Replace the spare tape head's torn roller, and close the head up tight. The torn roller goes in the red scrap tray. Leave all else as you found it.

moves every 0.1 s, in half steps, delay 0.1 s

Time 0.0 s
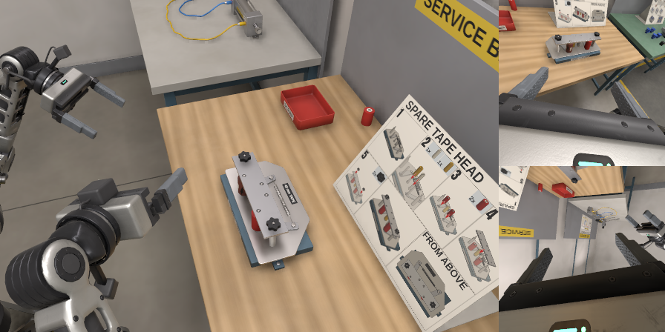C546 R463610354524537590407534511110e476640261 L424644430583547472470495405110e341678435

hold
R500496500 L500496500
R500482500e500482500 L500482500e500482500
R500466500e500466500 L500466500e499466498
R500454500e500456500 L500454500e500456500
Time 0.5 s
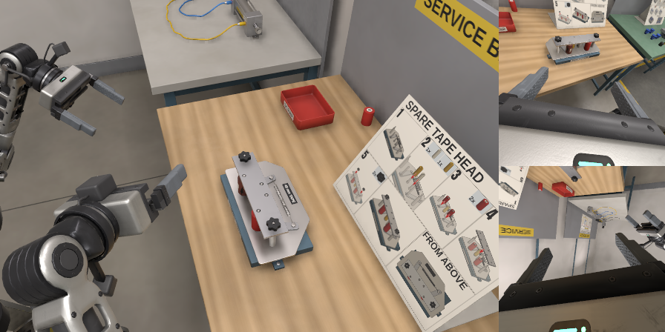C546 R463607354524537590407534511110e476639261 L424641430583547472470495405110e341677436

R500448500e501450502 L500448500e502450506
R500450500e501452502 L500452500e502452506
R500458500e500458500 L500458500e501460502
R500462500e500462500 L500462500e499462498
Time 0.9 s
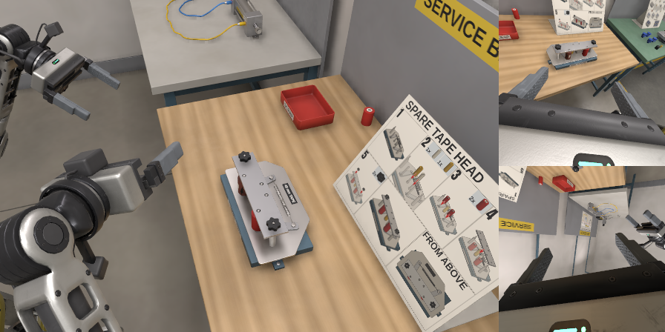C546 R463596354524537590407534511110e476628261 L424630430583548472470495405110e341666436

R500460500e500460500 L500460500e499460498
R500466500e499464498 L500464500e498464494
R500478500e499474496 L500478500e496474491
hold
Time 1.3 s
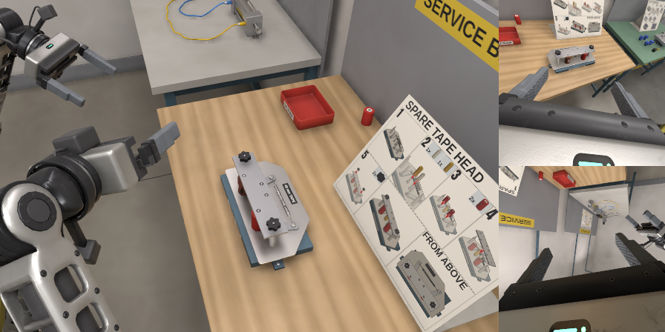C546 R463588354524537590407534511110e476619261 L424622430583547472470495405110e341657436

hold
hold
hold
hold
R509512501499508513500 L512510491506510498500
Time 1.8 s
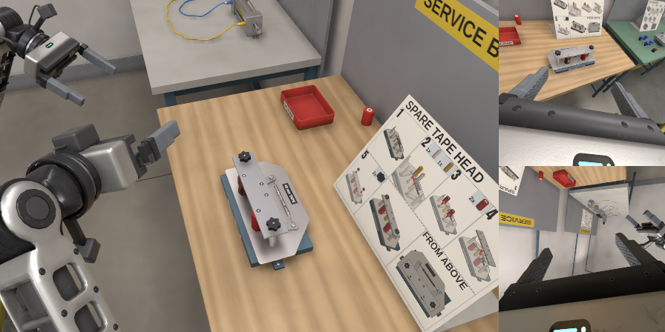C546 R463588354524537590407534511110e476618261 L424622430583547472470495405110e341656435

R518530502497518531500 L526524479514524497500
R529548502494528550500 L542538464521538494500
R534562499493536563500 L551548450529552491500
R537570496493544569500 L560552433537564485500
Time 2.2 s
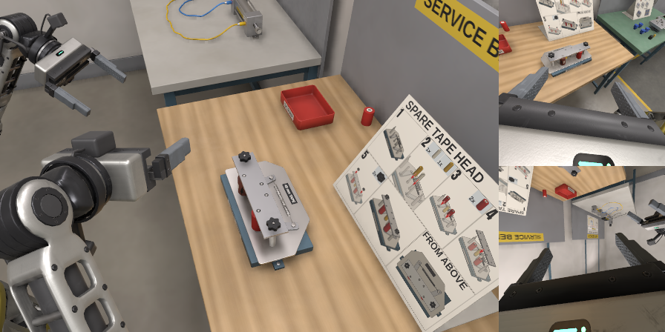C546 R467594355526545586403513523110e476620261 L429627426579549462454505411110e342656436

R536572494491548570500 L564550421542570481500
R532570494491548564500 L554542419539570480500
R529566491492548557500 L544534420538566481500e538418554
R522552489494542545500 L533524436530552484500e532404548
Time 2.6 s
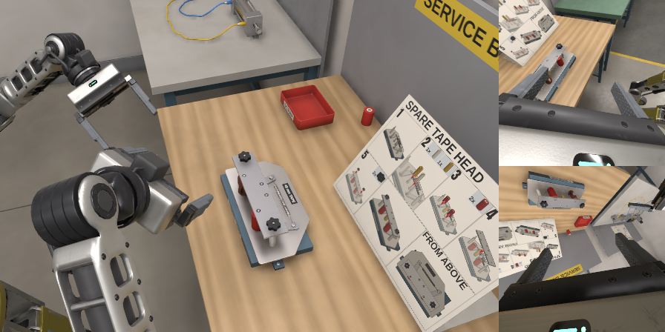C546 R475610354526564573423468555110e476624263 L443637409560555441420534451110e350648444

R513536490495530530500 L519516456521536487500e523420532
R508526493495522521500 L512510470515526490500e523444519
R507524495497520519500 L509508475513522490500e528476511
R509524494497520519500 L511508474512522491500e542516503
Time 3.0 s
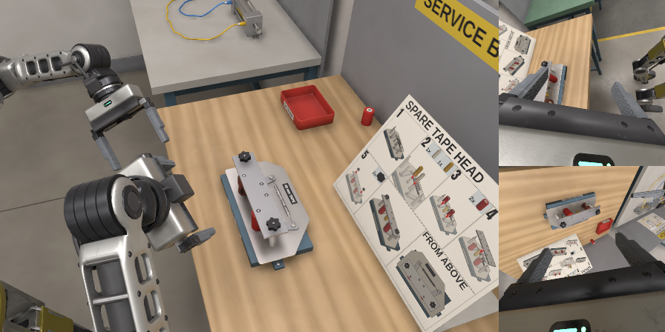C546 R478619352525573563450454573110e476626264 L448642398546561435414549485110e356630452

R509524494497520519500 L511510472512524493500e555542498
R511536489493530526500 L512514461521534487500e579560488
R514556482490548540500 L515522440531552481500e610560480
R518570476489562547500e498504490 L516528431539566478500e623538475
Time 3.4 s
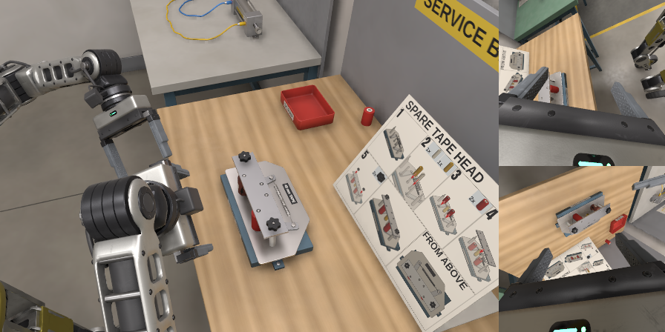C546 R480626350523579556473450582110e476628264 L450644391537566434417555510110e369638451

R516574470486570546500e500490483 L513530435545572478500e620516472
R512570465483574543500e500486483 L505532442545572478500
R511570463482574542500e500484483 L502534452546572480500
R509570462480576538500e500486489 L501534463547572484500
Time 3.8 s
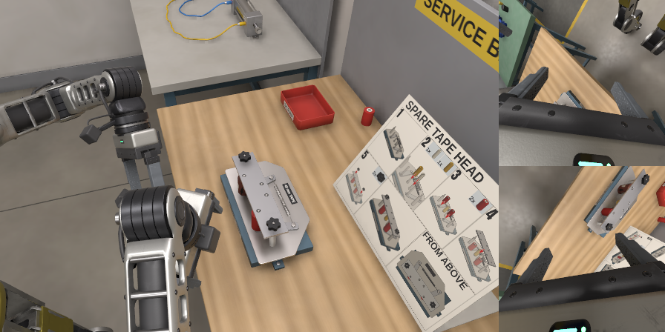C546 R484642344517592536535460585110e476627262 L453651377515582445448554566110e395644445

R505568459478578532500e501486491 L501534476548572485500e574460475
R503562458478576526500e500494496 L500534489547570488500e559428487
R501556459476572522500e501492497 L499534503548568492500e553416488
R499546466479560517500e502490499 L501530508545560495500e545422484
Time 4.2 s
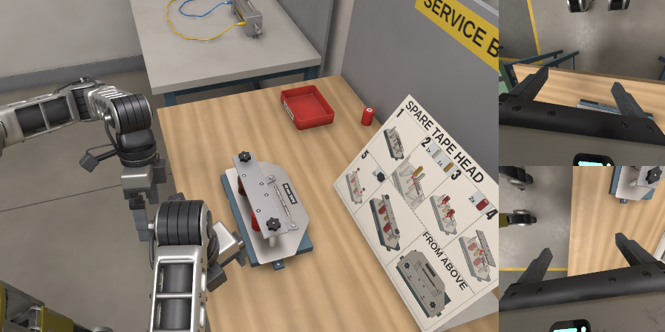C546 R485657335507599513584487553110e476625259 L453659371502596474500526596110e413635439

R499528477487540510500 L501520508533542498500e533440485
R497516488491522506500 L498510507519524499500e516466492
R499506496496510501500 L499504503506510500500e504488499
R500502500
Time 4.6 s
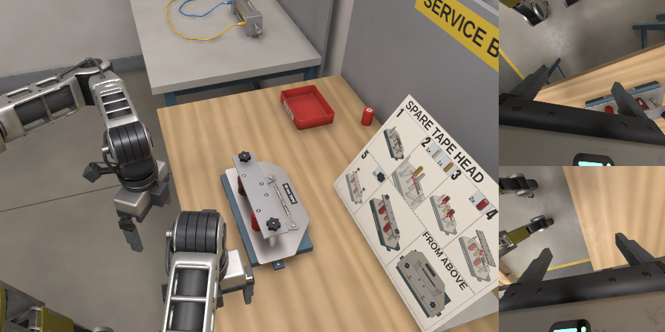C546 R485664329500600500597500523110e476624259 L453664373500600500534500594110e420622436

L500502500500500500500
hold
R500498500 B500500502
B500500507
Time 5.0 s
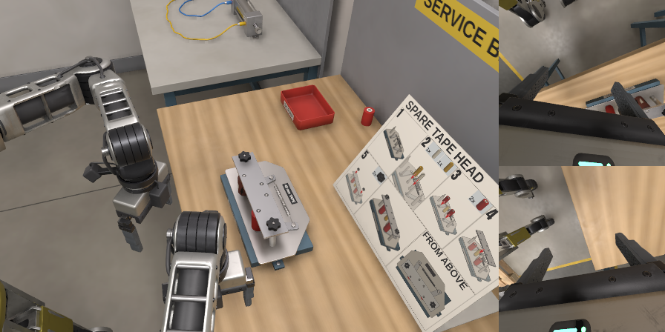C546 R485664329500600500598500521110e476624259 L453664373500600500535500594110e421622436

B500500516
B501500525
R499500503 B501500533
B501500541
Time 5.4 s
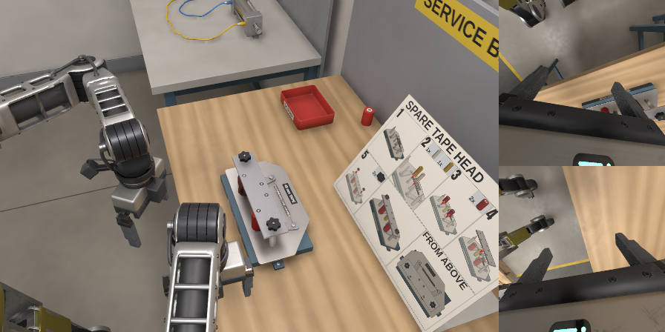C546 R485664334500600500597499526110e479624264 L451664376500600500530500595110e415622438

L498500501 B501500549
B501500556
R501500502 B502500562
B502500567
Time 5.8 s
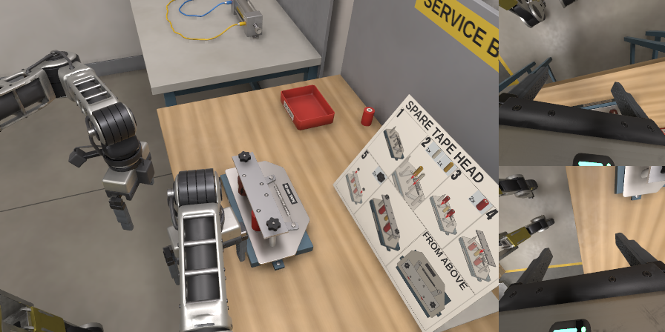C546 R482664351500600500592500540110e487624280 L443664387500600500516500599110e398622443

B502500571
L498500501 B502500575
B502500578
B502500579
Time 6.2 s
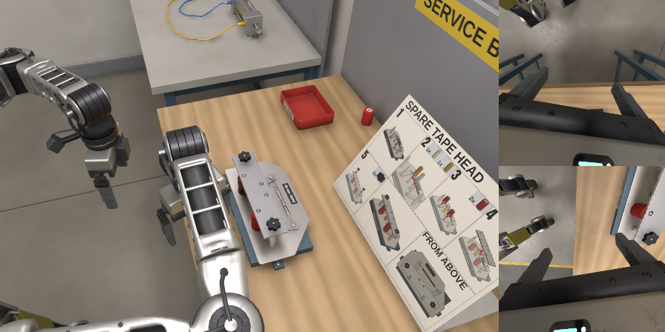C546 R475664374500600500581500559110e494624306 L428664401500600500494500600110e373622445

B502501579
B502501579
R498500501500498500500 B502500578
B502500576
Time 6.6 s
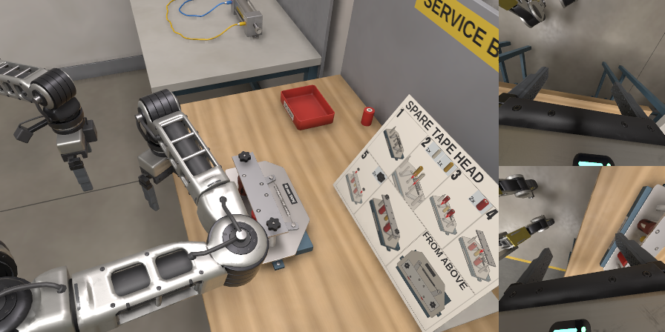C546 R460664397500600500564500577110e496624336 L408664412500600500470500595110e343622442

B501500572
B501500568
B502500563
R502500499 B502500557
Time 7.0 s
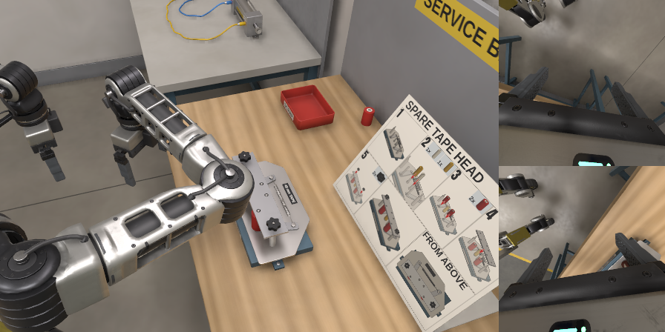C546 R442664415500600500544500590110e490624364 L388664417500600500449500586110e318622431

B501500550
B501500543
R501500497500502500500 L502498499 B501500536
R502500499 B501500527
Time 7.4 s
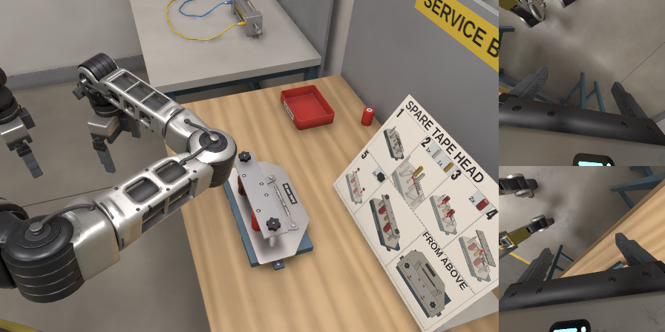C546 R427664425500600500529500596110e483624382 L373664418500600500436500577110e303622421

B500500518
B500500510
R502500499 L502500499 B503500503
B511500498
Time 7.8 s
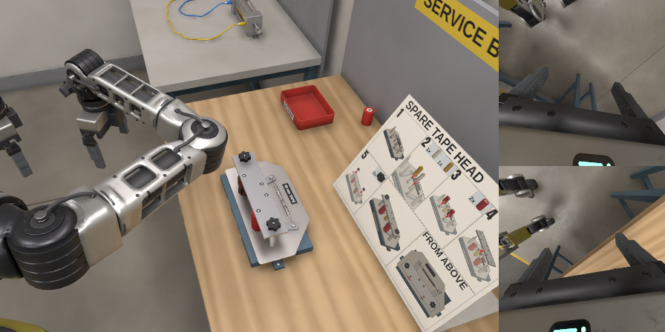C546 R421664427500600500524500597110e480624388 L368664418500600500431500573110e297622417

B522500497
B533500496
B543500495
B551500494
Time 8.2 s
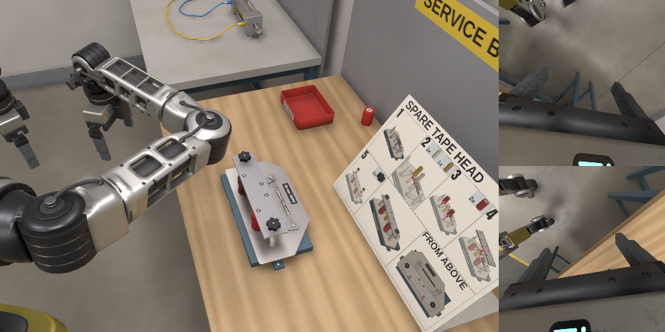C546 R424664436500600500525500597110e482624396 L370664427500600500432500573110e299622426

B558500494
B562499494
B564499493
B563500493
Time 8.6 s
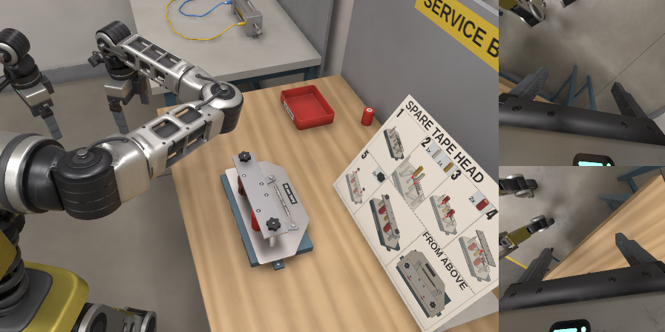C546 R430664460500600500526500596110e488624419 L377664452500600500433500575110e306622452

B561500493
B557500493
L500500500 B551499494
B542499495
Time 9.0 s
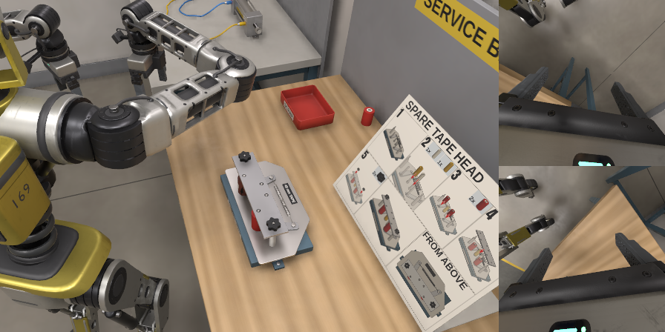C546 R438664486500600500529500596110e494624443 L384664479500600500435500576110e313622481

B533500496
B522500498
B511500499
B503500498
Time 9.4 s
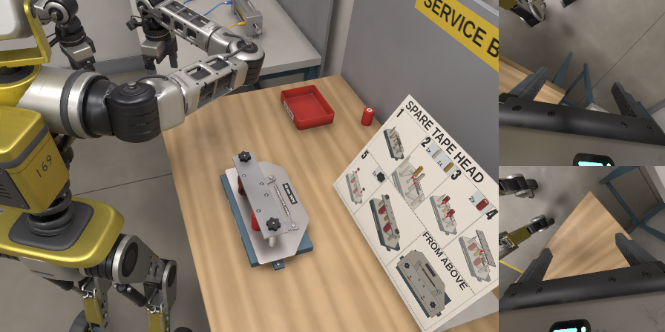C546 R443664500500600500530500595110e498624457 L389664494500600500436500577110e318622497

B500500492
B501500485
B503500477
B504500470
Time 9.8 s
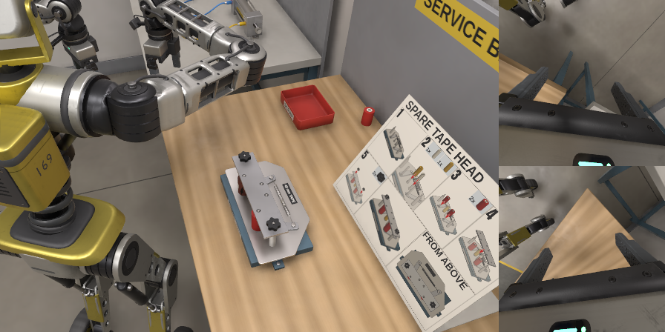C546 R445664499500600500532500595110e500624455 L391664495500600500438500578110e321622499

R502500499 L502500499 B504500463
B505500457
B506500451
B506500445
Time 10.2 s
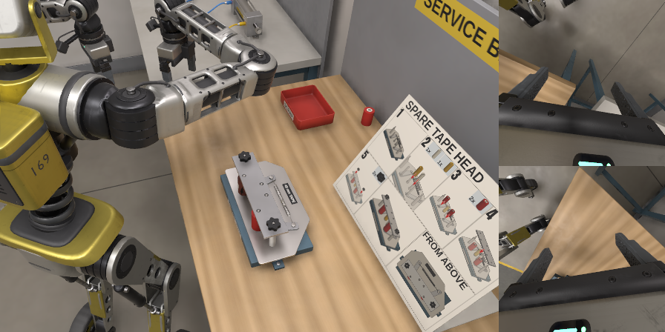C546 R456664495500600500542500591110e506624444 L402664496500600500447500585110e332622509

B507500439
B507499434
R502500499 B508499431
L502500499 B508500427
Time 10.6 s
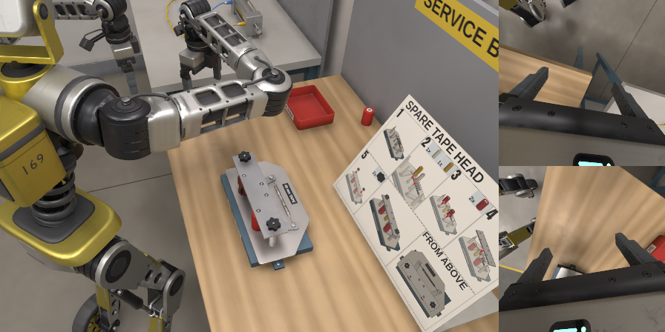C546 R473664484500600500558500581110e513624426 L420664495500600500464500593110e354622521

B508500424
B508499421
B509499420
B509499419
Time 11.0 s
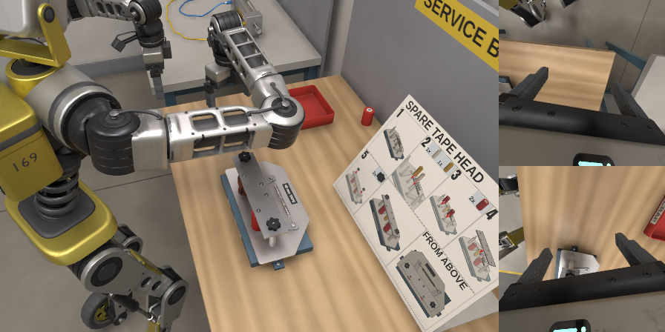C546 R491664466500600500576500565110e516624400 L443664490500600500486500599110e384622530

B509499418
B508499419
B508500420
B509500422
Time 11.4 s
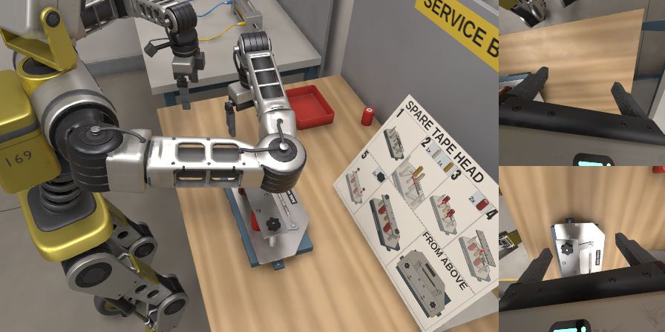C546 R506664443500600500590500544110e513624373 L465664478500600500512500599110e418622532

B509500424
B508499427
B507499431
B507499436
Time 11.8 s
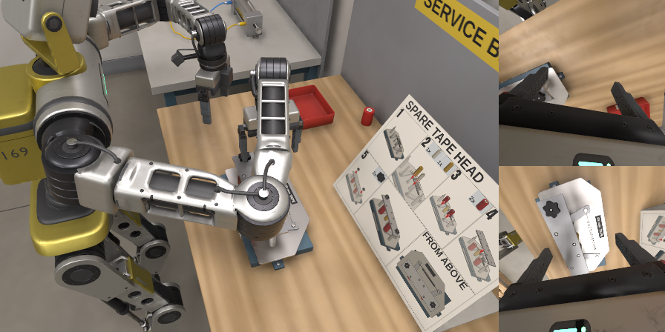C546 R514664419500600500598500522110e504624349 L482664463500600500535500594110e449622526

B506500440
B506500445
B505500451
B505500458
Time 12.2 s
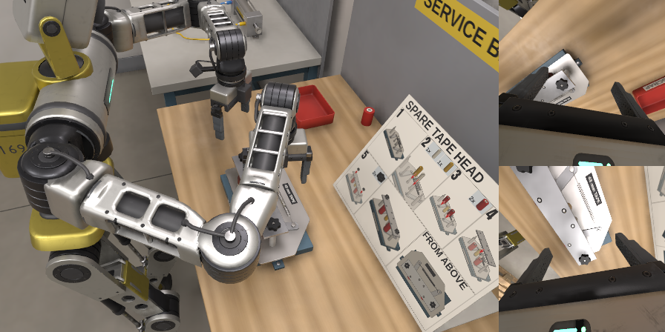C546 R515664399500600500600500503110e493624332 L492664447500600500552500586110e472622515

R501500502 B504500465
L501500502 B503500472
B502500479
R498500501 B501500486
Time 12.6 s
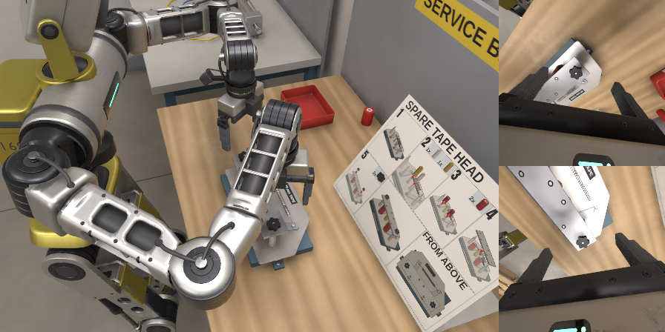C546 R515664387500600500600500492110e485624323 L497664438500600500561500579110e485622508

R499500503 L499500503 B501500493
hold
hold
hold
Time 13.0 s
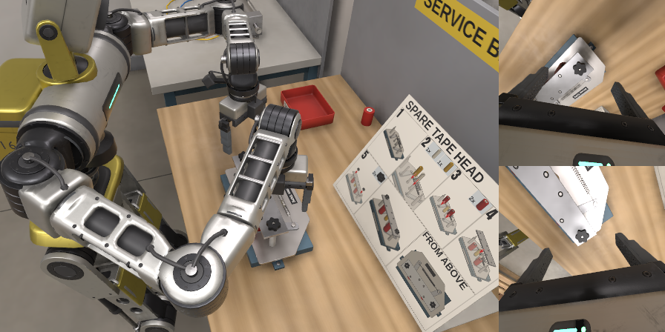C546 R514664384500600500599500489110e483624321 L498664436500600500563500577110e488622506

hold
R499514498500500500476 L501514497500500500476
R498530494500502500460 L500530496500500500460
R499542492500502500460 L500542494500502500460
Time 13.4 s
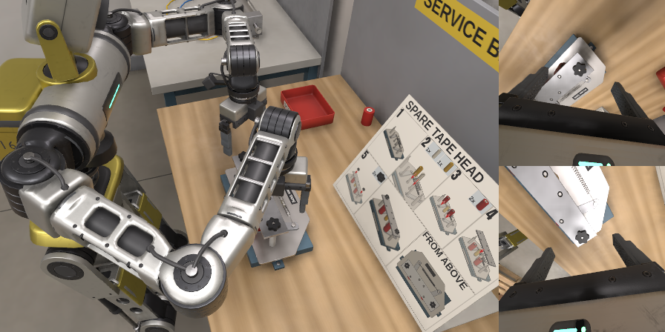C546 R514666384500600500599500489086e483625321 L498666435500600500563500578095e488623506

R499546492500502500474 L502546493500502500465
R500544494 L502544495
R499538498 L500538496
R499530498 L499530498
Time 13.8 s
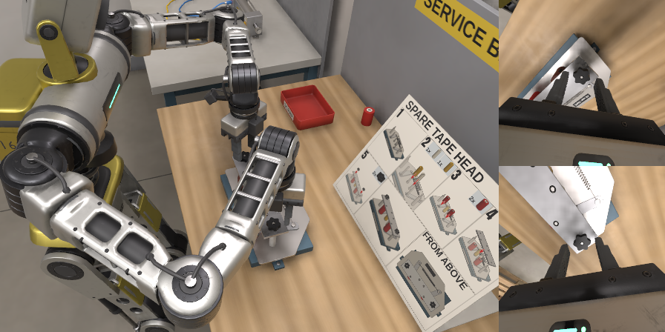C546 R514676382500600500599500488045e481629319 L499676434500600500564500577045e487627505

R500522500 L500522500
R500512500 L501512502
R500504500
hold
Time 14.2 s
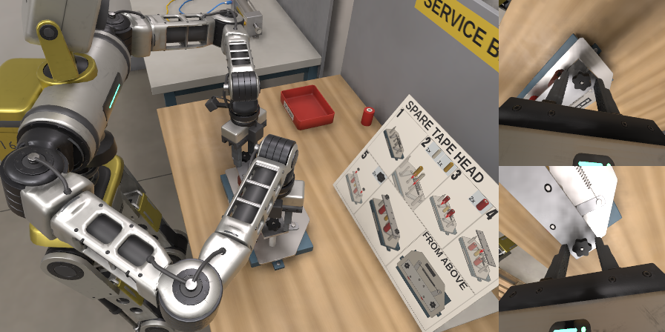C546 R514680382500600500599500488045e480632319 L499680434500600500564500577045e487630505

R500500500500500500460 L499498498500500500460
R500500500500500500460 L499500498500500500460
R500500500500500500464 L500500500500500500470
hold
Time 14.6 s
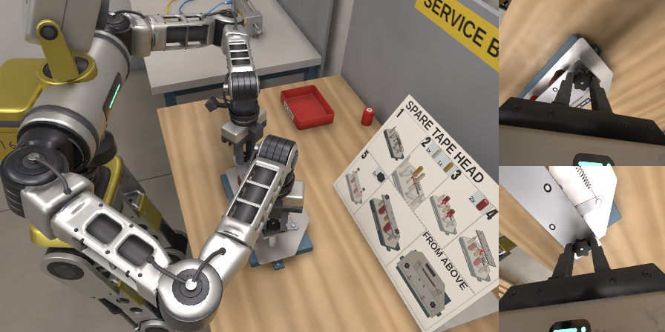C546 R514680382500600500599500487029e480632319 L499680434500600500564500577029e487630505

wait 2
R500498500500464500500 L500498500500464500500
R500498500500428500500 L500498500500428500500
R500496500500408500500 L500496500500408500500
R500496500500396500500 L500496500500396500500
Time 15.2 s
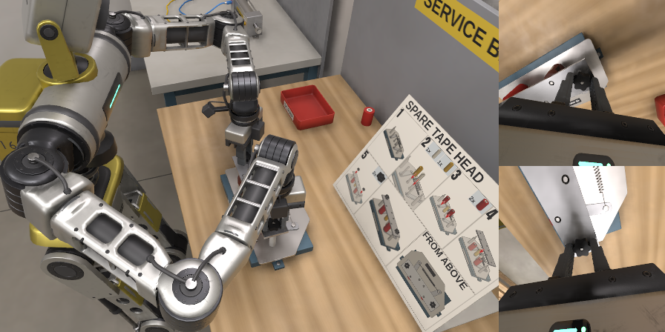C546 R514680382500600500597500523029e480631319 L499680434500600500533500595029e487631505

R498494501500392500500 L499494498500392500500
R498494501500392500500 L499494498500392500500
R498494501500390500500 L499494498499392498500
R498494501500390500500 L499494498499390498500
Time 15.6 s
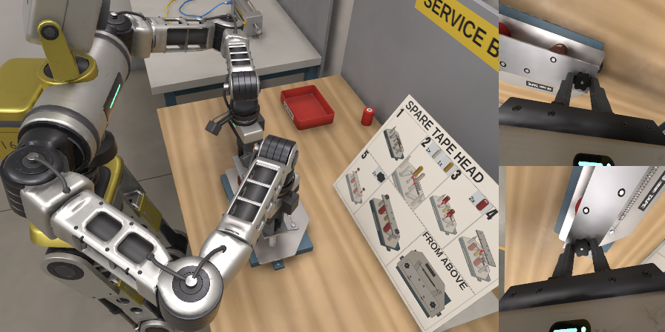C546 R514680382500600500549500587029e480629318 L499680434500600500453500588029e486633505

R497494499500390500500 L499494498500390500500
R497494499500390500500 L499494498500392500500
R497494499498392501500 L499494498500392500500
R497494499498392501500 L501494497500390500500e502496499
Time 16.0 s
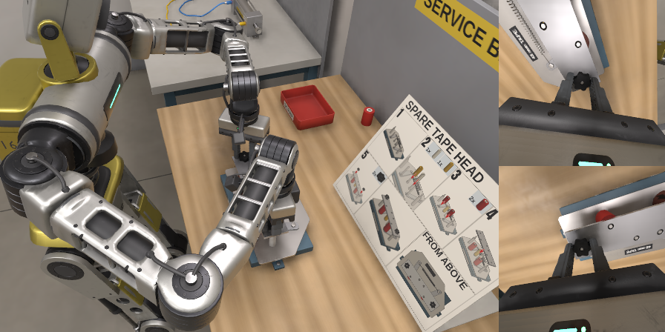C546 R514680383500600500468500595029e481628318 L499680434500600500403500524029e486636504

R497494499500390500500 L501494497500390500500e504486500
R499494498500390500500 L501494497500390500500
R499494498500390500500 L501494497500390500500
R499494496500392500500 L501494497499390498500e500502500
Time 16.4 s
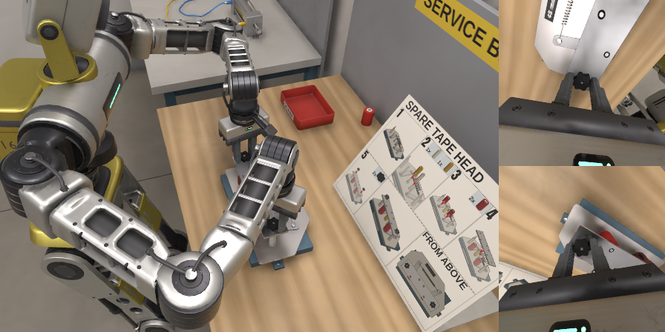C546 R514680383500600500408500539029e481626318 L498680434500600500417500444029e486636504

R499494496499392498500 L501494497499390498500e503486503
R499494496499390498500 L501494497500392500500
R501494497499390498500 L502494499500392500500
R501494497499392498500e502482499 L502494499499390498500
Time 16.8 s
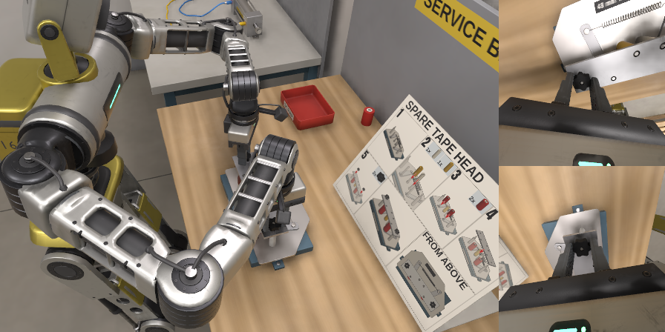C546 R514680383500600500409500458029e481625318 L498680434499600500486500401029e486636504

R501494497499392498500 L502494499499390498500e503488501
R501494497499392498500 L502494499500390500500
R501494497499390498500 L502494499500390500500e502494499
R501494497499392498500 L502494499502392499500
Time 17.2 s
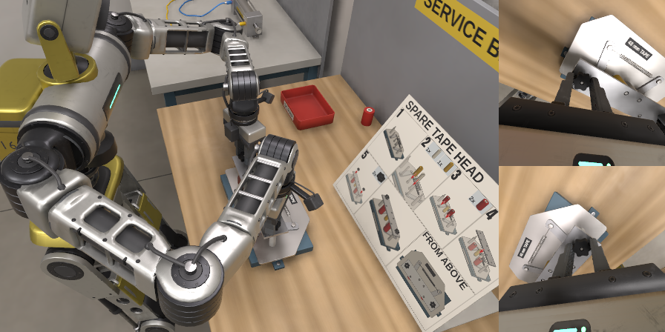C546 R514680383500600500470500405029e481623318 L498680434500600500565500424029e486636504

R501494497500402500500 L502494499502402499500
R502494499500418500500 L502494499500418500500
R502494499499452498500 L502494499500452500500
hold
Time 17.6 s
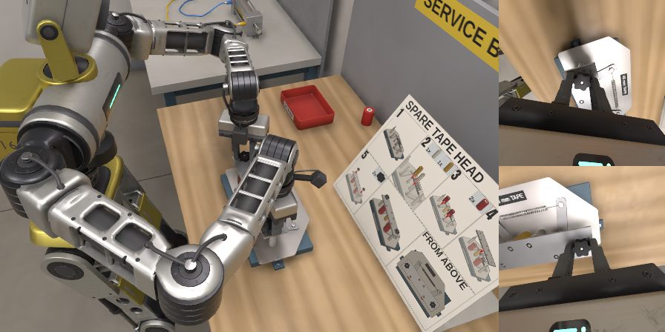C546 R514680382500600500537500407029e481622318 L498680434500600500598500481029e485637504

hold
hold
R502494499500502500514 L500494500500502500513
R502494499500510500500 L500494500500510500500
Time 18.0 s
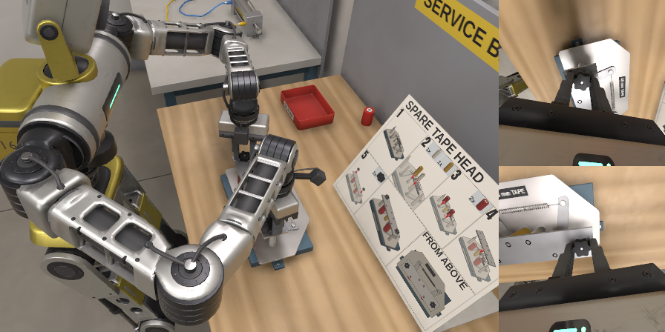C546 R514680382500600500539500408029e481622318 L498680434500600500599500483030e485638504

R500496500500538500500 L498498501500538500500
R498504501500568500500 L500504500500568500500
R498504501500590500500 L501504502502590499500
R500502500500602500500 L501502502502602499500
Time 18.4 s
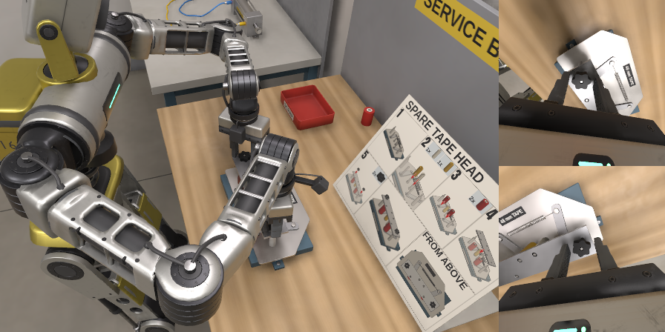C546 R514679382500600500503500400043e481622318 L499679434500600500586500449042e486636504

R499502498500608500500 L498502501500608500500
R500504500500608500500 L500502500500608500500
R500502500500608500500 L500502500500608500500
R500500500500610500500 L500500500500610500500
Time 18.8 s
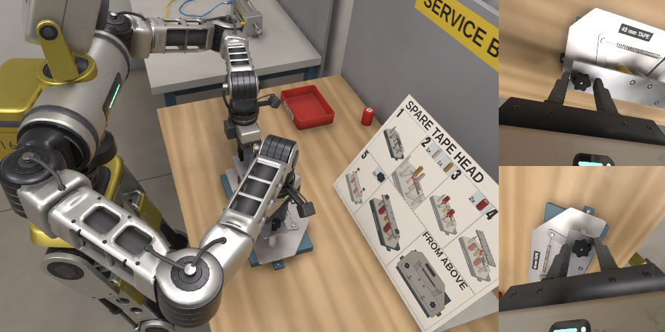C546 R514680382500600500429500430043e481624318 L499680434500600500521500402042e486634505

R498500501500610500500 L500500500500610500500
R498500501500608500500 L500500500500608500500
R500500500500608500500e500500500 L500500500500608500500
R500500500500610500500 L500498500500610500500
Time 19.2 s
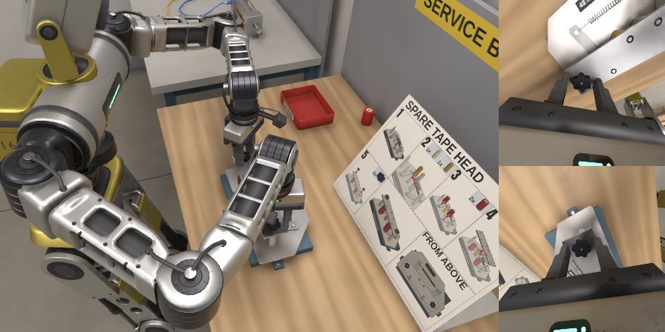C546 R514680382500600500400500506043e481625318 L499680434500600500441500419042e486632505

R500500500500610500500 L500498500500610500500
R500500500500608500500 L500500500500608500500
R500500500500608500500 L500500500500608500500
R500500500500610500500 L500500500500610500500
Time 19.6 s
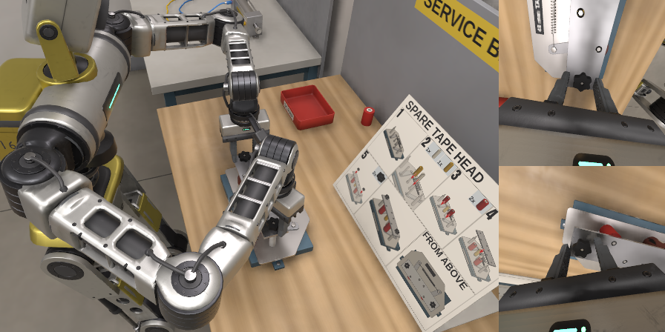C546 R514680382500600500438500578043e481626318 L499680434500600500401500489042e487629505

R500500500500610500500 L500500500500610500500
R500500500500608500500 L500500500500608500500
R500500500500608500500 L500500500500608500500e503484501
R500500500500608500500 L500500500500610500500
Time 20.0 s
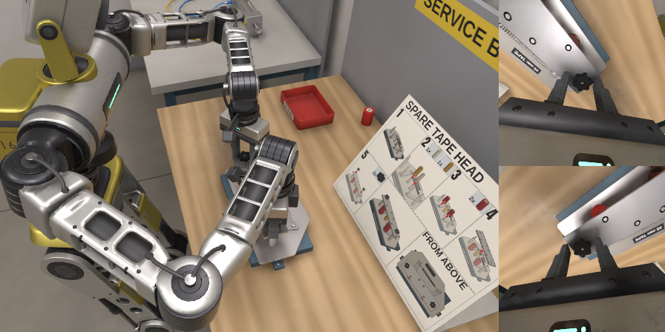C546 R514680382500600500516500599043e480628318 L499680434500600500426500567042e487628505

R500498500500610500500e501502502 L500498500500610500500
R500498500500610500500 L500500500500608500500
R500500500500608500500 L500500500500608500500
R500502500500606500500 L500500500500608500500
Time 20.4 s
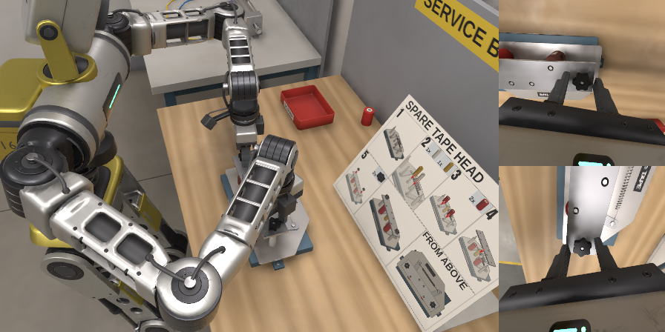C546 R514680382500600500584499554043e480630318 L499680434500600500500500600042e488625505

R500500500500596500500 L500500500500596500500
R500498500500580500500 L500500500500580500500
R500500500500548500500 L500500500500546500500
L500500500500514500500
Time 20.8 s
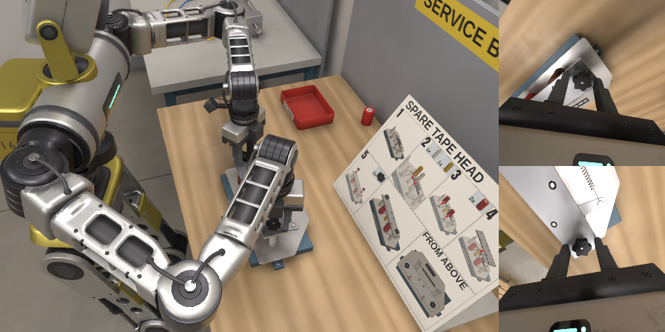C546 R514680382501600500600499490043e480632319 L499680434500600500562500579042e488624506

L500500500500502500500
R500500500501500502460 L500498500500500500460
R500500500501500502460 L500498500500500500460
R500500500500500500469 L500500500500500500460
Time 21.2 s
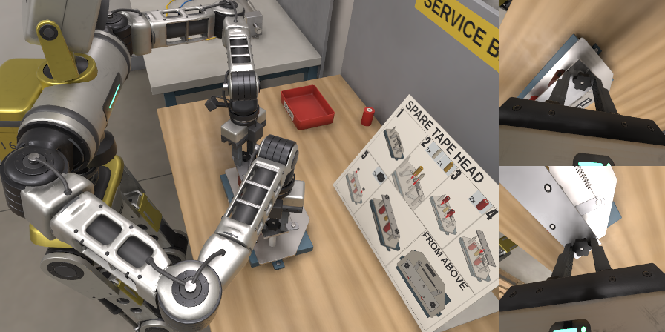C546 R514680382500600500599500487029e480632319 L499680434500600500564500577029e488624506

hold
R500500500500494500500 L500500500500494500500
R500500500500464500500 L500500500500464500500
R500498500500432500500 L500498500500432500500
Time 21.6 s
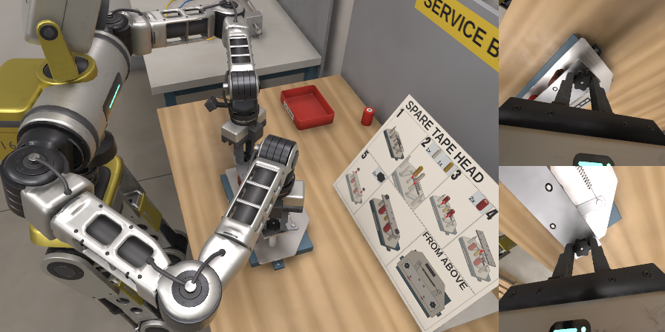C546 R514680382500600500600500493029e480632319 L499680434500600500560500580029e488624506

R500496500500408500500 L500498500500410500500
R500496500500396500500 L500496500500396500500
R498494501500392500500 L500496500500392500500e500500500
R498494501500392500500 L499494498500392500500
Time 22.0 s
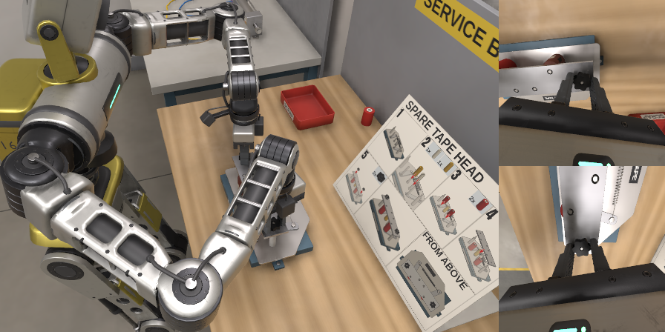C546 R514680382500600500580500560029e480631319 L499680434500600500492500600029e488625506

R498494501500390500500 L499494498500390500500
R498494501500390500500 L499494498500390500500
R497494499500390500500 L499494498500390500500
R497494499500390500500e500484496 L499494498500392500500
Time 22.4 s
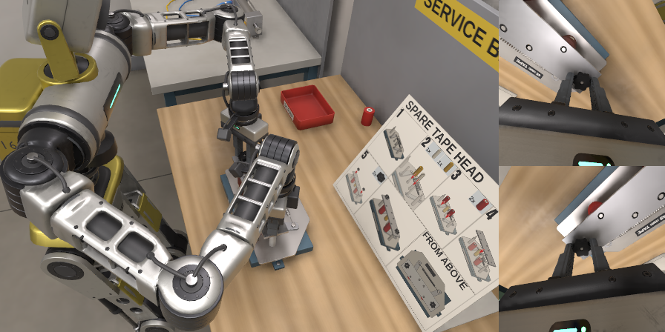C546 R514680382500600500509500600029e481629319 L499680434500600500421500561029e487626505

R497494499500392500500 L499494498500392500500
R497494499500392500500 L501494497500390500500
R497494499500390500500 L501494497500390500500
R499494498500390500500 L501494497500390500500
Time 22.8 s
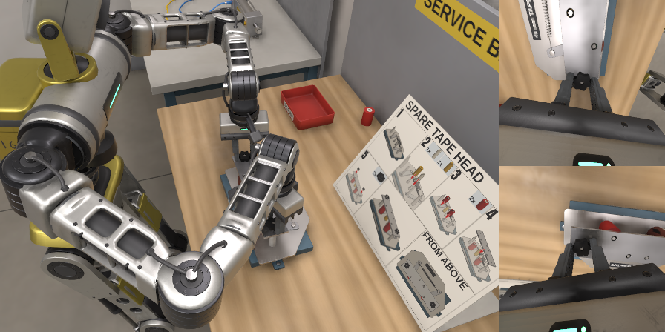C546 R514680383500600500432500573029e481626319 L498679434500600500402500482029e487629505

R499494498500390500500 L501494497500390500500e500504500
R499494496500392500500 L501494497500392500500
R499494496500392500500 L501494497499392498500
R499494496500390500500 L501494497499390498500
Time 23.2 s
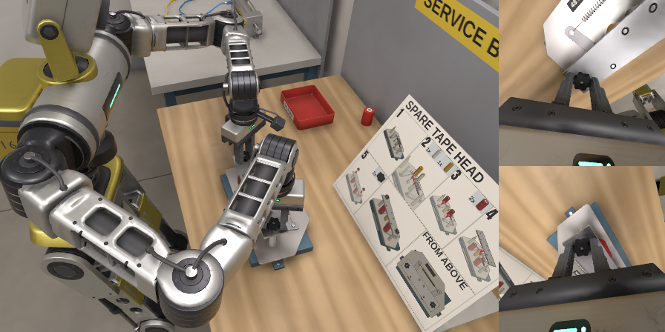C546 R514680383500600500400500499029e481625318 L498679434500600500447500415029e487630505

R499494498500390500500 L502494499499390498500
R501494497500392500500 L502494499499390498500
R501494497500392500500 L502494499499390498500
R501494497500392500500 L502494499500392500500e500502500
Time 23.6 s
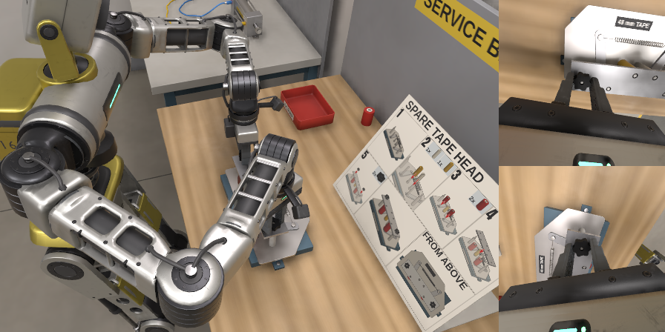C546 R514680383500600500434500425029e481624318 L498679434500600500528500404029e486633505

R501494497500390500500 L502494499500392500500
R501494497500392500500e502484499 L502494499500392500500
R501494497500402500500 L502494499500402500500
R502494499500418500500 L502494499500418500500
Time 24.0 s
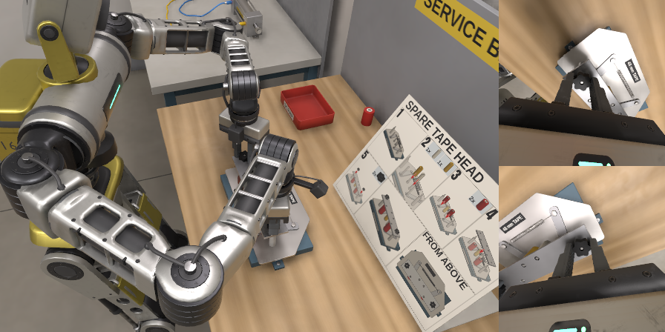C546 R514680382500600500510500401029e481622318 L498679434500600500589500455029e486635504

R502494499500452500500 L502494499500452500500
L500494500500484500500
hold
hold
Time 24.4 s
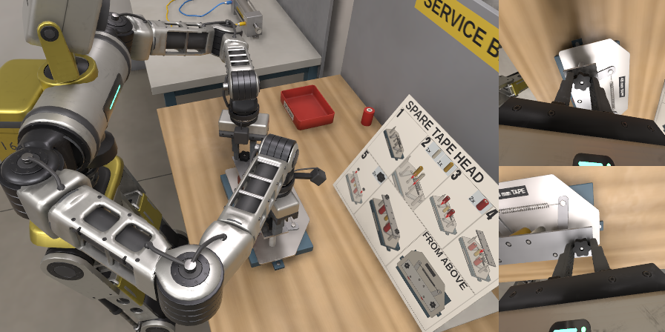C546 R514679382499600500539500408029e481622318 L498679434500600500599500483029e486637504

R502494499499502498513 L500494500500502500513
R502494499499510498500 L500494500500510500500
R502496499500538500500 L498500501502538499500
R498502501500568500500 L500504500502568499500
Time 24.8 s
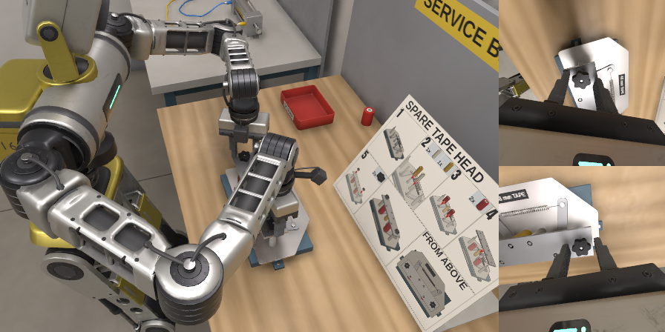C546 R514679382500600500533500406042e481621318 L499678434500600500597500476042e486636504

R498504501500590500500 L500504500500590500500
R498502501500602500500 L498504501501602502500
R500502500500608500500 L498502501500608500500
R500502500500610500500 L500500500500608500500
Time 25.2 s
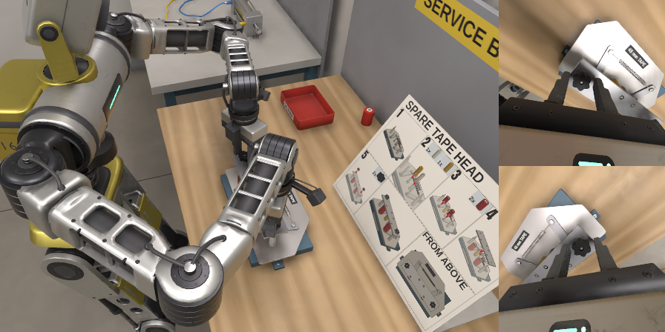C546 R514679382500600500464500407042e481623318 L499679434500600500559500419042e486635504

R500502500500610500500 L500502500500608500500
R500502500502608499500 L500500500500610500500
R500500500502608499500 L500500500500610500500e503482501
R500500500500610500500 L500500500500608500500
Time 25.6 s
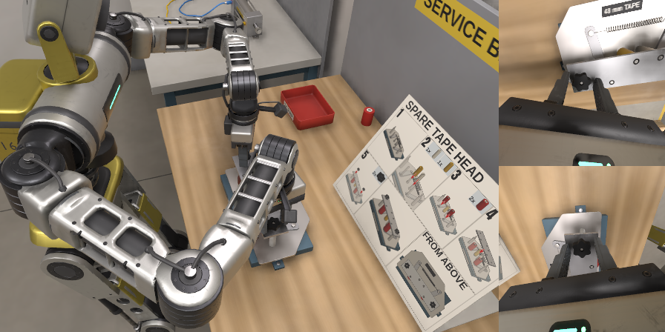C546 R514680382500600500406500465042e481625318 L499679434500600500479500402042e487633505

R500500500500610500500 L500500500500608500500
R500500500500608500500 L500500500500610500500
R500498500500608500500 L500498500500610500500
R500500500500610500500 L500500500500608500500
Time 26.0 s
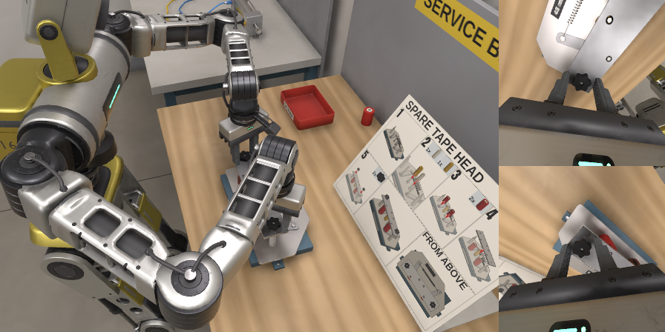C546 R514680382500600500411500546042e481626318 L499679434500600500413500450042e487630505

R500500500500610500500e500502500 L500500500500608500500
R500500500500608500500 L500500500500610500500
R500500500500608500500 L500500500500610500500
R500500500500608500500 L500500500500608500500
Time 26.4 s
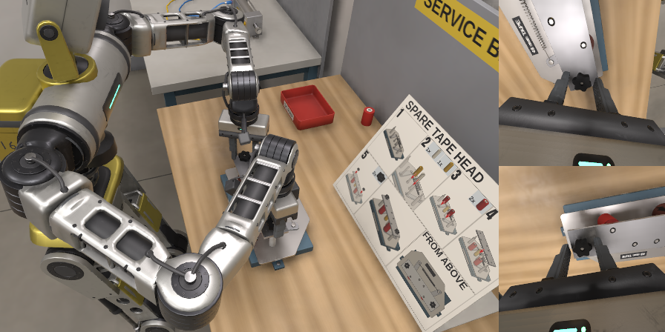C546 R514680382500600500475500597042e481627318 L498680434500600500405500531042e487628505

R500500500500610500500 L500498500500608500500
R500500500500610500500 L500498500500610500500
R500500500500608500500 L500500500500610500500e502486499
R500500500500608500500 L500500500500608500500
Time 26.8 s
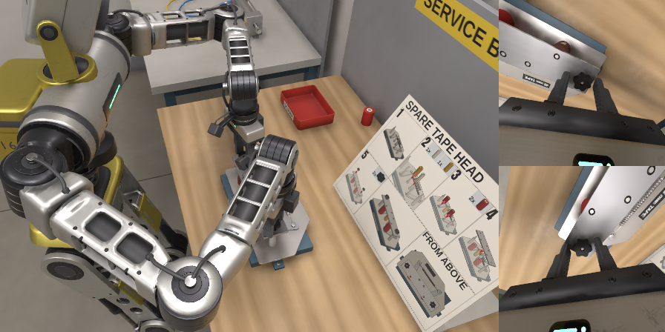C546 R514680382500600500555500583042e480629319 L498679434500600500460500592042e488626505

R500500500500610500500 L500500500500608500500
R498500501500608500500 L500500500500606500500
R500498500500596500500 L500500500500596500500
R500500500500578500500e500500500 L501500502502580499500
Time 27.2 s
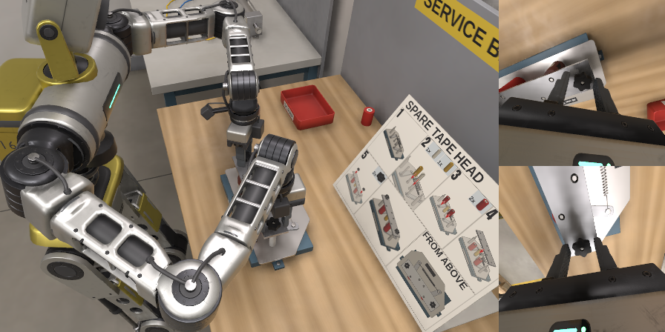C546 R514679382500600500599500517042e480632319 L498679434500600500539500592042e488624506

R500500500500546500500 L500500500500548500500
R500500500500516500500 L500500500500516500500
L500500500
R500500500500500500460 L500500500500500500460
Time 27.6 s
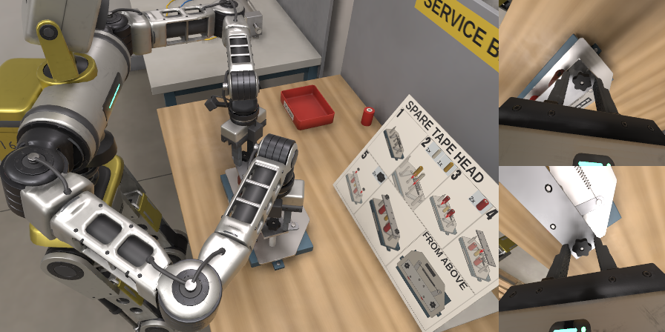C546 R514679382500600500599500487042e480632319 L499679434500600500564500577042e488623506

R500500500500500500460 L500500500500500500460
R500500500500500500471 L500500500500498500471
hold
R500500500500494500500 L500500500500494500500
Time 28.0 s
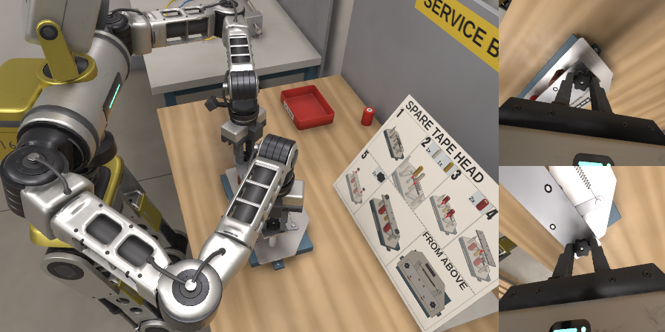C546 R514679382501600500599499487029e480632319 L499679434500600500564500577029e488623505

R500500500500464500500 L500498500500466500500
R500498500500432500500 L500498500500432500500
R500498500500408500500 L500496500500408500500
R500496500500396500500 L500496500500396500500
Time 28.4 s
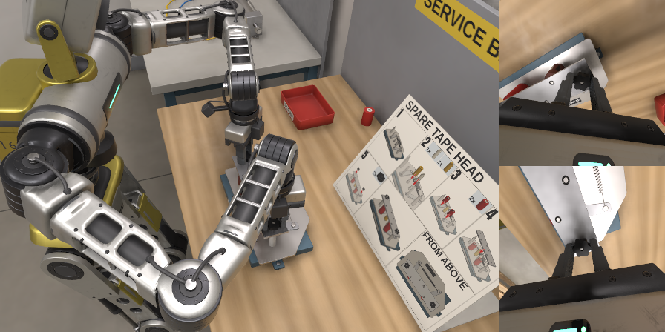C546 R514679382500600500597500523029e480631319 L499679434500600500532500595029e488624505

R500494500500392500500 L500494500500392500500e500500500
R500494500498392501500 L499494498500392500500
R499494498498392501500 L499494498500392500500
R499494498500390500500 L499494498500390500500
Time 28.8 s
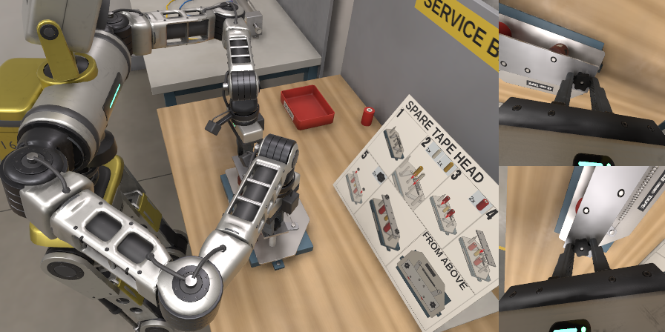C546 R514679382500600500549500587029e480629319 L499679434500600500453500588029e488625505

R499494498500390500500 L499494498500390500500
R499494498500390500500 L499494498500392500500
R499494498500392500500 L499494498500392500500
R499494498500392500500 L501494497500390500500
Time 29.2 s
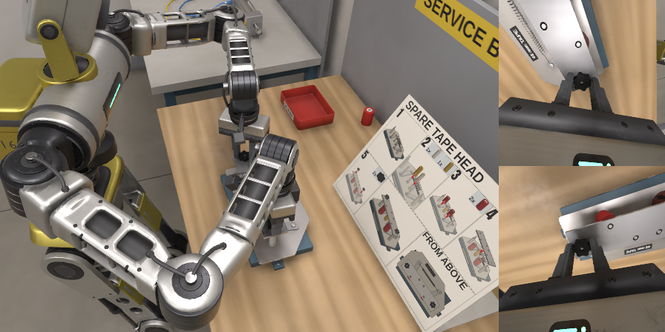C546 R514679383500600500467500595029e481628318 L498679434500600500403500524029e487627505

R499494498500390500500 L501494497499390498500e500502500
R499494498500390500500 L501494497499390498500
R499494498500392500500 L501494497499392498500
R499494498500392500500 L501494497499392498500
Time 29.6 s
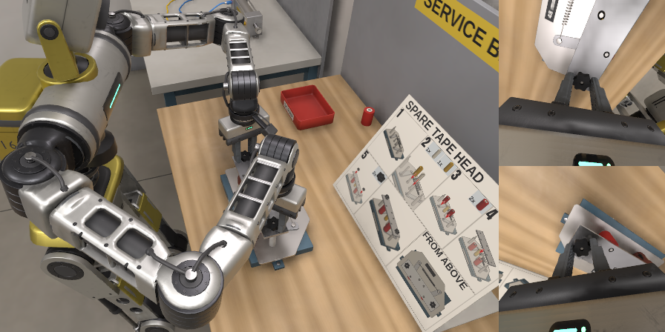C546 R514679383500600500408500539029e481626318 L498679434500600500417500444029e487629505

R499494498500390500500 L501494497499390498500
R499494498500390500500 L502494499500390500500
R499494498500392500500 L502494499500392500500e500504496
R499494498500392500500e502484499 L502494499499390498500
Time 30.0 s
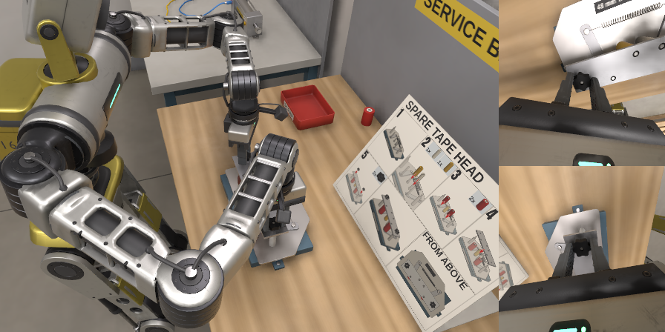C546 R514679383500600500409500458029e481625318 L498679434499600500486500401029e487631505

R499494498500390500500 L502494499499390498500
R501494497500390500500 L502494499500390500500
R501494497500390500500 L502494499502390499500
R501494497499394498500 L502494499502394499500
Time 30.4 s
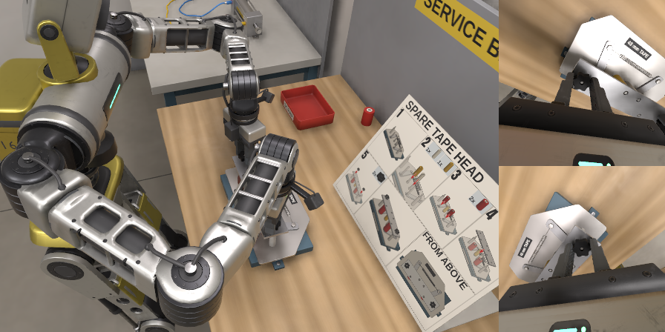C546 R514679383500600500471500404029e481623318 L498679434500600500565500424029e486634505

R501494497499404498500 L502494499500402500500
R501494497500418500500 L502494499500418500500e500500500
R502494499500452500500 L500494500500452500500
R500494500500484500500 L500494500500484500500
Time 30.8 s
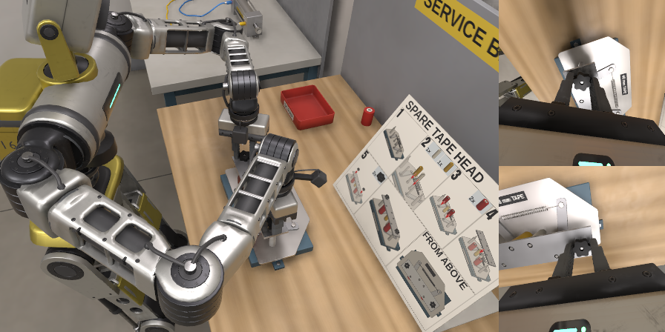C546 R514679382500600500536500407029e481622318 L498679434500600500598500480029e486636504

hold
hold
R502494499500502500513 L500494500500502500513
R502494499500510500500 L500494500500510500500
R500496500500538500500 L500494500500536500500
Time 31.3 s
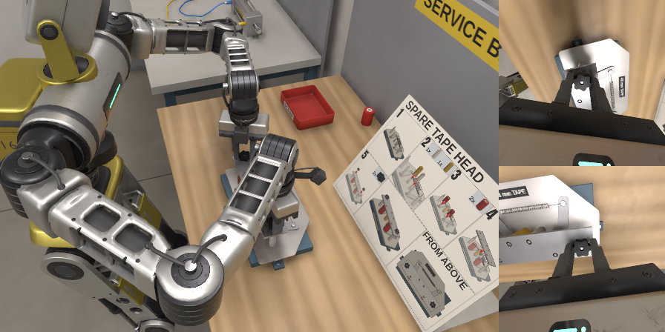C546 R514679382500600500539500408031e481622318 L498679434500600500599500483029e486636504

R497504499500568500500 L500502500501566502500
R497504499500590500500 L500504500500590500500
R500504500500602500500 L498504501500604500500
R500502500500608500500 L498504501502608499500
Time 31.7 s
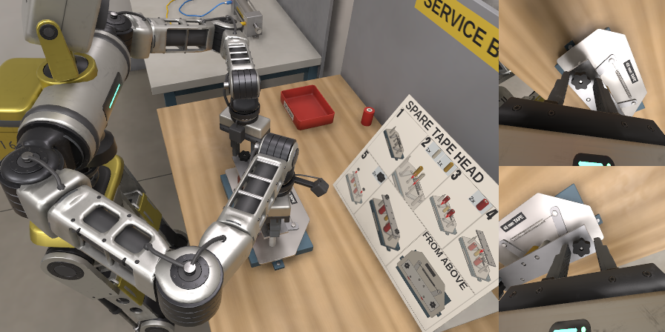C546 R514679382500600500493500400042e481623318 L499679434500600499581500441042e486634504

R500502500500610500500 L500502500500608500500
R500502500500608500500 L500500500500610500500
R500500500500608500500e500500500 L501500502500610500500
R500500500500610500500 L500500500500608500500
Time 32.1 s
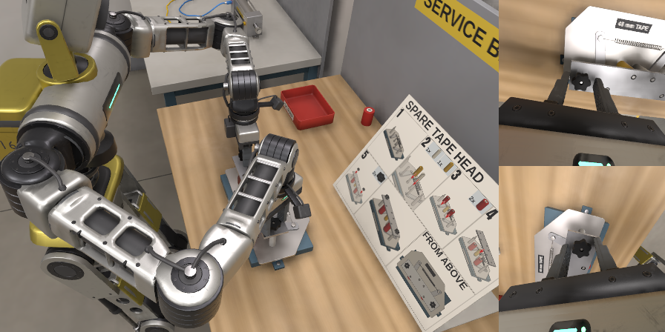C546 R514679382500600500422500438042e481625318 L499679434500600500510500401042e487632505

R500500500500610500500 L500500500500608500500
R498500501502608499500 L499500498500610500500
R498500501502608499500 L500500500500610500500
R500500500500610500500 L500500500500608500500
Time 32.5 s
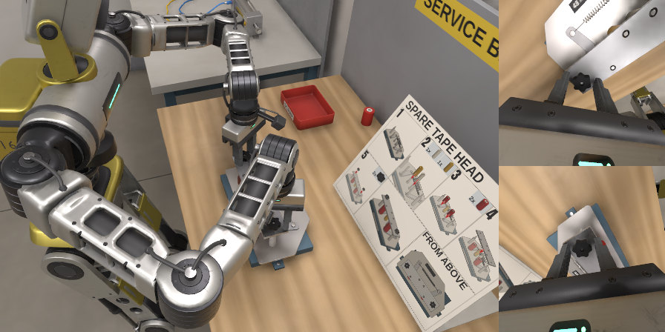C546 R514679382500600500401500516042e481625318 L499679434500600500433500426042e487630505

R502500499498610501500 L500498500500608500500
R500500500500608500500 L500498500500610500500
R500500500500608500500 L500500500500610500500e501486504
R500498500500608500500e500500500 L500500500500608500500
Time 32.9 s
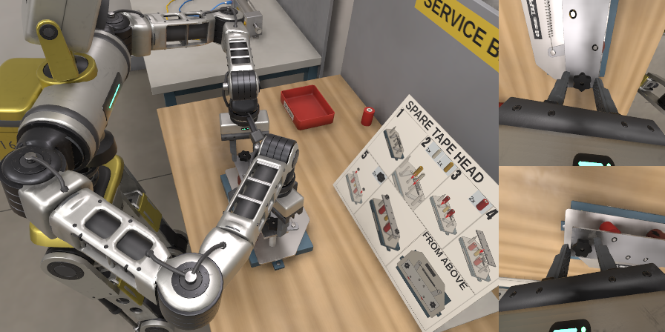C546 R514679382500600500446500584042e481627318 L499679434500600500400500500042e487628505

R500500500500610500500 L500500500500608500500
R500500500500610500500 L500500500500610500500
R500500500500608500500 L500500500500610500500
R500500500500608500500 L500500500500608500500
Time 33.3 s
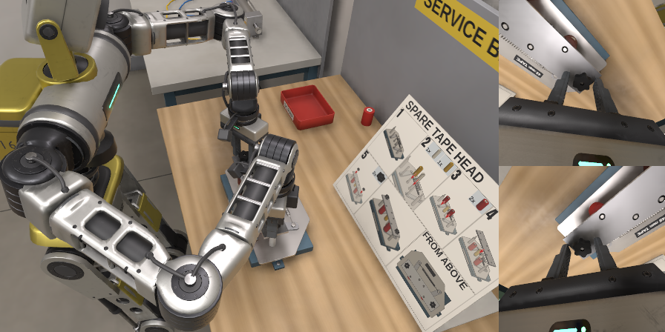C546 R514679382500600500527500596042e480629318 L499679434500600500433500575042e488625505

R500500500500610500500 L500500500500608500500
R500500500500610500500 L500500500500608500500
R500500500500606500500 L500500500500608500500
R500500500500596500500 L500500500502598499500
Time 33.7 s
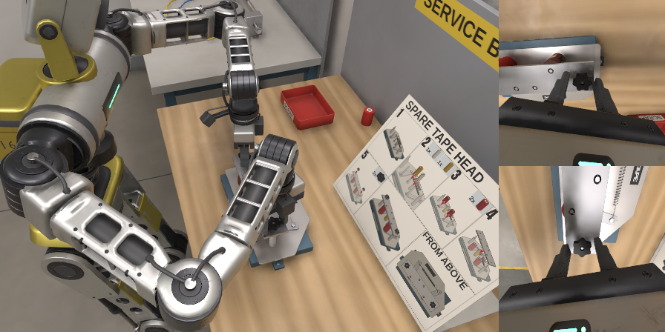C546 R514679382500600500590500544042e480631319 L499679434500600500510500599042e488624506

R498500501500580500500 L500498500502580499500
R500500500500546500500 L500498500500546500500
hold
R500500500500502500500
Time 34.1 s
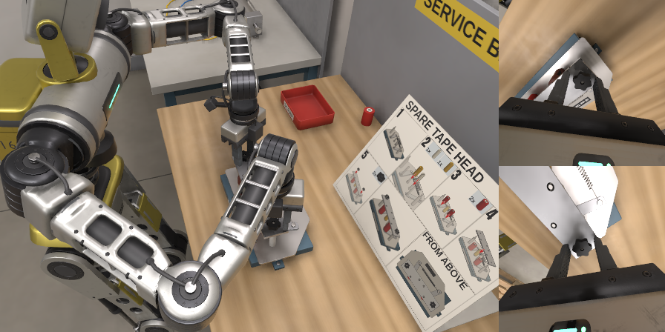C546 R514679382500600500599500489042e480633319 L499679434500600500563500577042e488623505

R500500500500500500460 L500500500500500500460
R500500500500500500460 L500500500500500500460
R500500500500500500461 L500500500500500500470
hold
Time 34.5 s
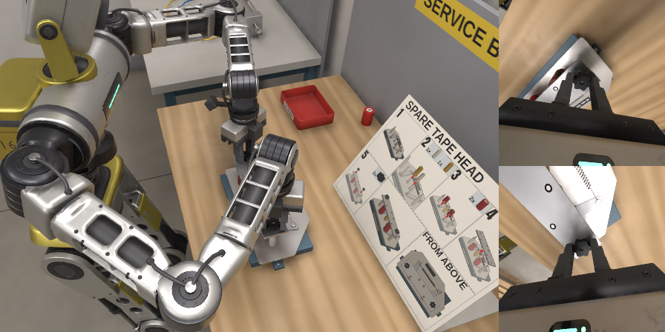C546 R514679382500600500599500488029e480633319 L499679434500600500564500577029e488623506

R500500500500494500500 L500500500500494500500
R500498500500464500500 L500500500500464500500
R500498500500432500500 L500498500500432500500
R500496500500410500500e503482497 L500498500500410500500e501498497
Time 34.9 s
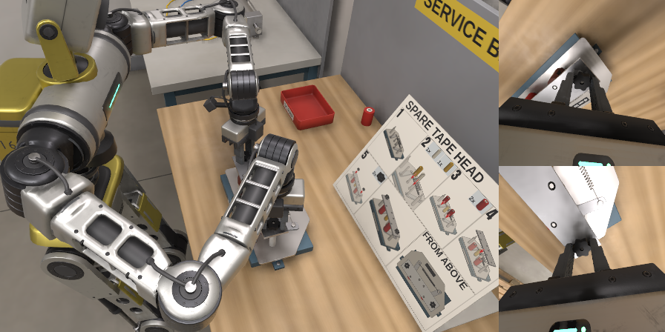C546 R514679382500600500600500499029e480633319 L499679434500600500554500584029e488623506

R500496500500396500500 L500496500500396500500
R500494500500392500500 L500496500500392500500
R498494501500392500500 L499494498498392501500
R498494501500390500500 L499494498498390501500
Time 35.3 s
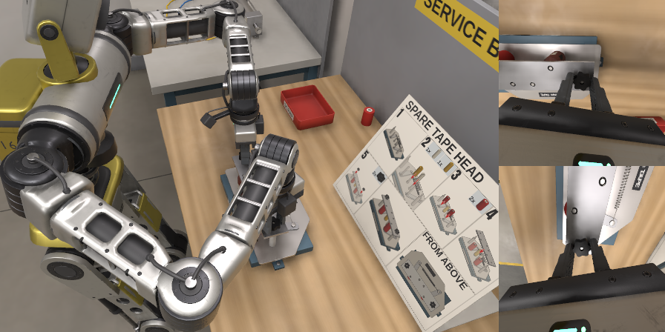C546 R514679382500600500573500568029e480630319 L499679434500600500482500598029e488624505

R497494499500390500500 L499494498500390500500
R497494499500392500500 L499494498500390500500
R497494499498392501500 L499494498500392500500
R497494499500390500500 L499494498500392500500
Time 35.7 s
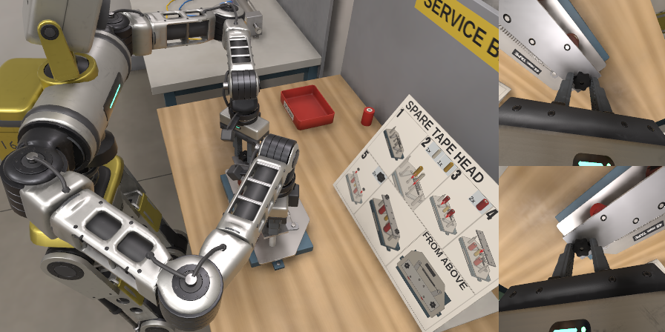C546 R514679382500600500499500600029e481628318 L499679434500600500415500552029e488626505

R497494499500390500500 L501494497500390500500e501500497
R499494498499390498500 L501494497500390500500
R499494498500390500500 L501494497499390498500
R499494498500392500500 L501494497499390498500
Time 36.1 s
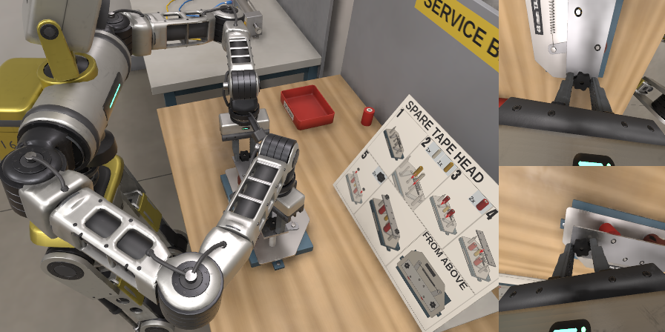C546 R514679383500600500425500566029e481627318 L498679434500600500404500472029e487627505

R499494498499392498500 L501494497500392500500
R499494496499390498500 L501494497499392498500
R499494496500390500500 L501494497499390498500
R499494498499392498500 L502494499499390498500
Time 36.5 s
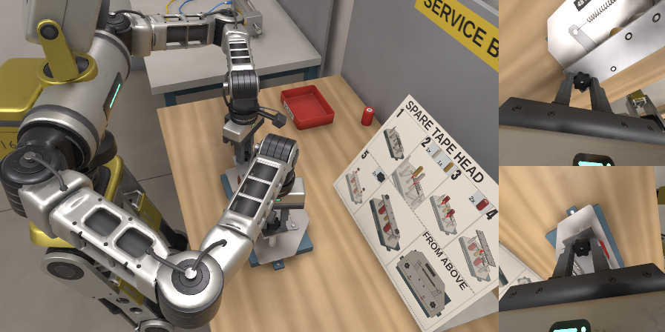C546 R514679383500600501401500488029e481625318 L498679434500600500456500410029e487630505

R501494497499392498500 L502494499499390498500e499502503
R501494497500390500500 L502494499500390500500
R501494497499390498500 L502494499500392500500
R501494497499392498500e503484501 L502494499499392498500
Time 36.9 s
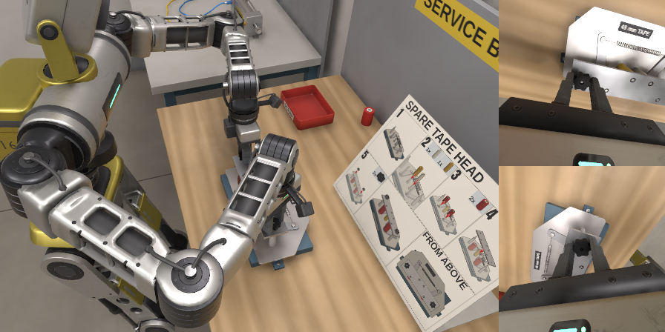C546 R514679383499600500443500418029e481624318 L498679434499600500538500408029e487631505

R501494497499394498500 L502494499502392499500
R501494497499402498500 L502494499500402500500
R501494497500418500500 L502494499499418498500
R502494499500452500500 L502494499500452500500
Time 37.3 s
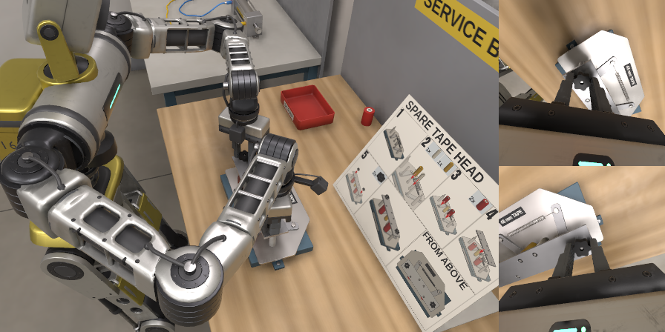C546 R514679382500600500519500402029e481622318 L498679434500600500593500463029e486634504

L500494500500484500500
hold
hold
R502494499499502498514 L500494500500502500513
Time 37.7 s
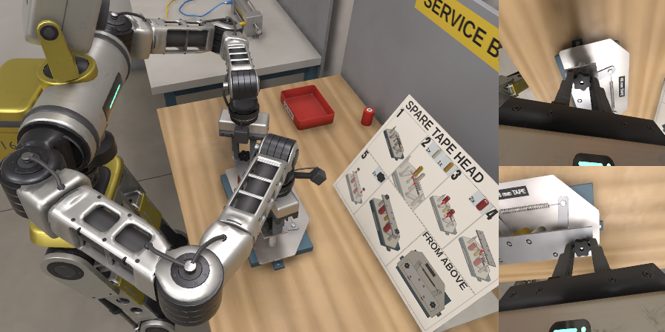C546 R514679382500600500539500408029e481622318 L498679434500600500599500483029e486635504

R502494499499510498500 L500496500500510500500
R497500499500538500500 L500498500500538500500
R498504501501568502500 L500504500502568499500
R500504500501590502500 L500504500502588499500
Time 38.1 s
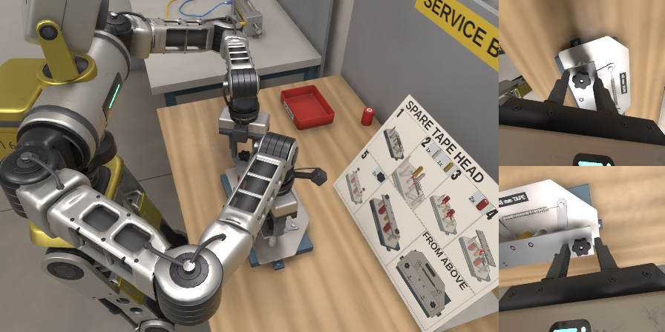C546 R514678382501600500527500404043e481622318 L499678434500600500596500470042e486634504

R500502500500602500500 L498502501500602500500
R500502500500608500500 L499502503500608500500
R498502501500608500500 L500502500500610500500
R500502500500608500500 L500502500500610500500e503484501
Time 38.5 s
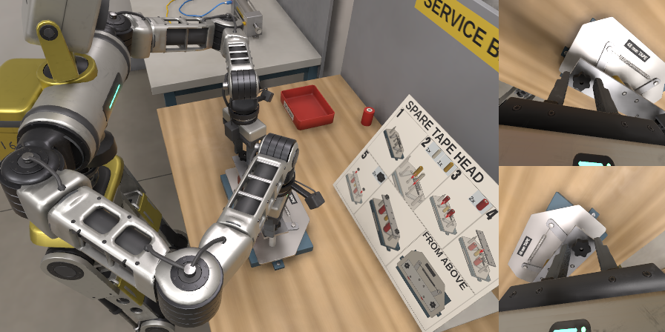C546 R514679382500600500454500411043e481624318 L499679434500600500550500413042e486633505

R500500500500610500500 L500500500500608500500
R500500500500610500500 L500498500500608500500
R500500500500608500500 L500500500500610500500
R500500500500608500500e500500500 L500500500500610500500
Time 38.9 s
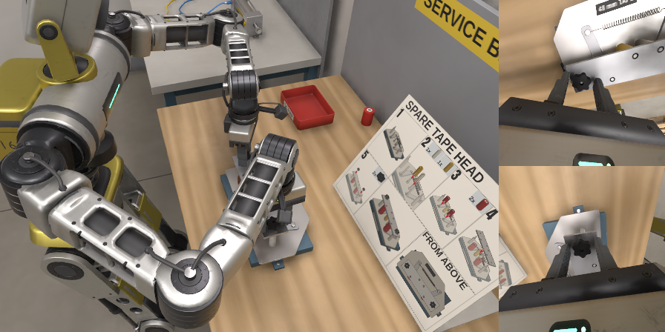C546 R514679382500600500403500475043e481625318 L499679434500600500469500405042e487630505

R500500500500610500500 L500500500500608500500
R500498500500610500500 L500500500500608500500
R500500500500608500500 L500500500500610500500
R500500500500608500500 L500500500500610500500
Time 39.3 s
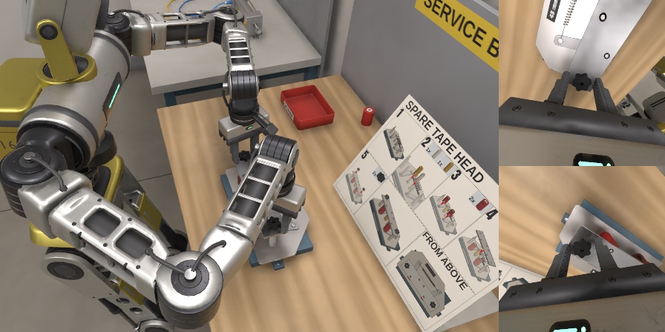C546 R514679382500600500417500555043e481626318 L499679434500600500409500459042e487628505

R500500500500610500500 L500500500500608500500
R500500500500610500500 L500498500500608500500
R500500500500608500500 L500498500500610500500
R498500501500608500500 L500500500500610500500
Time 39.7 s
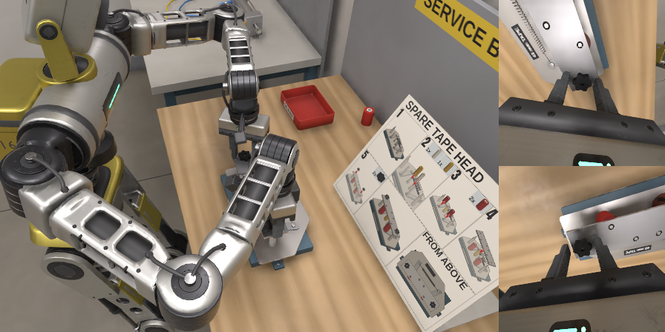C546 R514679382500600500486500599043e481628318 L499679434500600500409500541042e487626505

R500500500500608500500 L500500500500608500500e502488499
R500500500500610500500 L500500500500608500500
R500500500498610501500e501502502 L500500500500608500500
R500500500500608500500 L500500500500608500500
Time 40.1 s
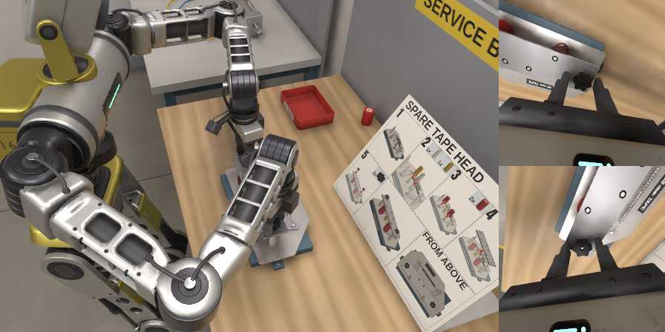C546 R514679382500600500564500577043e480630319 L499679434500600500469500595042e488624506

R500498500500606500500 L500500500500608500500
R500500500500596500500 L500500500502598499500
R501500502500580500500 L500500500502580499500
R500500500500548500500 L500500500500546500500
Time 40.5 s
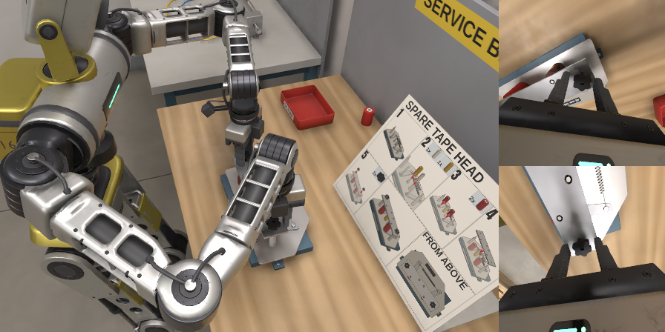C546 R514679382500600500600500509043e480632319 L499679434500600500547500588042e488623505

hold
L500500500500502500500
R500500500500500500460 L500500500500500500460
R500500500500500500460 L500500500500500500460
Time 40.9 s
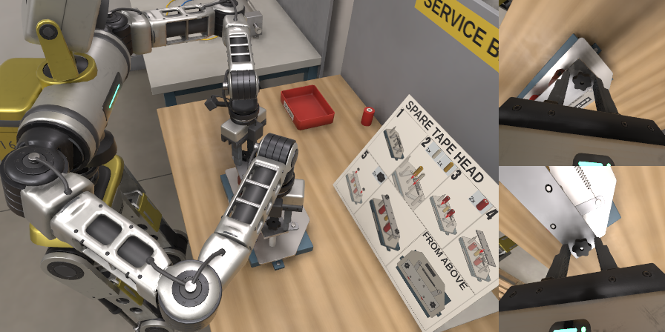C546 R514679382500600500599500488043e480632319 L499679434500600500564500577042e488622505

R500500500500500500466 L500500500500500500467
hold
R500500500500494500500 L500500500500494500500
R500500500500464500500 L500498500500464500500
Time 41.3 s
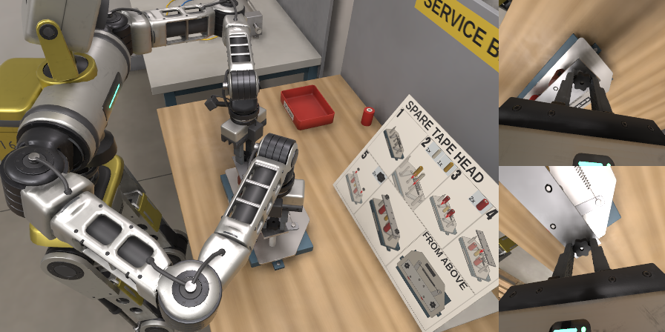C546 R514679382500600500599500487029e480632319 L499679434500600500564500577029e488622505

R500498500500432500500 L500498500500432500500
R500498500500408500500 L500496500500410500500
R500496500500396500500 L500496500500396500500e501498497
R500496500500392500500 L500494500500392500500
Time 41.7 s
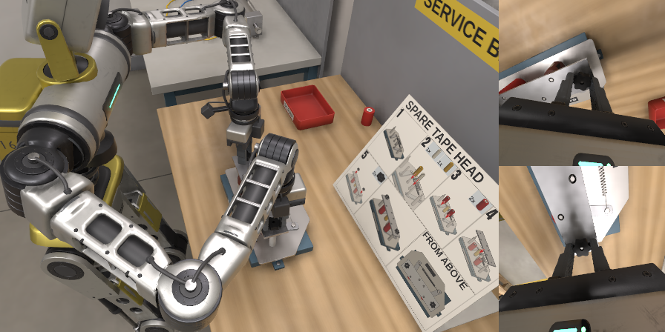C546 R514679382500600500594500533029e480631319 L499679434500600500523500597029e488623505

R500494500500392500500 L499494498500390500500
R500494500500392500500 L499494498500390500500
R497494499500390500500 L499494498500392500500
R497494499500390500500 L499494498500392500500
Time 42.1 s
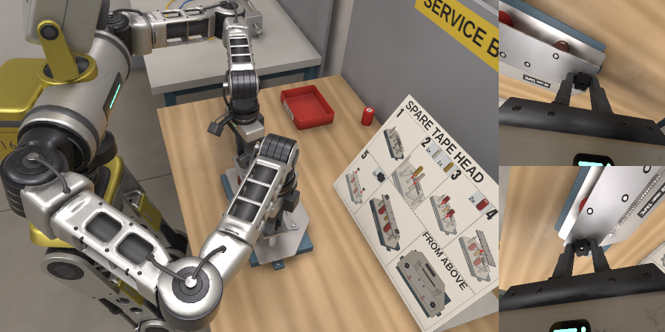C546 R514679382500600500540500592029e480629319 L499679434500600500443500582029e488624505

R499494498498390501500 L499494498500390500500
R499494498500390500500 L499494498500390500500
R499494498499392498500 L501494497500390500500
R499494498499392498500e502482499 L501494497500392500500e501500502
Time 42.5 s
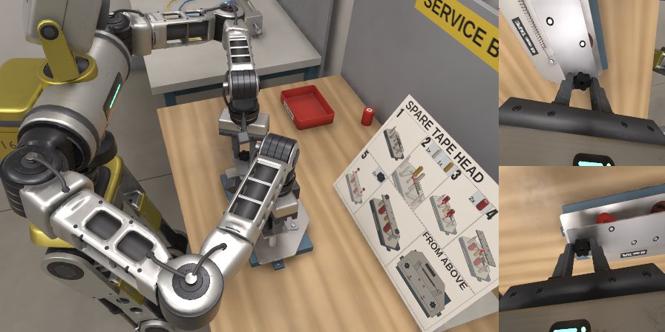C546 R514679383500600501458499591029e481628318 L499679434500600500401500513029e487626505

R499494498500390500500 L501494497499392498500
R499494498500390500500 L501494497499390498500
R499494498499392498500 L501494497500390500500
R499494498499392498500 L501494497499390498500
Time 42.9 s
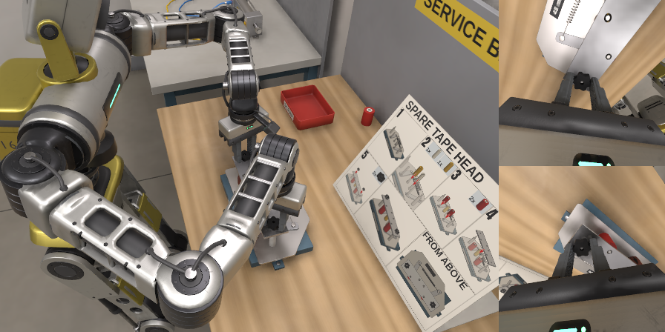C546 R514679383500600500404500529029e481625318 L498679434500600500424500435029e487628505

R499494498500390500500 L501494497499390498500
R499494498500390500500 L502494499499392498500
R499494498499392498500 L502494499499392498500
R501494497499392498500 L502494499500390500500e500500500
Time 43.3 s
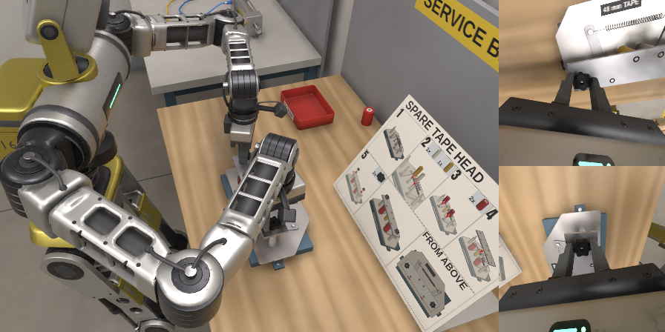C546 R514679383500600500414500449029e481624318 L498679434500600500497500400029e487630505

R501494497500390500500 L502494499500390500500
R501494497500390500500 L502494499499390498500
R499502498500392500500 L500500500500392500500
R499502498500402500500 L500500500501402502500
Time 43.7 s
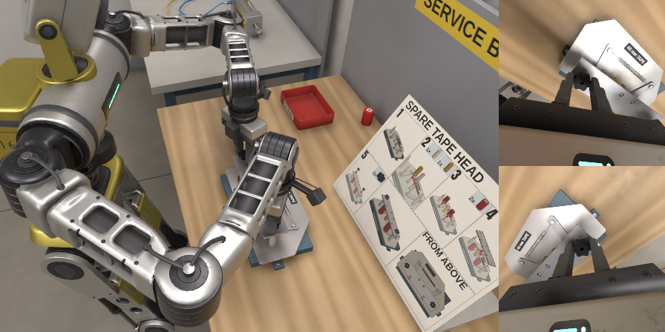C546 R514678382500600500481500402029e481623318 L498678434500600499572499431029e487631505

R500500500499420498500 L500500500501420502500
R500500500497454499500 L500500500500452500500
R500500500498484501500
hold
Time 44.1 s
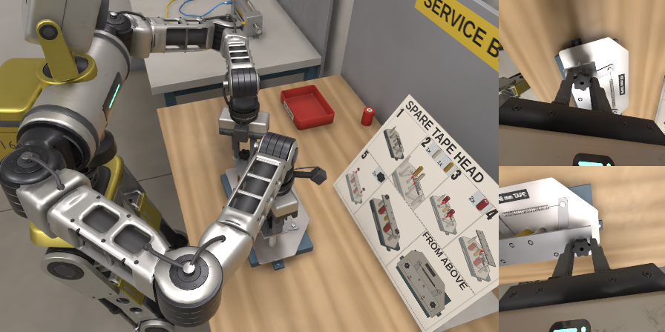C546 R514678382500600500538500407029e481622318 L499678434500600500598500483029e486633505

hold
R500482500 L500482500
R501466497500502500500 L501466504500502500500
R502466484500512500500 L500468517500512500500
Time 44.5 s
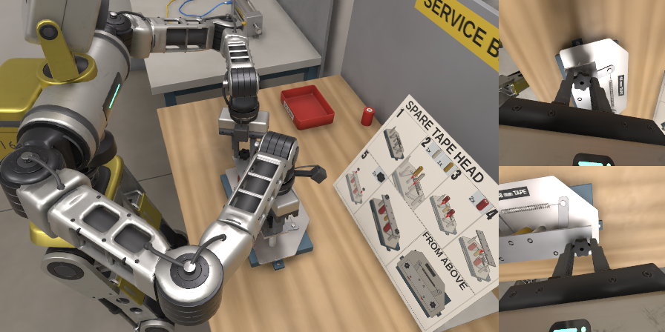C546 R514677382500600500539500408029e481622318 L499677434500600500599500483029e486633504

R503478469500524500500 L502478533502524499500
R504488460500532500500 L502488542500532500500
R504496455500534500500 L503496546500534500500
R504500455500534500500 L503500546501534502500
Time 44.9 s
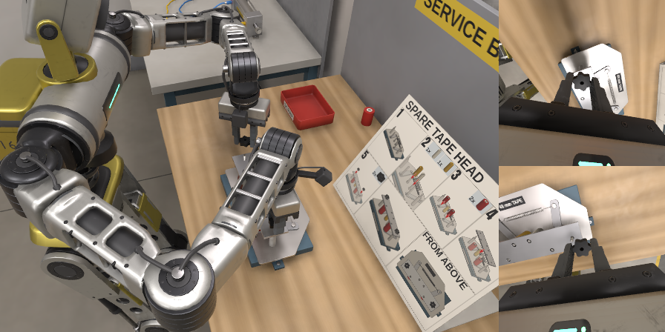C546 R515671376500600500524500403029e479619314 L499671440500600500595500468029e484630510

R505500457500534500500 L503500546501534502500
R505502457500536500500 L504500548502536499500
R504504455500536500500 L503502546502536499500
R505508457500534500500e478494476 L502508544500534500500
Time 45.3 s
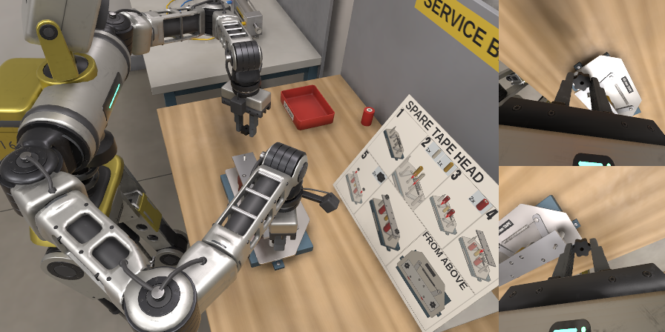C546 R516671367500600500497500400029e474619308 L500671451500600500583500444029e478628518

R504514462500534500500 L503516540500534500500
R505526468500534500500 L503526535500534500500
R504540473500534500500 L503538529500534500500
R501560480500534500500 L501562519500534500500e480508514
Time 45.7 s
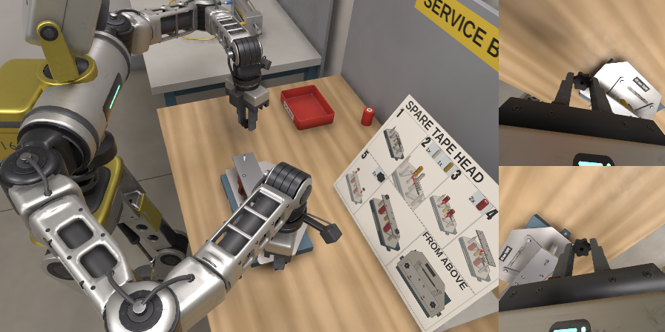C546 R517675358500600500470500404029e469620304 L500675460500600500565500424029e471628525

R501578491500532500500 L502580510500534500500e487518505
R501584497500530500500 L501584504500530500500
R500578500499526498500 L500578500499526498500
R500560500499518498500 L500558500499518498500
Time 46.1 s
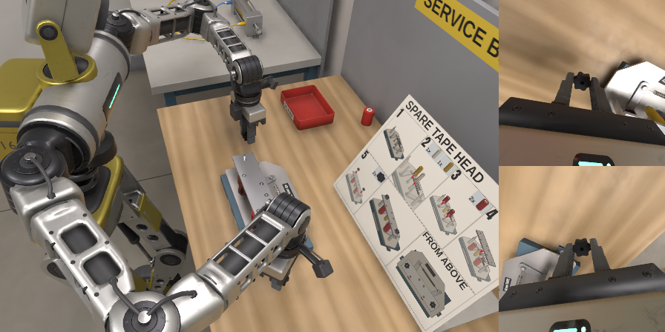C546 R517691355500600500447500415029e468626303 L501691463499600500544501410029e468633527

R498540501500510500500 L500540500500510500500
R500528500 L500528500
R500522500 L498522501
L500512500
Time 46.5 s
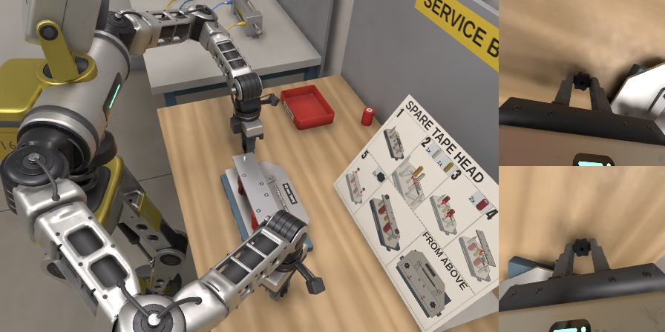C546 R517701355500600500440500420029e468630305 L501701463500600500535500406029e467636526

R500502500
hold
hold
R500502500500500500517 L500502500500500500517
hold
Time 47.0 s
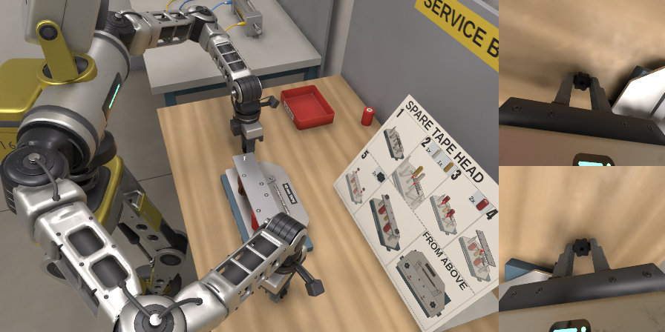C546 R517703355500600500440500420029e468631305 L500703463500600500535500406029e467637526

hold
hold
R500488500 L500494500
R500466500 L500488500
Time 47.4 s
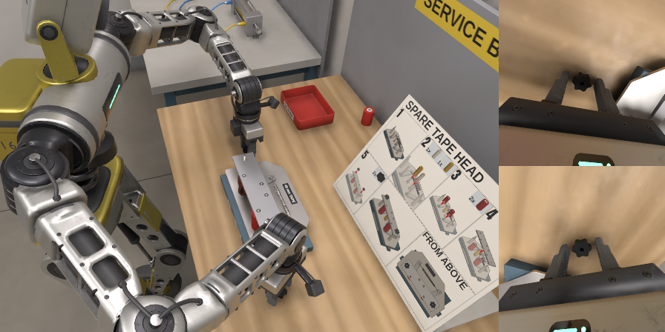C546 R517703355500600500440500420046e468631305 L500703463500600500535500406046e467637526

R500440500503504501500 L500482500
R499418503506512504500 L500476500
R500406504509518505500 L500470500499500498500
R497400510509520507500 L502464499500504496500
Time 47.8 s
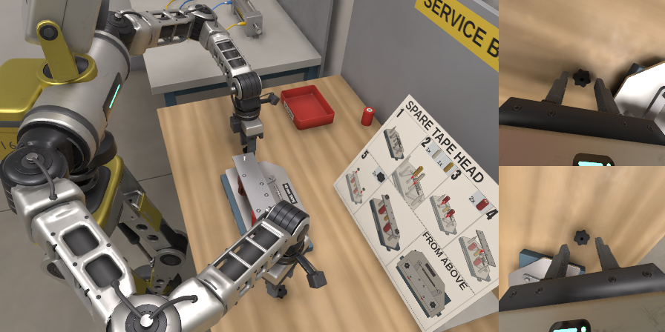C546 R517691356499600502436501423046e468627303 L500699463500600500535500406046e467636526

R493410531510524509507 L502458499502506493500
R487432561513528510500 L503456501503508490500
R482462586514528509508 L504454500503508486500
R479488601514528509500e535498535 L506452500504510483500
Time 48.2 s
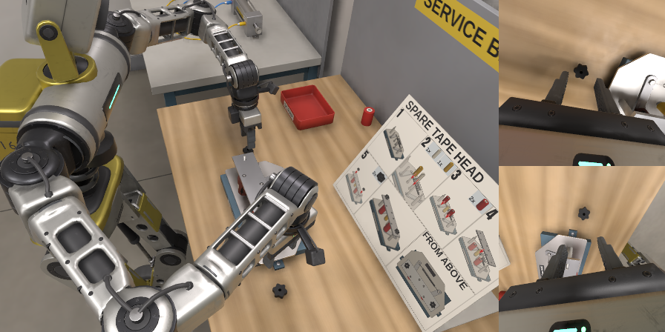C546 R515671363494599511423503436053e470621304 L501690463505600501531499405046e467633527

R479502605513526510507 L505454496506514483503
R480506607512524508500 L507458495505514481500
R479506605512524508508 L509464494503514481500
R480506602512526508500 L507468495504512483500e503482501
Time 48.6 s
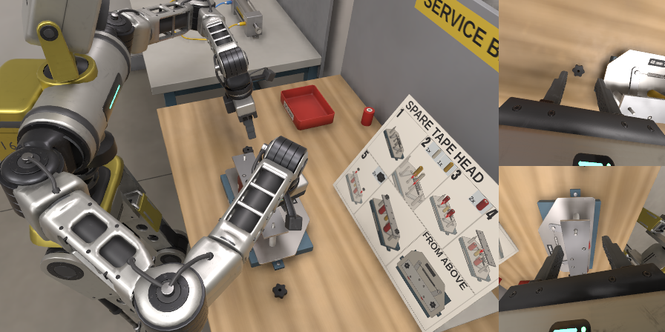C546 R510670386491597522412502453068e478622313 L502680462519598503522499402049e467629528

R484506590511522506504 L506474493505510485500
R487504572510516505500 L504480494504508488500
R491502549508512503500 L503488497501506491500
R495500526 L504492499500504494500
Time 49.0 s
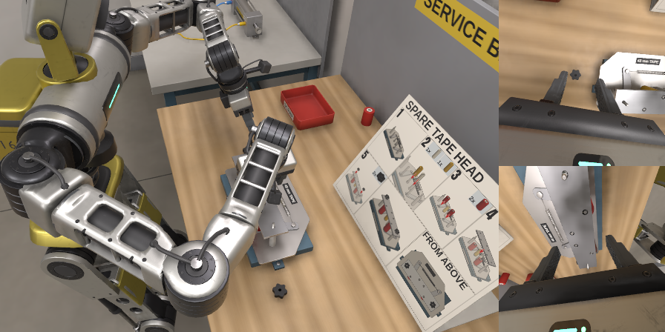C546 R507671406490595531405500468080e484625322 L503674461531595504514500401049e468626528

R498500512500502500500 L501494497501504497500
R499502503500502500500
L500500500500500500500
R500500500
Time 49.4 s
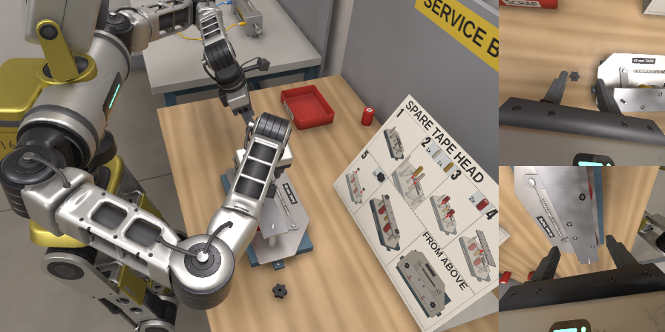C546 R506672409490594533404500472080e485625325 L504673460534594504511500401049e468626528

hold
R500508500500500500497
R500524500
R500538500500498500500
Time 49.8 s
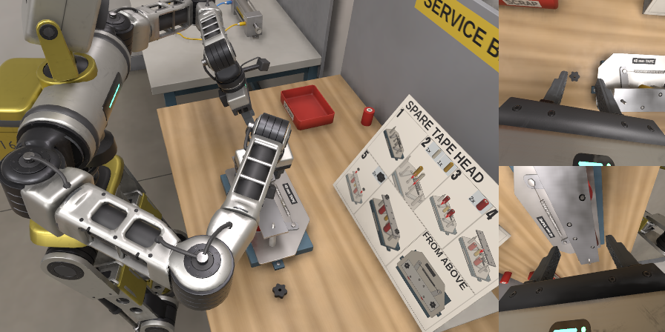C546 R506672409490594533404500472076e485626325 L504673461534594504511500401049e468626528

R500544500
R500542500
R500534500
R500522500500500500497
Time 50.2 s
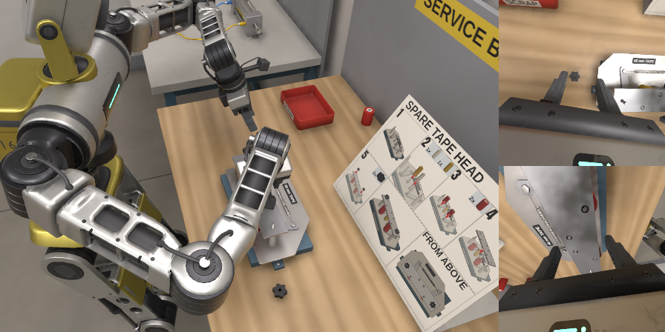C546 R506681409490594533404500471077e484630325 L504673461534594504511500401049e468626528

hold
hold
R500500500500500500460
R500500500500500500460
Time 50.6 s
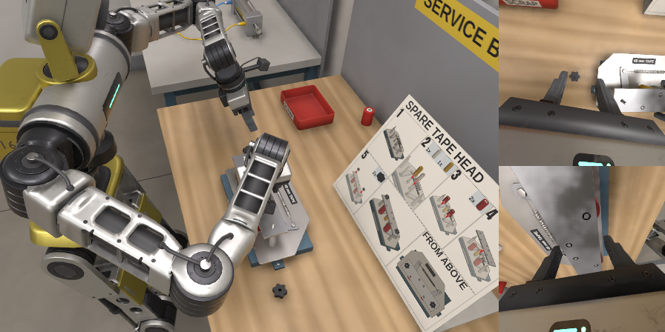C546 R506684409490594533404500471074e484631325 L504673461534594504511500401049e468626528

R500500500500500500490
R500500500500500500490
R500500500500500500490
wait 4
R500490500
R500480500
R500472500
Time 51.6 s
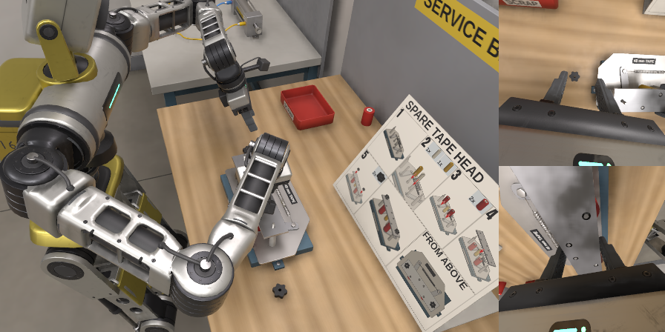C546 R506684409490594532404500471055e484631325 L504673460534594504511500401049e468626528

R499472498
R503466492
R506462483
R513472456
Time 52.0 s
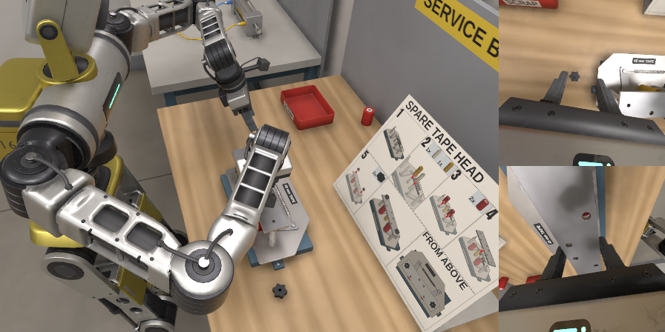C546 R506677409490594532404500471055e484628324 L504673461534594504511500401049e468626528

R521486427
R526494412
R528498407 L499500496
R528498407 L497500482
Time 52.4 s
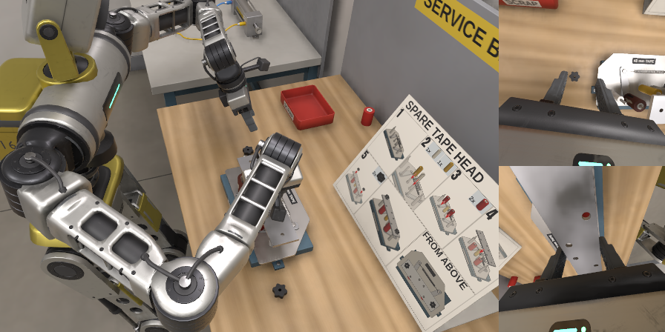C546 R510673395490594533404500471055e479626315 L504673460534594504511500401049e468626528

R526498408 L495500461
R527498410 L493500434
R526498414 L491498411
R522498429 L489498397e577508401
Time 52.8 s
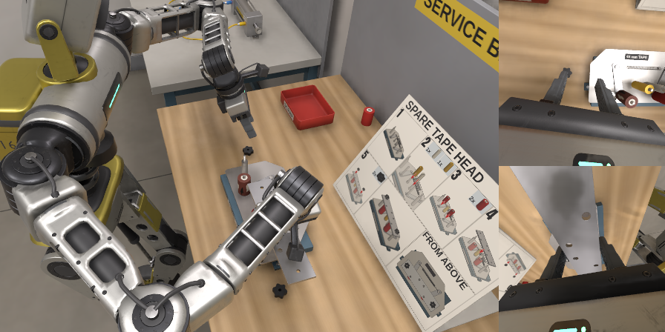C546 R516673374490594533404500471055e471625306 L503673452534594504511500401049e475628521

R516498447 L489498395e572486392
R509498468 L488500399e560470395
R503498486 L488504410e544470403
L492516441
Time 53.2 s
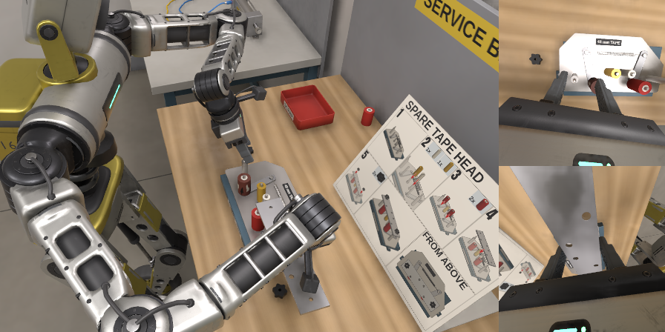C546 R520673362490594533404500471055e467625302 L501673429534594504512500401049e491626498

L496526474
L499518492
R500498500 L499506498
hold
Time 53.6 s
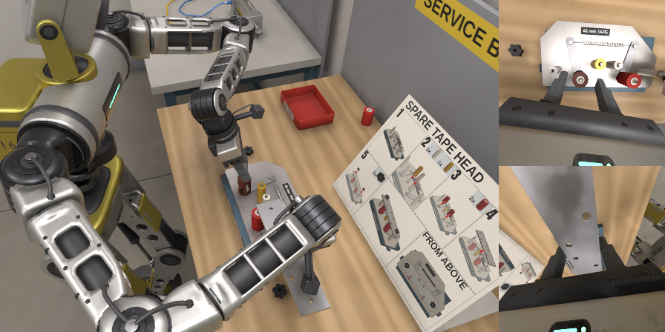C546 R520673362490594533404500471055e467625302 L499676421534594504511500401049e494626489

hold
L501520502
L501540502
L499546503
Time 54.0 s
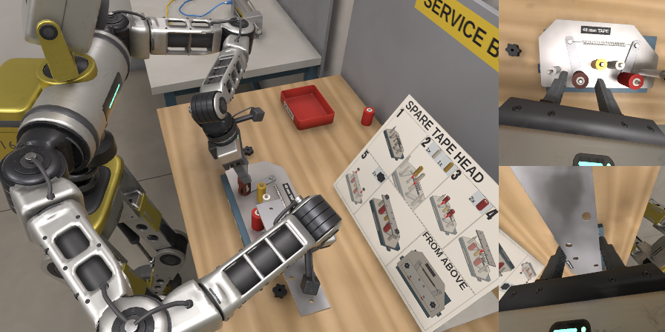C546 R520673361490594533404500471055e467625302 L499680421534594504511500401049e494627489

L498544501
L500540500
L500532500
L500516500
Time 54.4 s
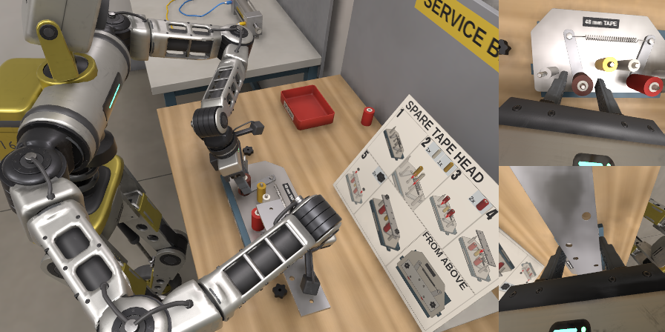C546 R520673361490594533404500471055e467625302 L500689421534594504511500401049e493633490

hold
hold
L500500500500500500460
L500500500500500500460
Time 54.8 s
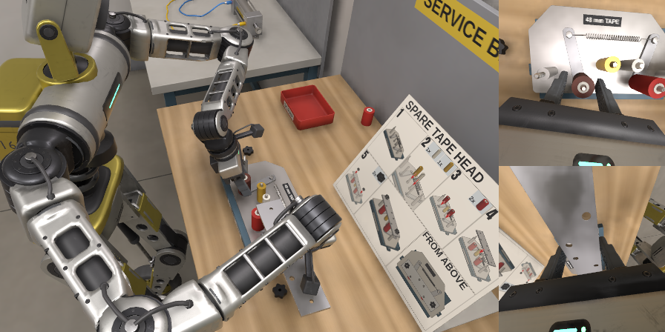C546 R520673361490594533404500471055e467625302 L499690421534594504511500401043e492634490

L498500501500500500469
hold
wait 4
L500480500
L500458500
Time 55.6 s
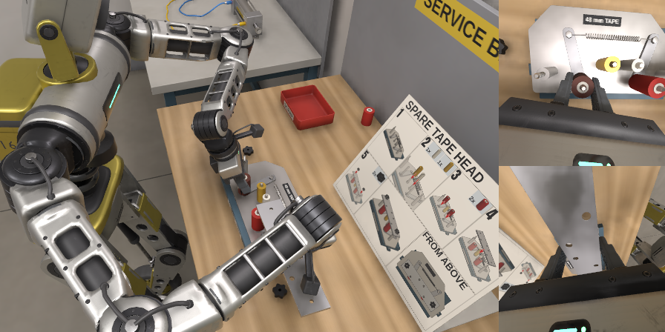C546 R520673361490594533404500471055e467625302 L499690421534594504511500401031e492634490

L498442501
L501436502
L501430504e508456503
L505428513e505438513
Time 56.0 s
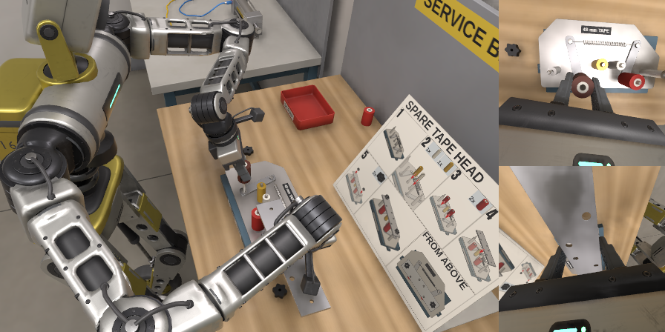C546 R520673361490594533404500471055e467625302 L500677421534594503511500401030e494628490

L523448542502496499500e492440546
L539472573500494500500e473462579
L548490589500494500500
L549496592500494500500
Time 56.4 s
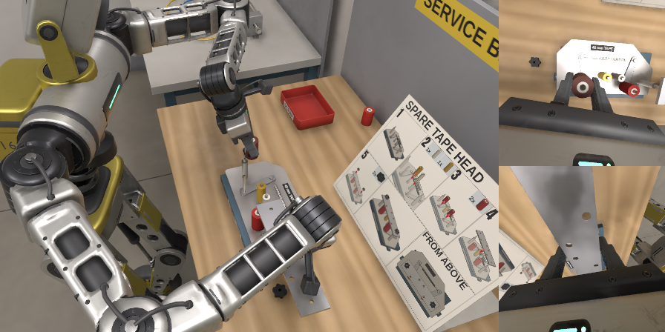C546 R520673361490594533404500471055e467625302 L506667432534594505514500401031e491617499

L549498592500494500500
L549500592500494500500
L549504592502494499500
L549508592502494499500
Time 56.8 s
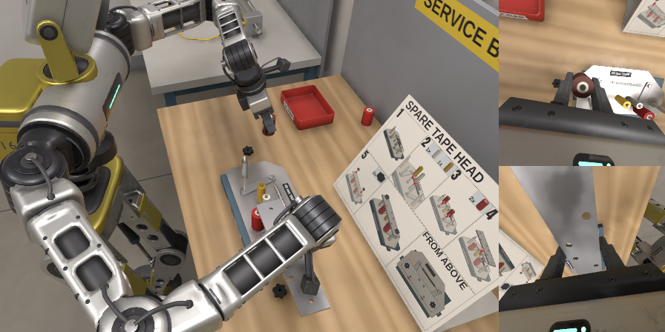C546 R520673361490594533404500471055e467625302 L517667453533594506518500402031e480617518

L549516591499494498500
L549522591499494498500
L548526589502494499500
L548526589502494499500
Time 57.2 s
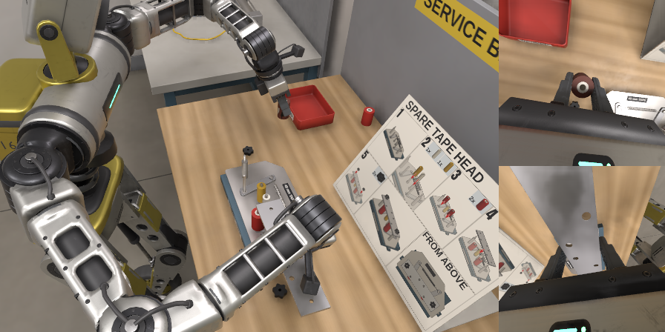C546 R520673361490594533404500471055e467625302 L527671474533594508523500403031e469619528

L546528589500494500500
L546526589500494500500
L547526587499494498500
L546524583
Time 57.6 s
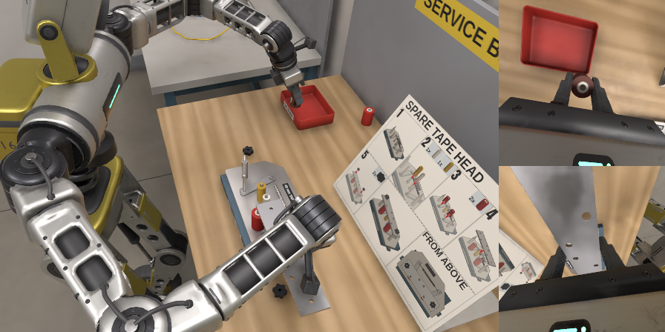C546 R520673361490594533404500471055e467625302 L538677493532594509527500404031e463620532

L536522570502496499500
L527516552502496499500
L515508528
L507502512
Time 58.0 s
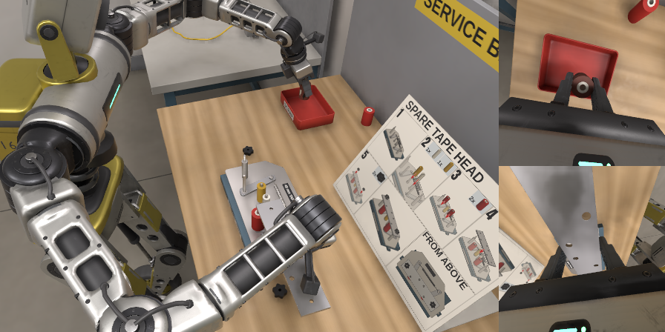C546 R520673361490594533404500471055e467625302 L545682507533594510530500405030e462622532

hold
L500500500
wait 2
L492514497
L488530496
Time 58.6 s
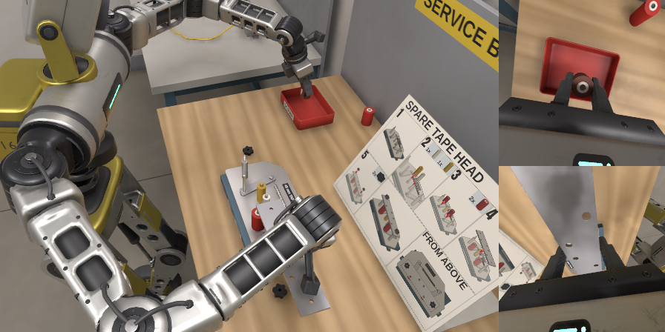C546 R520673361490594533404500471055e467625302 L546682508533594511530500405030e462622532

L490544497
L496550500
L500544500
L500534500
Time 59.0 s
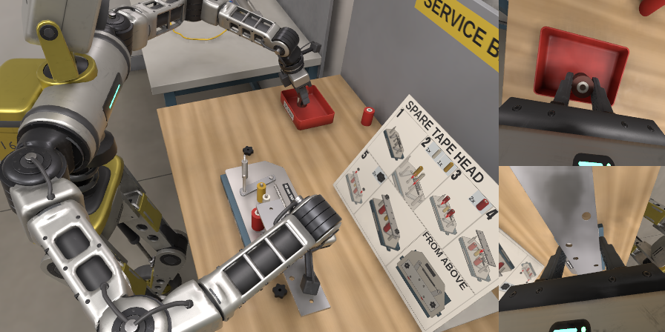C546 R520673361490594533404500471055e467625302 L544691508533594511530500405030e462625532

L500526500e507504495
L500518500e502496499
R500500500e499494498 L500508500e500498500
hold
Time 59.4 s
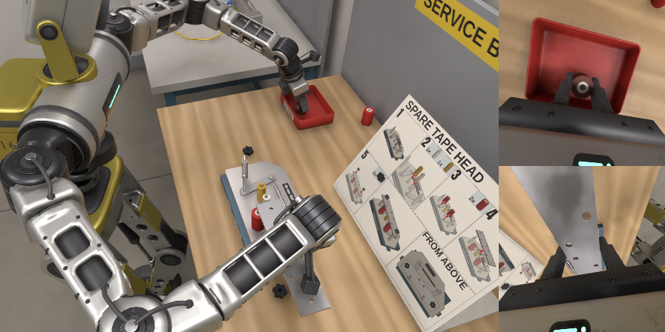C546 R520673361490594533404500471055e467625302 L544697508533594511530500405030e463626531

hold
hold
L498502501500500500520
hold
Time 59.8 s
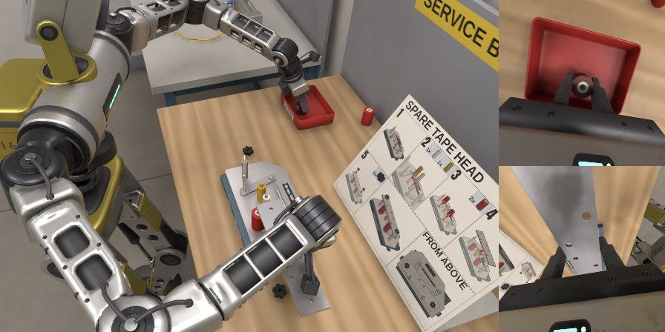C546 R520673361490594533404500471055e467624302 L544697508533594510530500405030e463626531

hold
hold
L500496500
L499482498
L497462499
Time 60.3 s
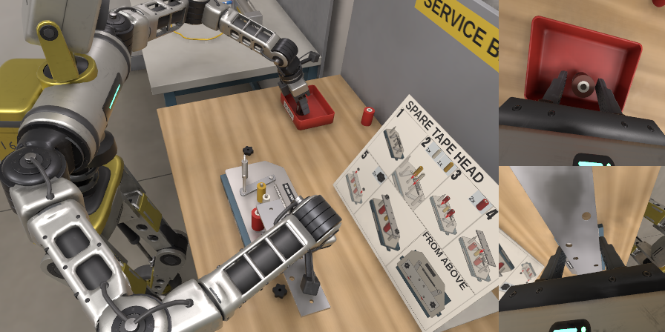C546 R520673361490594533404500471055e467624302 L544697508533594510530500405050e463626532

L497438497
L504426494499500498500
L538442487502504488500
L574468481505506481504
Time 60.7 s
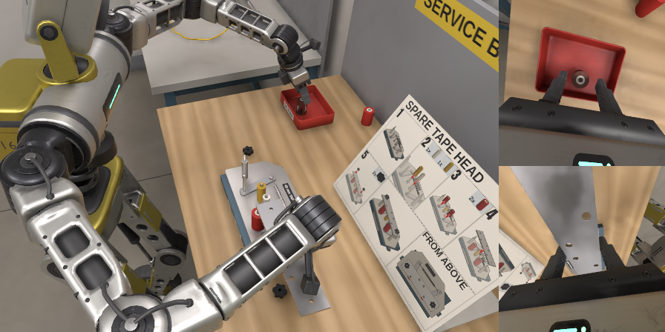C546 R520673361490594533404500471055e467624302 L544685507534594510530500405050e461622533

L594488478506508476500
L600498476505508474504
L598504476505508474500
L598504476507508474500e549514450
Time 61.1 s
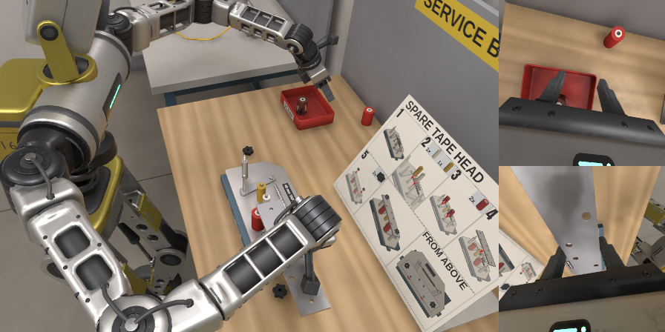C546 R520673361490594532404500471055e467624302 L563681502549586511524499403057e471624526

L596504475507510474500e549510449
L592504477506510476503e543518445
L574502481505506479500e535516452
L552502486504504483500e526510462
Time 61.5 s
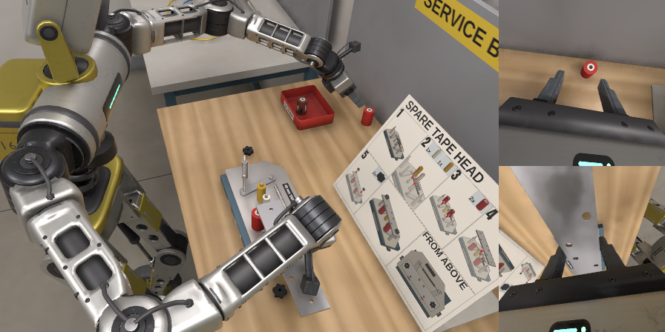C546 R520673361490594532404500471055e467624302 L584682497565575511517499402060e481628515

L534498493
L516500496500502496500
L506500498
hold
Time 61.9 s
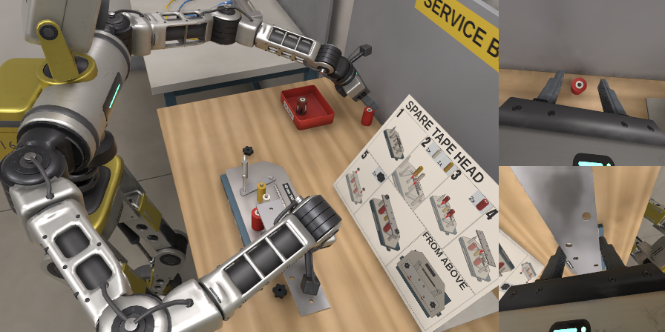C546 R520673361490594533404500471055e467624302 L592682495571570511515500401060e485629508

hold
L503522501500500500495
L505542502500500500492
L503550501
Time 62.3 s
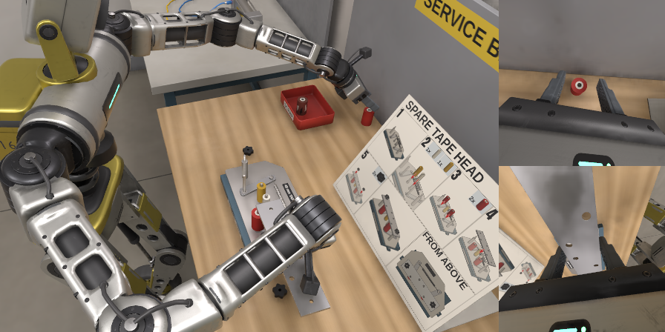C546 R520673361490594533404500471055e467624302 L593685495571570511515500401052e485630508

L502546499
L501542502
L500532500
L500518500
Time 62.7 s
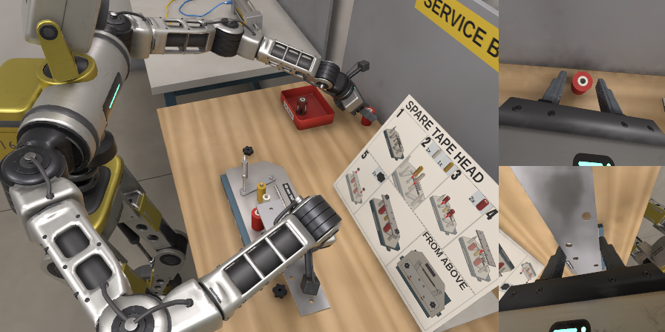C546 R520673361490594533404500471055e467624302 L593695495571570511515500401052e486635504

hold
hold
L500500500500500500460
L498500501500500500460
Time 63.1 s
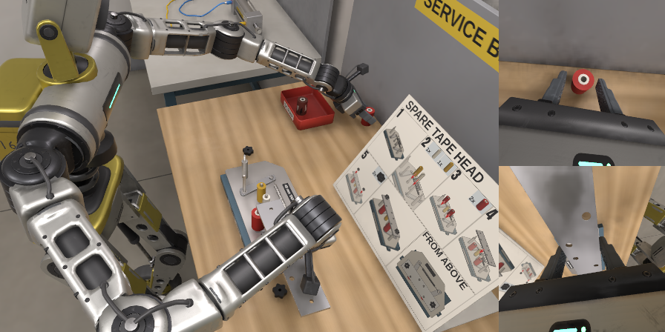C546 R520673361490594533404500471055e467624302 L593696495571570511515500401046e487636502

L500500500500500500469
hold
hold
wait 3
L500478500
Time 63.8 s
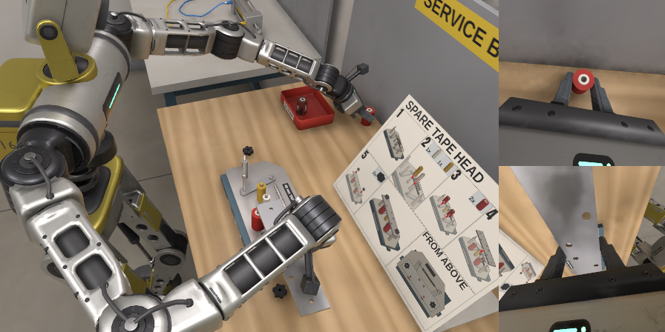C546 R520673361490594533404500471055e467624302 L593696495571570511515500401031e487636502

L497454499
L485432489500508500500
L468426474500518500500
R500498500 L452440459500526500500
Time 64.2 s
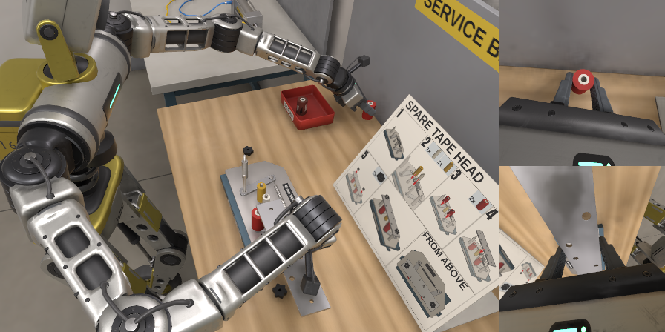C546 R520673361490594533404500471055e467624302 L592687494571570509512500401031e485632508

L440464446500534500500
L433480440500538500500
L431484439498538501500
L431484439498538501500e465482537
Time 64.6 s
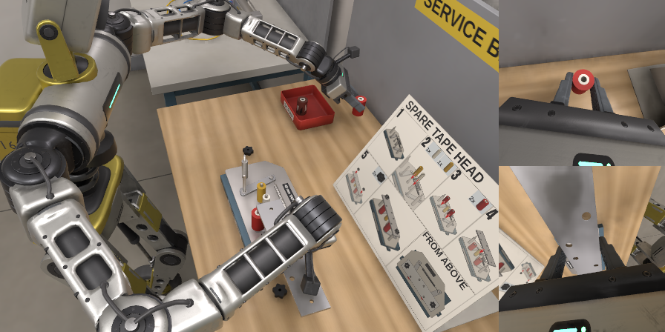C546 R520673361490594533404500471055e467624302 L580678483572569492489501401031e477627520

L431484439500540500500
L429484440500540500500
L429486440499538503500
L429486440499538503500
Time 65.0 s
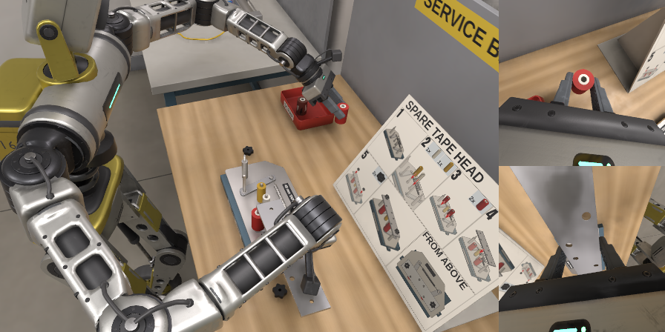C546 R520673361490594533404500471055e467624302 L564674470567569472461501408031e470624527

L429484440500538500500
L430484442500538500500
L428484442500540500500
L428484442500538500500
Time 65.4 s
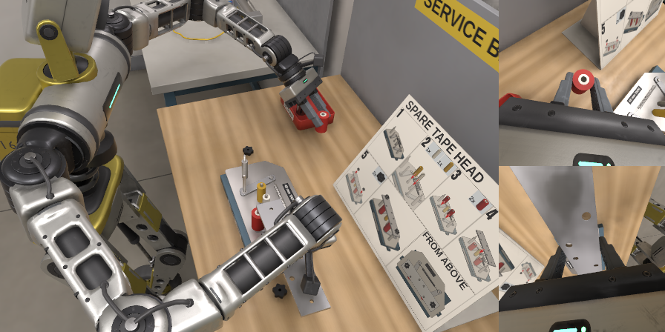C546 R520673361490594533404500471055e467624302 L549671457556570455436500423031e465623530

L428484442498538501500
L428484442498538501500e497492503
L429486444500538500500e504490499
L427488445500538500500
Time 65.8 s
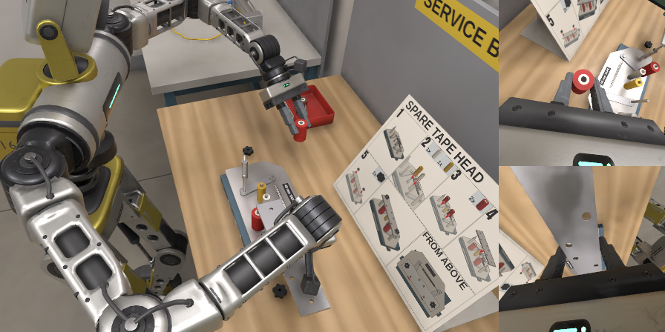C546 R520673361490594533404500471055e467624302 L532667444540569440417500444031e464621532

L427492445501538502500
L427496445501538502500
L427498445498538501500
L427500447498538501500
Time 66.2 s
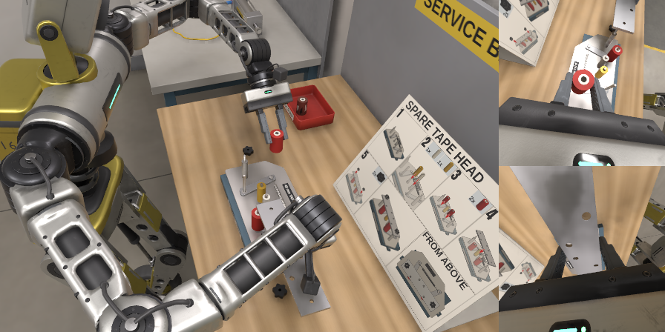C546 R520673361490594533404500471055e467624302 L516665432521570432404500471031e466621530

L429502451500536500500
L441510459500530500500
L458520469500522500500
L476528484500512500500
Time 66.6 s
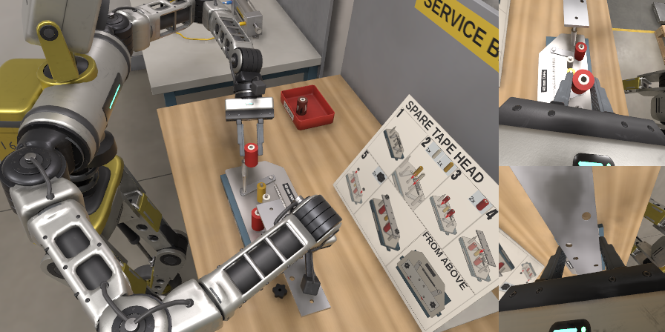C546 R520673361490594533404500471055e467624302 L501666421502569428400500497031e470624526

L491528495
L497516499
L500504500
hold
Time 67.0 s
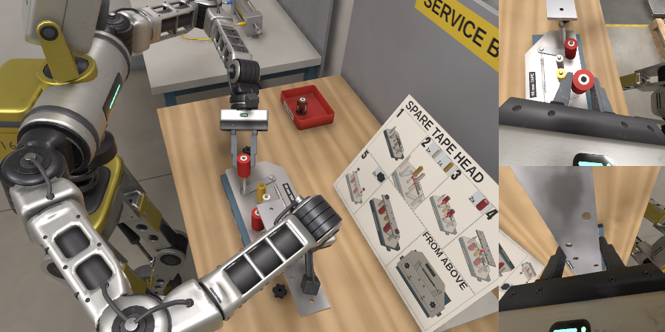C546 R520673361490594533404500471055e467624302 L498671419498569428400500502031e472626525

hold
L501506502
L501512502
L498514501
L498514501
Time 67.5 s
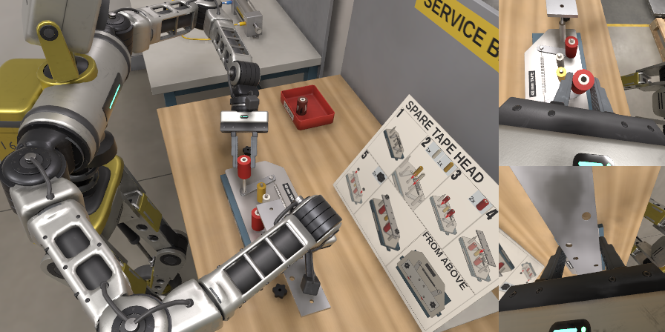C546 R520673361490594533404500471055e467624302 L498673419499569428400500502031e471627525

L500514500
L500512500
L500508500
hold
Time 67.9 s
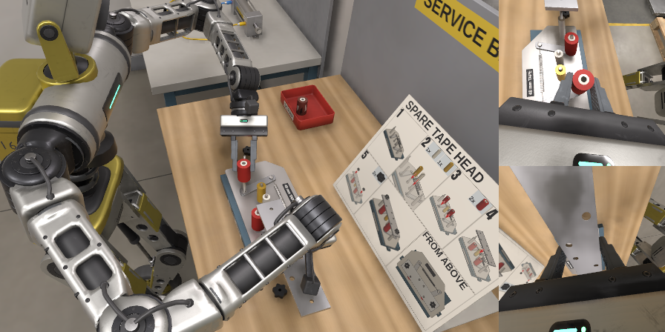C546 R520673361490594533404500471055e467624302 L498676419498569428400500502031e471628525

hold
hold
L500518500e502498499
L500536500e502508495
L500546500
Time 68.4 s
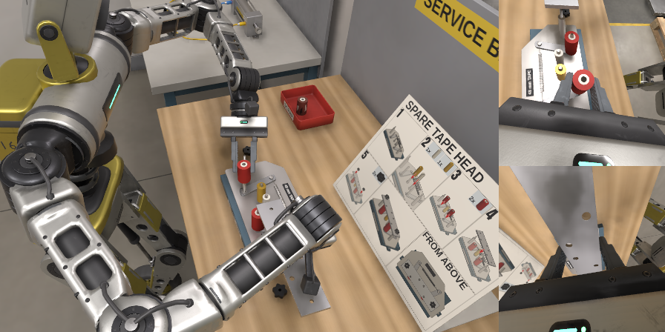C546 R520673361490594533404500471055e467624302 L498678419498570428400500502031e472628525

L501546502
L500536500
L500524500
L500512500
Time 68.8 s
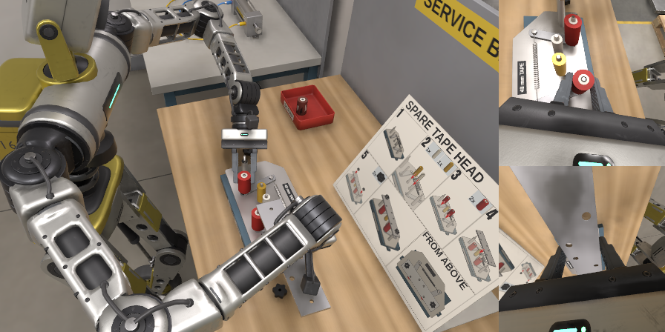C546 R520673361490594533404500471055e467624302 L498687419498569428400500502031e471633523

hold
hold
L500504500500500500516
hold
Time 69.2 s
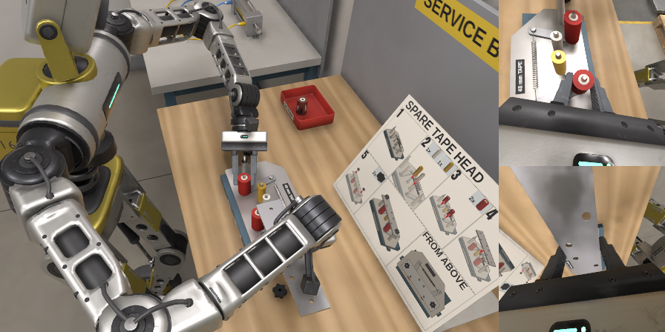C546 R520673361490594533404500471055e467624302 L498688419499569428400500502031e471633523

L500504500
hold
L498496501
L498478501
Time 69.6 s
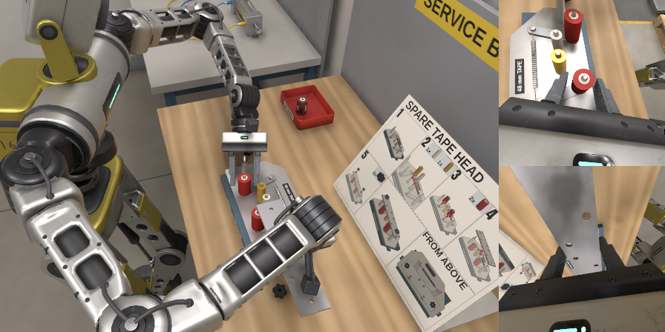C546 R520673361490594533404500471055e467624302 L498689419499569428400500502047e471633523

L501456502501496502500
L504440505506480509500
L505436513513462516500
L507450528515452522500
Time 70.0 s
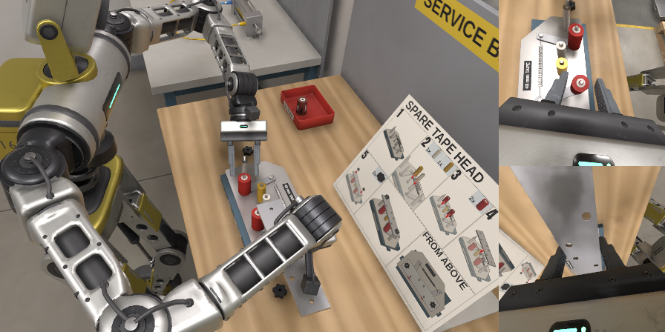C546 R520673361490594533404500471055e467624302 L499678420503572430400496492047e471629525

R499498503 L506470538515446522500
R495498515 L506488547516444524500
R490500530 L505496552516446524500e487476511
R486500551 L507498555518446523500
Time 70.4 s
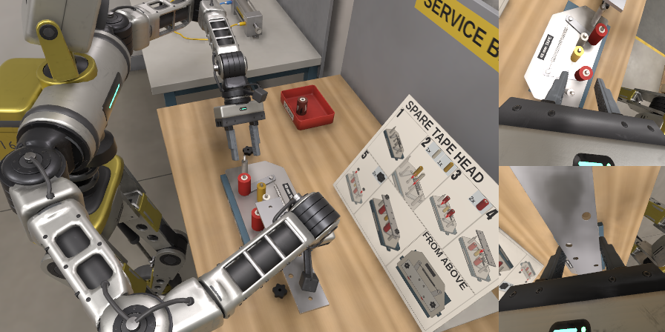C546 R520673364490594533404500471055e467624302 L500673429516581444414483452047e469623528

R478500571 L505500556518444523503
R475500583 L504500554516444524500
R475500589 L504498554516446524500
R473500590 L503498557518446523500
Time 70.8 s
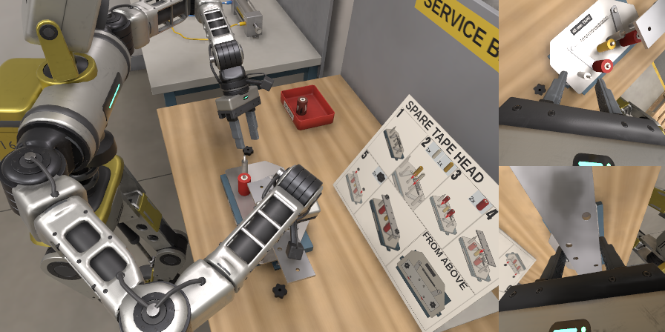C546 R515673380490594532404500471055e472625307 L501672441520590462446478419050e466619530

R473500590502500499500 L503500557517446521500
R473500590 L500500556515446522500
R475500585 L500502554516446524500e504486499
R480504568 L498510550518446523500
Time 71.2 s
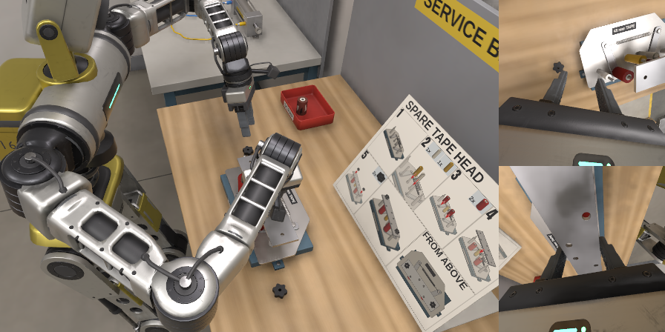C546 R509674400490594533404500471055e480627317 L501672454516597482487484402050e465617531

R485510549 L498526544518446523500
R491516527 L498548529514454520500
R498518512 L497564514510464515500
R499512503 L498554505508476510500
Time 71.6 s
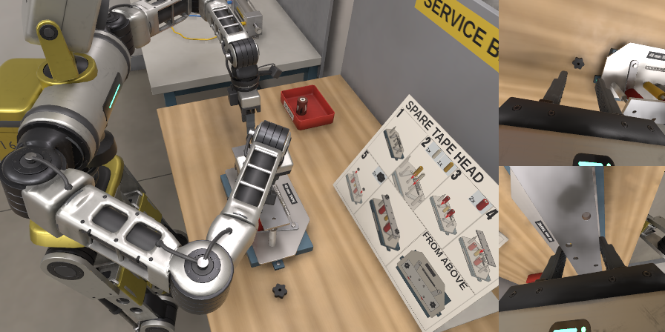C546 R506676409490594533404500471055e484628324 L501680462503600497526496404050e468617529

L497534503504488505500
L498516501503496501500
hold
hold
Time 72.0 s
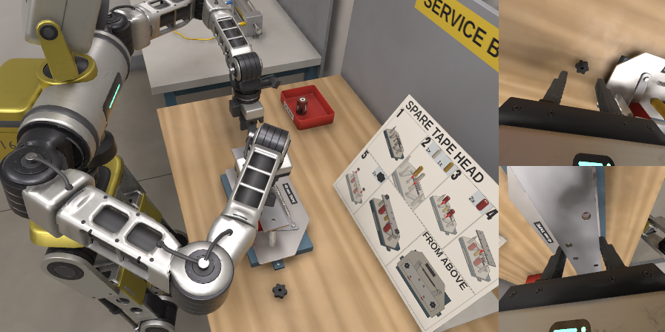C546 R506678409490594533404500471055e484629325 L500687463500600500535500406050e470620527

hold
R500506500
R500512500
R500514500
R501510502
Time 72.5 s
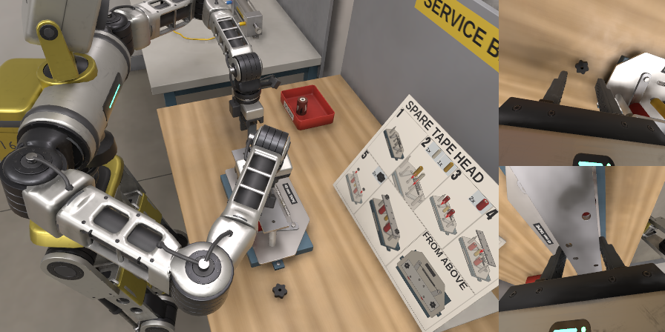C546 R506679409490594533404500471055e484630325 L500687463500600500535500406050e470620527

R501506502
hold
hold
hold
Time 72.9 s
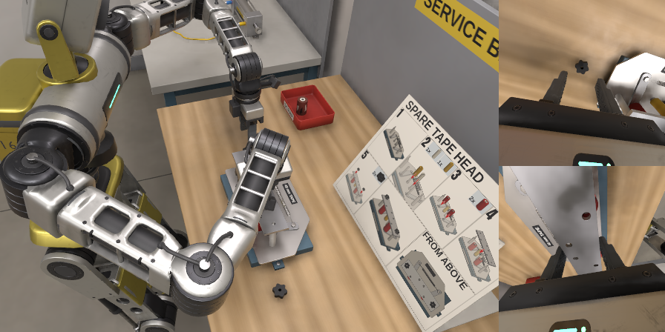C546 R506681409490594533404500471055e484631325 L501687463500600500535500406050e470620527

R499504498
R499512498
R500516500
R500514500
R500508500
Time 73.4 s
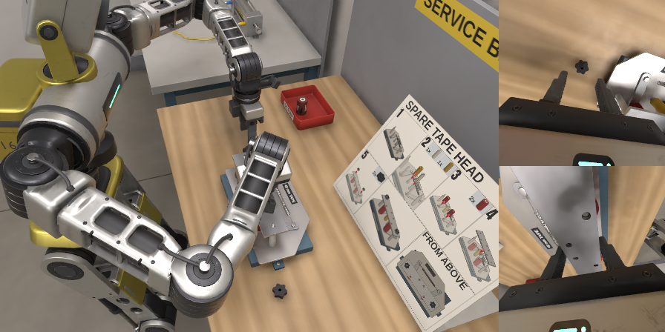C546 R506683409490594533404500471055e483632325 L501687463500600500535500406050e470620527

hold
hold
R500502500500500500519
hold
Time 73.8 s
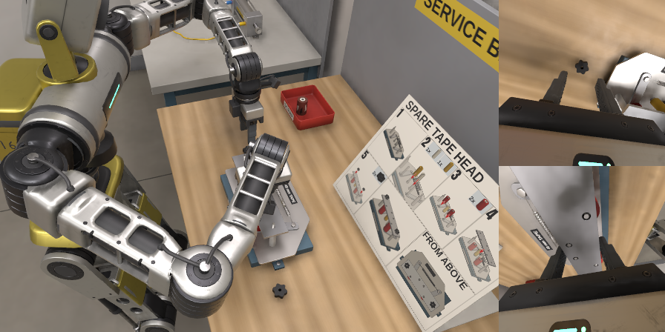C546 R506684409490594533404500471055e483632325 L500687463500600500535500406050e470620527

hold
hold
R500490500
R500472500e503480497
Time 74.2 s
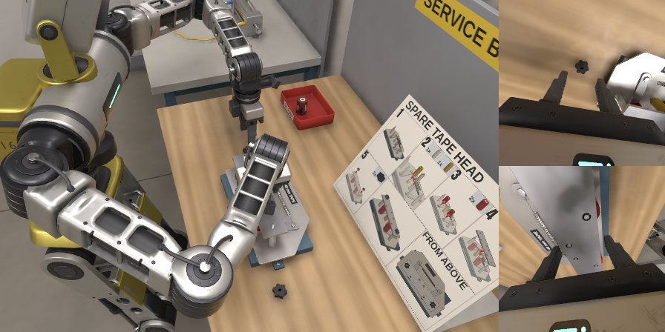C546 R506684409490594533404500471074e483632325 L500687463500600500535500406050e470620527

R501448497497496499500
R502428493495490498500
R505434470491484495495
R511460435488476492500
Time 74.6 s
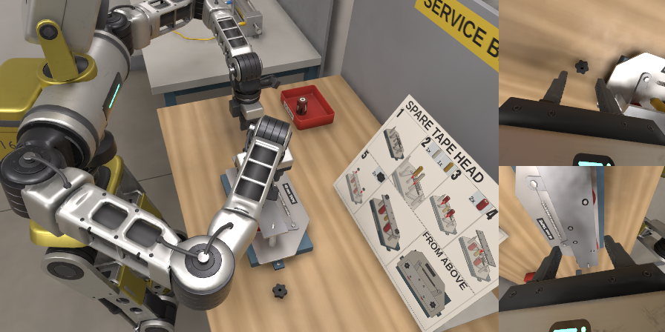C546 R506672408490595530406501466074e485626325 L500687463500600500535500406050e470620527

R517484412488472492490
R518500405488474492500
R519508402486474492495
R519508402486474492500
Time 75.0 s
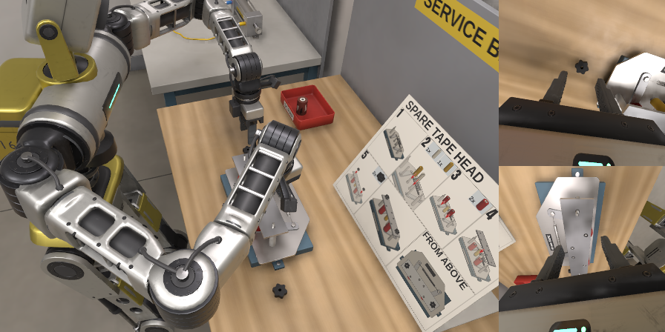C546 R510669389492598519415503448059e480621316 L500687463500600500535500406050e470620527

R519508402488474492495
R519508402488474492500
R519518407486474491496
R520532415486474491500
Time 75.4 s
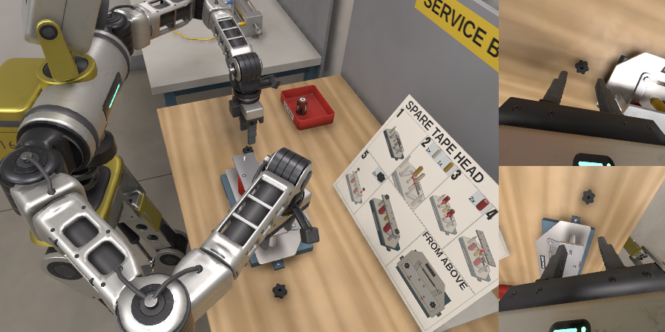C546 R514671367495599509427503431050e473620307 L500687463500600500535500406050e470620527

R516548436489478494500
R508562467491484495500
R503560490494490496500
R500542500e501508502
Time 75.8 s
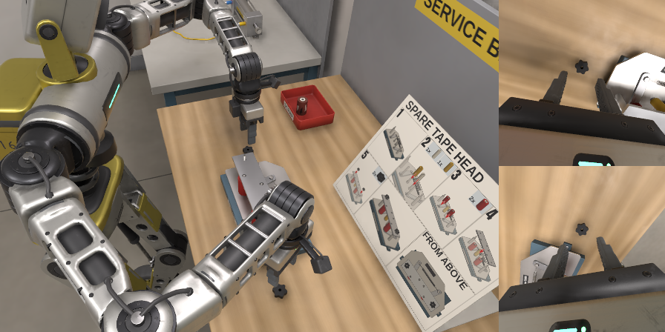C546 R517682355499600501439500421050e468623303 L500687463500600500535500406050e470620527

R500522500499498498500
R500508500
hold
hold
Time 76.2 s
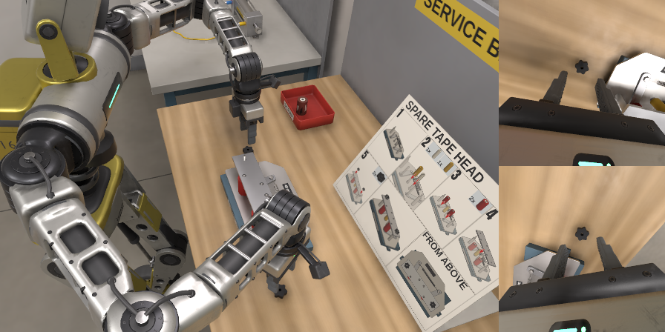C546 R517687355500600500440500420050e468624303 L500687463500600500535500406050e470620527

R500510500500490500500 L500510500500486500500
R500520500500478500500 L500520500500472500500
R501526502500472500500 L500524500500466500500
R501526502500470500500 L500524500500464500500
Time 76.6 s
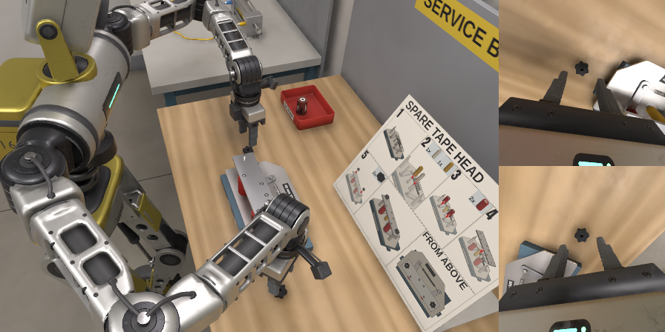C546 R517690355500600500449500414050e468625303 L501689463500600500547500412050e470621527

R500528500500468500500 L500524500500464500500
R499530498500470500500 L500526500500464500500e502504499
R500534500500478500500 L500532500499470498500
R500534500500486500500 L502536499499476498500
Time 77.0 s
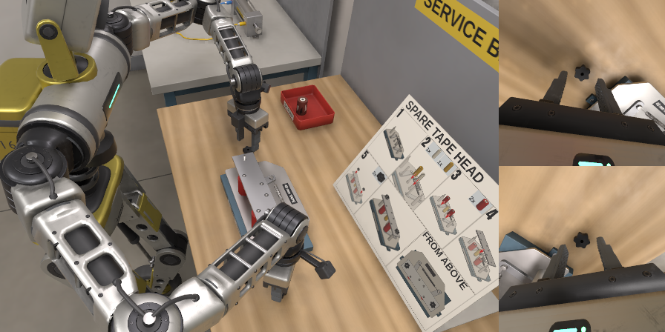C546 R517696355500600500470500405050e468627304 L501695463500600500569500428050e471623526

R500532500 L501536502500486500500
R500524500 L500530500
R498514501 L500516500
L500504500
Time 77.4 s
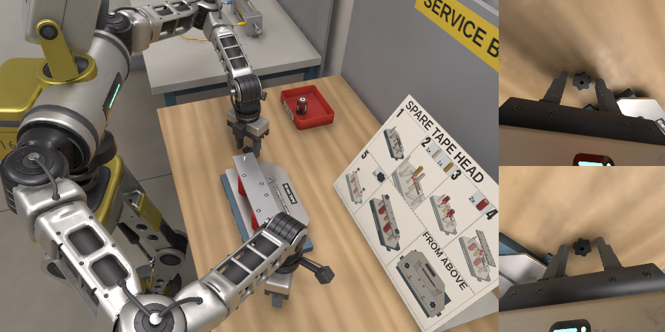C546 R517702355500600500474500403050e468630305 L501702463500600500575500434050e471627525

R500500500
R502498499500500500460 L500500500500500500460
R502498499500500500460 L500500500500500500460
R500500500500500500468 L500500500500500500468
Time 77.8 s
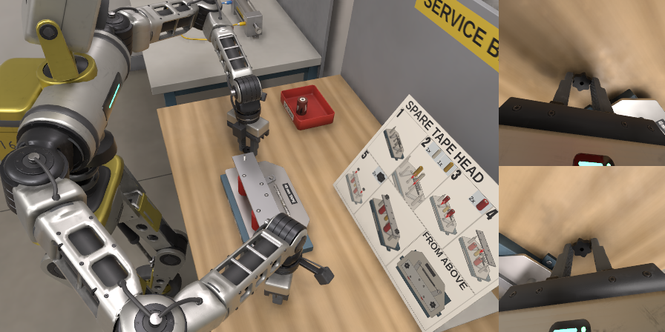C546 R517703355500600500474500403029e468630305 L501703463500600500575500434029e471627525

hold
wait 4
R500480500500496500500 L500482500500498500500
R500458500500490500500 L500462500500492500500
R500434500500484500500 L500436500500486500500
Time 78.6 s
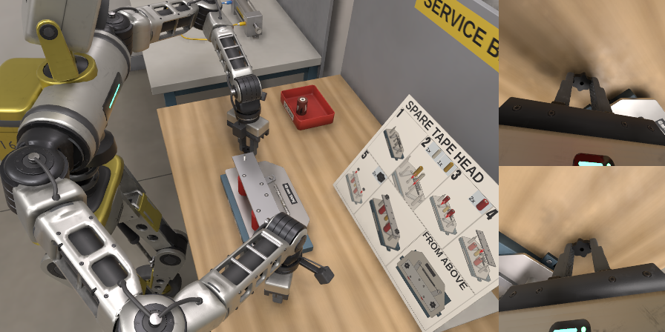C546 R517701355500600500475500403029e468630304 L501701463500600500576500435029e471626525

R501414502500478500500 L500418500500484500500
R500402504500474500500 L499406498500482500500
R498404512498472501500 L498406490499478503500
R496424534499468503500 L497422465501472502500e527466481
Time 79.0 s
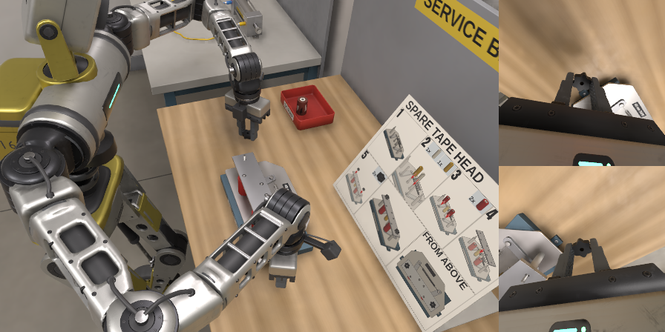C546 R517683356501600500491500400029e468623303 L501684463501600500583499444029e470620527

R494452556501466502500e530476527 L497446437500468500500e548474459
R494478571500464500500 L495472416500466500500e561488442
R491494581500464500500 L494492408500468500500e562496428
R491500581500466500500 L494502414500472500500e554500429
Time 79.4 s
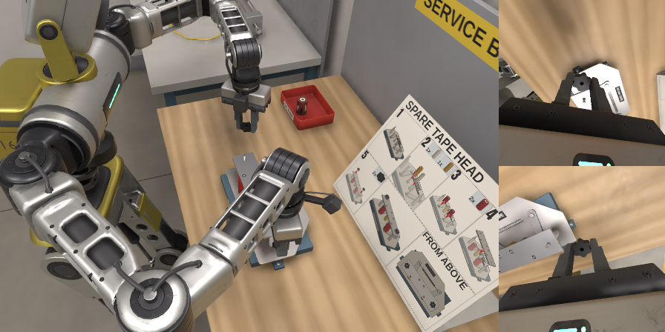C546 R516671367500600500517500401029e474617308 L500671450500600500594500466029e479615519

R493502569500470500500 L496504429498476501500
R494512545502480499500 L496512457498484501500
R498520522502492499500 L499518481
R499514509500498500500 L500514494
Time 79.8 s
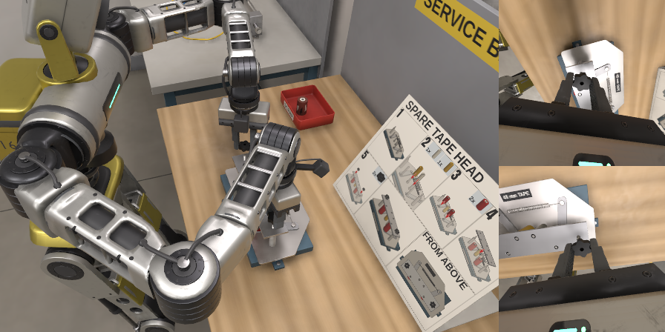C546 R514672381500600500538500407029e481618317 L499672435500600500598500483029e488616506

hold
hold
hold
R501508497 L500506500
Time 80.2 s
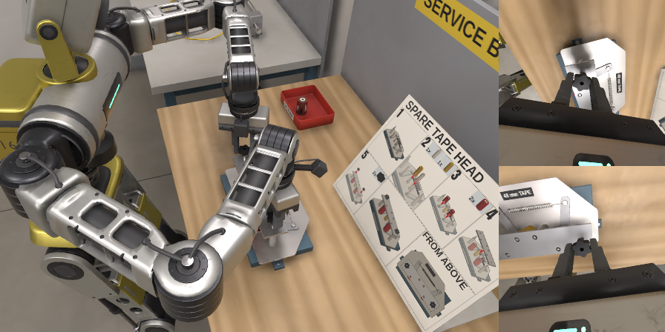C546 R514674383500600500539500408029e482619318 L499674434500600500599500483029e488617506

R501516497 L499514503
R500518500 L501518502
R500516500 L500516500
R500516500 L500516500
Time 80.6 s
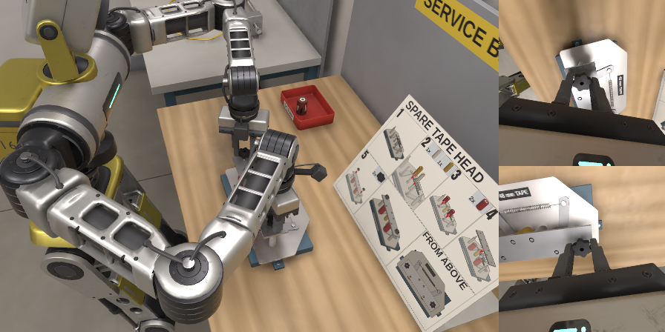C546 R514677382500600500539500408029e481620318 L499677434500600500599500483029e488618506

R500516500 L500514500
R500510500 L500510500
hold
hold
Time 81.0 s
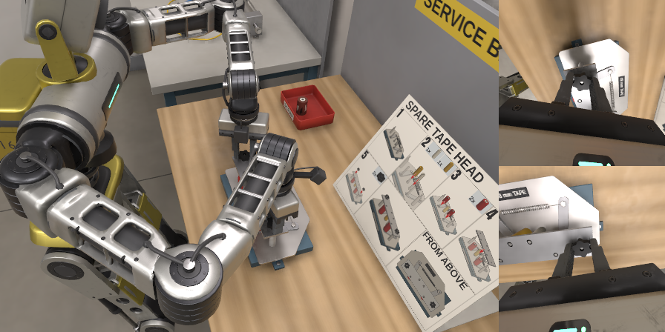C546 R514679382500600500539500408029e481621318 L498679434500600500599500483029e488619506

R500506500500534500500 L500506500500534500500
R500506500500572500500 L500506500500570500500
R500506500500592500500 L500506500500592500500
R500506500500604500500 L500506500500604500500e501492497
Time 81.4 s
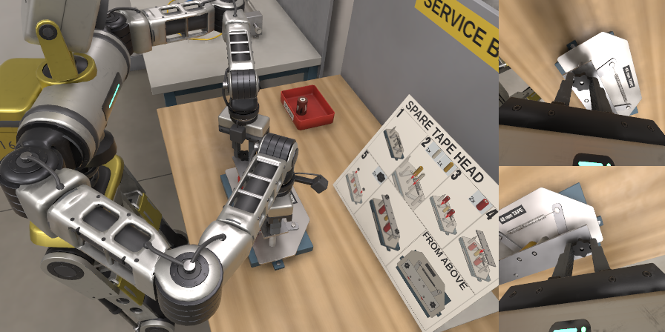C546 R514679382500600500504500400029e481622318 L499679434500600500587500450029e488619506

R500506500500610500500 L500506500500610500500
R499506498500610500500 L500506500500612500500
R499506498500610500500 L500506500500610500500
R499506498500610500500 L500506500500610500500
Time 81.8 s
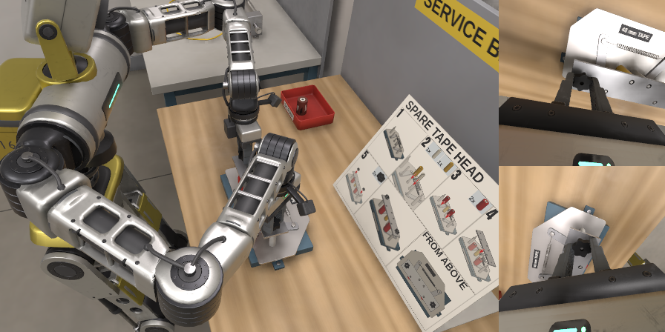C546 R514679383500600500430500429029e481623318 L499679434500600500522500402029e488618505

R499506498500610500500 L501506502500612500500
R499506498500610500500e499502498 L501506502500612500500e497492499
R499506498500612500500 L501506502500610500500
R499506498500612500500 L501506502500610500500
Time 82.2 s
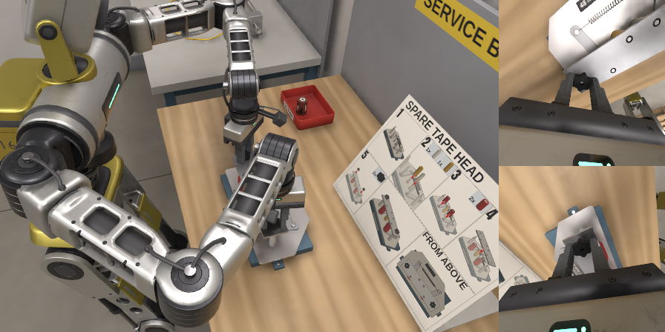C546 R514679383500600500400500504029e481624318 L499679434500600500442500418029e488617505

R499506498500610500500 L501506502500610500500
R499506498500610500500 L501506502500610500500
R499506498500610500500 L501506502500610500500e502492499
R499506498500610500500 L501506502500610500500
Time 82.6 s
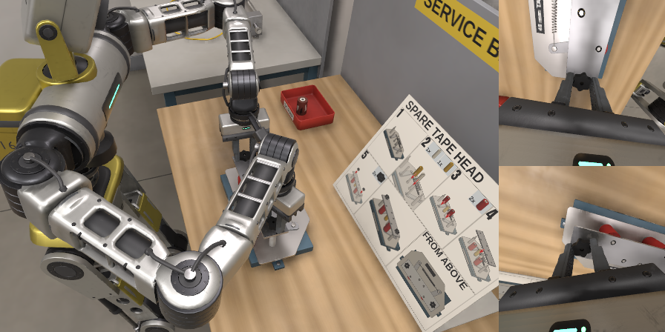C546 R514679383500600500437500577029e481626318 L498679434500600500401500488029e488616505

R499506498500610500500 L501506502500610500500
R499506498500610500500 L501506502500610500500
R499506498500612500500 L501506502500612500500
R499506498500612500500 L501506502500612500500
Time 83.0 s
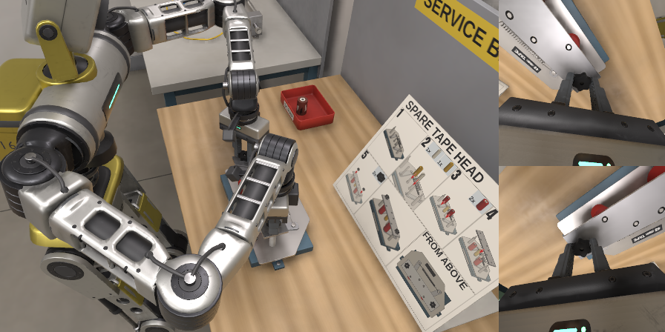C546 R514679382500600500515500599029e481628319 L498679434500600500425500566029e489615505

R499506498500610500500 L501506502500610500500e501496502
R500506500500610500500 L501506502500610500500
R500506500500610500500 L501506502500610500500
R500506500500608500500 L501506502500608500500
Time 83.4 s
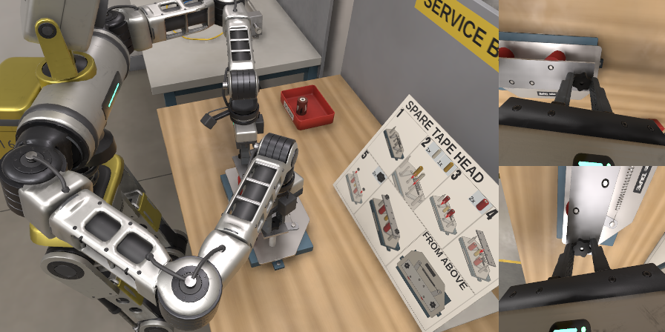C546 R514679382500600500584500555029e480630319 L498679434500600500499500600029e489614505

R500506500502600499500e500506500 L501506502500600500500
R500506500502584499500 L501506502500584500500e499496503
R500506500500548500500 L501506502500548500500
R500506500500516500500 L501506502500516500500
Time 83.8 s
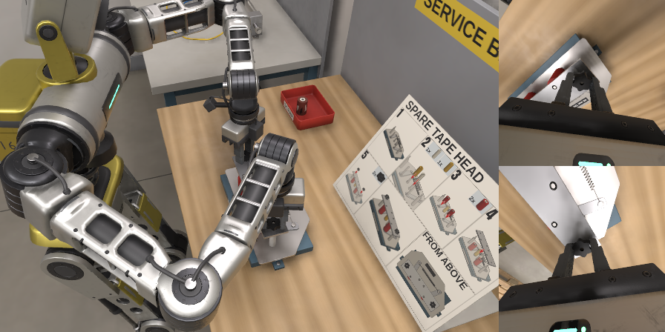C546 R514679382500600500600500491029e480631319 L498679434500600500561500579029e489614505

L501506502500504500500
hold
R500506500500500500513 L501506502500500500513
L500506500500498500500
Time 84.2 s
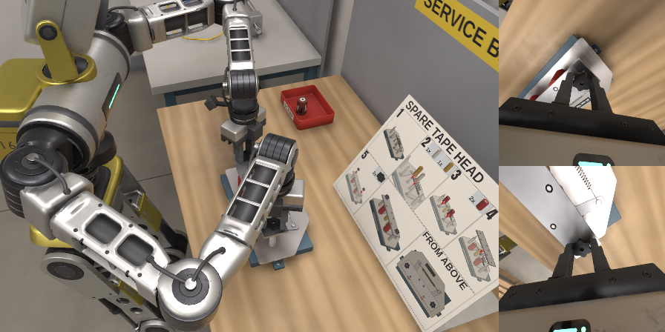C546 R514679382500600500599500488029e480631319 L498679434500600500564500577029e489613505

R499506498500492500500 L500506500500490500500
R502500499500464500500 L500506500500464500500
R500498500500432500500 L501504502500434500500
R500498500500410500500 L502500499500410500500
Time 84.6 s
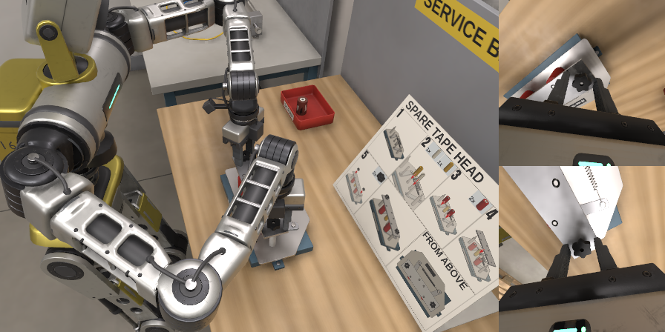C546 R514680382500600500600500508042e480631319 L498680434500600500547500588042e489614505

R500496500500398500500 L500496500500396500500
R500498500500392500500 L500498500500392500500e500496500
R500500500500390500500 L500498500500392500500
R500498500500390500500 L500498500500392500500
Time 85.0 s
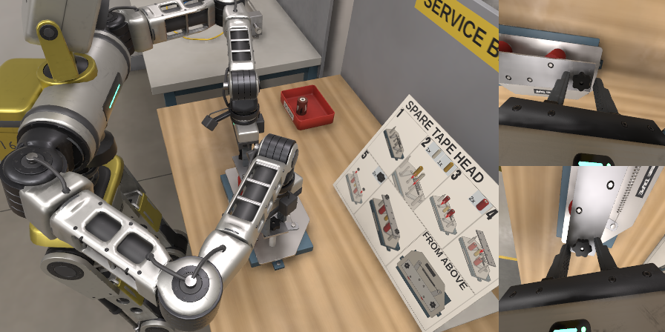C546 R514679382500600500565500576042e480629319 L499679434500600500471500596042e489614505

R500498500500392500500 L500500500500390500500
R500500500500392500500 L500500500499390498500
R500502500500390500500 L500500500499392498500
R500500500500390500500 L500500500500392500500e501500502
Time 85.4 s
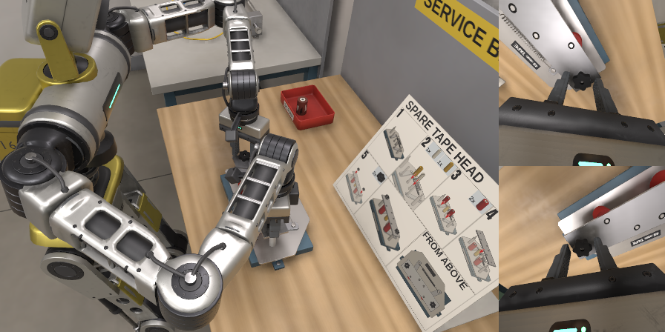C546 R514679382500600500487500599042e481628318 L499679434500600500410500543042e489615505

R500500500500392500500 L500502500500390500500
R500500500500392500500 L500500500500390500500
R500500500500390500500 L500500500498392501500
R500500500500390500500 L500500500500392500500e501498497
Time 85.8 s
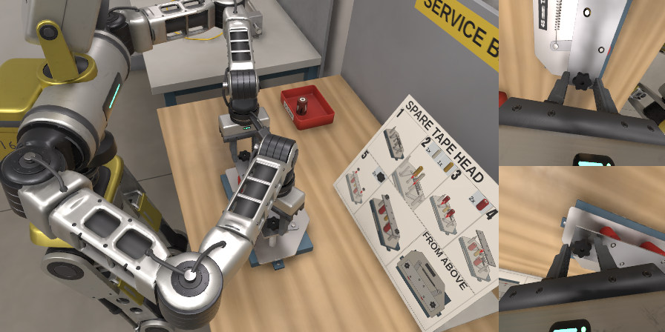C546 R514679382500600500418500557042e481626318 L499679434500600500408500461042e489616505

R500500500500392500500 L500500500500390500500
R500500500500392500500 L500500500500390500500
R500500500500390500500 L498502501500392500500
R500500500500390500500 L500500500500392500500
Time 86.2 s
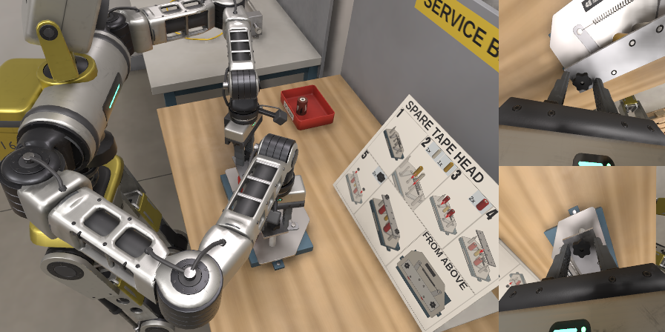C546 R514679382500600500403500477042e481625318 L499679434500600500467500406042e488616505

R500500500500392500500 L500500500500390500500e500500500
R500500500500392500500 L500500500500390500500
R500502500500392500500 L500500500500392500500
R500502500498392501500 L500500500500392500500
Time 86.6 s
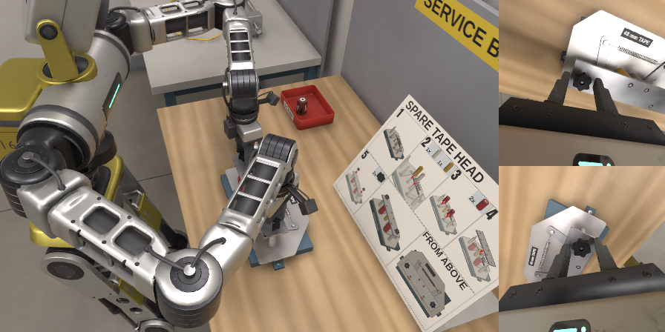C546 R514679382500600500452500412042e481624318 L498679434500600500548500412042e488617506

R502500499498392501500 L500500500500392500500
R500498500500402500500e502488499 L500500500500402500500e499498498
R500500500500420500500 L500500500500420500500
R500500500500454500500 L500500500500454500500
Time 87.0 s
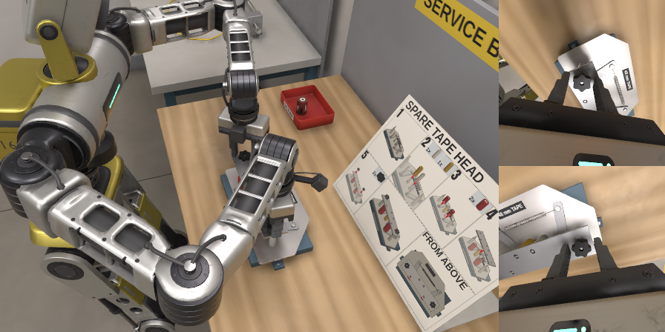C546 R514679382500600500527500404042e481622318 L498679434500600500596500471042e488618506

hold
R500500500500498500500
R500500500500500500460 L500500500500500500460
R500500500500500500460 L500500500500500500460
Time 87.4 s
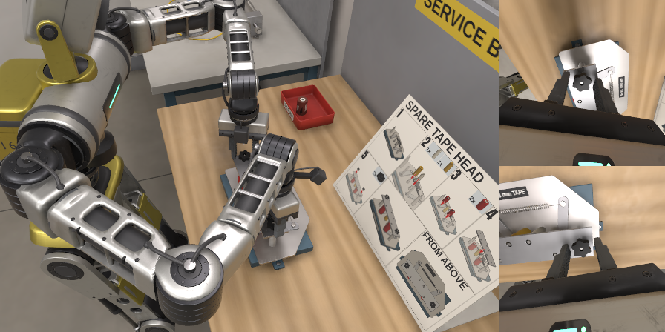C546 R514679382500600500539500408042e481622318 L498679434500600500599500483039e488618506

R500500500500500500467 L500500500500500500471
hold
R500500500500506500500 L500500500500506500500
R500500500500536500500 L500500500500536500500
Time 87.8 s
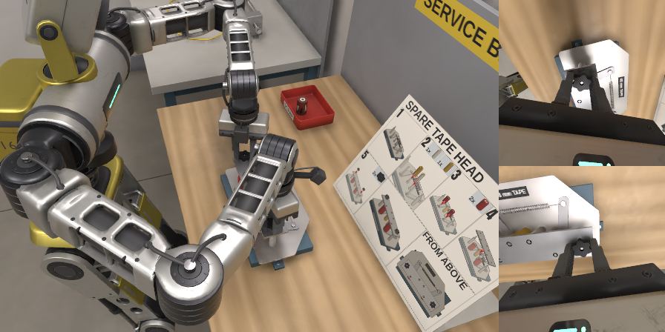C546 R514679382500600500539500408029e481622318 L499679434500600500599500483029e488618506

R500498500500568500500 L500498500500568500500
R500498500500590500500 L500498500500590500500
R499496498500604500500 L500496500500604500500
R499496498500608500500 L500496500500608500500e501490497
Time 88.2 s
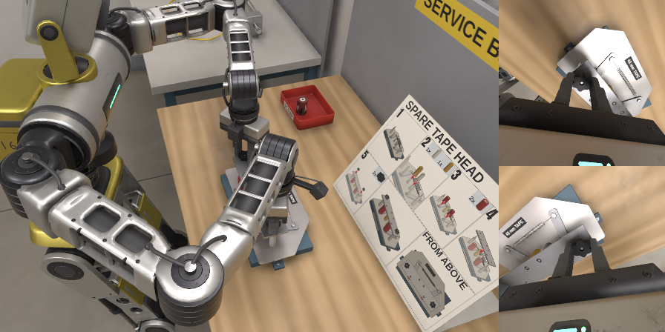C546 R514679383500600500485500401029e481622318 L499679434500600500575500434029e488618506

R499494498500610500500 L500494500500608500500
R501494497500610500500 L498494501500610500500
R499494498500610500500 L498494501500610500500
R499494498500610500500 L498494501500610500500
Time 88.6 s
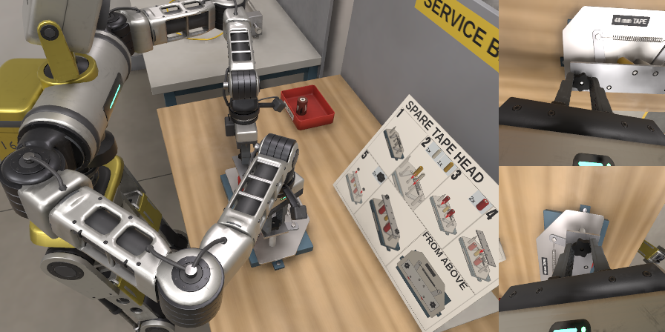C546 R514679383500600500416500445029e481624318 L499679434500600500501500400029e488617505

R499494498500608500500 L498494501500610500500e501486502
R499494498500608500500e500498500 L499494503500608500500
R499494498500610500500 L499494503500608500500
R499494498500610500500 L499494503500610500500
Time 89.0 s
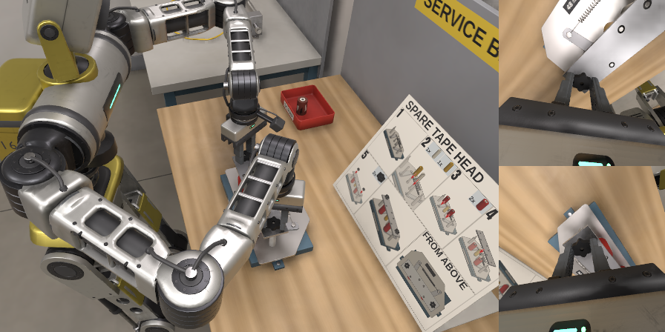C546 R514679383500600500403500525029e481625318 L499679434500600500426500432029e489616505

R499494498500610500500 L499494503500610500500
R499494498500610500500 L499494503500608500500
R499494498500610500500 L499494503500608500500
R499494498500608500500 L501494502500610500500
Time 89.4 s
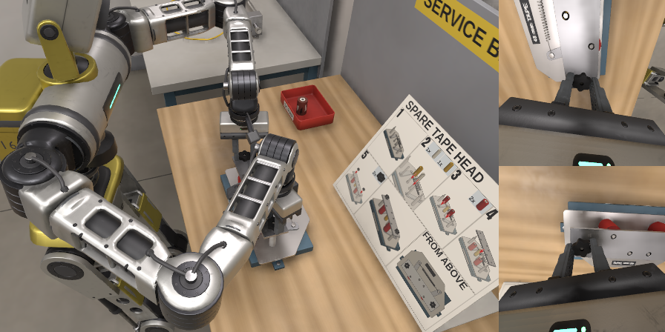C546 R514679383500600500455500589029e481626318 L498679434500600500400500509029e489616505

R499494498500608500500 L501494502500610500500e501490502
R499494498500610500500 L501494502499608498500
R499494498500610500500 L501494502499608498500
R499494498500610500500 L501494502500610500500
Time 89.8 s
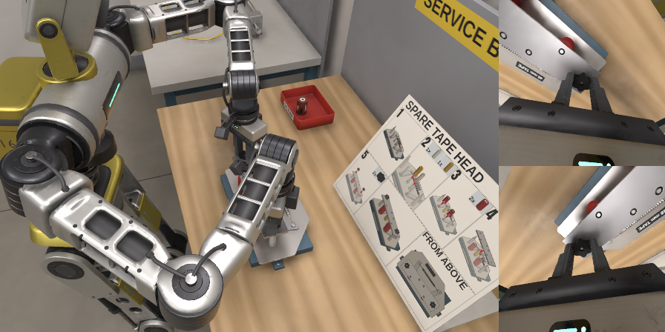C546 R514679382500600500536500593029e481628319 L498679434500600500440500580029e489615505

R499494498500610500500 L503494501499610498500
R499494498500608500500e503498501 L503494501499608498500
R500494500500606500500 L503494501499606498500e499490498
R500494500500598500500 L503494501499598498500
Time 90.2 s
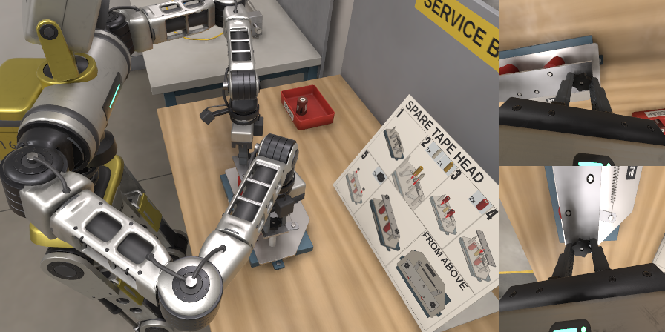C546 R514679382500600500593500537029e480630319 L498679434499600500520500598029e489615505

R500494500500582500500 L503494501499582498500
R500494500500548500500 L502494499499548498500
R500494500500516500500
hold
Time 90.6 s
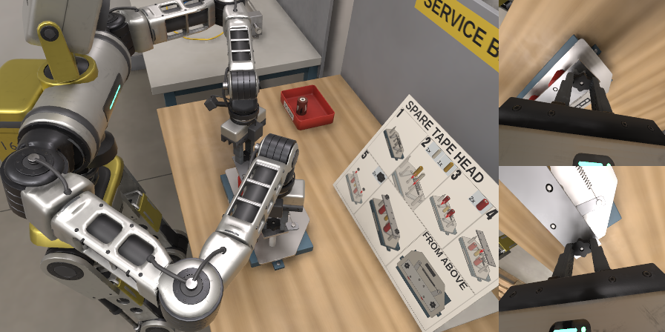C546 R514679382500600500599500488029e480631319 L498679434500600500564500577029e489614505

hold
R500494500500498500513 L502494499499498498513
R500494500500492500500 L502494499499490498500
R500496500500464500500 L502496499500462500500
R497504499500432500500 L498502501500434500500
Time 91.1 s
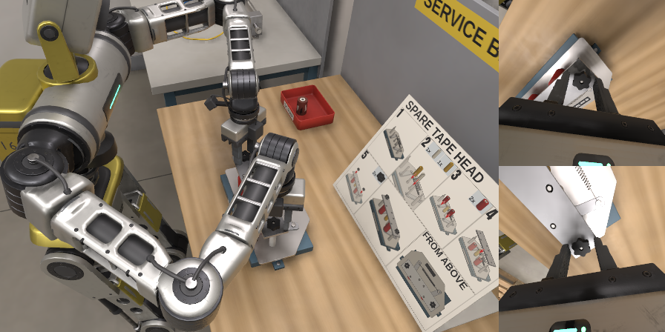C546 R514678382500600500600500491042e481630319 L499678434500600500561500579042e489614505

R499504498500410500500 L498504501500410500500
R500504500500398500500 L500502500500396500500e501500497
R500504500498392501500 L500502500500392500500
R500502500500390500500 L500502500500392500500
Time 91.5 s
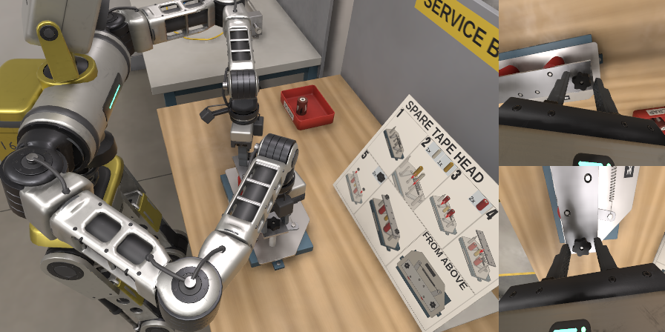C546 R514679382500600500585500552042e480629319 L499679434500600500502500600042e489614505

R498500501500390500500 L500502500500392500500
R500500500500392500500 L500500500500390500500
R500500500500392500500 L500500500498390501500e499500503
R500500500500390500500 L500500500499392498500
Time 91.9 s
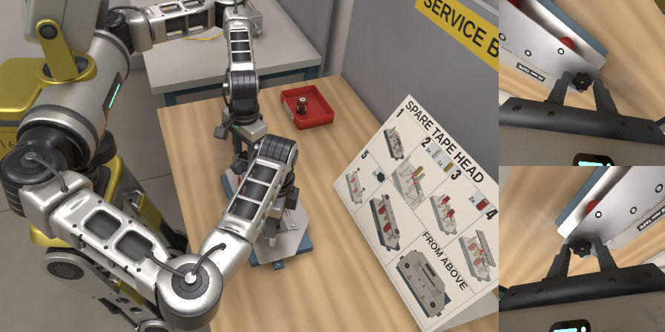C546 R514679382500600500519500598042e481628318 L499679434500600501427500568042e489616505

R500500500500390500500 L500500500500392500500
R500500500500392500500 L498500501500392500500
R500500500500392500500 L500500500500390500500
R500498500500390500500 L500498500500390500500e500500500
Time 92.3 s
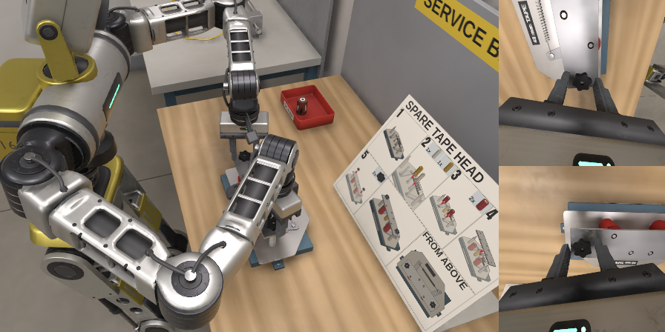C546 R514680382500600500439500580042e481626318 L498679434500600500400500492042e488616505

R500500500500390500500 L500500500500392500500
R500500500500392500500 L500500500500392500500
R500500500500392500500 L500500500500390500500
R500498500500390500500 L500500500500390500500e500500500
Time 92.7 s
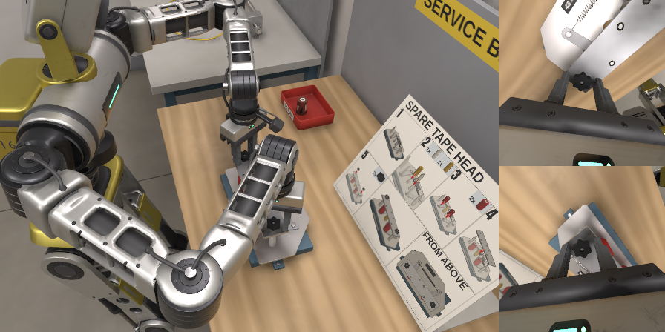C546 R514680382500600500400500508042e481625318 L498679434500600500439500421042e488617505

R500500500500390500500 L500500500500392500500
R500500500500392500500 L500500500500392500500
R500500500500392500500 L500500500500390500500
R500500500500390500500 L500500500500390500500
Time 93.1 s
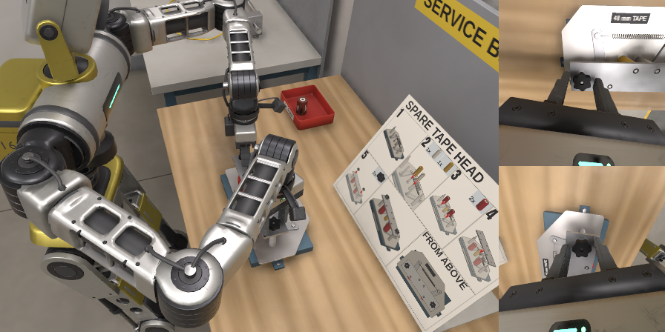C546 R514679382500600500427500431042e481624318 L498679434500600500518500402042e488618506

R500500500500390500500e502488499 L500500500500392500500e498498501
R500500500500394500500 L500500500500394500500
R500500500500404500500 L500500500500404500500
R500500500500420500500 L500500500500420500500
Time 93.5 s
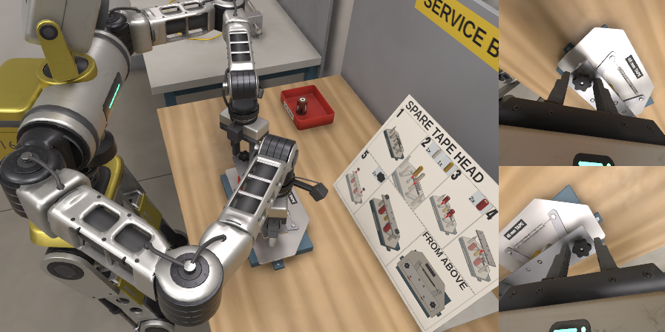C546 R514680382500600500502500400042e481622318 L499679434500600500585500447042e488619506

R500498500500454500500 L500500500500452500500
hold
R500500500500498500500
R500500500500500500460 L500500500500500500460
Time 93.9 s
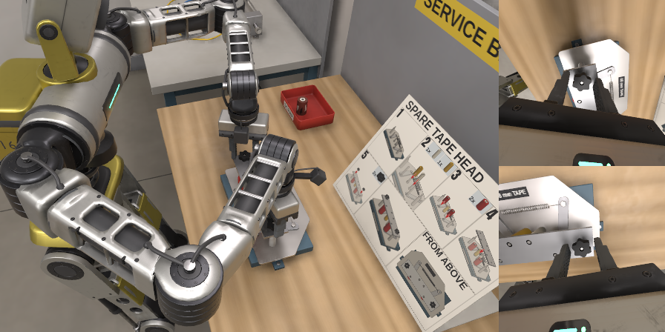C546 R514679382500600500539500408042e481622318 L499679434500600500599500484042e488620506

R499500498498500501460 L500500500500500500460
R499500498498500501467 L500500500500500500470
hold
R500500500500506500500 L500500500500506500500
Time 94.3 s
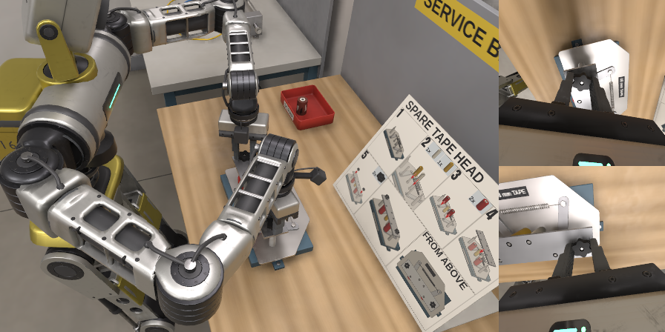C546 R514679382500600500539500408029e481622318 L498679434500600500599500484029e488620506

R500500500500536500500 L500500500500536500500
R499500498500568500500 L500500500500568500500
R499500498500590500500 L500500500500592500500
R499500498500604500500 L500500500500604500500e501490497
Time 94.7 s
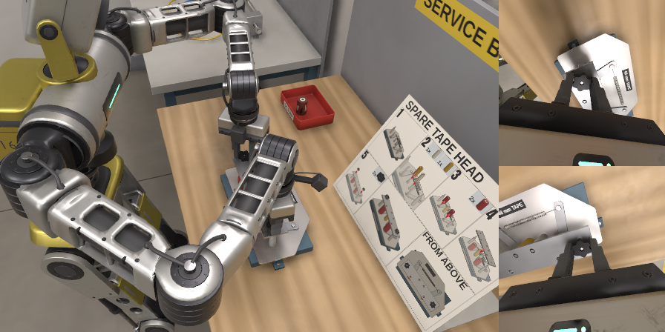C546 R514679382500600500513500401029e481622318 L499679434500600500591500458029e488619506

R499500498500608500500 L500500500502608499500
R499500498500610500500 L500500500502608499500
R499500498500610500500 L500500500500608500500
R499500498500610500500 L500500500500610500500
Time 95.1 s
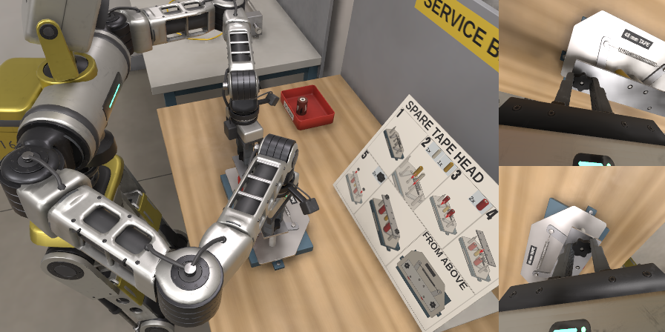C546 R514679383500600500437500422029e481623318 L499679434500600500532500405029e488618505

R499500498500610500500e500500500 L500500500502610499500
R499500498500608500500 L501500502502608499500
R499500498500608500500 L501500502500610500500e501488497
R499500498500610500500 L501500502500610500500
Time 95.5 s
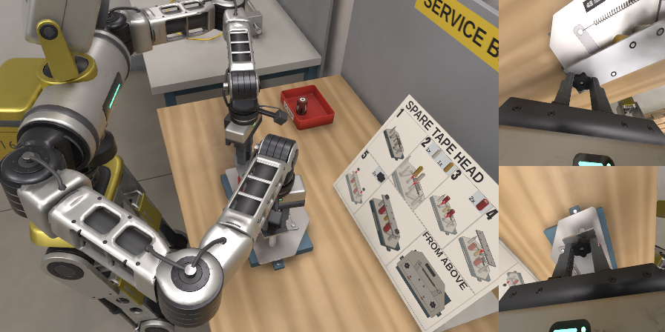C546 R514679383500600500400500494029e481624318 L499679434500600500451500413029e488618505

R499500498500610500500 L501500502500608500500
R499500498500610500500 L501500502500608500500
R499500498500610500500 L501500502499610498500
R499500498500608500500 L501500502499610498500
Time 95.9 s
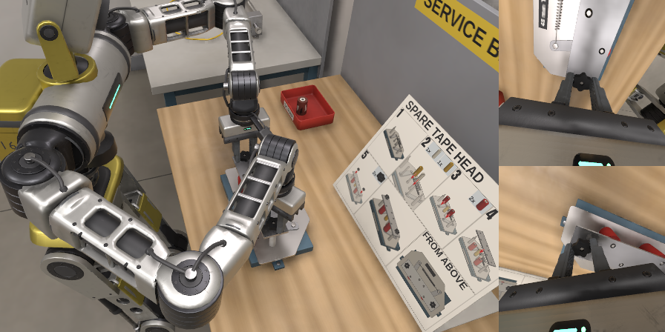C546 R514680383500600500429500571029e481626318 L498679434500600500402500478029e489616505

R499500498500608500500 L501500502502608499500e502492499
R499500498500610500500 L501500502502608499500
R499500498500610500500 L501500502499610498500
R499500498500610500500e500500500 L501500502499610498500
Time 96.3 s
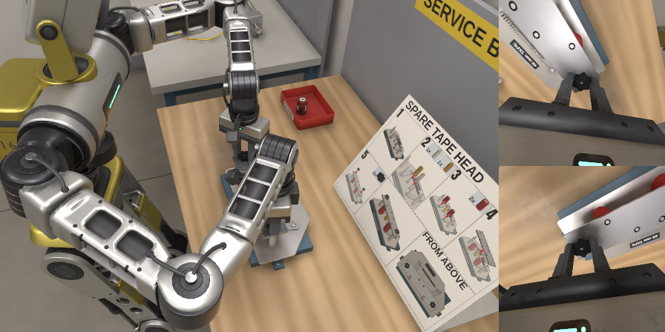C546 R514680382500600500505500600029e481628319 L498679434500600500418500558029e489615505

R499500498500610500500 L501500502499610498500
R499500498500608500500 L501500502499610498500
R499500498500608500500e497508499 L501500502499608498500e500490500
R499500498500608500500 L501500502499606498500
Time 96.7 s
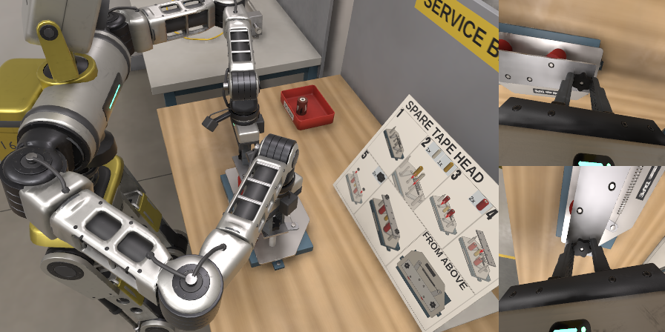C546 R514680382500600500577500563029e481629319 L498679434500600500489500599029e489615505

R499500498500598500500 L501500502500598500500
R500500500500582500500 L501500502500582500500
R499500498500548500500 L501500502500548500500
R499500498500516500500 L500500500500516500500
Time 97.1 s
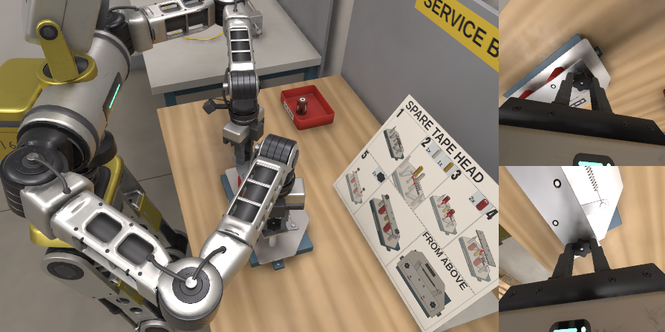C546 R514680382500600500600500495029e480631319 L498680434500600500558500581029e489614505

hold
hold
R500500500500498500513 L501500502500498500513
R500500500500490500500 L501500502500490500500
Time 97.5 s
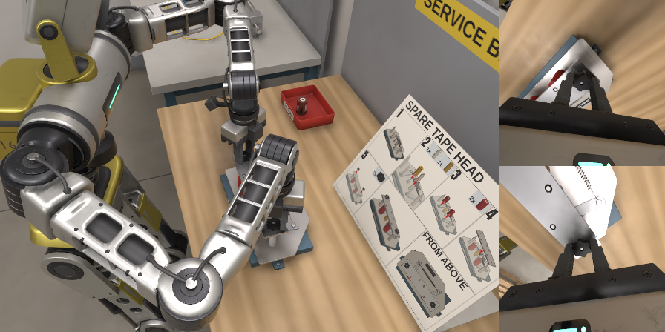C546 R514680382500600500599500488029e480631319 L498680434500600500564500577029e489614505

R500500500500462500500 L500500500500462500500
R500500500500432500500 L499498498500432500500
R500500500502410499500 L499498498500410500500
R500500500500398500500 L500500500500398500500e500498500
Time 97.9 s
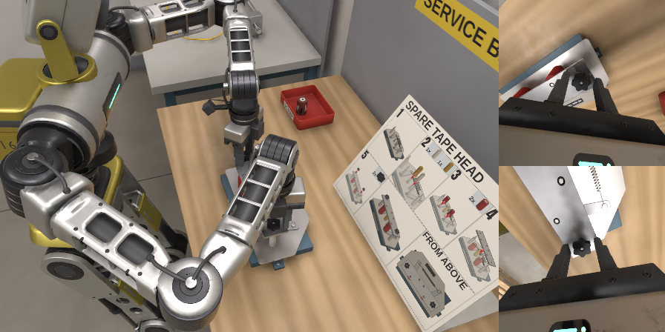C546 R514680382500600500599500516042e480630319 L498679434500600500540500592042e489614505

R500500500500392500500 L500500500500392500500
R501500502500390500500 L500500500500392500500
R500500500499390498500 L500500500500392500500
R500500500500392500500 L500500500500390500500
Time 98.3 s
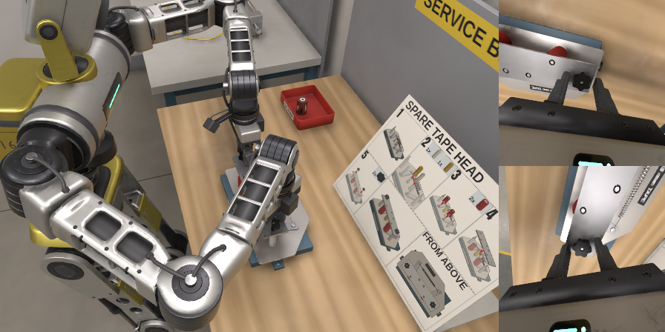C546 R514680382500600500557500582042e481629319 L498679434500600500461500592042e489615505

R500500500500392500500 L500500500500390500500e500500500
R500500500500390500500 L500500500500392500500
R500500500500390500500 L500500500500392500500
R500500500500392500500 L500500500500390500500
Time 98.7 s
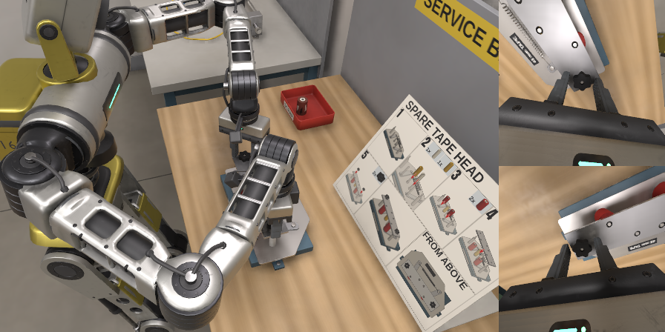C546 R514680382500600500477500597042e481627318 L499679434500600500406500533042e489615505

R500500500500392500500 L500500500500390500500
R500500500500390500500 L500500500500392500500e500498500
R500500500500390500500 L500500500500392500500
R500500500500392500500 L500500500500390500500
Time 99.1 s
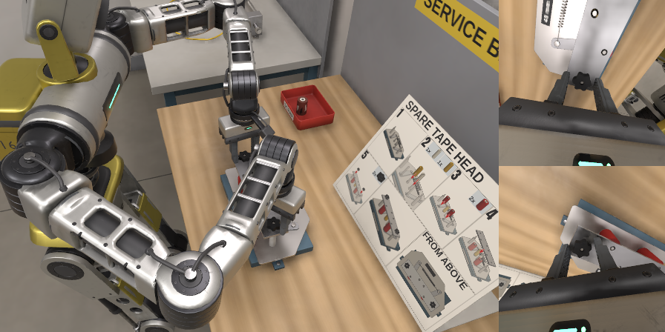C546 R514680382500600500412500548042e481626318 L498679434500600500412500452042e488616505

R500500500500392500500 L500500500500390500500
R500500500500392500500 L500500500502392499500
R500500500500392500500 L500500500502392499500
R500500500500390500500 L500500500500392500500e500500500
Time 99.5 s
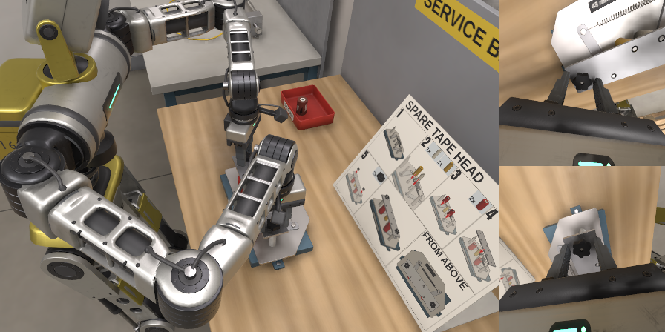C546 R514680382500600500406500467042e481624318 L498679434500600500477500403042e488618505

R500500500498390501500e502486499 L500500500500390500500
R500498500498392501500 L500500500500390500500
R502498499500392500500 L500500500500392500500
R500500500500392500500 L500500500500394500500
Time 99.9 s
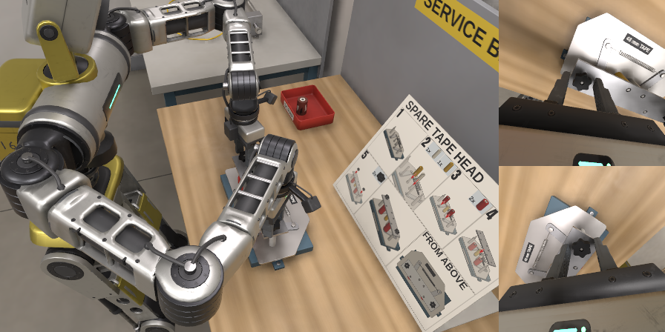C546 R514680382500600500461500408042e481622318 L498679434500600500557500418042e488618505

R500500500500402500500 L500500500500404500500
R500500500500420500500 L500502500500420500500
R500500500500454500500 L500500500500452500500
L500500500
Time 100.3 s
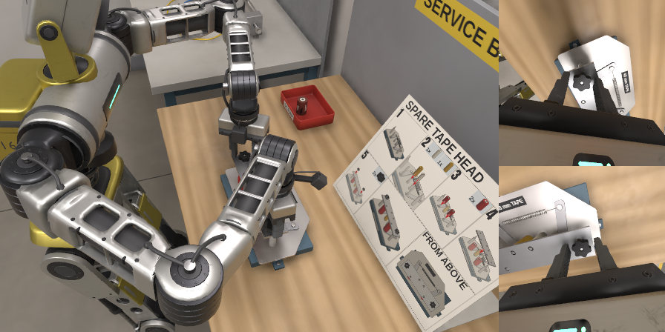C546 R514680382500600500533500406042e481622318 L498679434500600500597500476042e488620506

L500500500
R500500500500500500460 L500500500500500500460
R500500500500500500460 L500500500500500500460
R500500500500500500464 L500500500500500500470
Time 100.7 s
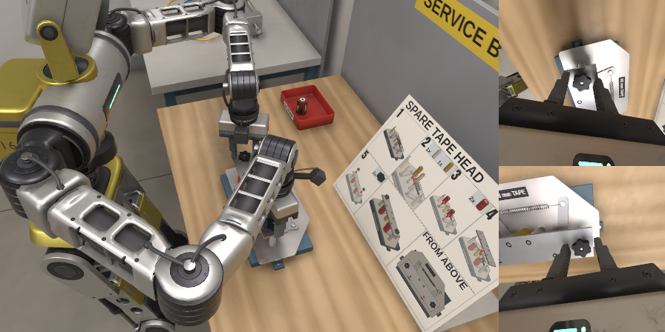C546 R514680382500600500539500408036e481622318 L498679434500600500599500484030e488620506

hold
R499500498500506500500 L500500500500506500500
R499500498500536500500 L500500500500536500500e501490497
R499500498500568500500 L500500500500568500500
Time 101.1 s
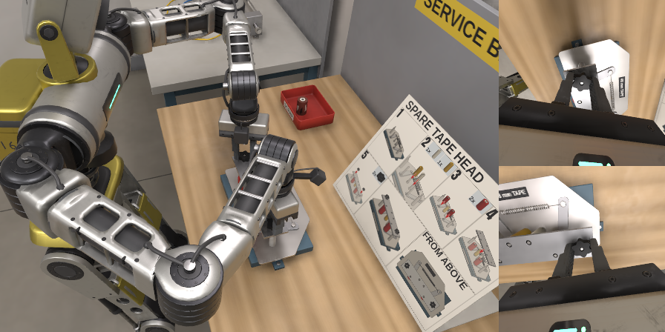C546 R514680382500600500538500407029e481622318 L499679434500600500598500482029e488620506

R500500500500592500500 L500500500500592500500
R500500500500604500500 L500500500500604500500
R499500498500608500500 L500500500500608500500
R499500498500610500500 L500500500500608500500
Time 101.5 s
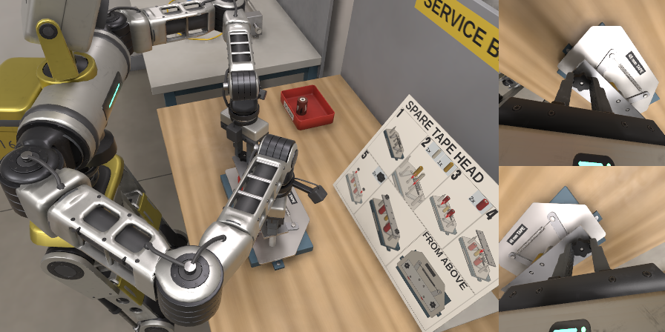C546 R514680383500600500474500403029e481623318 L499679434500600500567500426029e488619505

R499500498500610500500 L500500500500608500500
R499500498500610500500 L500500500500610500500e501488502
R499500498500608500500e499500498 L498500501500610500500
R499500498500608500500 L498500501500610500500
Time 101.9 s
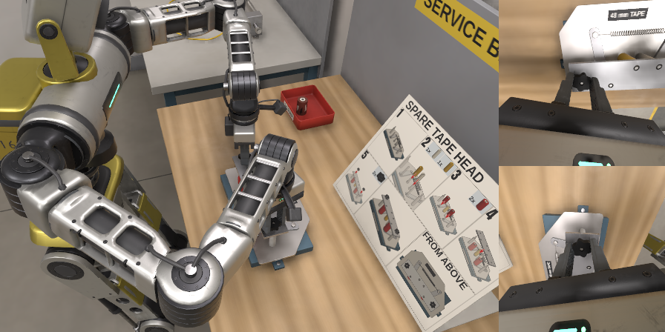C546 R514680383500600500411500455029e481624318 L499680434500600500490500400029e488617505

R499500498502610499500 L499500503500610500500
R499500498502610499500 L499500503500608500500
R499500498500610500500 L499500503500608500500
R499500498500610500500 L501500502500610500500
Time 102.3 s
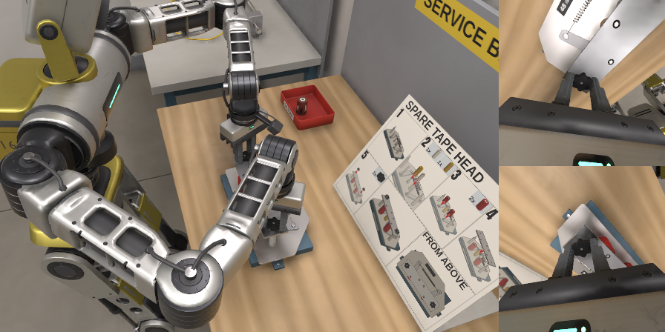C546 R514680383500600500407500536029e481625318 L499680434500600500420500441029e489616505

R499500498500608500500 L501500502500610500500
R499500498500608500500 L501500502500608500500e501490502
R499500498500610500500 L501500502500608500500
R499500498500610500500e500500500 L501500502500610500500
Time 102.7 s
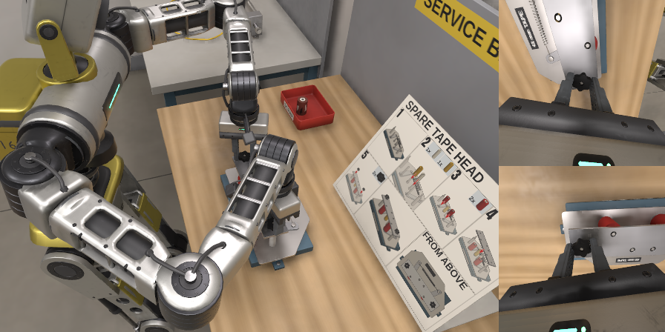C546 R514680383500600500464500593029e481627318 L498680434500600500402500520029e489616505

R499500498500610500500 L501500502500610500500
R499500498500610500500 L501500502500608500500
R499500498500608500500 L501500502500608500500
R499500498500608500500 L501500502500610500500
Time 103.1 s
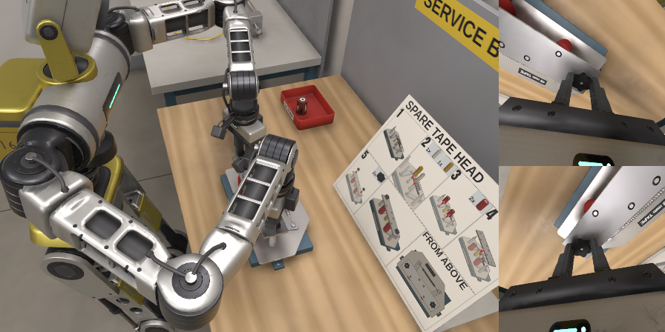C546 R514680382500600500546500589029e481628319 L498680434500600500449500586029e489615505

R499500498500610500500e498508501 L501500502500610500500e500492500
R499500498502608499500 L501500502500606500500
R500500500502598499500 L503500501500598500500
R500500500500582500500 L503500501500582500500
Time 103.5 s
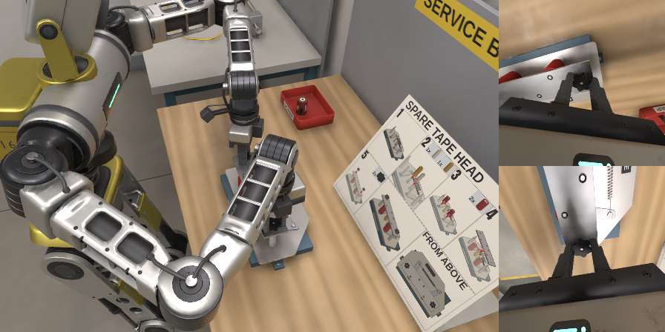C546 R514680382500600500596500527029e480630319 L498680434500600500529500596029e489614505

R499500498500548500500 L502500499500548500500
hold
R499500498500502500500
hold
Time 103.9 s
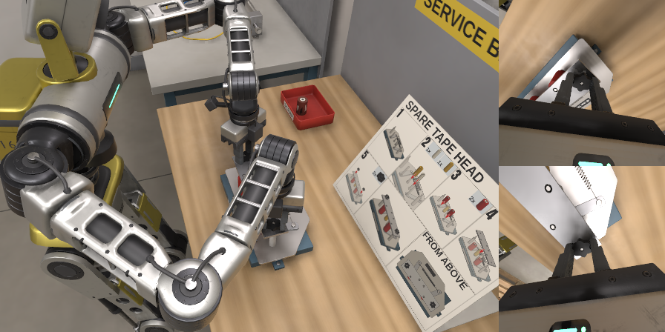C546 R514680382500600500599500488029e480631319 L498680434500600500564500577029e489614505

R500500500500500500513 L500500500500500500513
R500500500500498500500 L500500500500498500500
R500500500500490500500 L500500500500490500500
R500500500500462500500 L500500500500462500500
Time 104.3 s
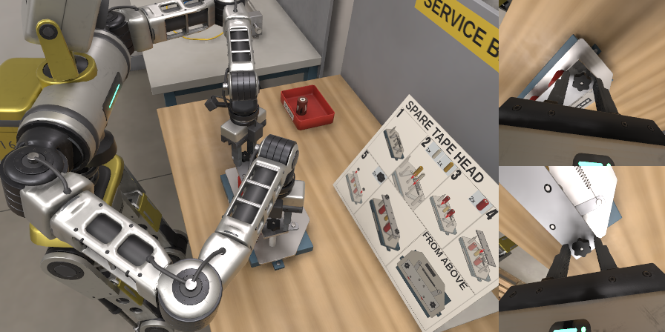C546 R514680382500600500599500488042e480631319 L498680434500600500564500577042e489614505

R500500500500432500500 L500500500500432500500
R500500500500410500500 L500500500500410500500
R500500500500396500500 L500500500500398500500e500500500
R500500500500392500500 L500500500500392500500
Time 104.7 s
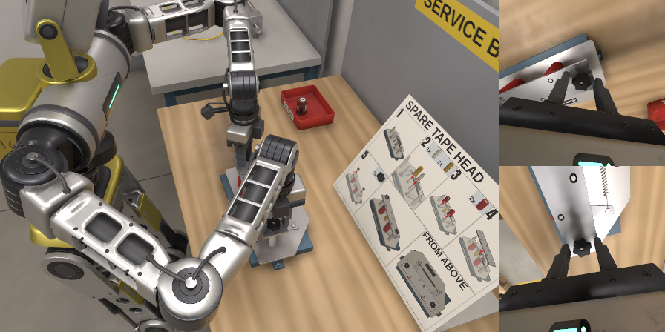C546 R514680382500600500594500534042e480630319 L498680434500600500522500598042e489615505

R500500500500392500500 L500500500500390500500
R500500500500392500500 L500500500500392500500e500500500
R500500500500390500500 L500500500500392500500
R500500500500390500500 L500500500500390500500
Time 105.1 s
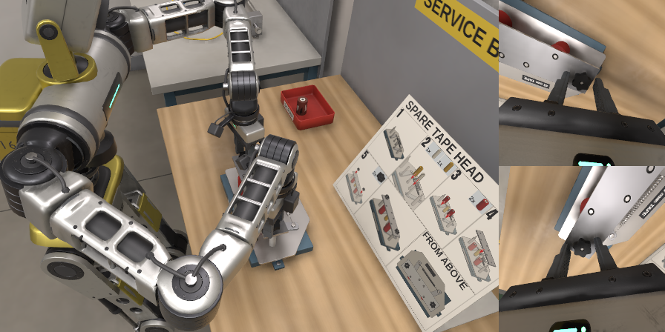C546 R514680382500600500539500592042e481629319 L499680434500600500443500582042e489615505

R500500500500392500500 L500500500500390500500
R500500500500392500500 L500500500500392500500
R500500500500390500500 L500500500500392500500e500498500
R500500500500390500500 L500500500499390498500
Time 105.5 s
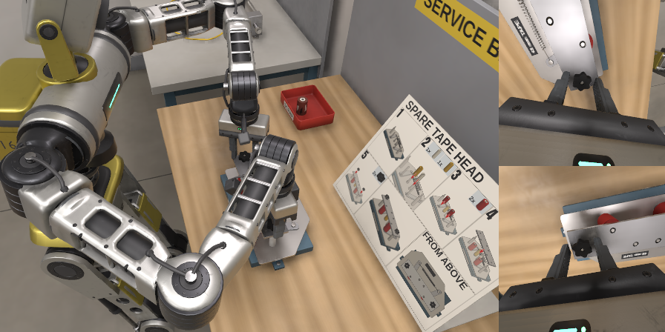C546 R514680382500600500457500590042e481627318 L498680434500600500401500513042e488616505

R500500500500392500500 L500500500499390498500
R500500500500392500500 L500500500500392500500
R500500500500390500500 L500500500500392500500
R500500500500390500500 L500500500500392500500e500502500
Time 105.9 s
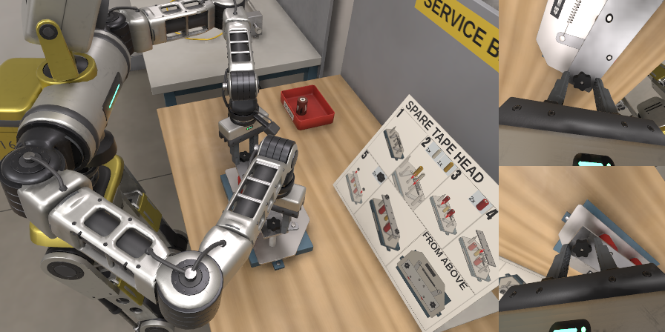C546 R514680382500600500404500529042e481626318 L498680434500600500424500435042e488617505

R500498500500392500500 L500500500500390500500
R500500500500392500500 L500500500500390500500
R500500500500390500500 L500500500500392500500e500504500
R500500500498390501500 L500500500500392500500
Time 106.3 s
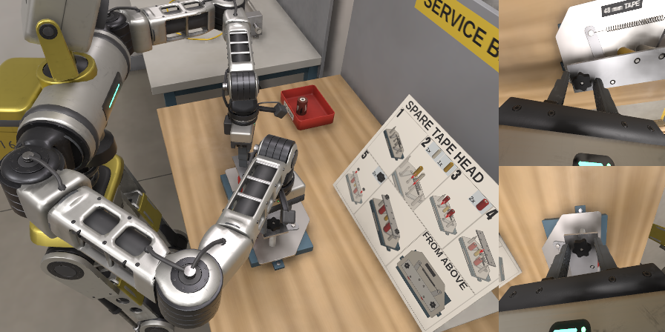C546 R514680382501600500415501448042e481624318 L498680434500600500498500400042e488618505

R500500500498392501500e503488501 L500500500500390500500
R500500500500392500500 L500500500500390500500
R500500500500394500500 L500500500500394500500e500502500
R500500500500404500500 L500500500500404500500
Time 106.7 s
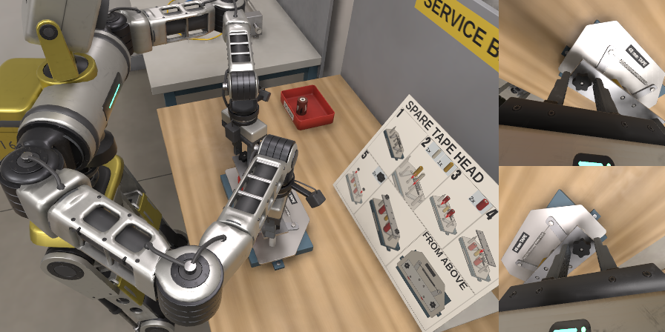C546 R514680382500600500481500402042e481622318 L499680434500600500573500432042e488619505

R502500499500420500500 L500500500500420500500
R502500499500452500500 L500500500500454500500
R500500500 L500500500500484500500
hold
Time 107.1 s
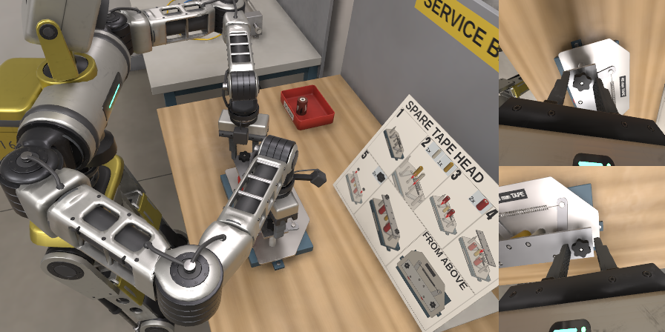C546 R514680382500600500538500408042e481622318 L498680434500600500598500482042e488620505

R500500500500500500460 L500500500500500500460
R500500500500500500460 L500500500500502500460
R500500500500502500460 L500500500500502500460
L500500500500500500490
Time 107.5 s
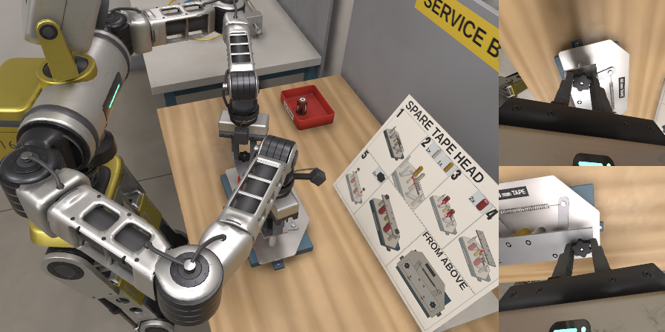C546 R514680383500600501540500408029e481622318 L499680434500600500599500483029e488620505

R499500498498506501500 L500500500500506500490
R499500498498534501500 L500500500500536500490
R499500498500568500500 L500500500500568500500
R499500498500592500500 L500500500500590500500e501490497
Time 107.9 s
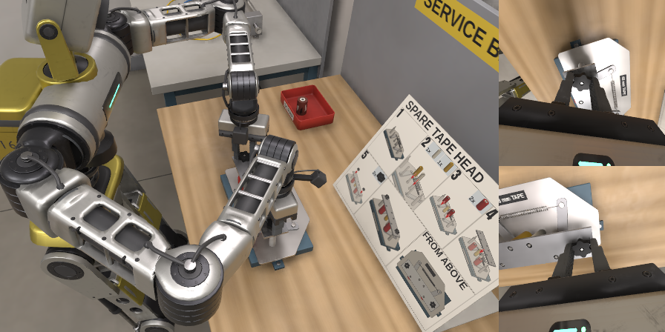C546 R514680382500600500528500404029e481622318 L499680434500600500596500472029e488620505

R499500498500604500500 L500500500500602500500
R499500498500608500500 L500500500500608500500
R499500498500608500500 L500500500500610500500
R499500498500610500500 L500500500500610500500
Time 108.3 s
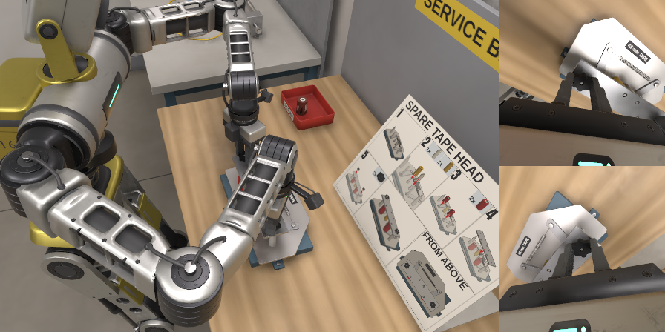C546 R514680383500600500455500411029e481623318 L499680434500600500551500414029e488618505

R499500498500610500500e499500498 L500500500500608500500
R499500498500610500500 L500500500500608500500e501490497
R499500498500610500500 L498500501500610500500
R499500498500610500500 L499500503500610500500
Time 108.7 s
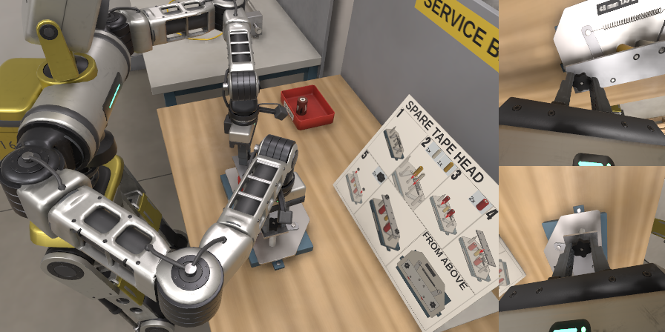C546 R514680383500600500403500474029e481624318 L499680434500600500470500405029e488617505

R499500498500610500500 L499500503502610499500
R499500498500610500500 L501500502502608499500
R499500498500610500500 L501500502500608500500
R499500498500610500500 L501500502500610500500e501492497
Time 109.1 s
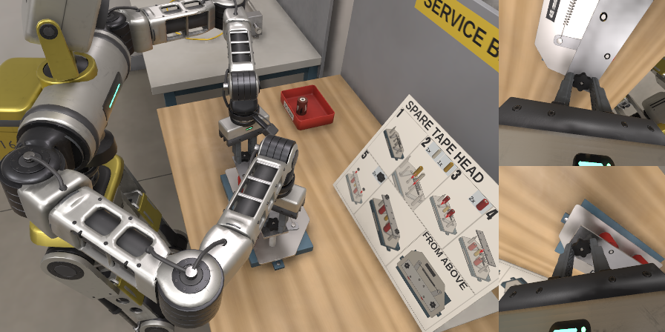C546 R514680383500600500416500554029e481625318 L499680434500600500409500458029e488617505

R499500498500610500500 L501500502502610499500
R499500498500608500500 L501500502502608499500
R499500498502608499500e497504497 L501500502500608500500
R499500498502610499500 L501500502499610498500
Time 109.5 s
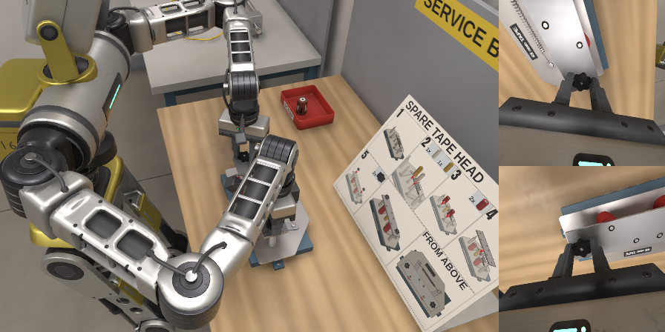C546 R514680382500600500484500599029e481628319 L498680434500600500408500540029e489616505

R499500498500610500500 L501500502499610498500
R499500498500610500500 L501500502499608498500
R499500498500610500500e497508499 L501500502499608498500e500490500
R499500498500610500500 L501500502499610498500
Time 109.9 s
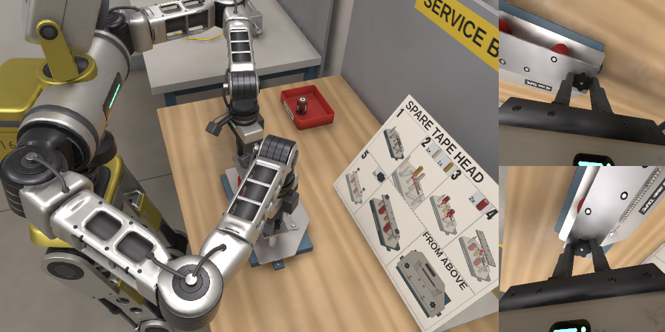C546 R514680382500600500562500578029e481629319 L498680434500600500468500595029e489615505

R499500498500608500500 L501500502499610498500
R499500498500600500500 L501500502500600500500
R500500500500584500500 L500500500500584500500
R500500500500552500500 L501500502502550499500
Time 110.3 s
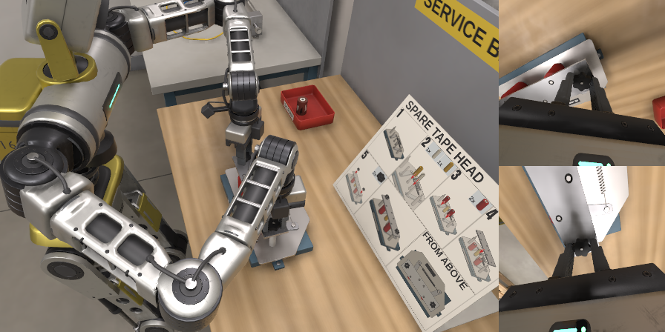C546 R514680382500600500599500510028e480631319 L498680434500600500545500589029e489614505

hold
hold
hold
R501500502500504500522 L500500500500504500522
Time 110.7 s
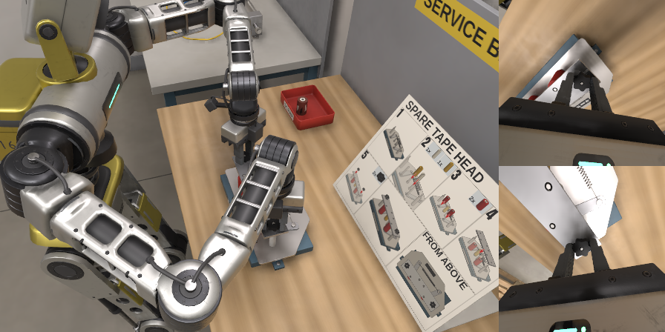C546 R514680382500600500599500489028e480632319 L498680434500600500563500578028e489614505

hold
hold
hold
R500490500 L500490500
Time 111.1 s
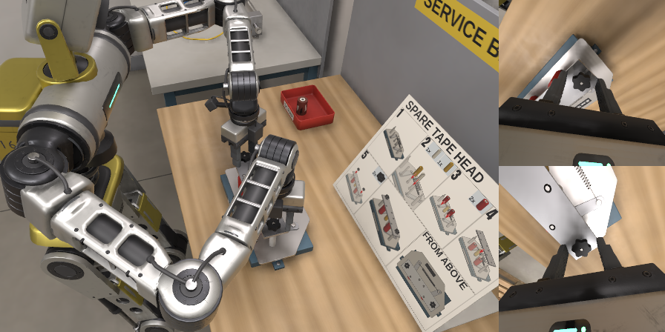C546 R514680382500600500599500488050e480632319 L498680434500600500564500577050e489614505

R498470501 L500470500
R498448494500494496505 L501448504496494495504
R495430483501482487500 L502432510492482490500
R489426472500472478507 L504428516487472484508
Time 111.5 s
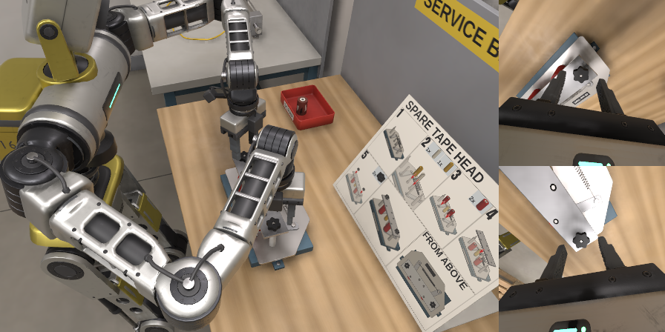C546 R514672381503600500600497491055e480629318 L499671435503600498561500579054e488611506

R487434467501466470500 L505436519483466479500e463468549
R487444467501462470506e456472442 L506444521482464477506
R487448467500464472500e453472446 L506448521482464477500
R490458474499470477500 L507456517486470480500
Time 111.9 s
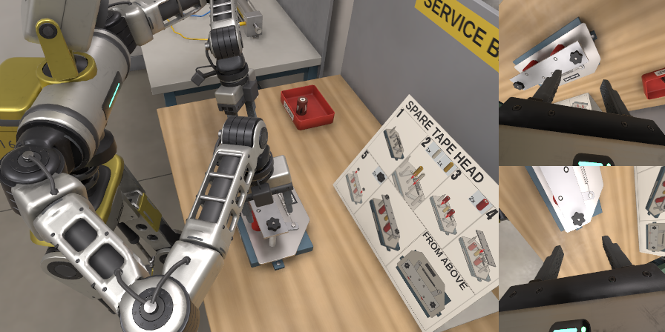C546 R511657374524597505595475518068e473622308 L500657439521597488539503592068e480604516

R493474483500480485500 L504472511490480487500
R499486492502490493500 L505486507495488493500
R499494498
R500500500500500500503 L500500500500500500503
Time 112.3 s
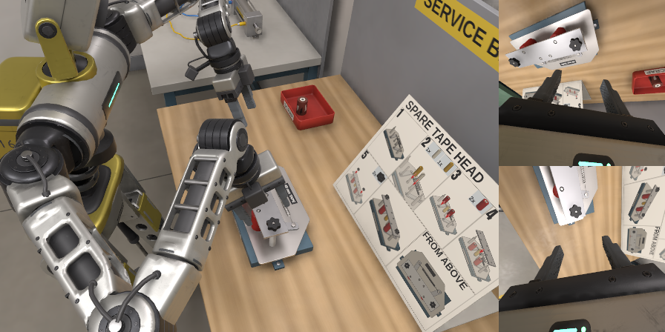C546 R510652371533594509589466530068e466619301 L501652441531594486526506596068e476602521

hold
hold
R500500500 L500500500
L500500500500500500503
L500500500500500500503
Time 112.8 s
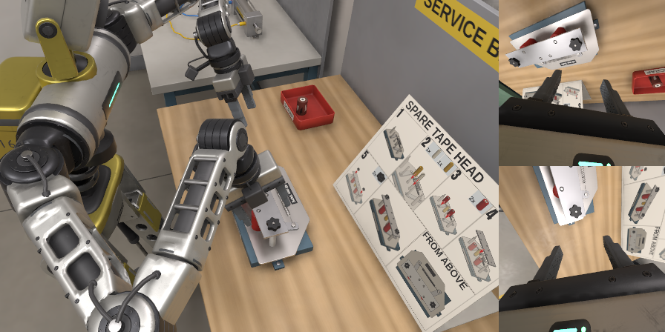C546 R510652371533594509589466529071e466619301 L501652441531594486526506596068e476602521

hold
hold
hold
hold
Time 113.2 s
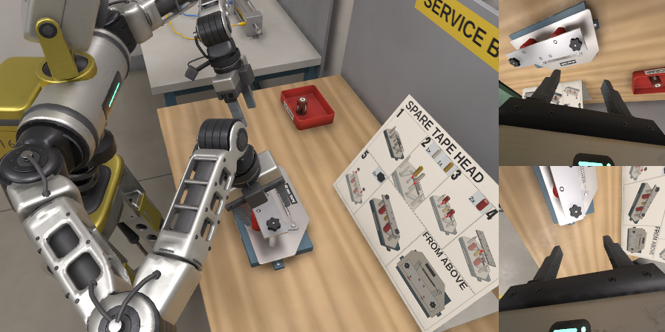C546 R510652371533594509589466529071e466619301 L501652441531594486526506596071e476602521

hold
hold
hold
hold
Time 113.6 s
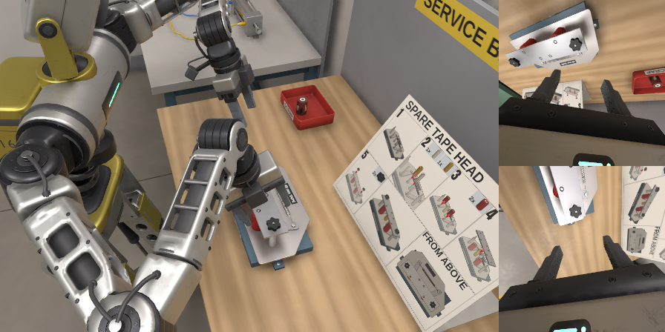C546 R510652371533594509589466529071e466619301 L501652441531594486526506596071e476602521

done
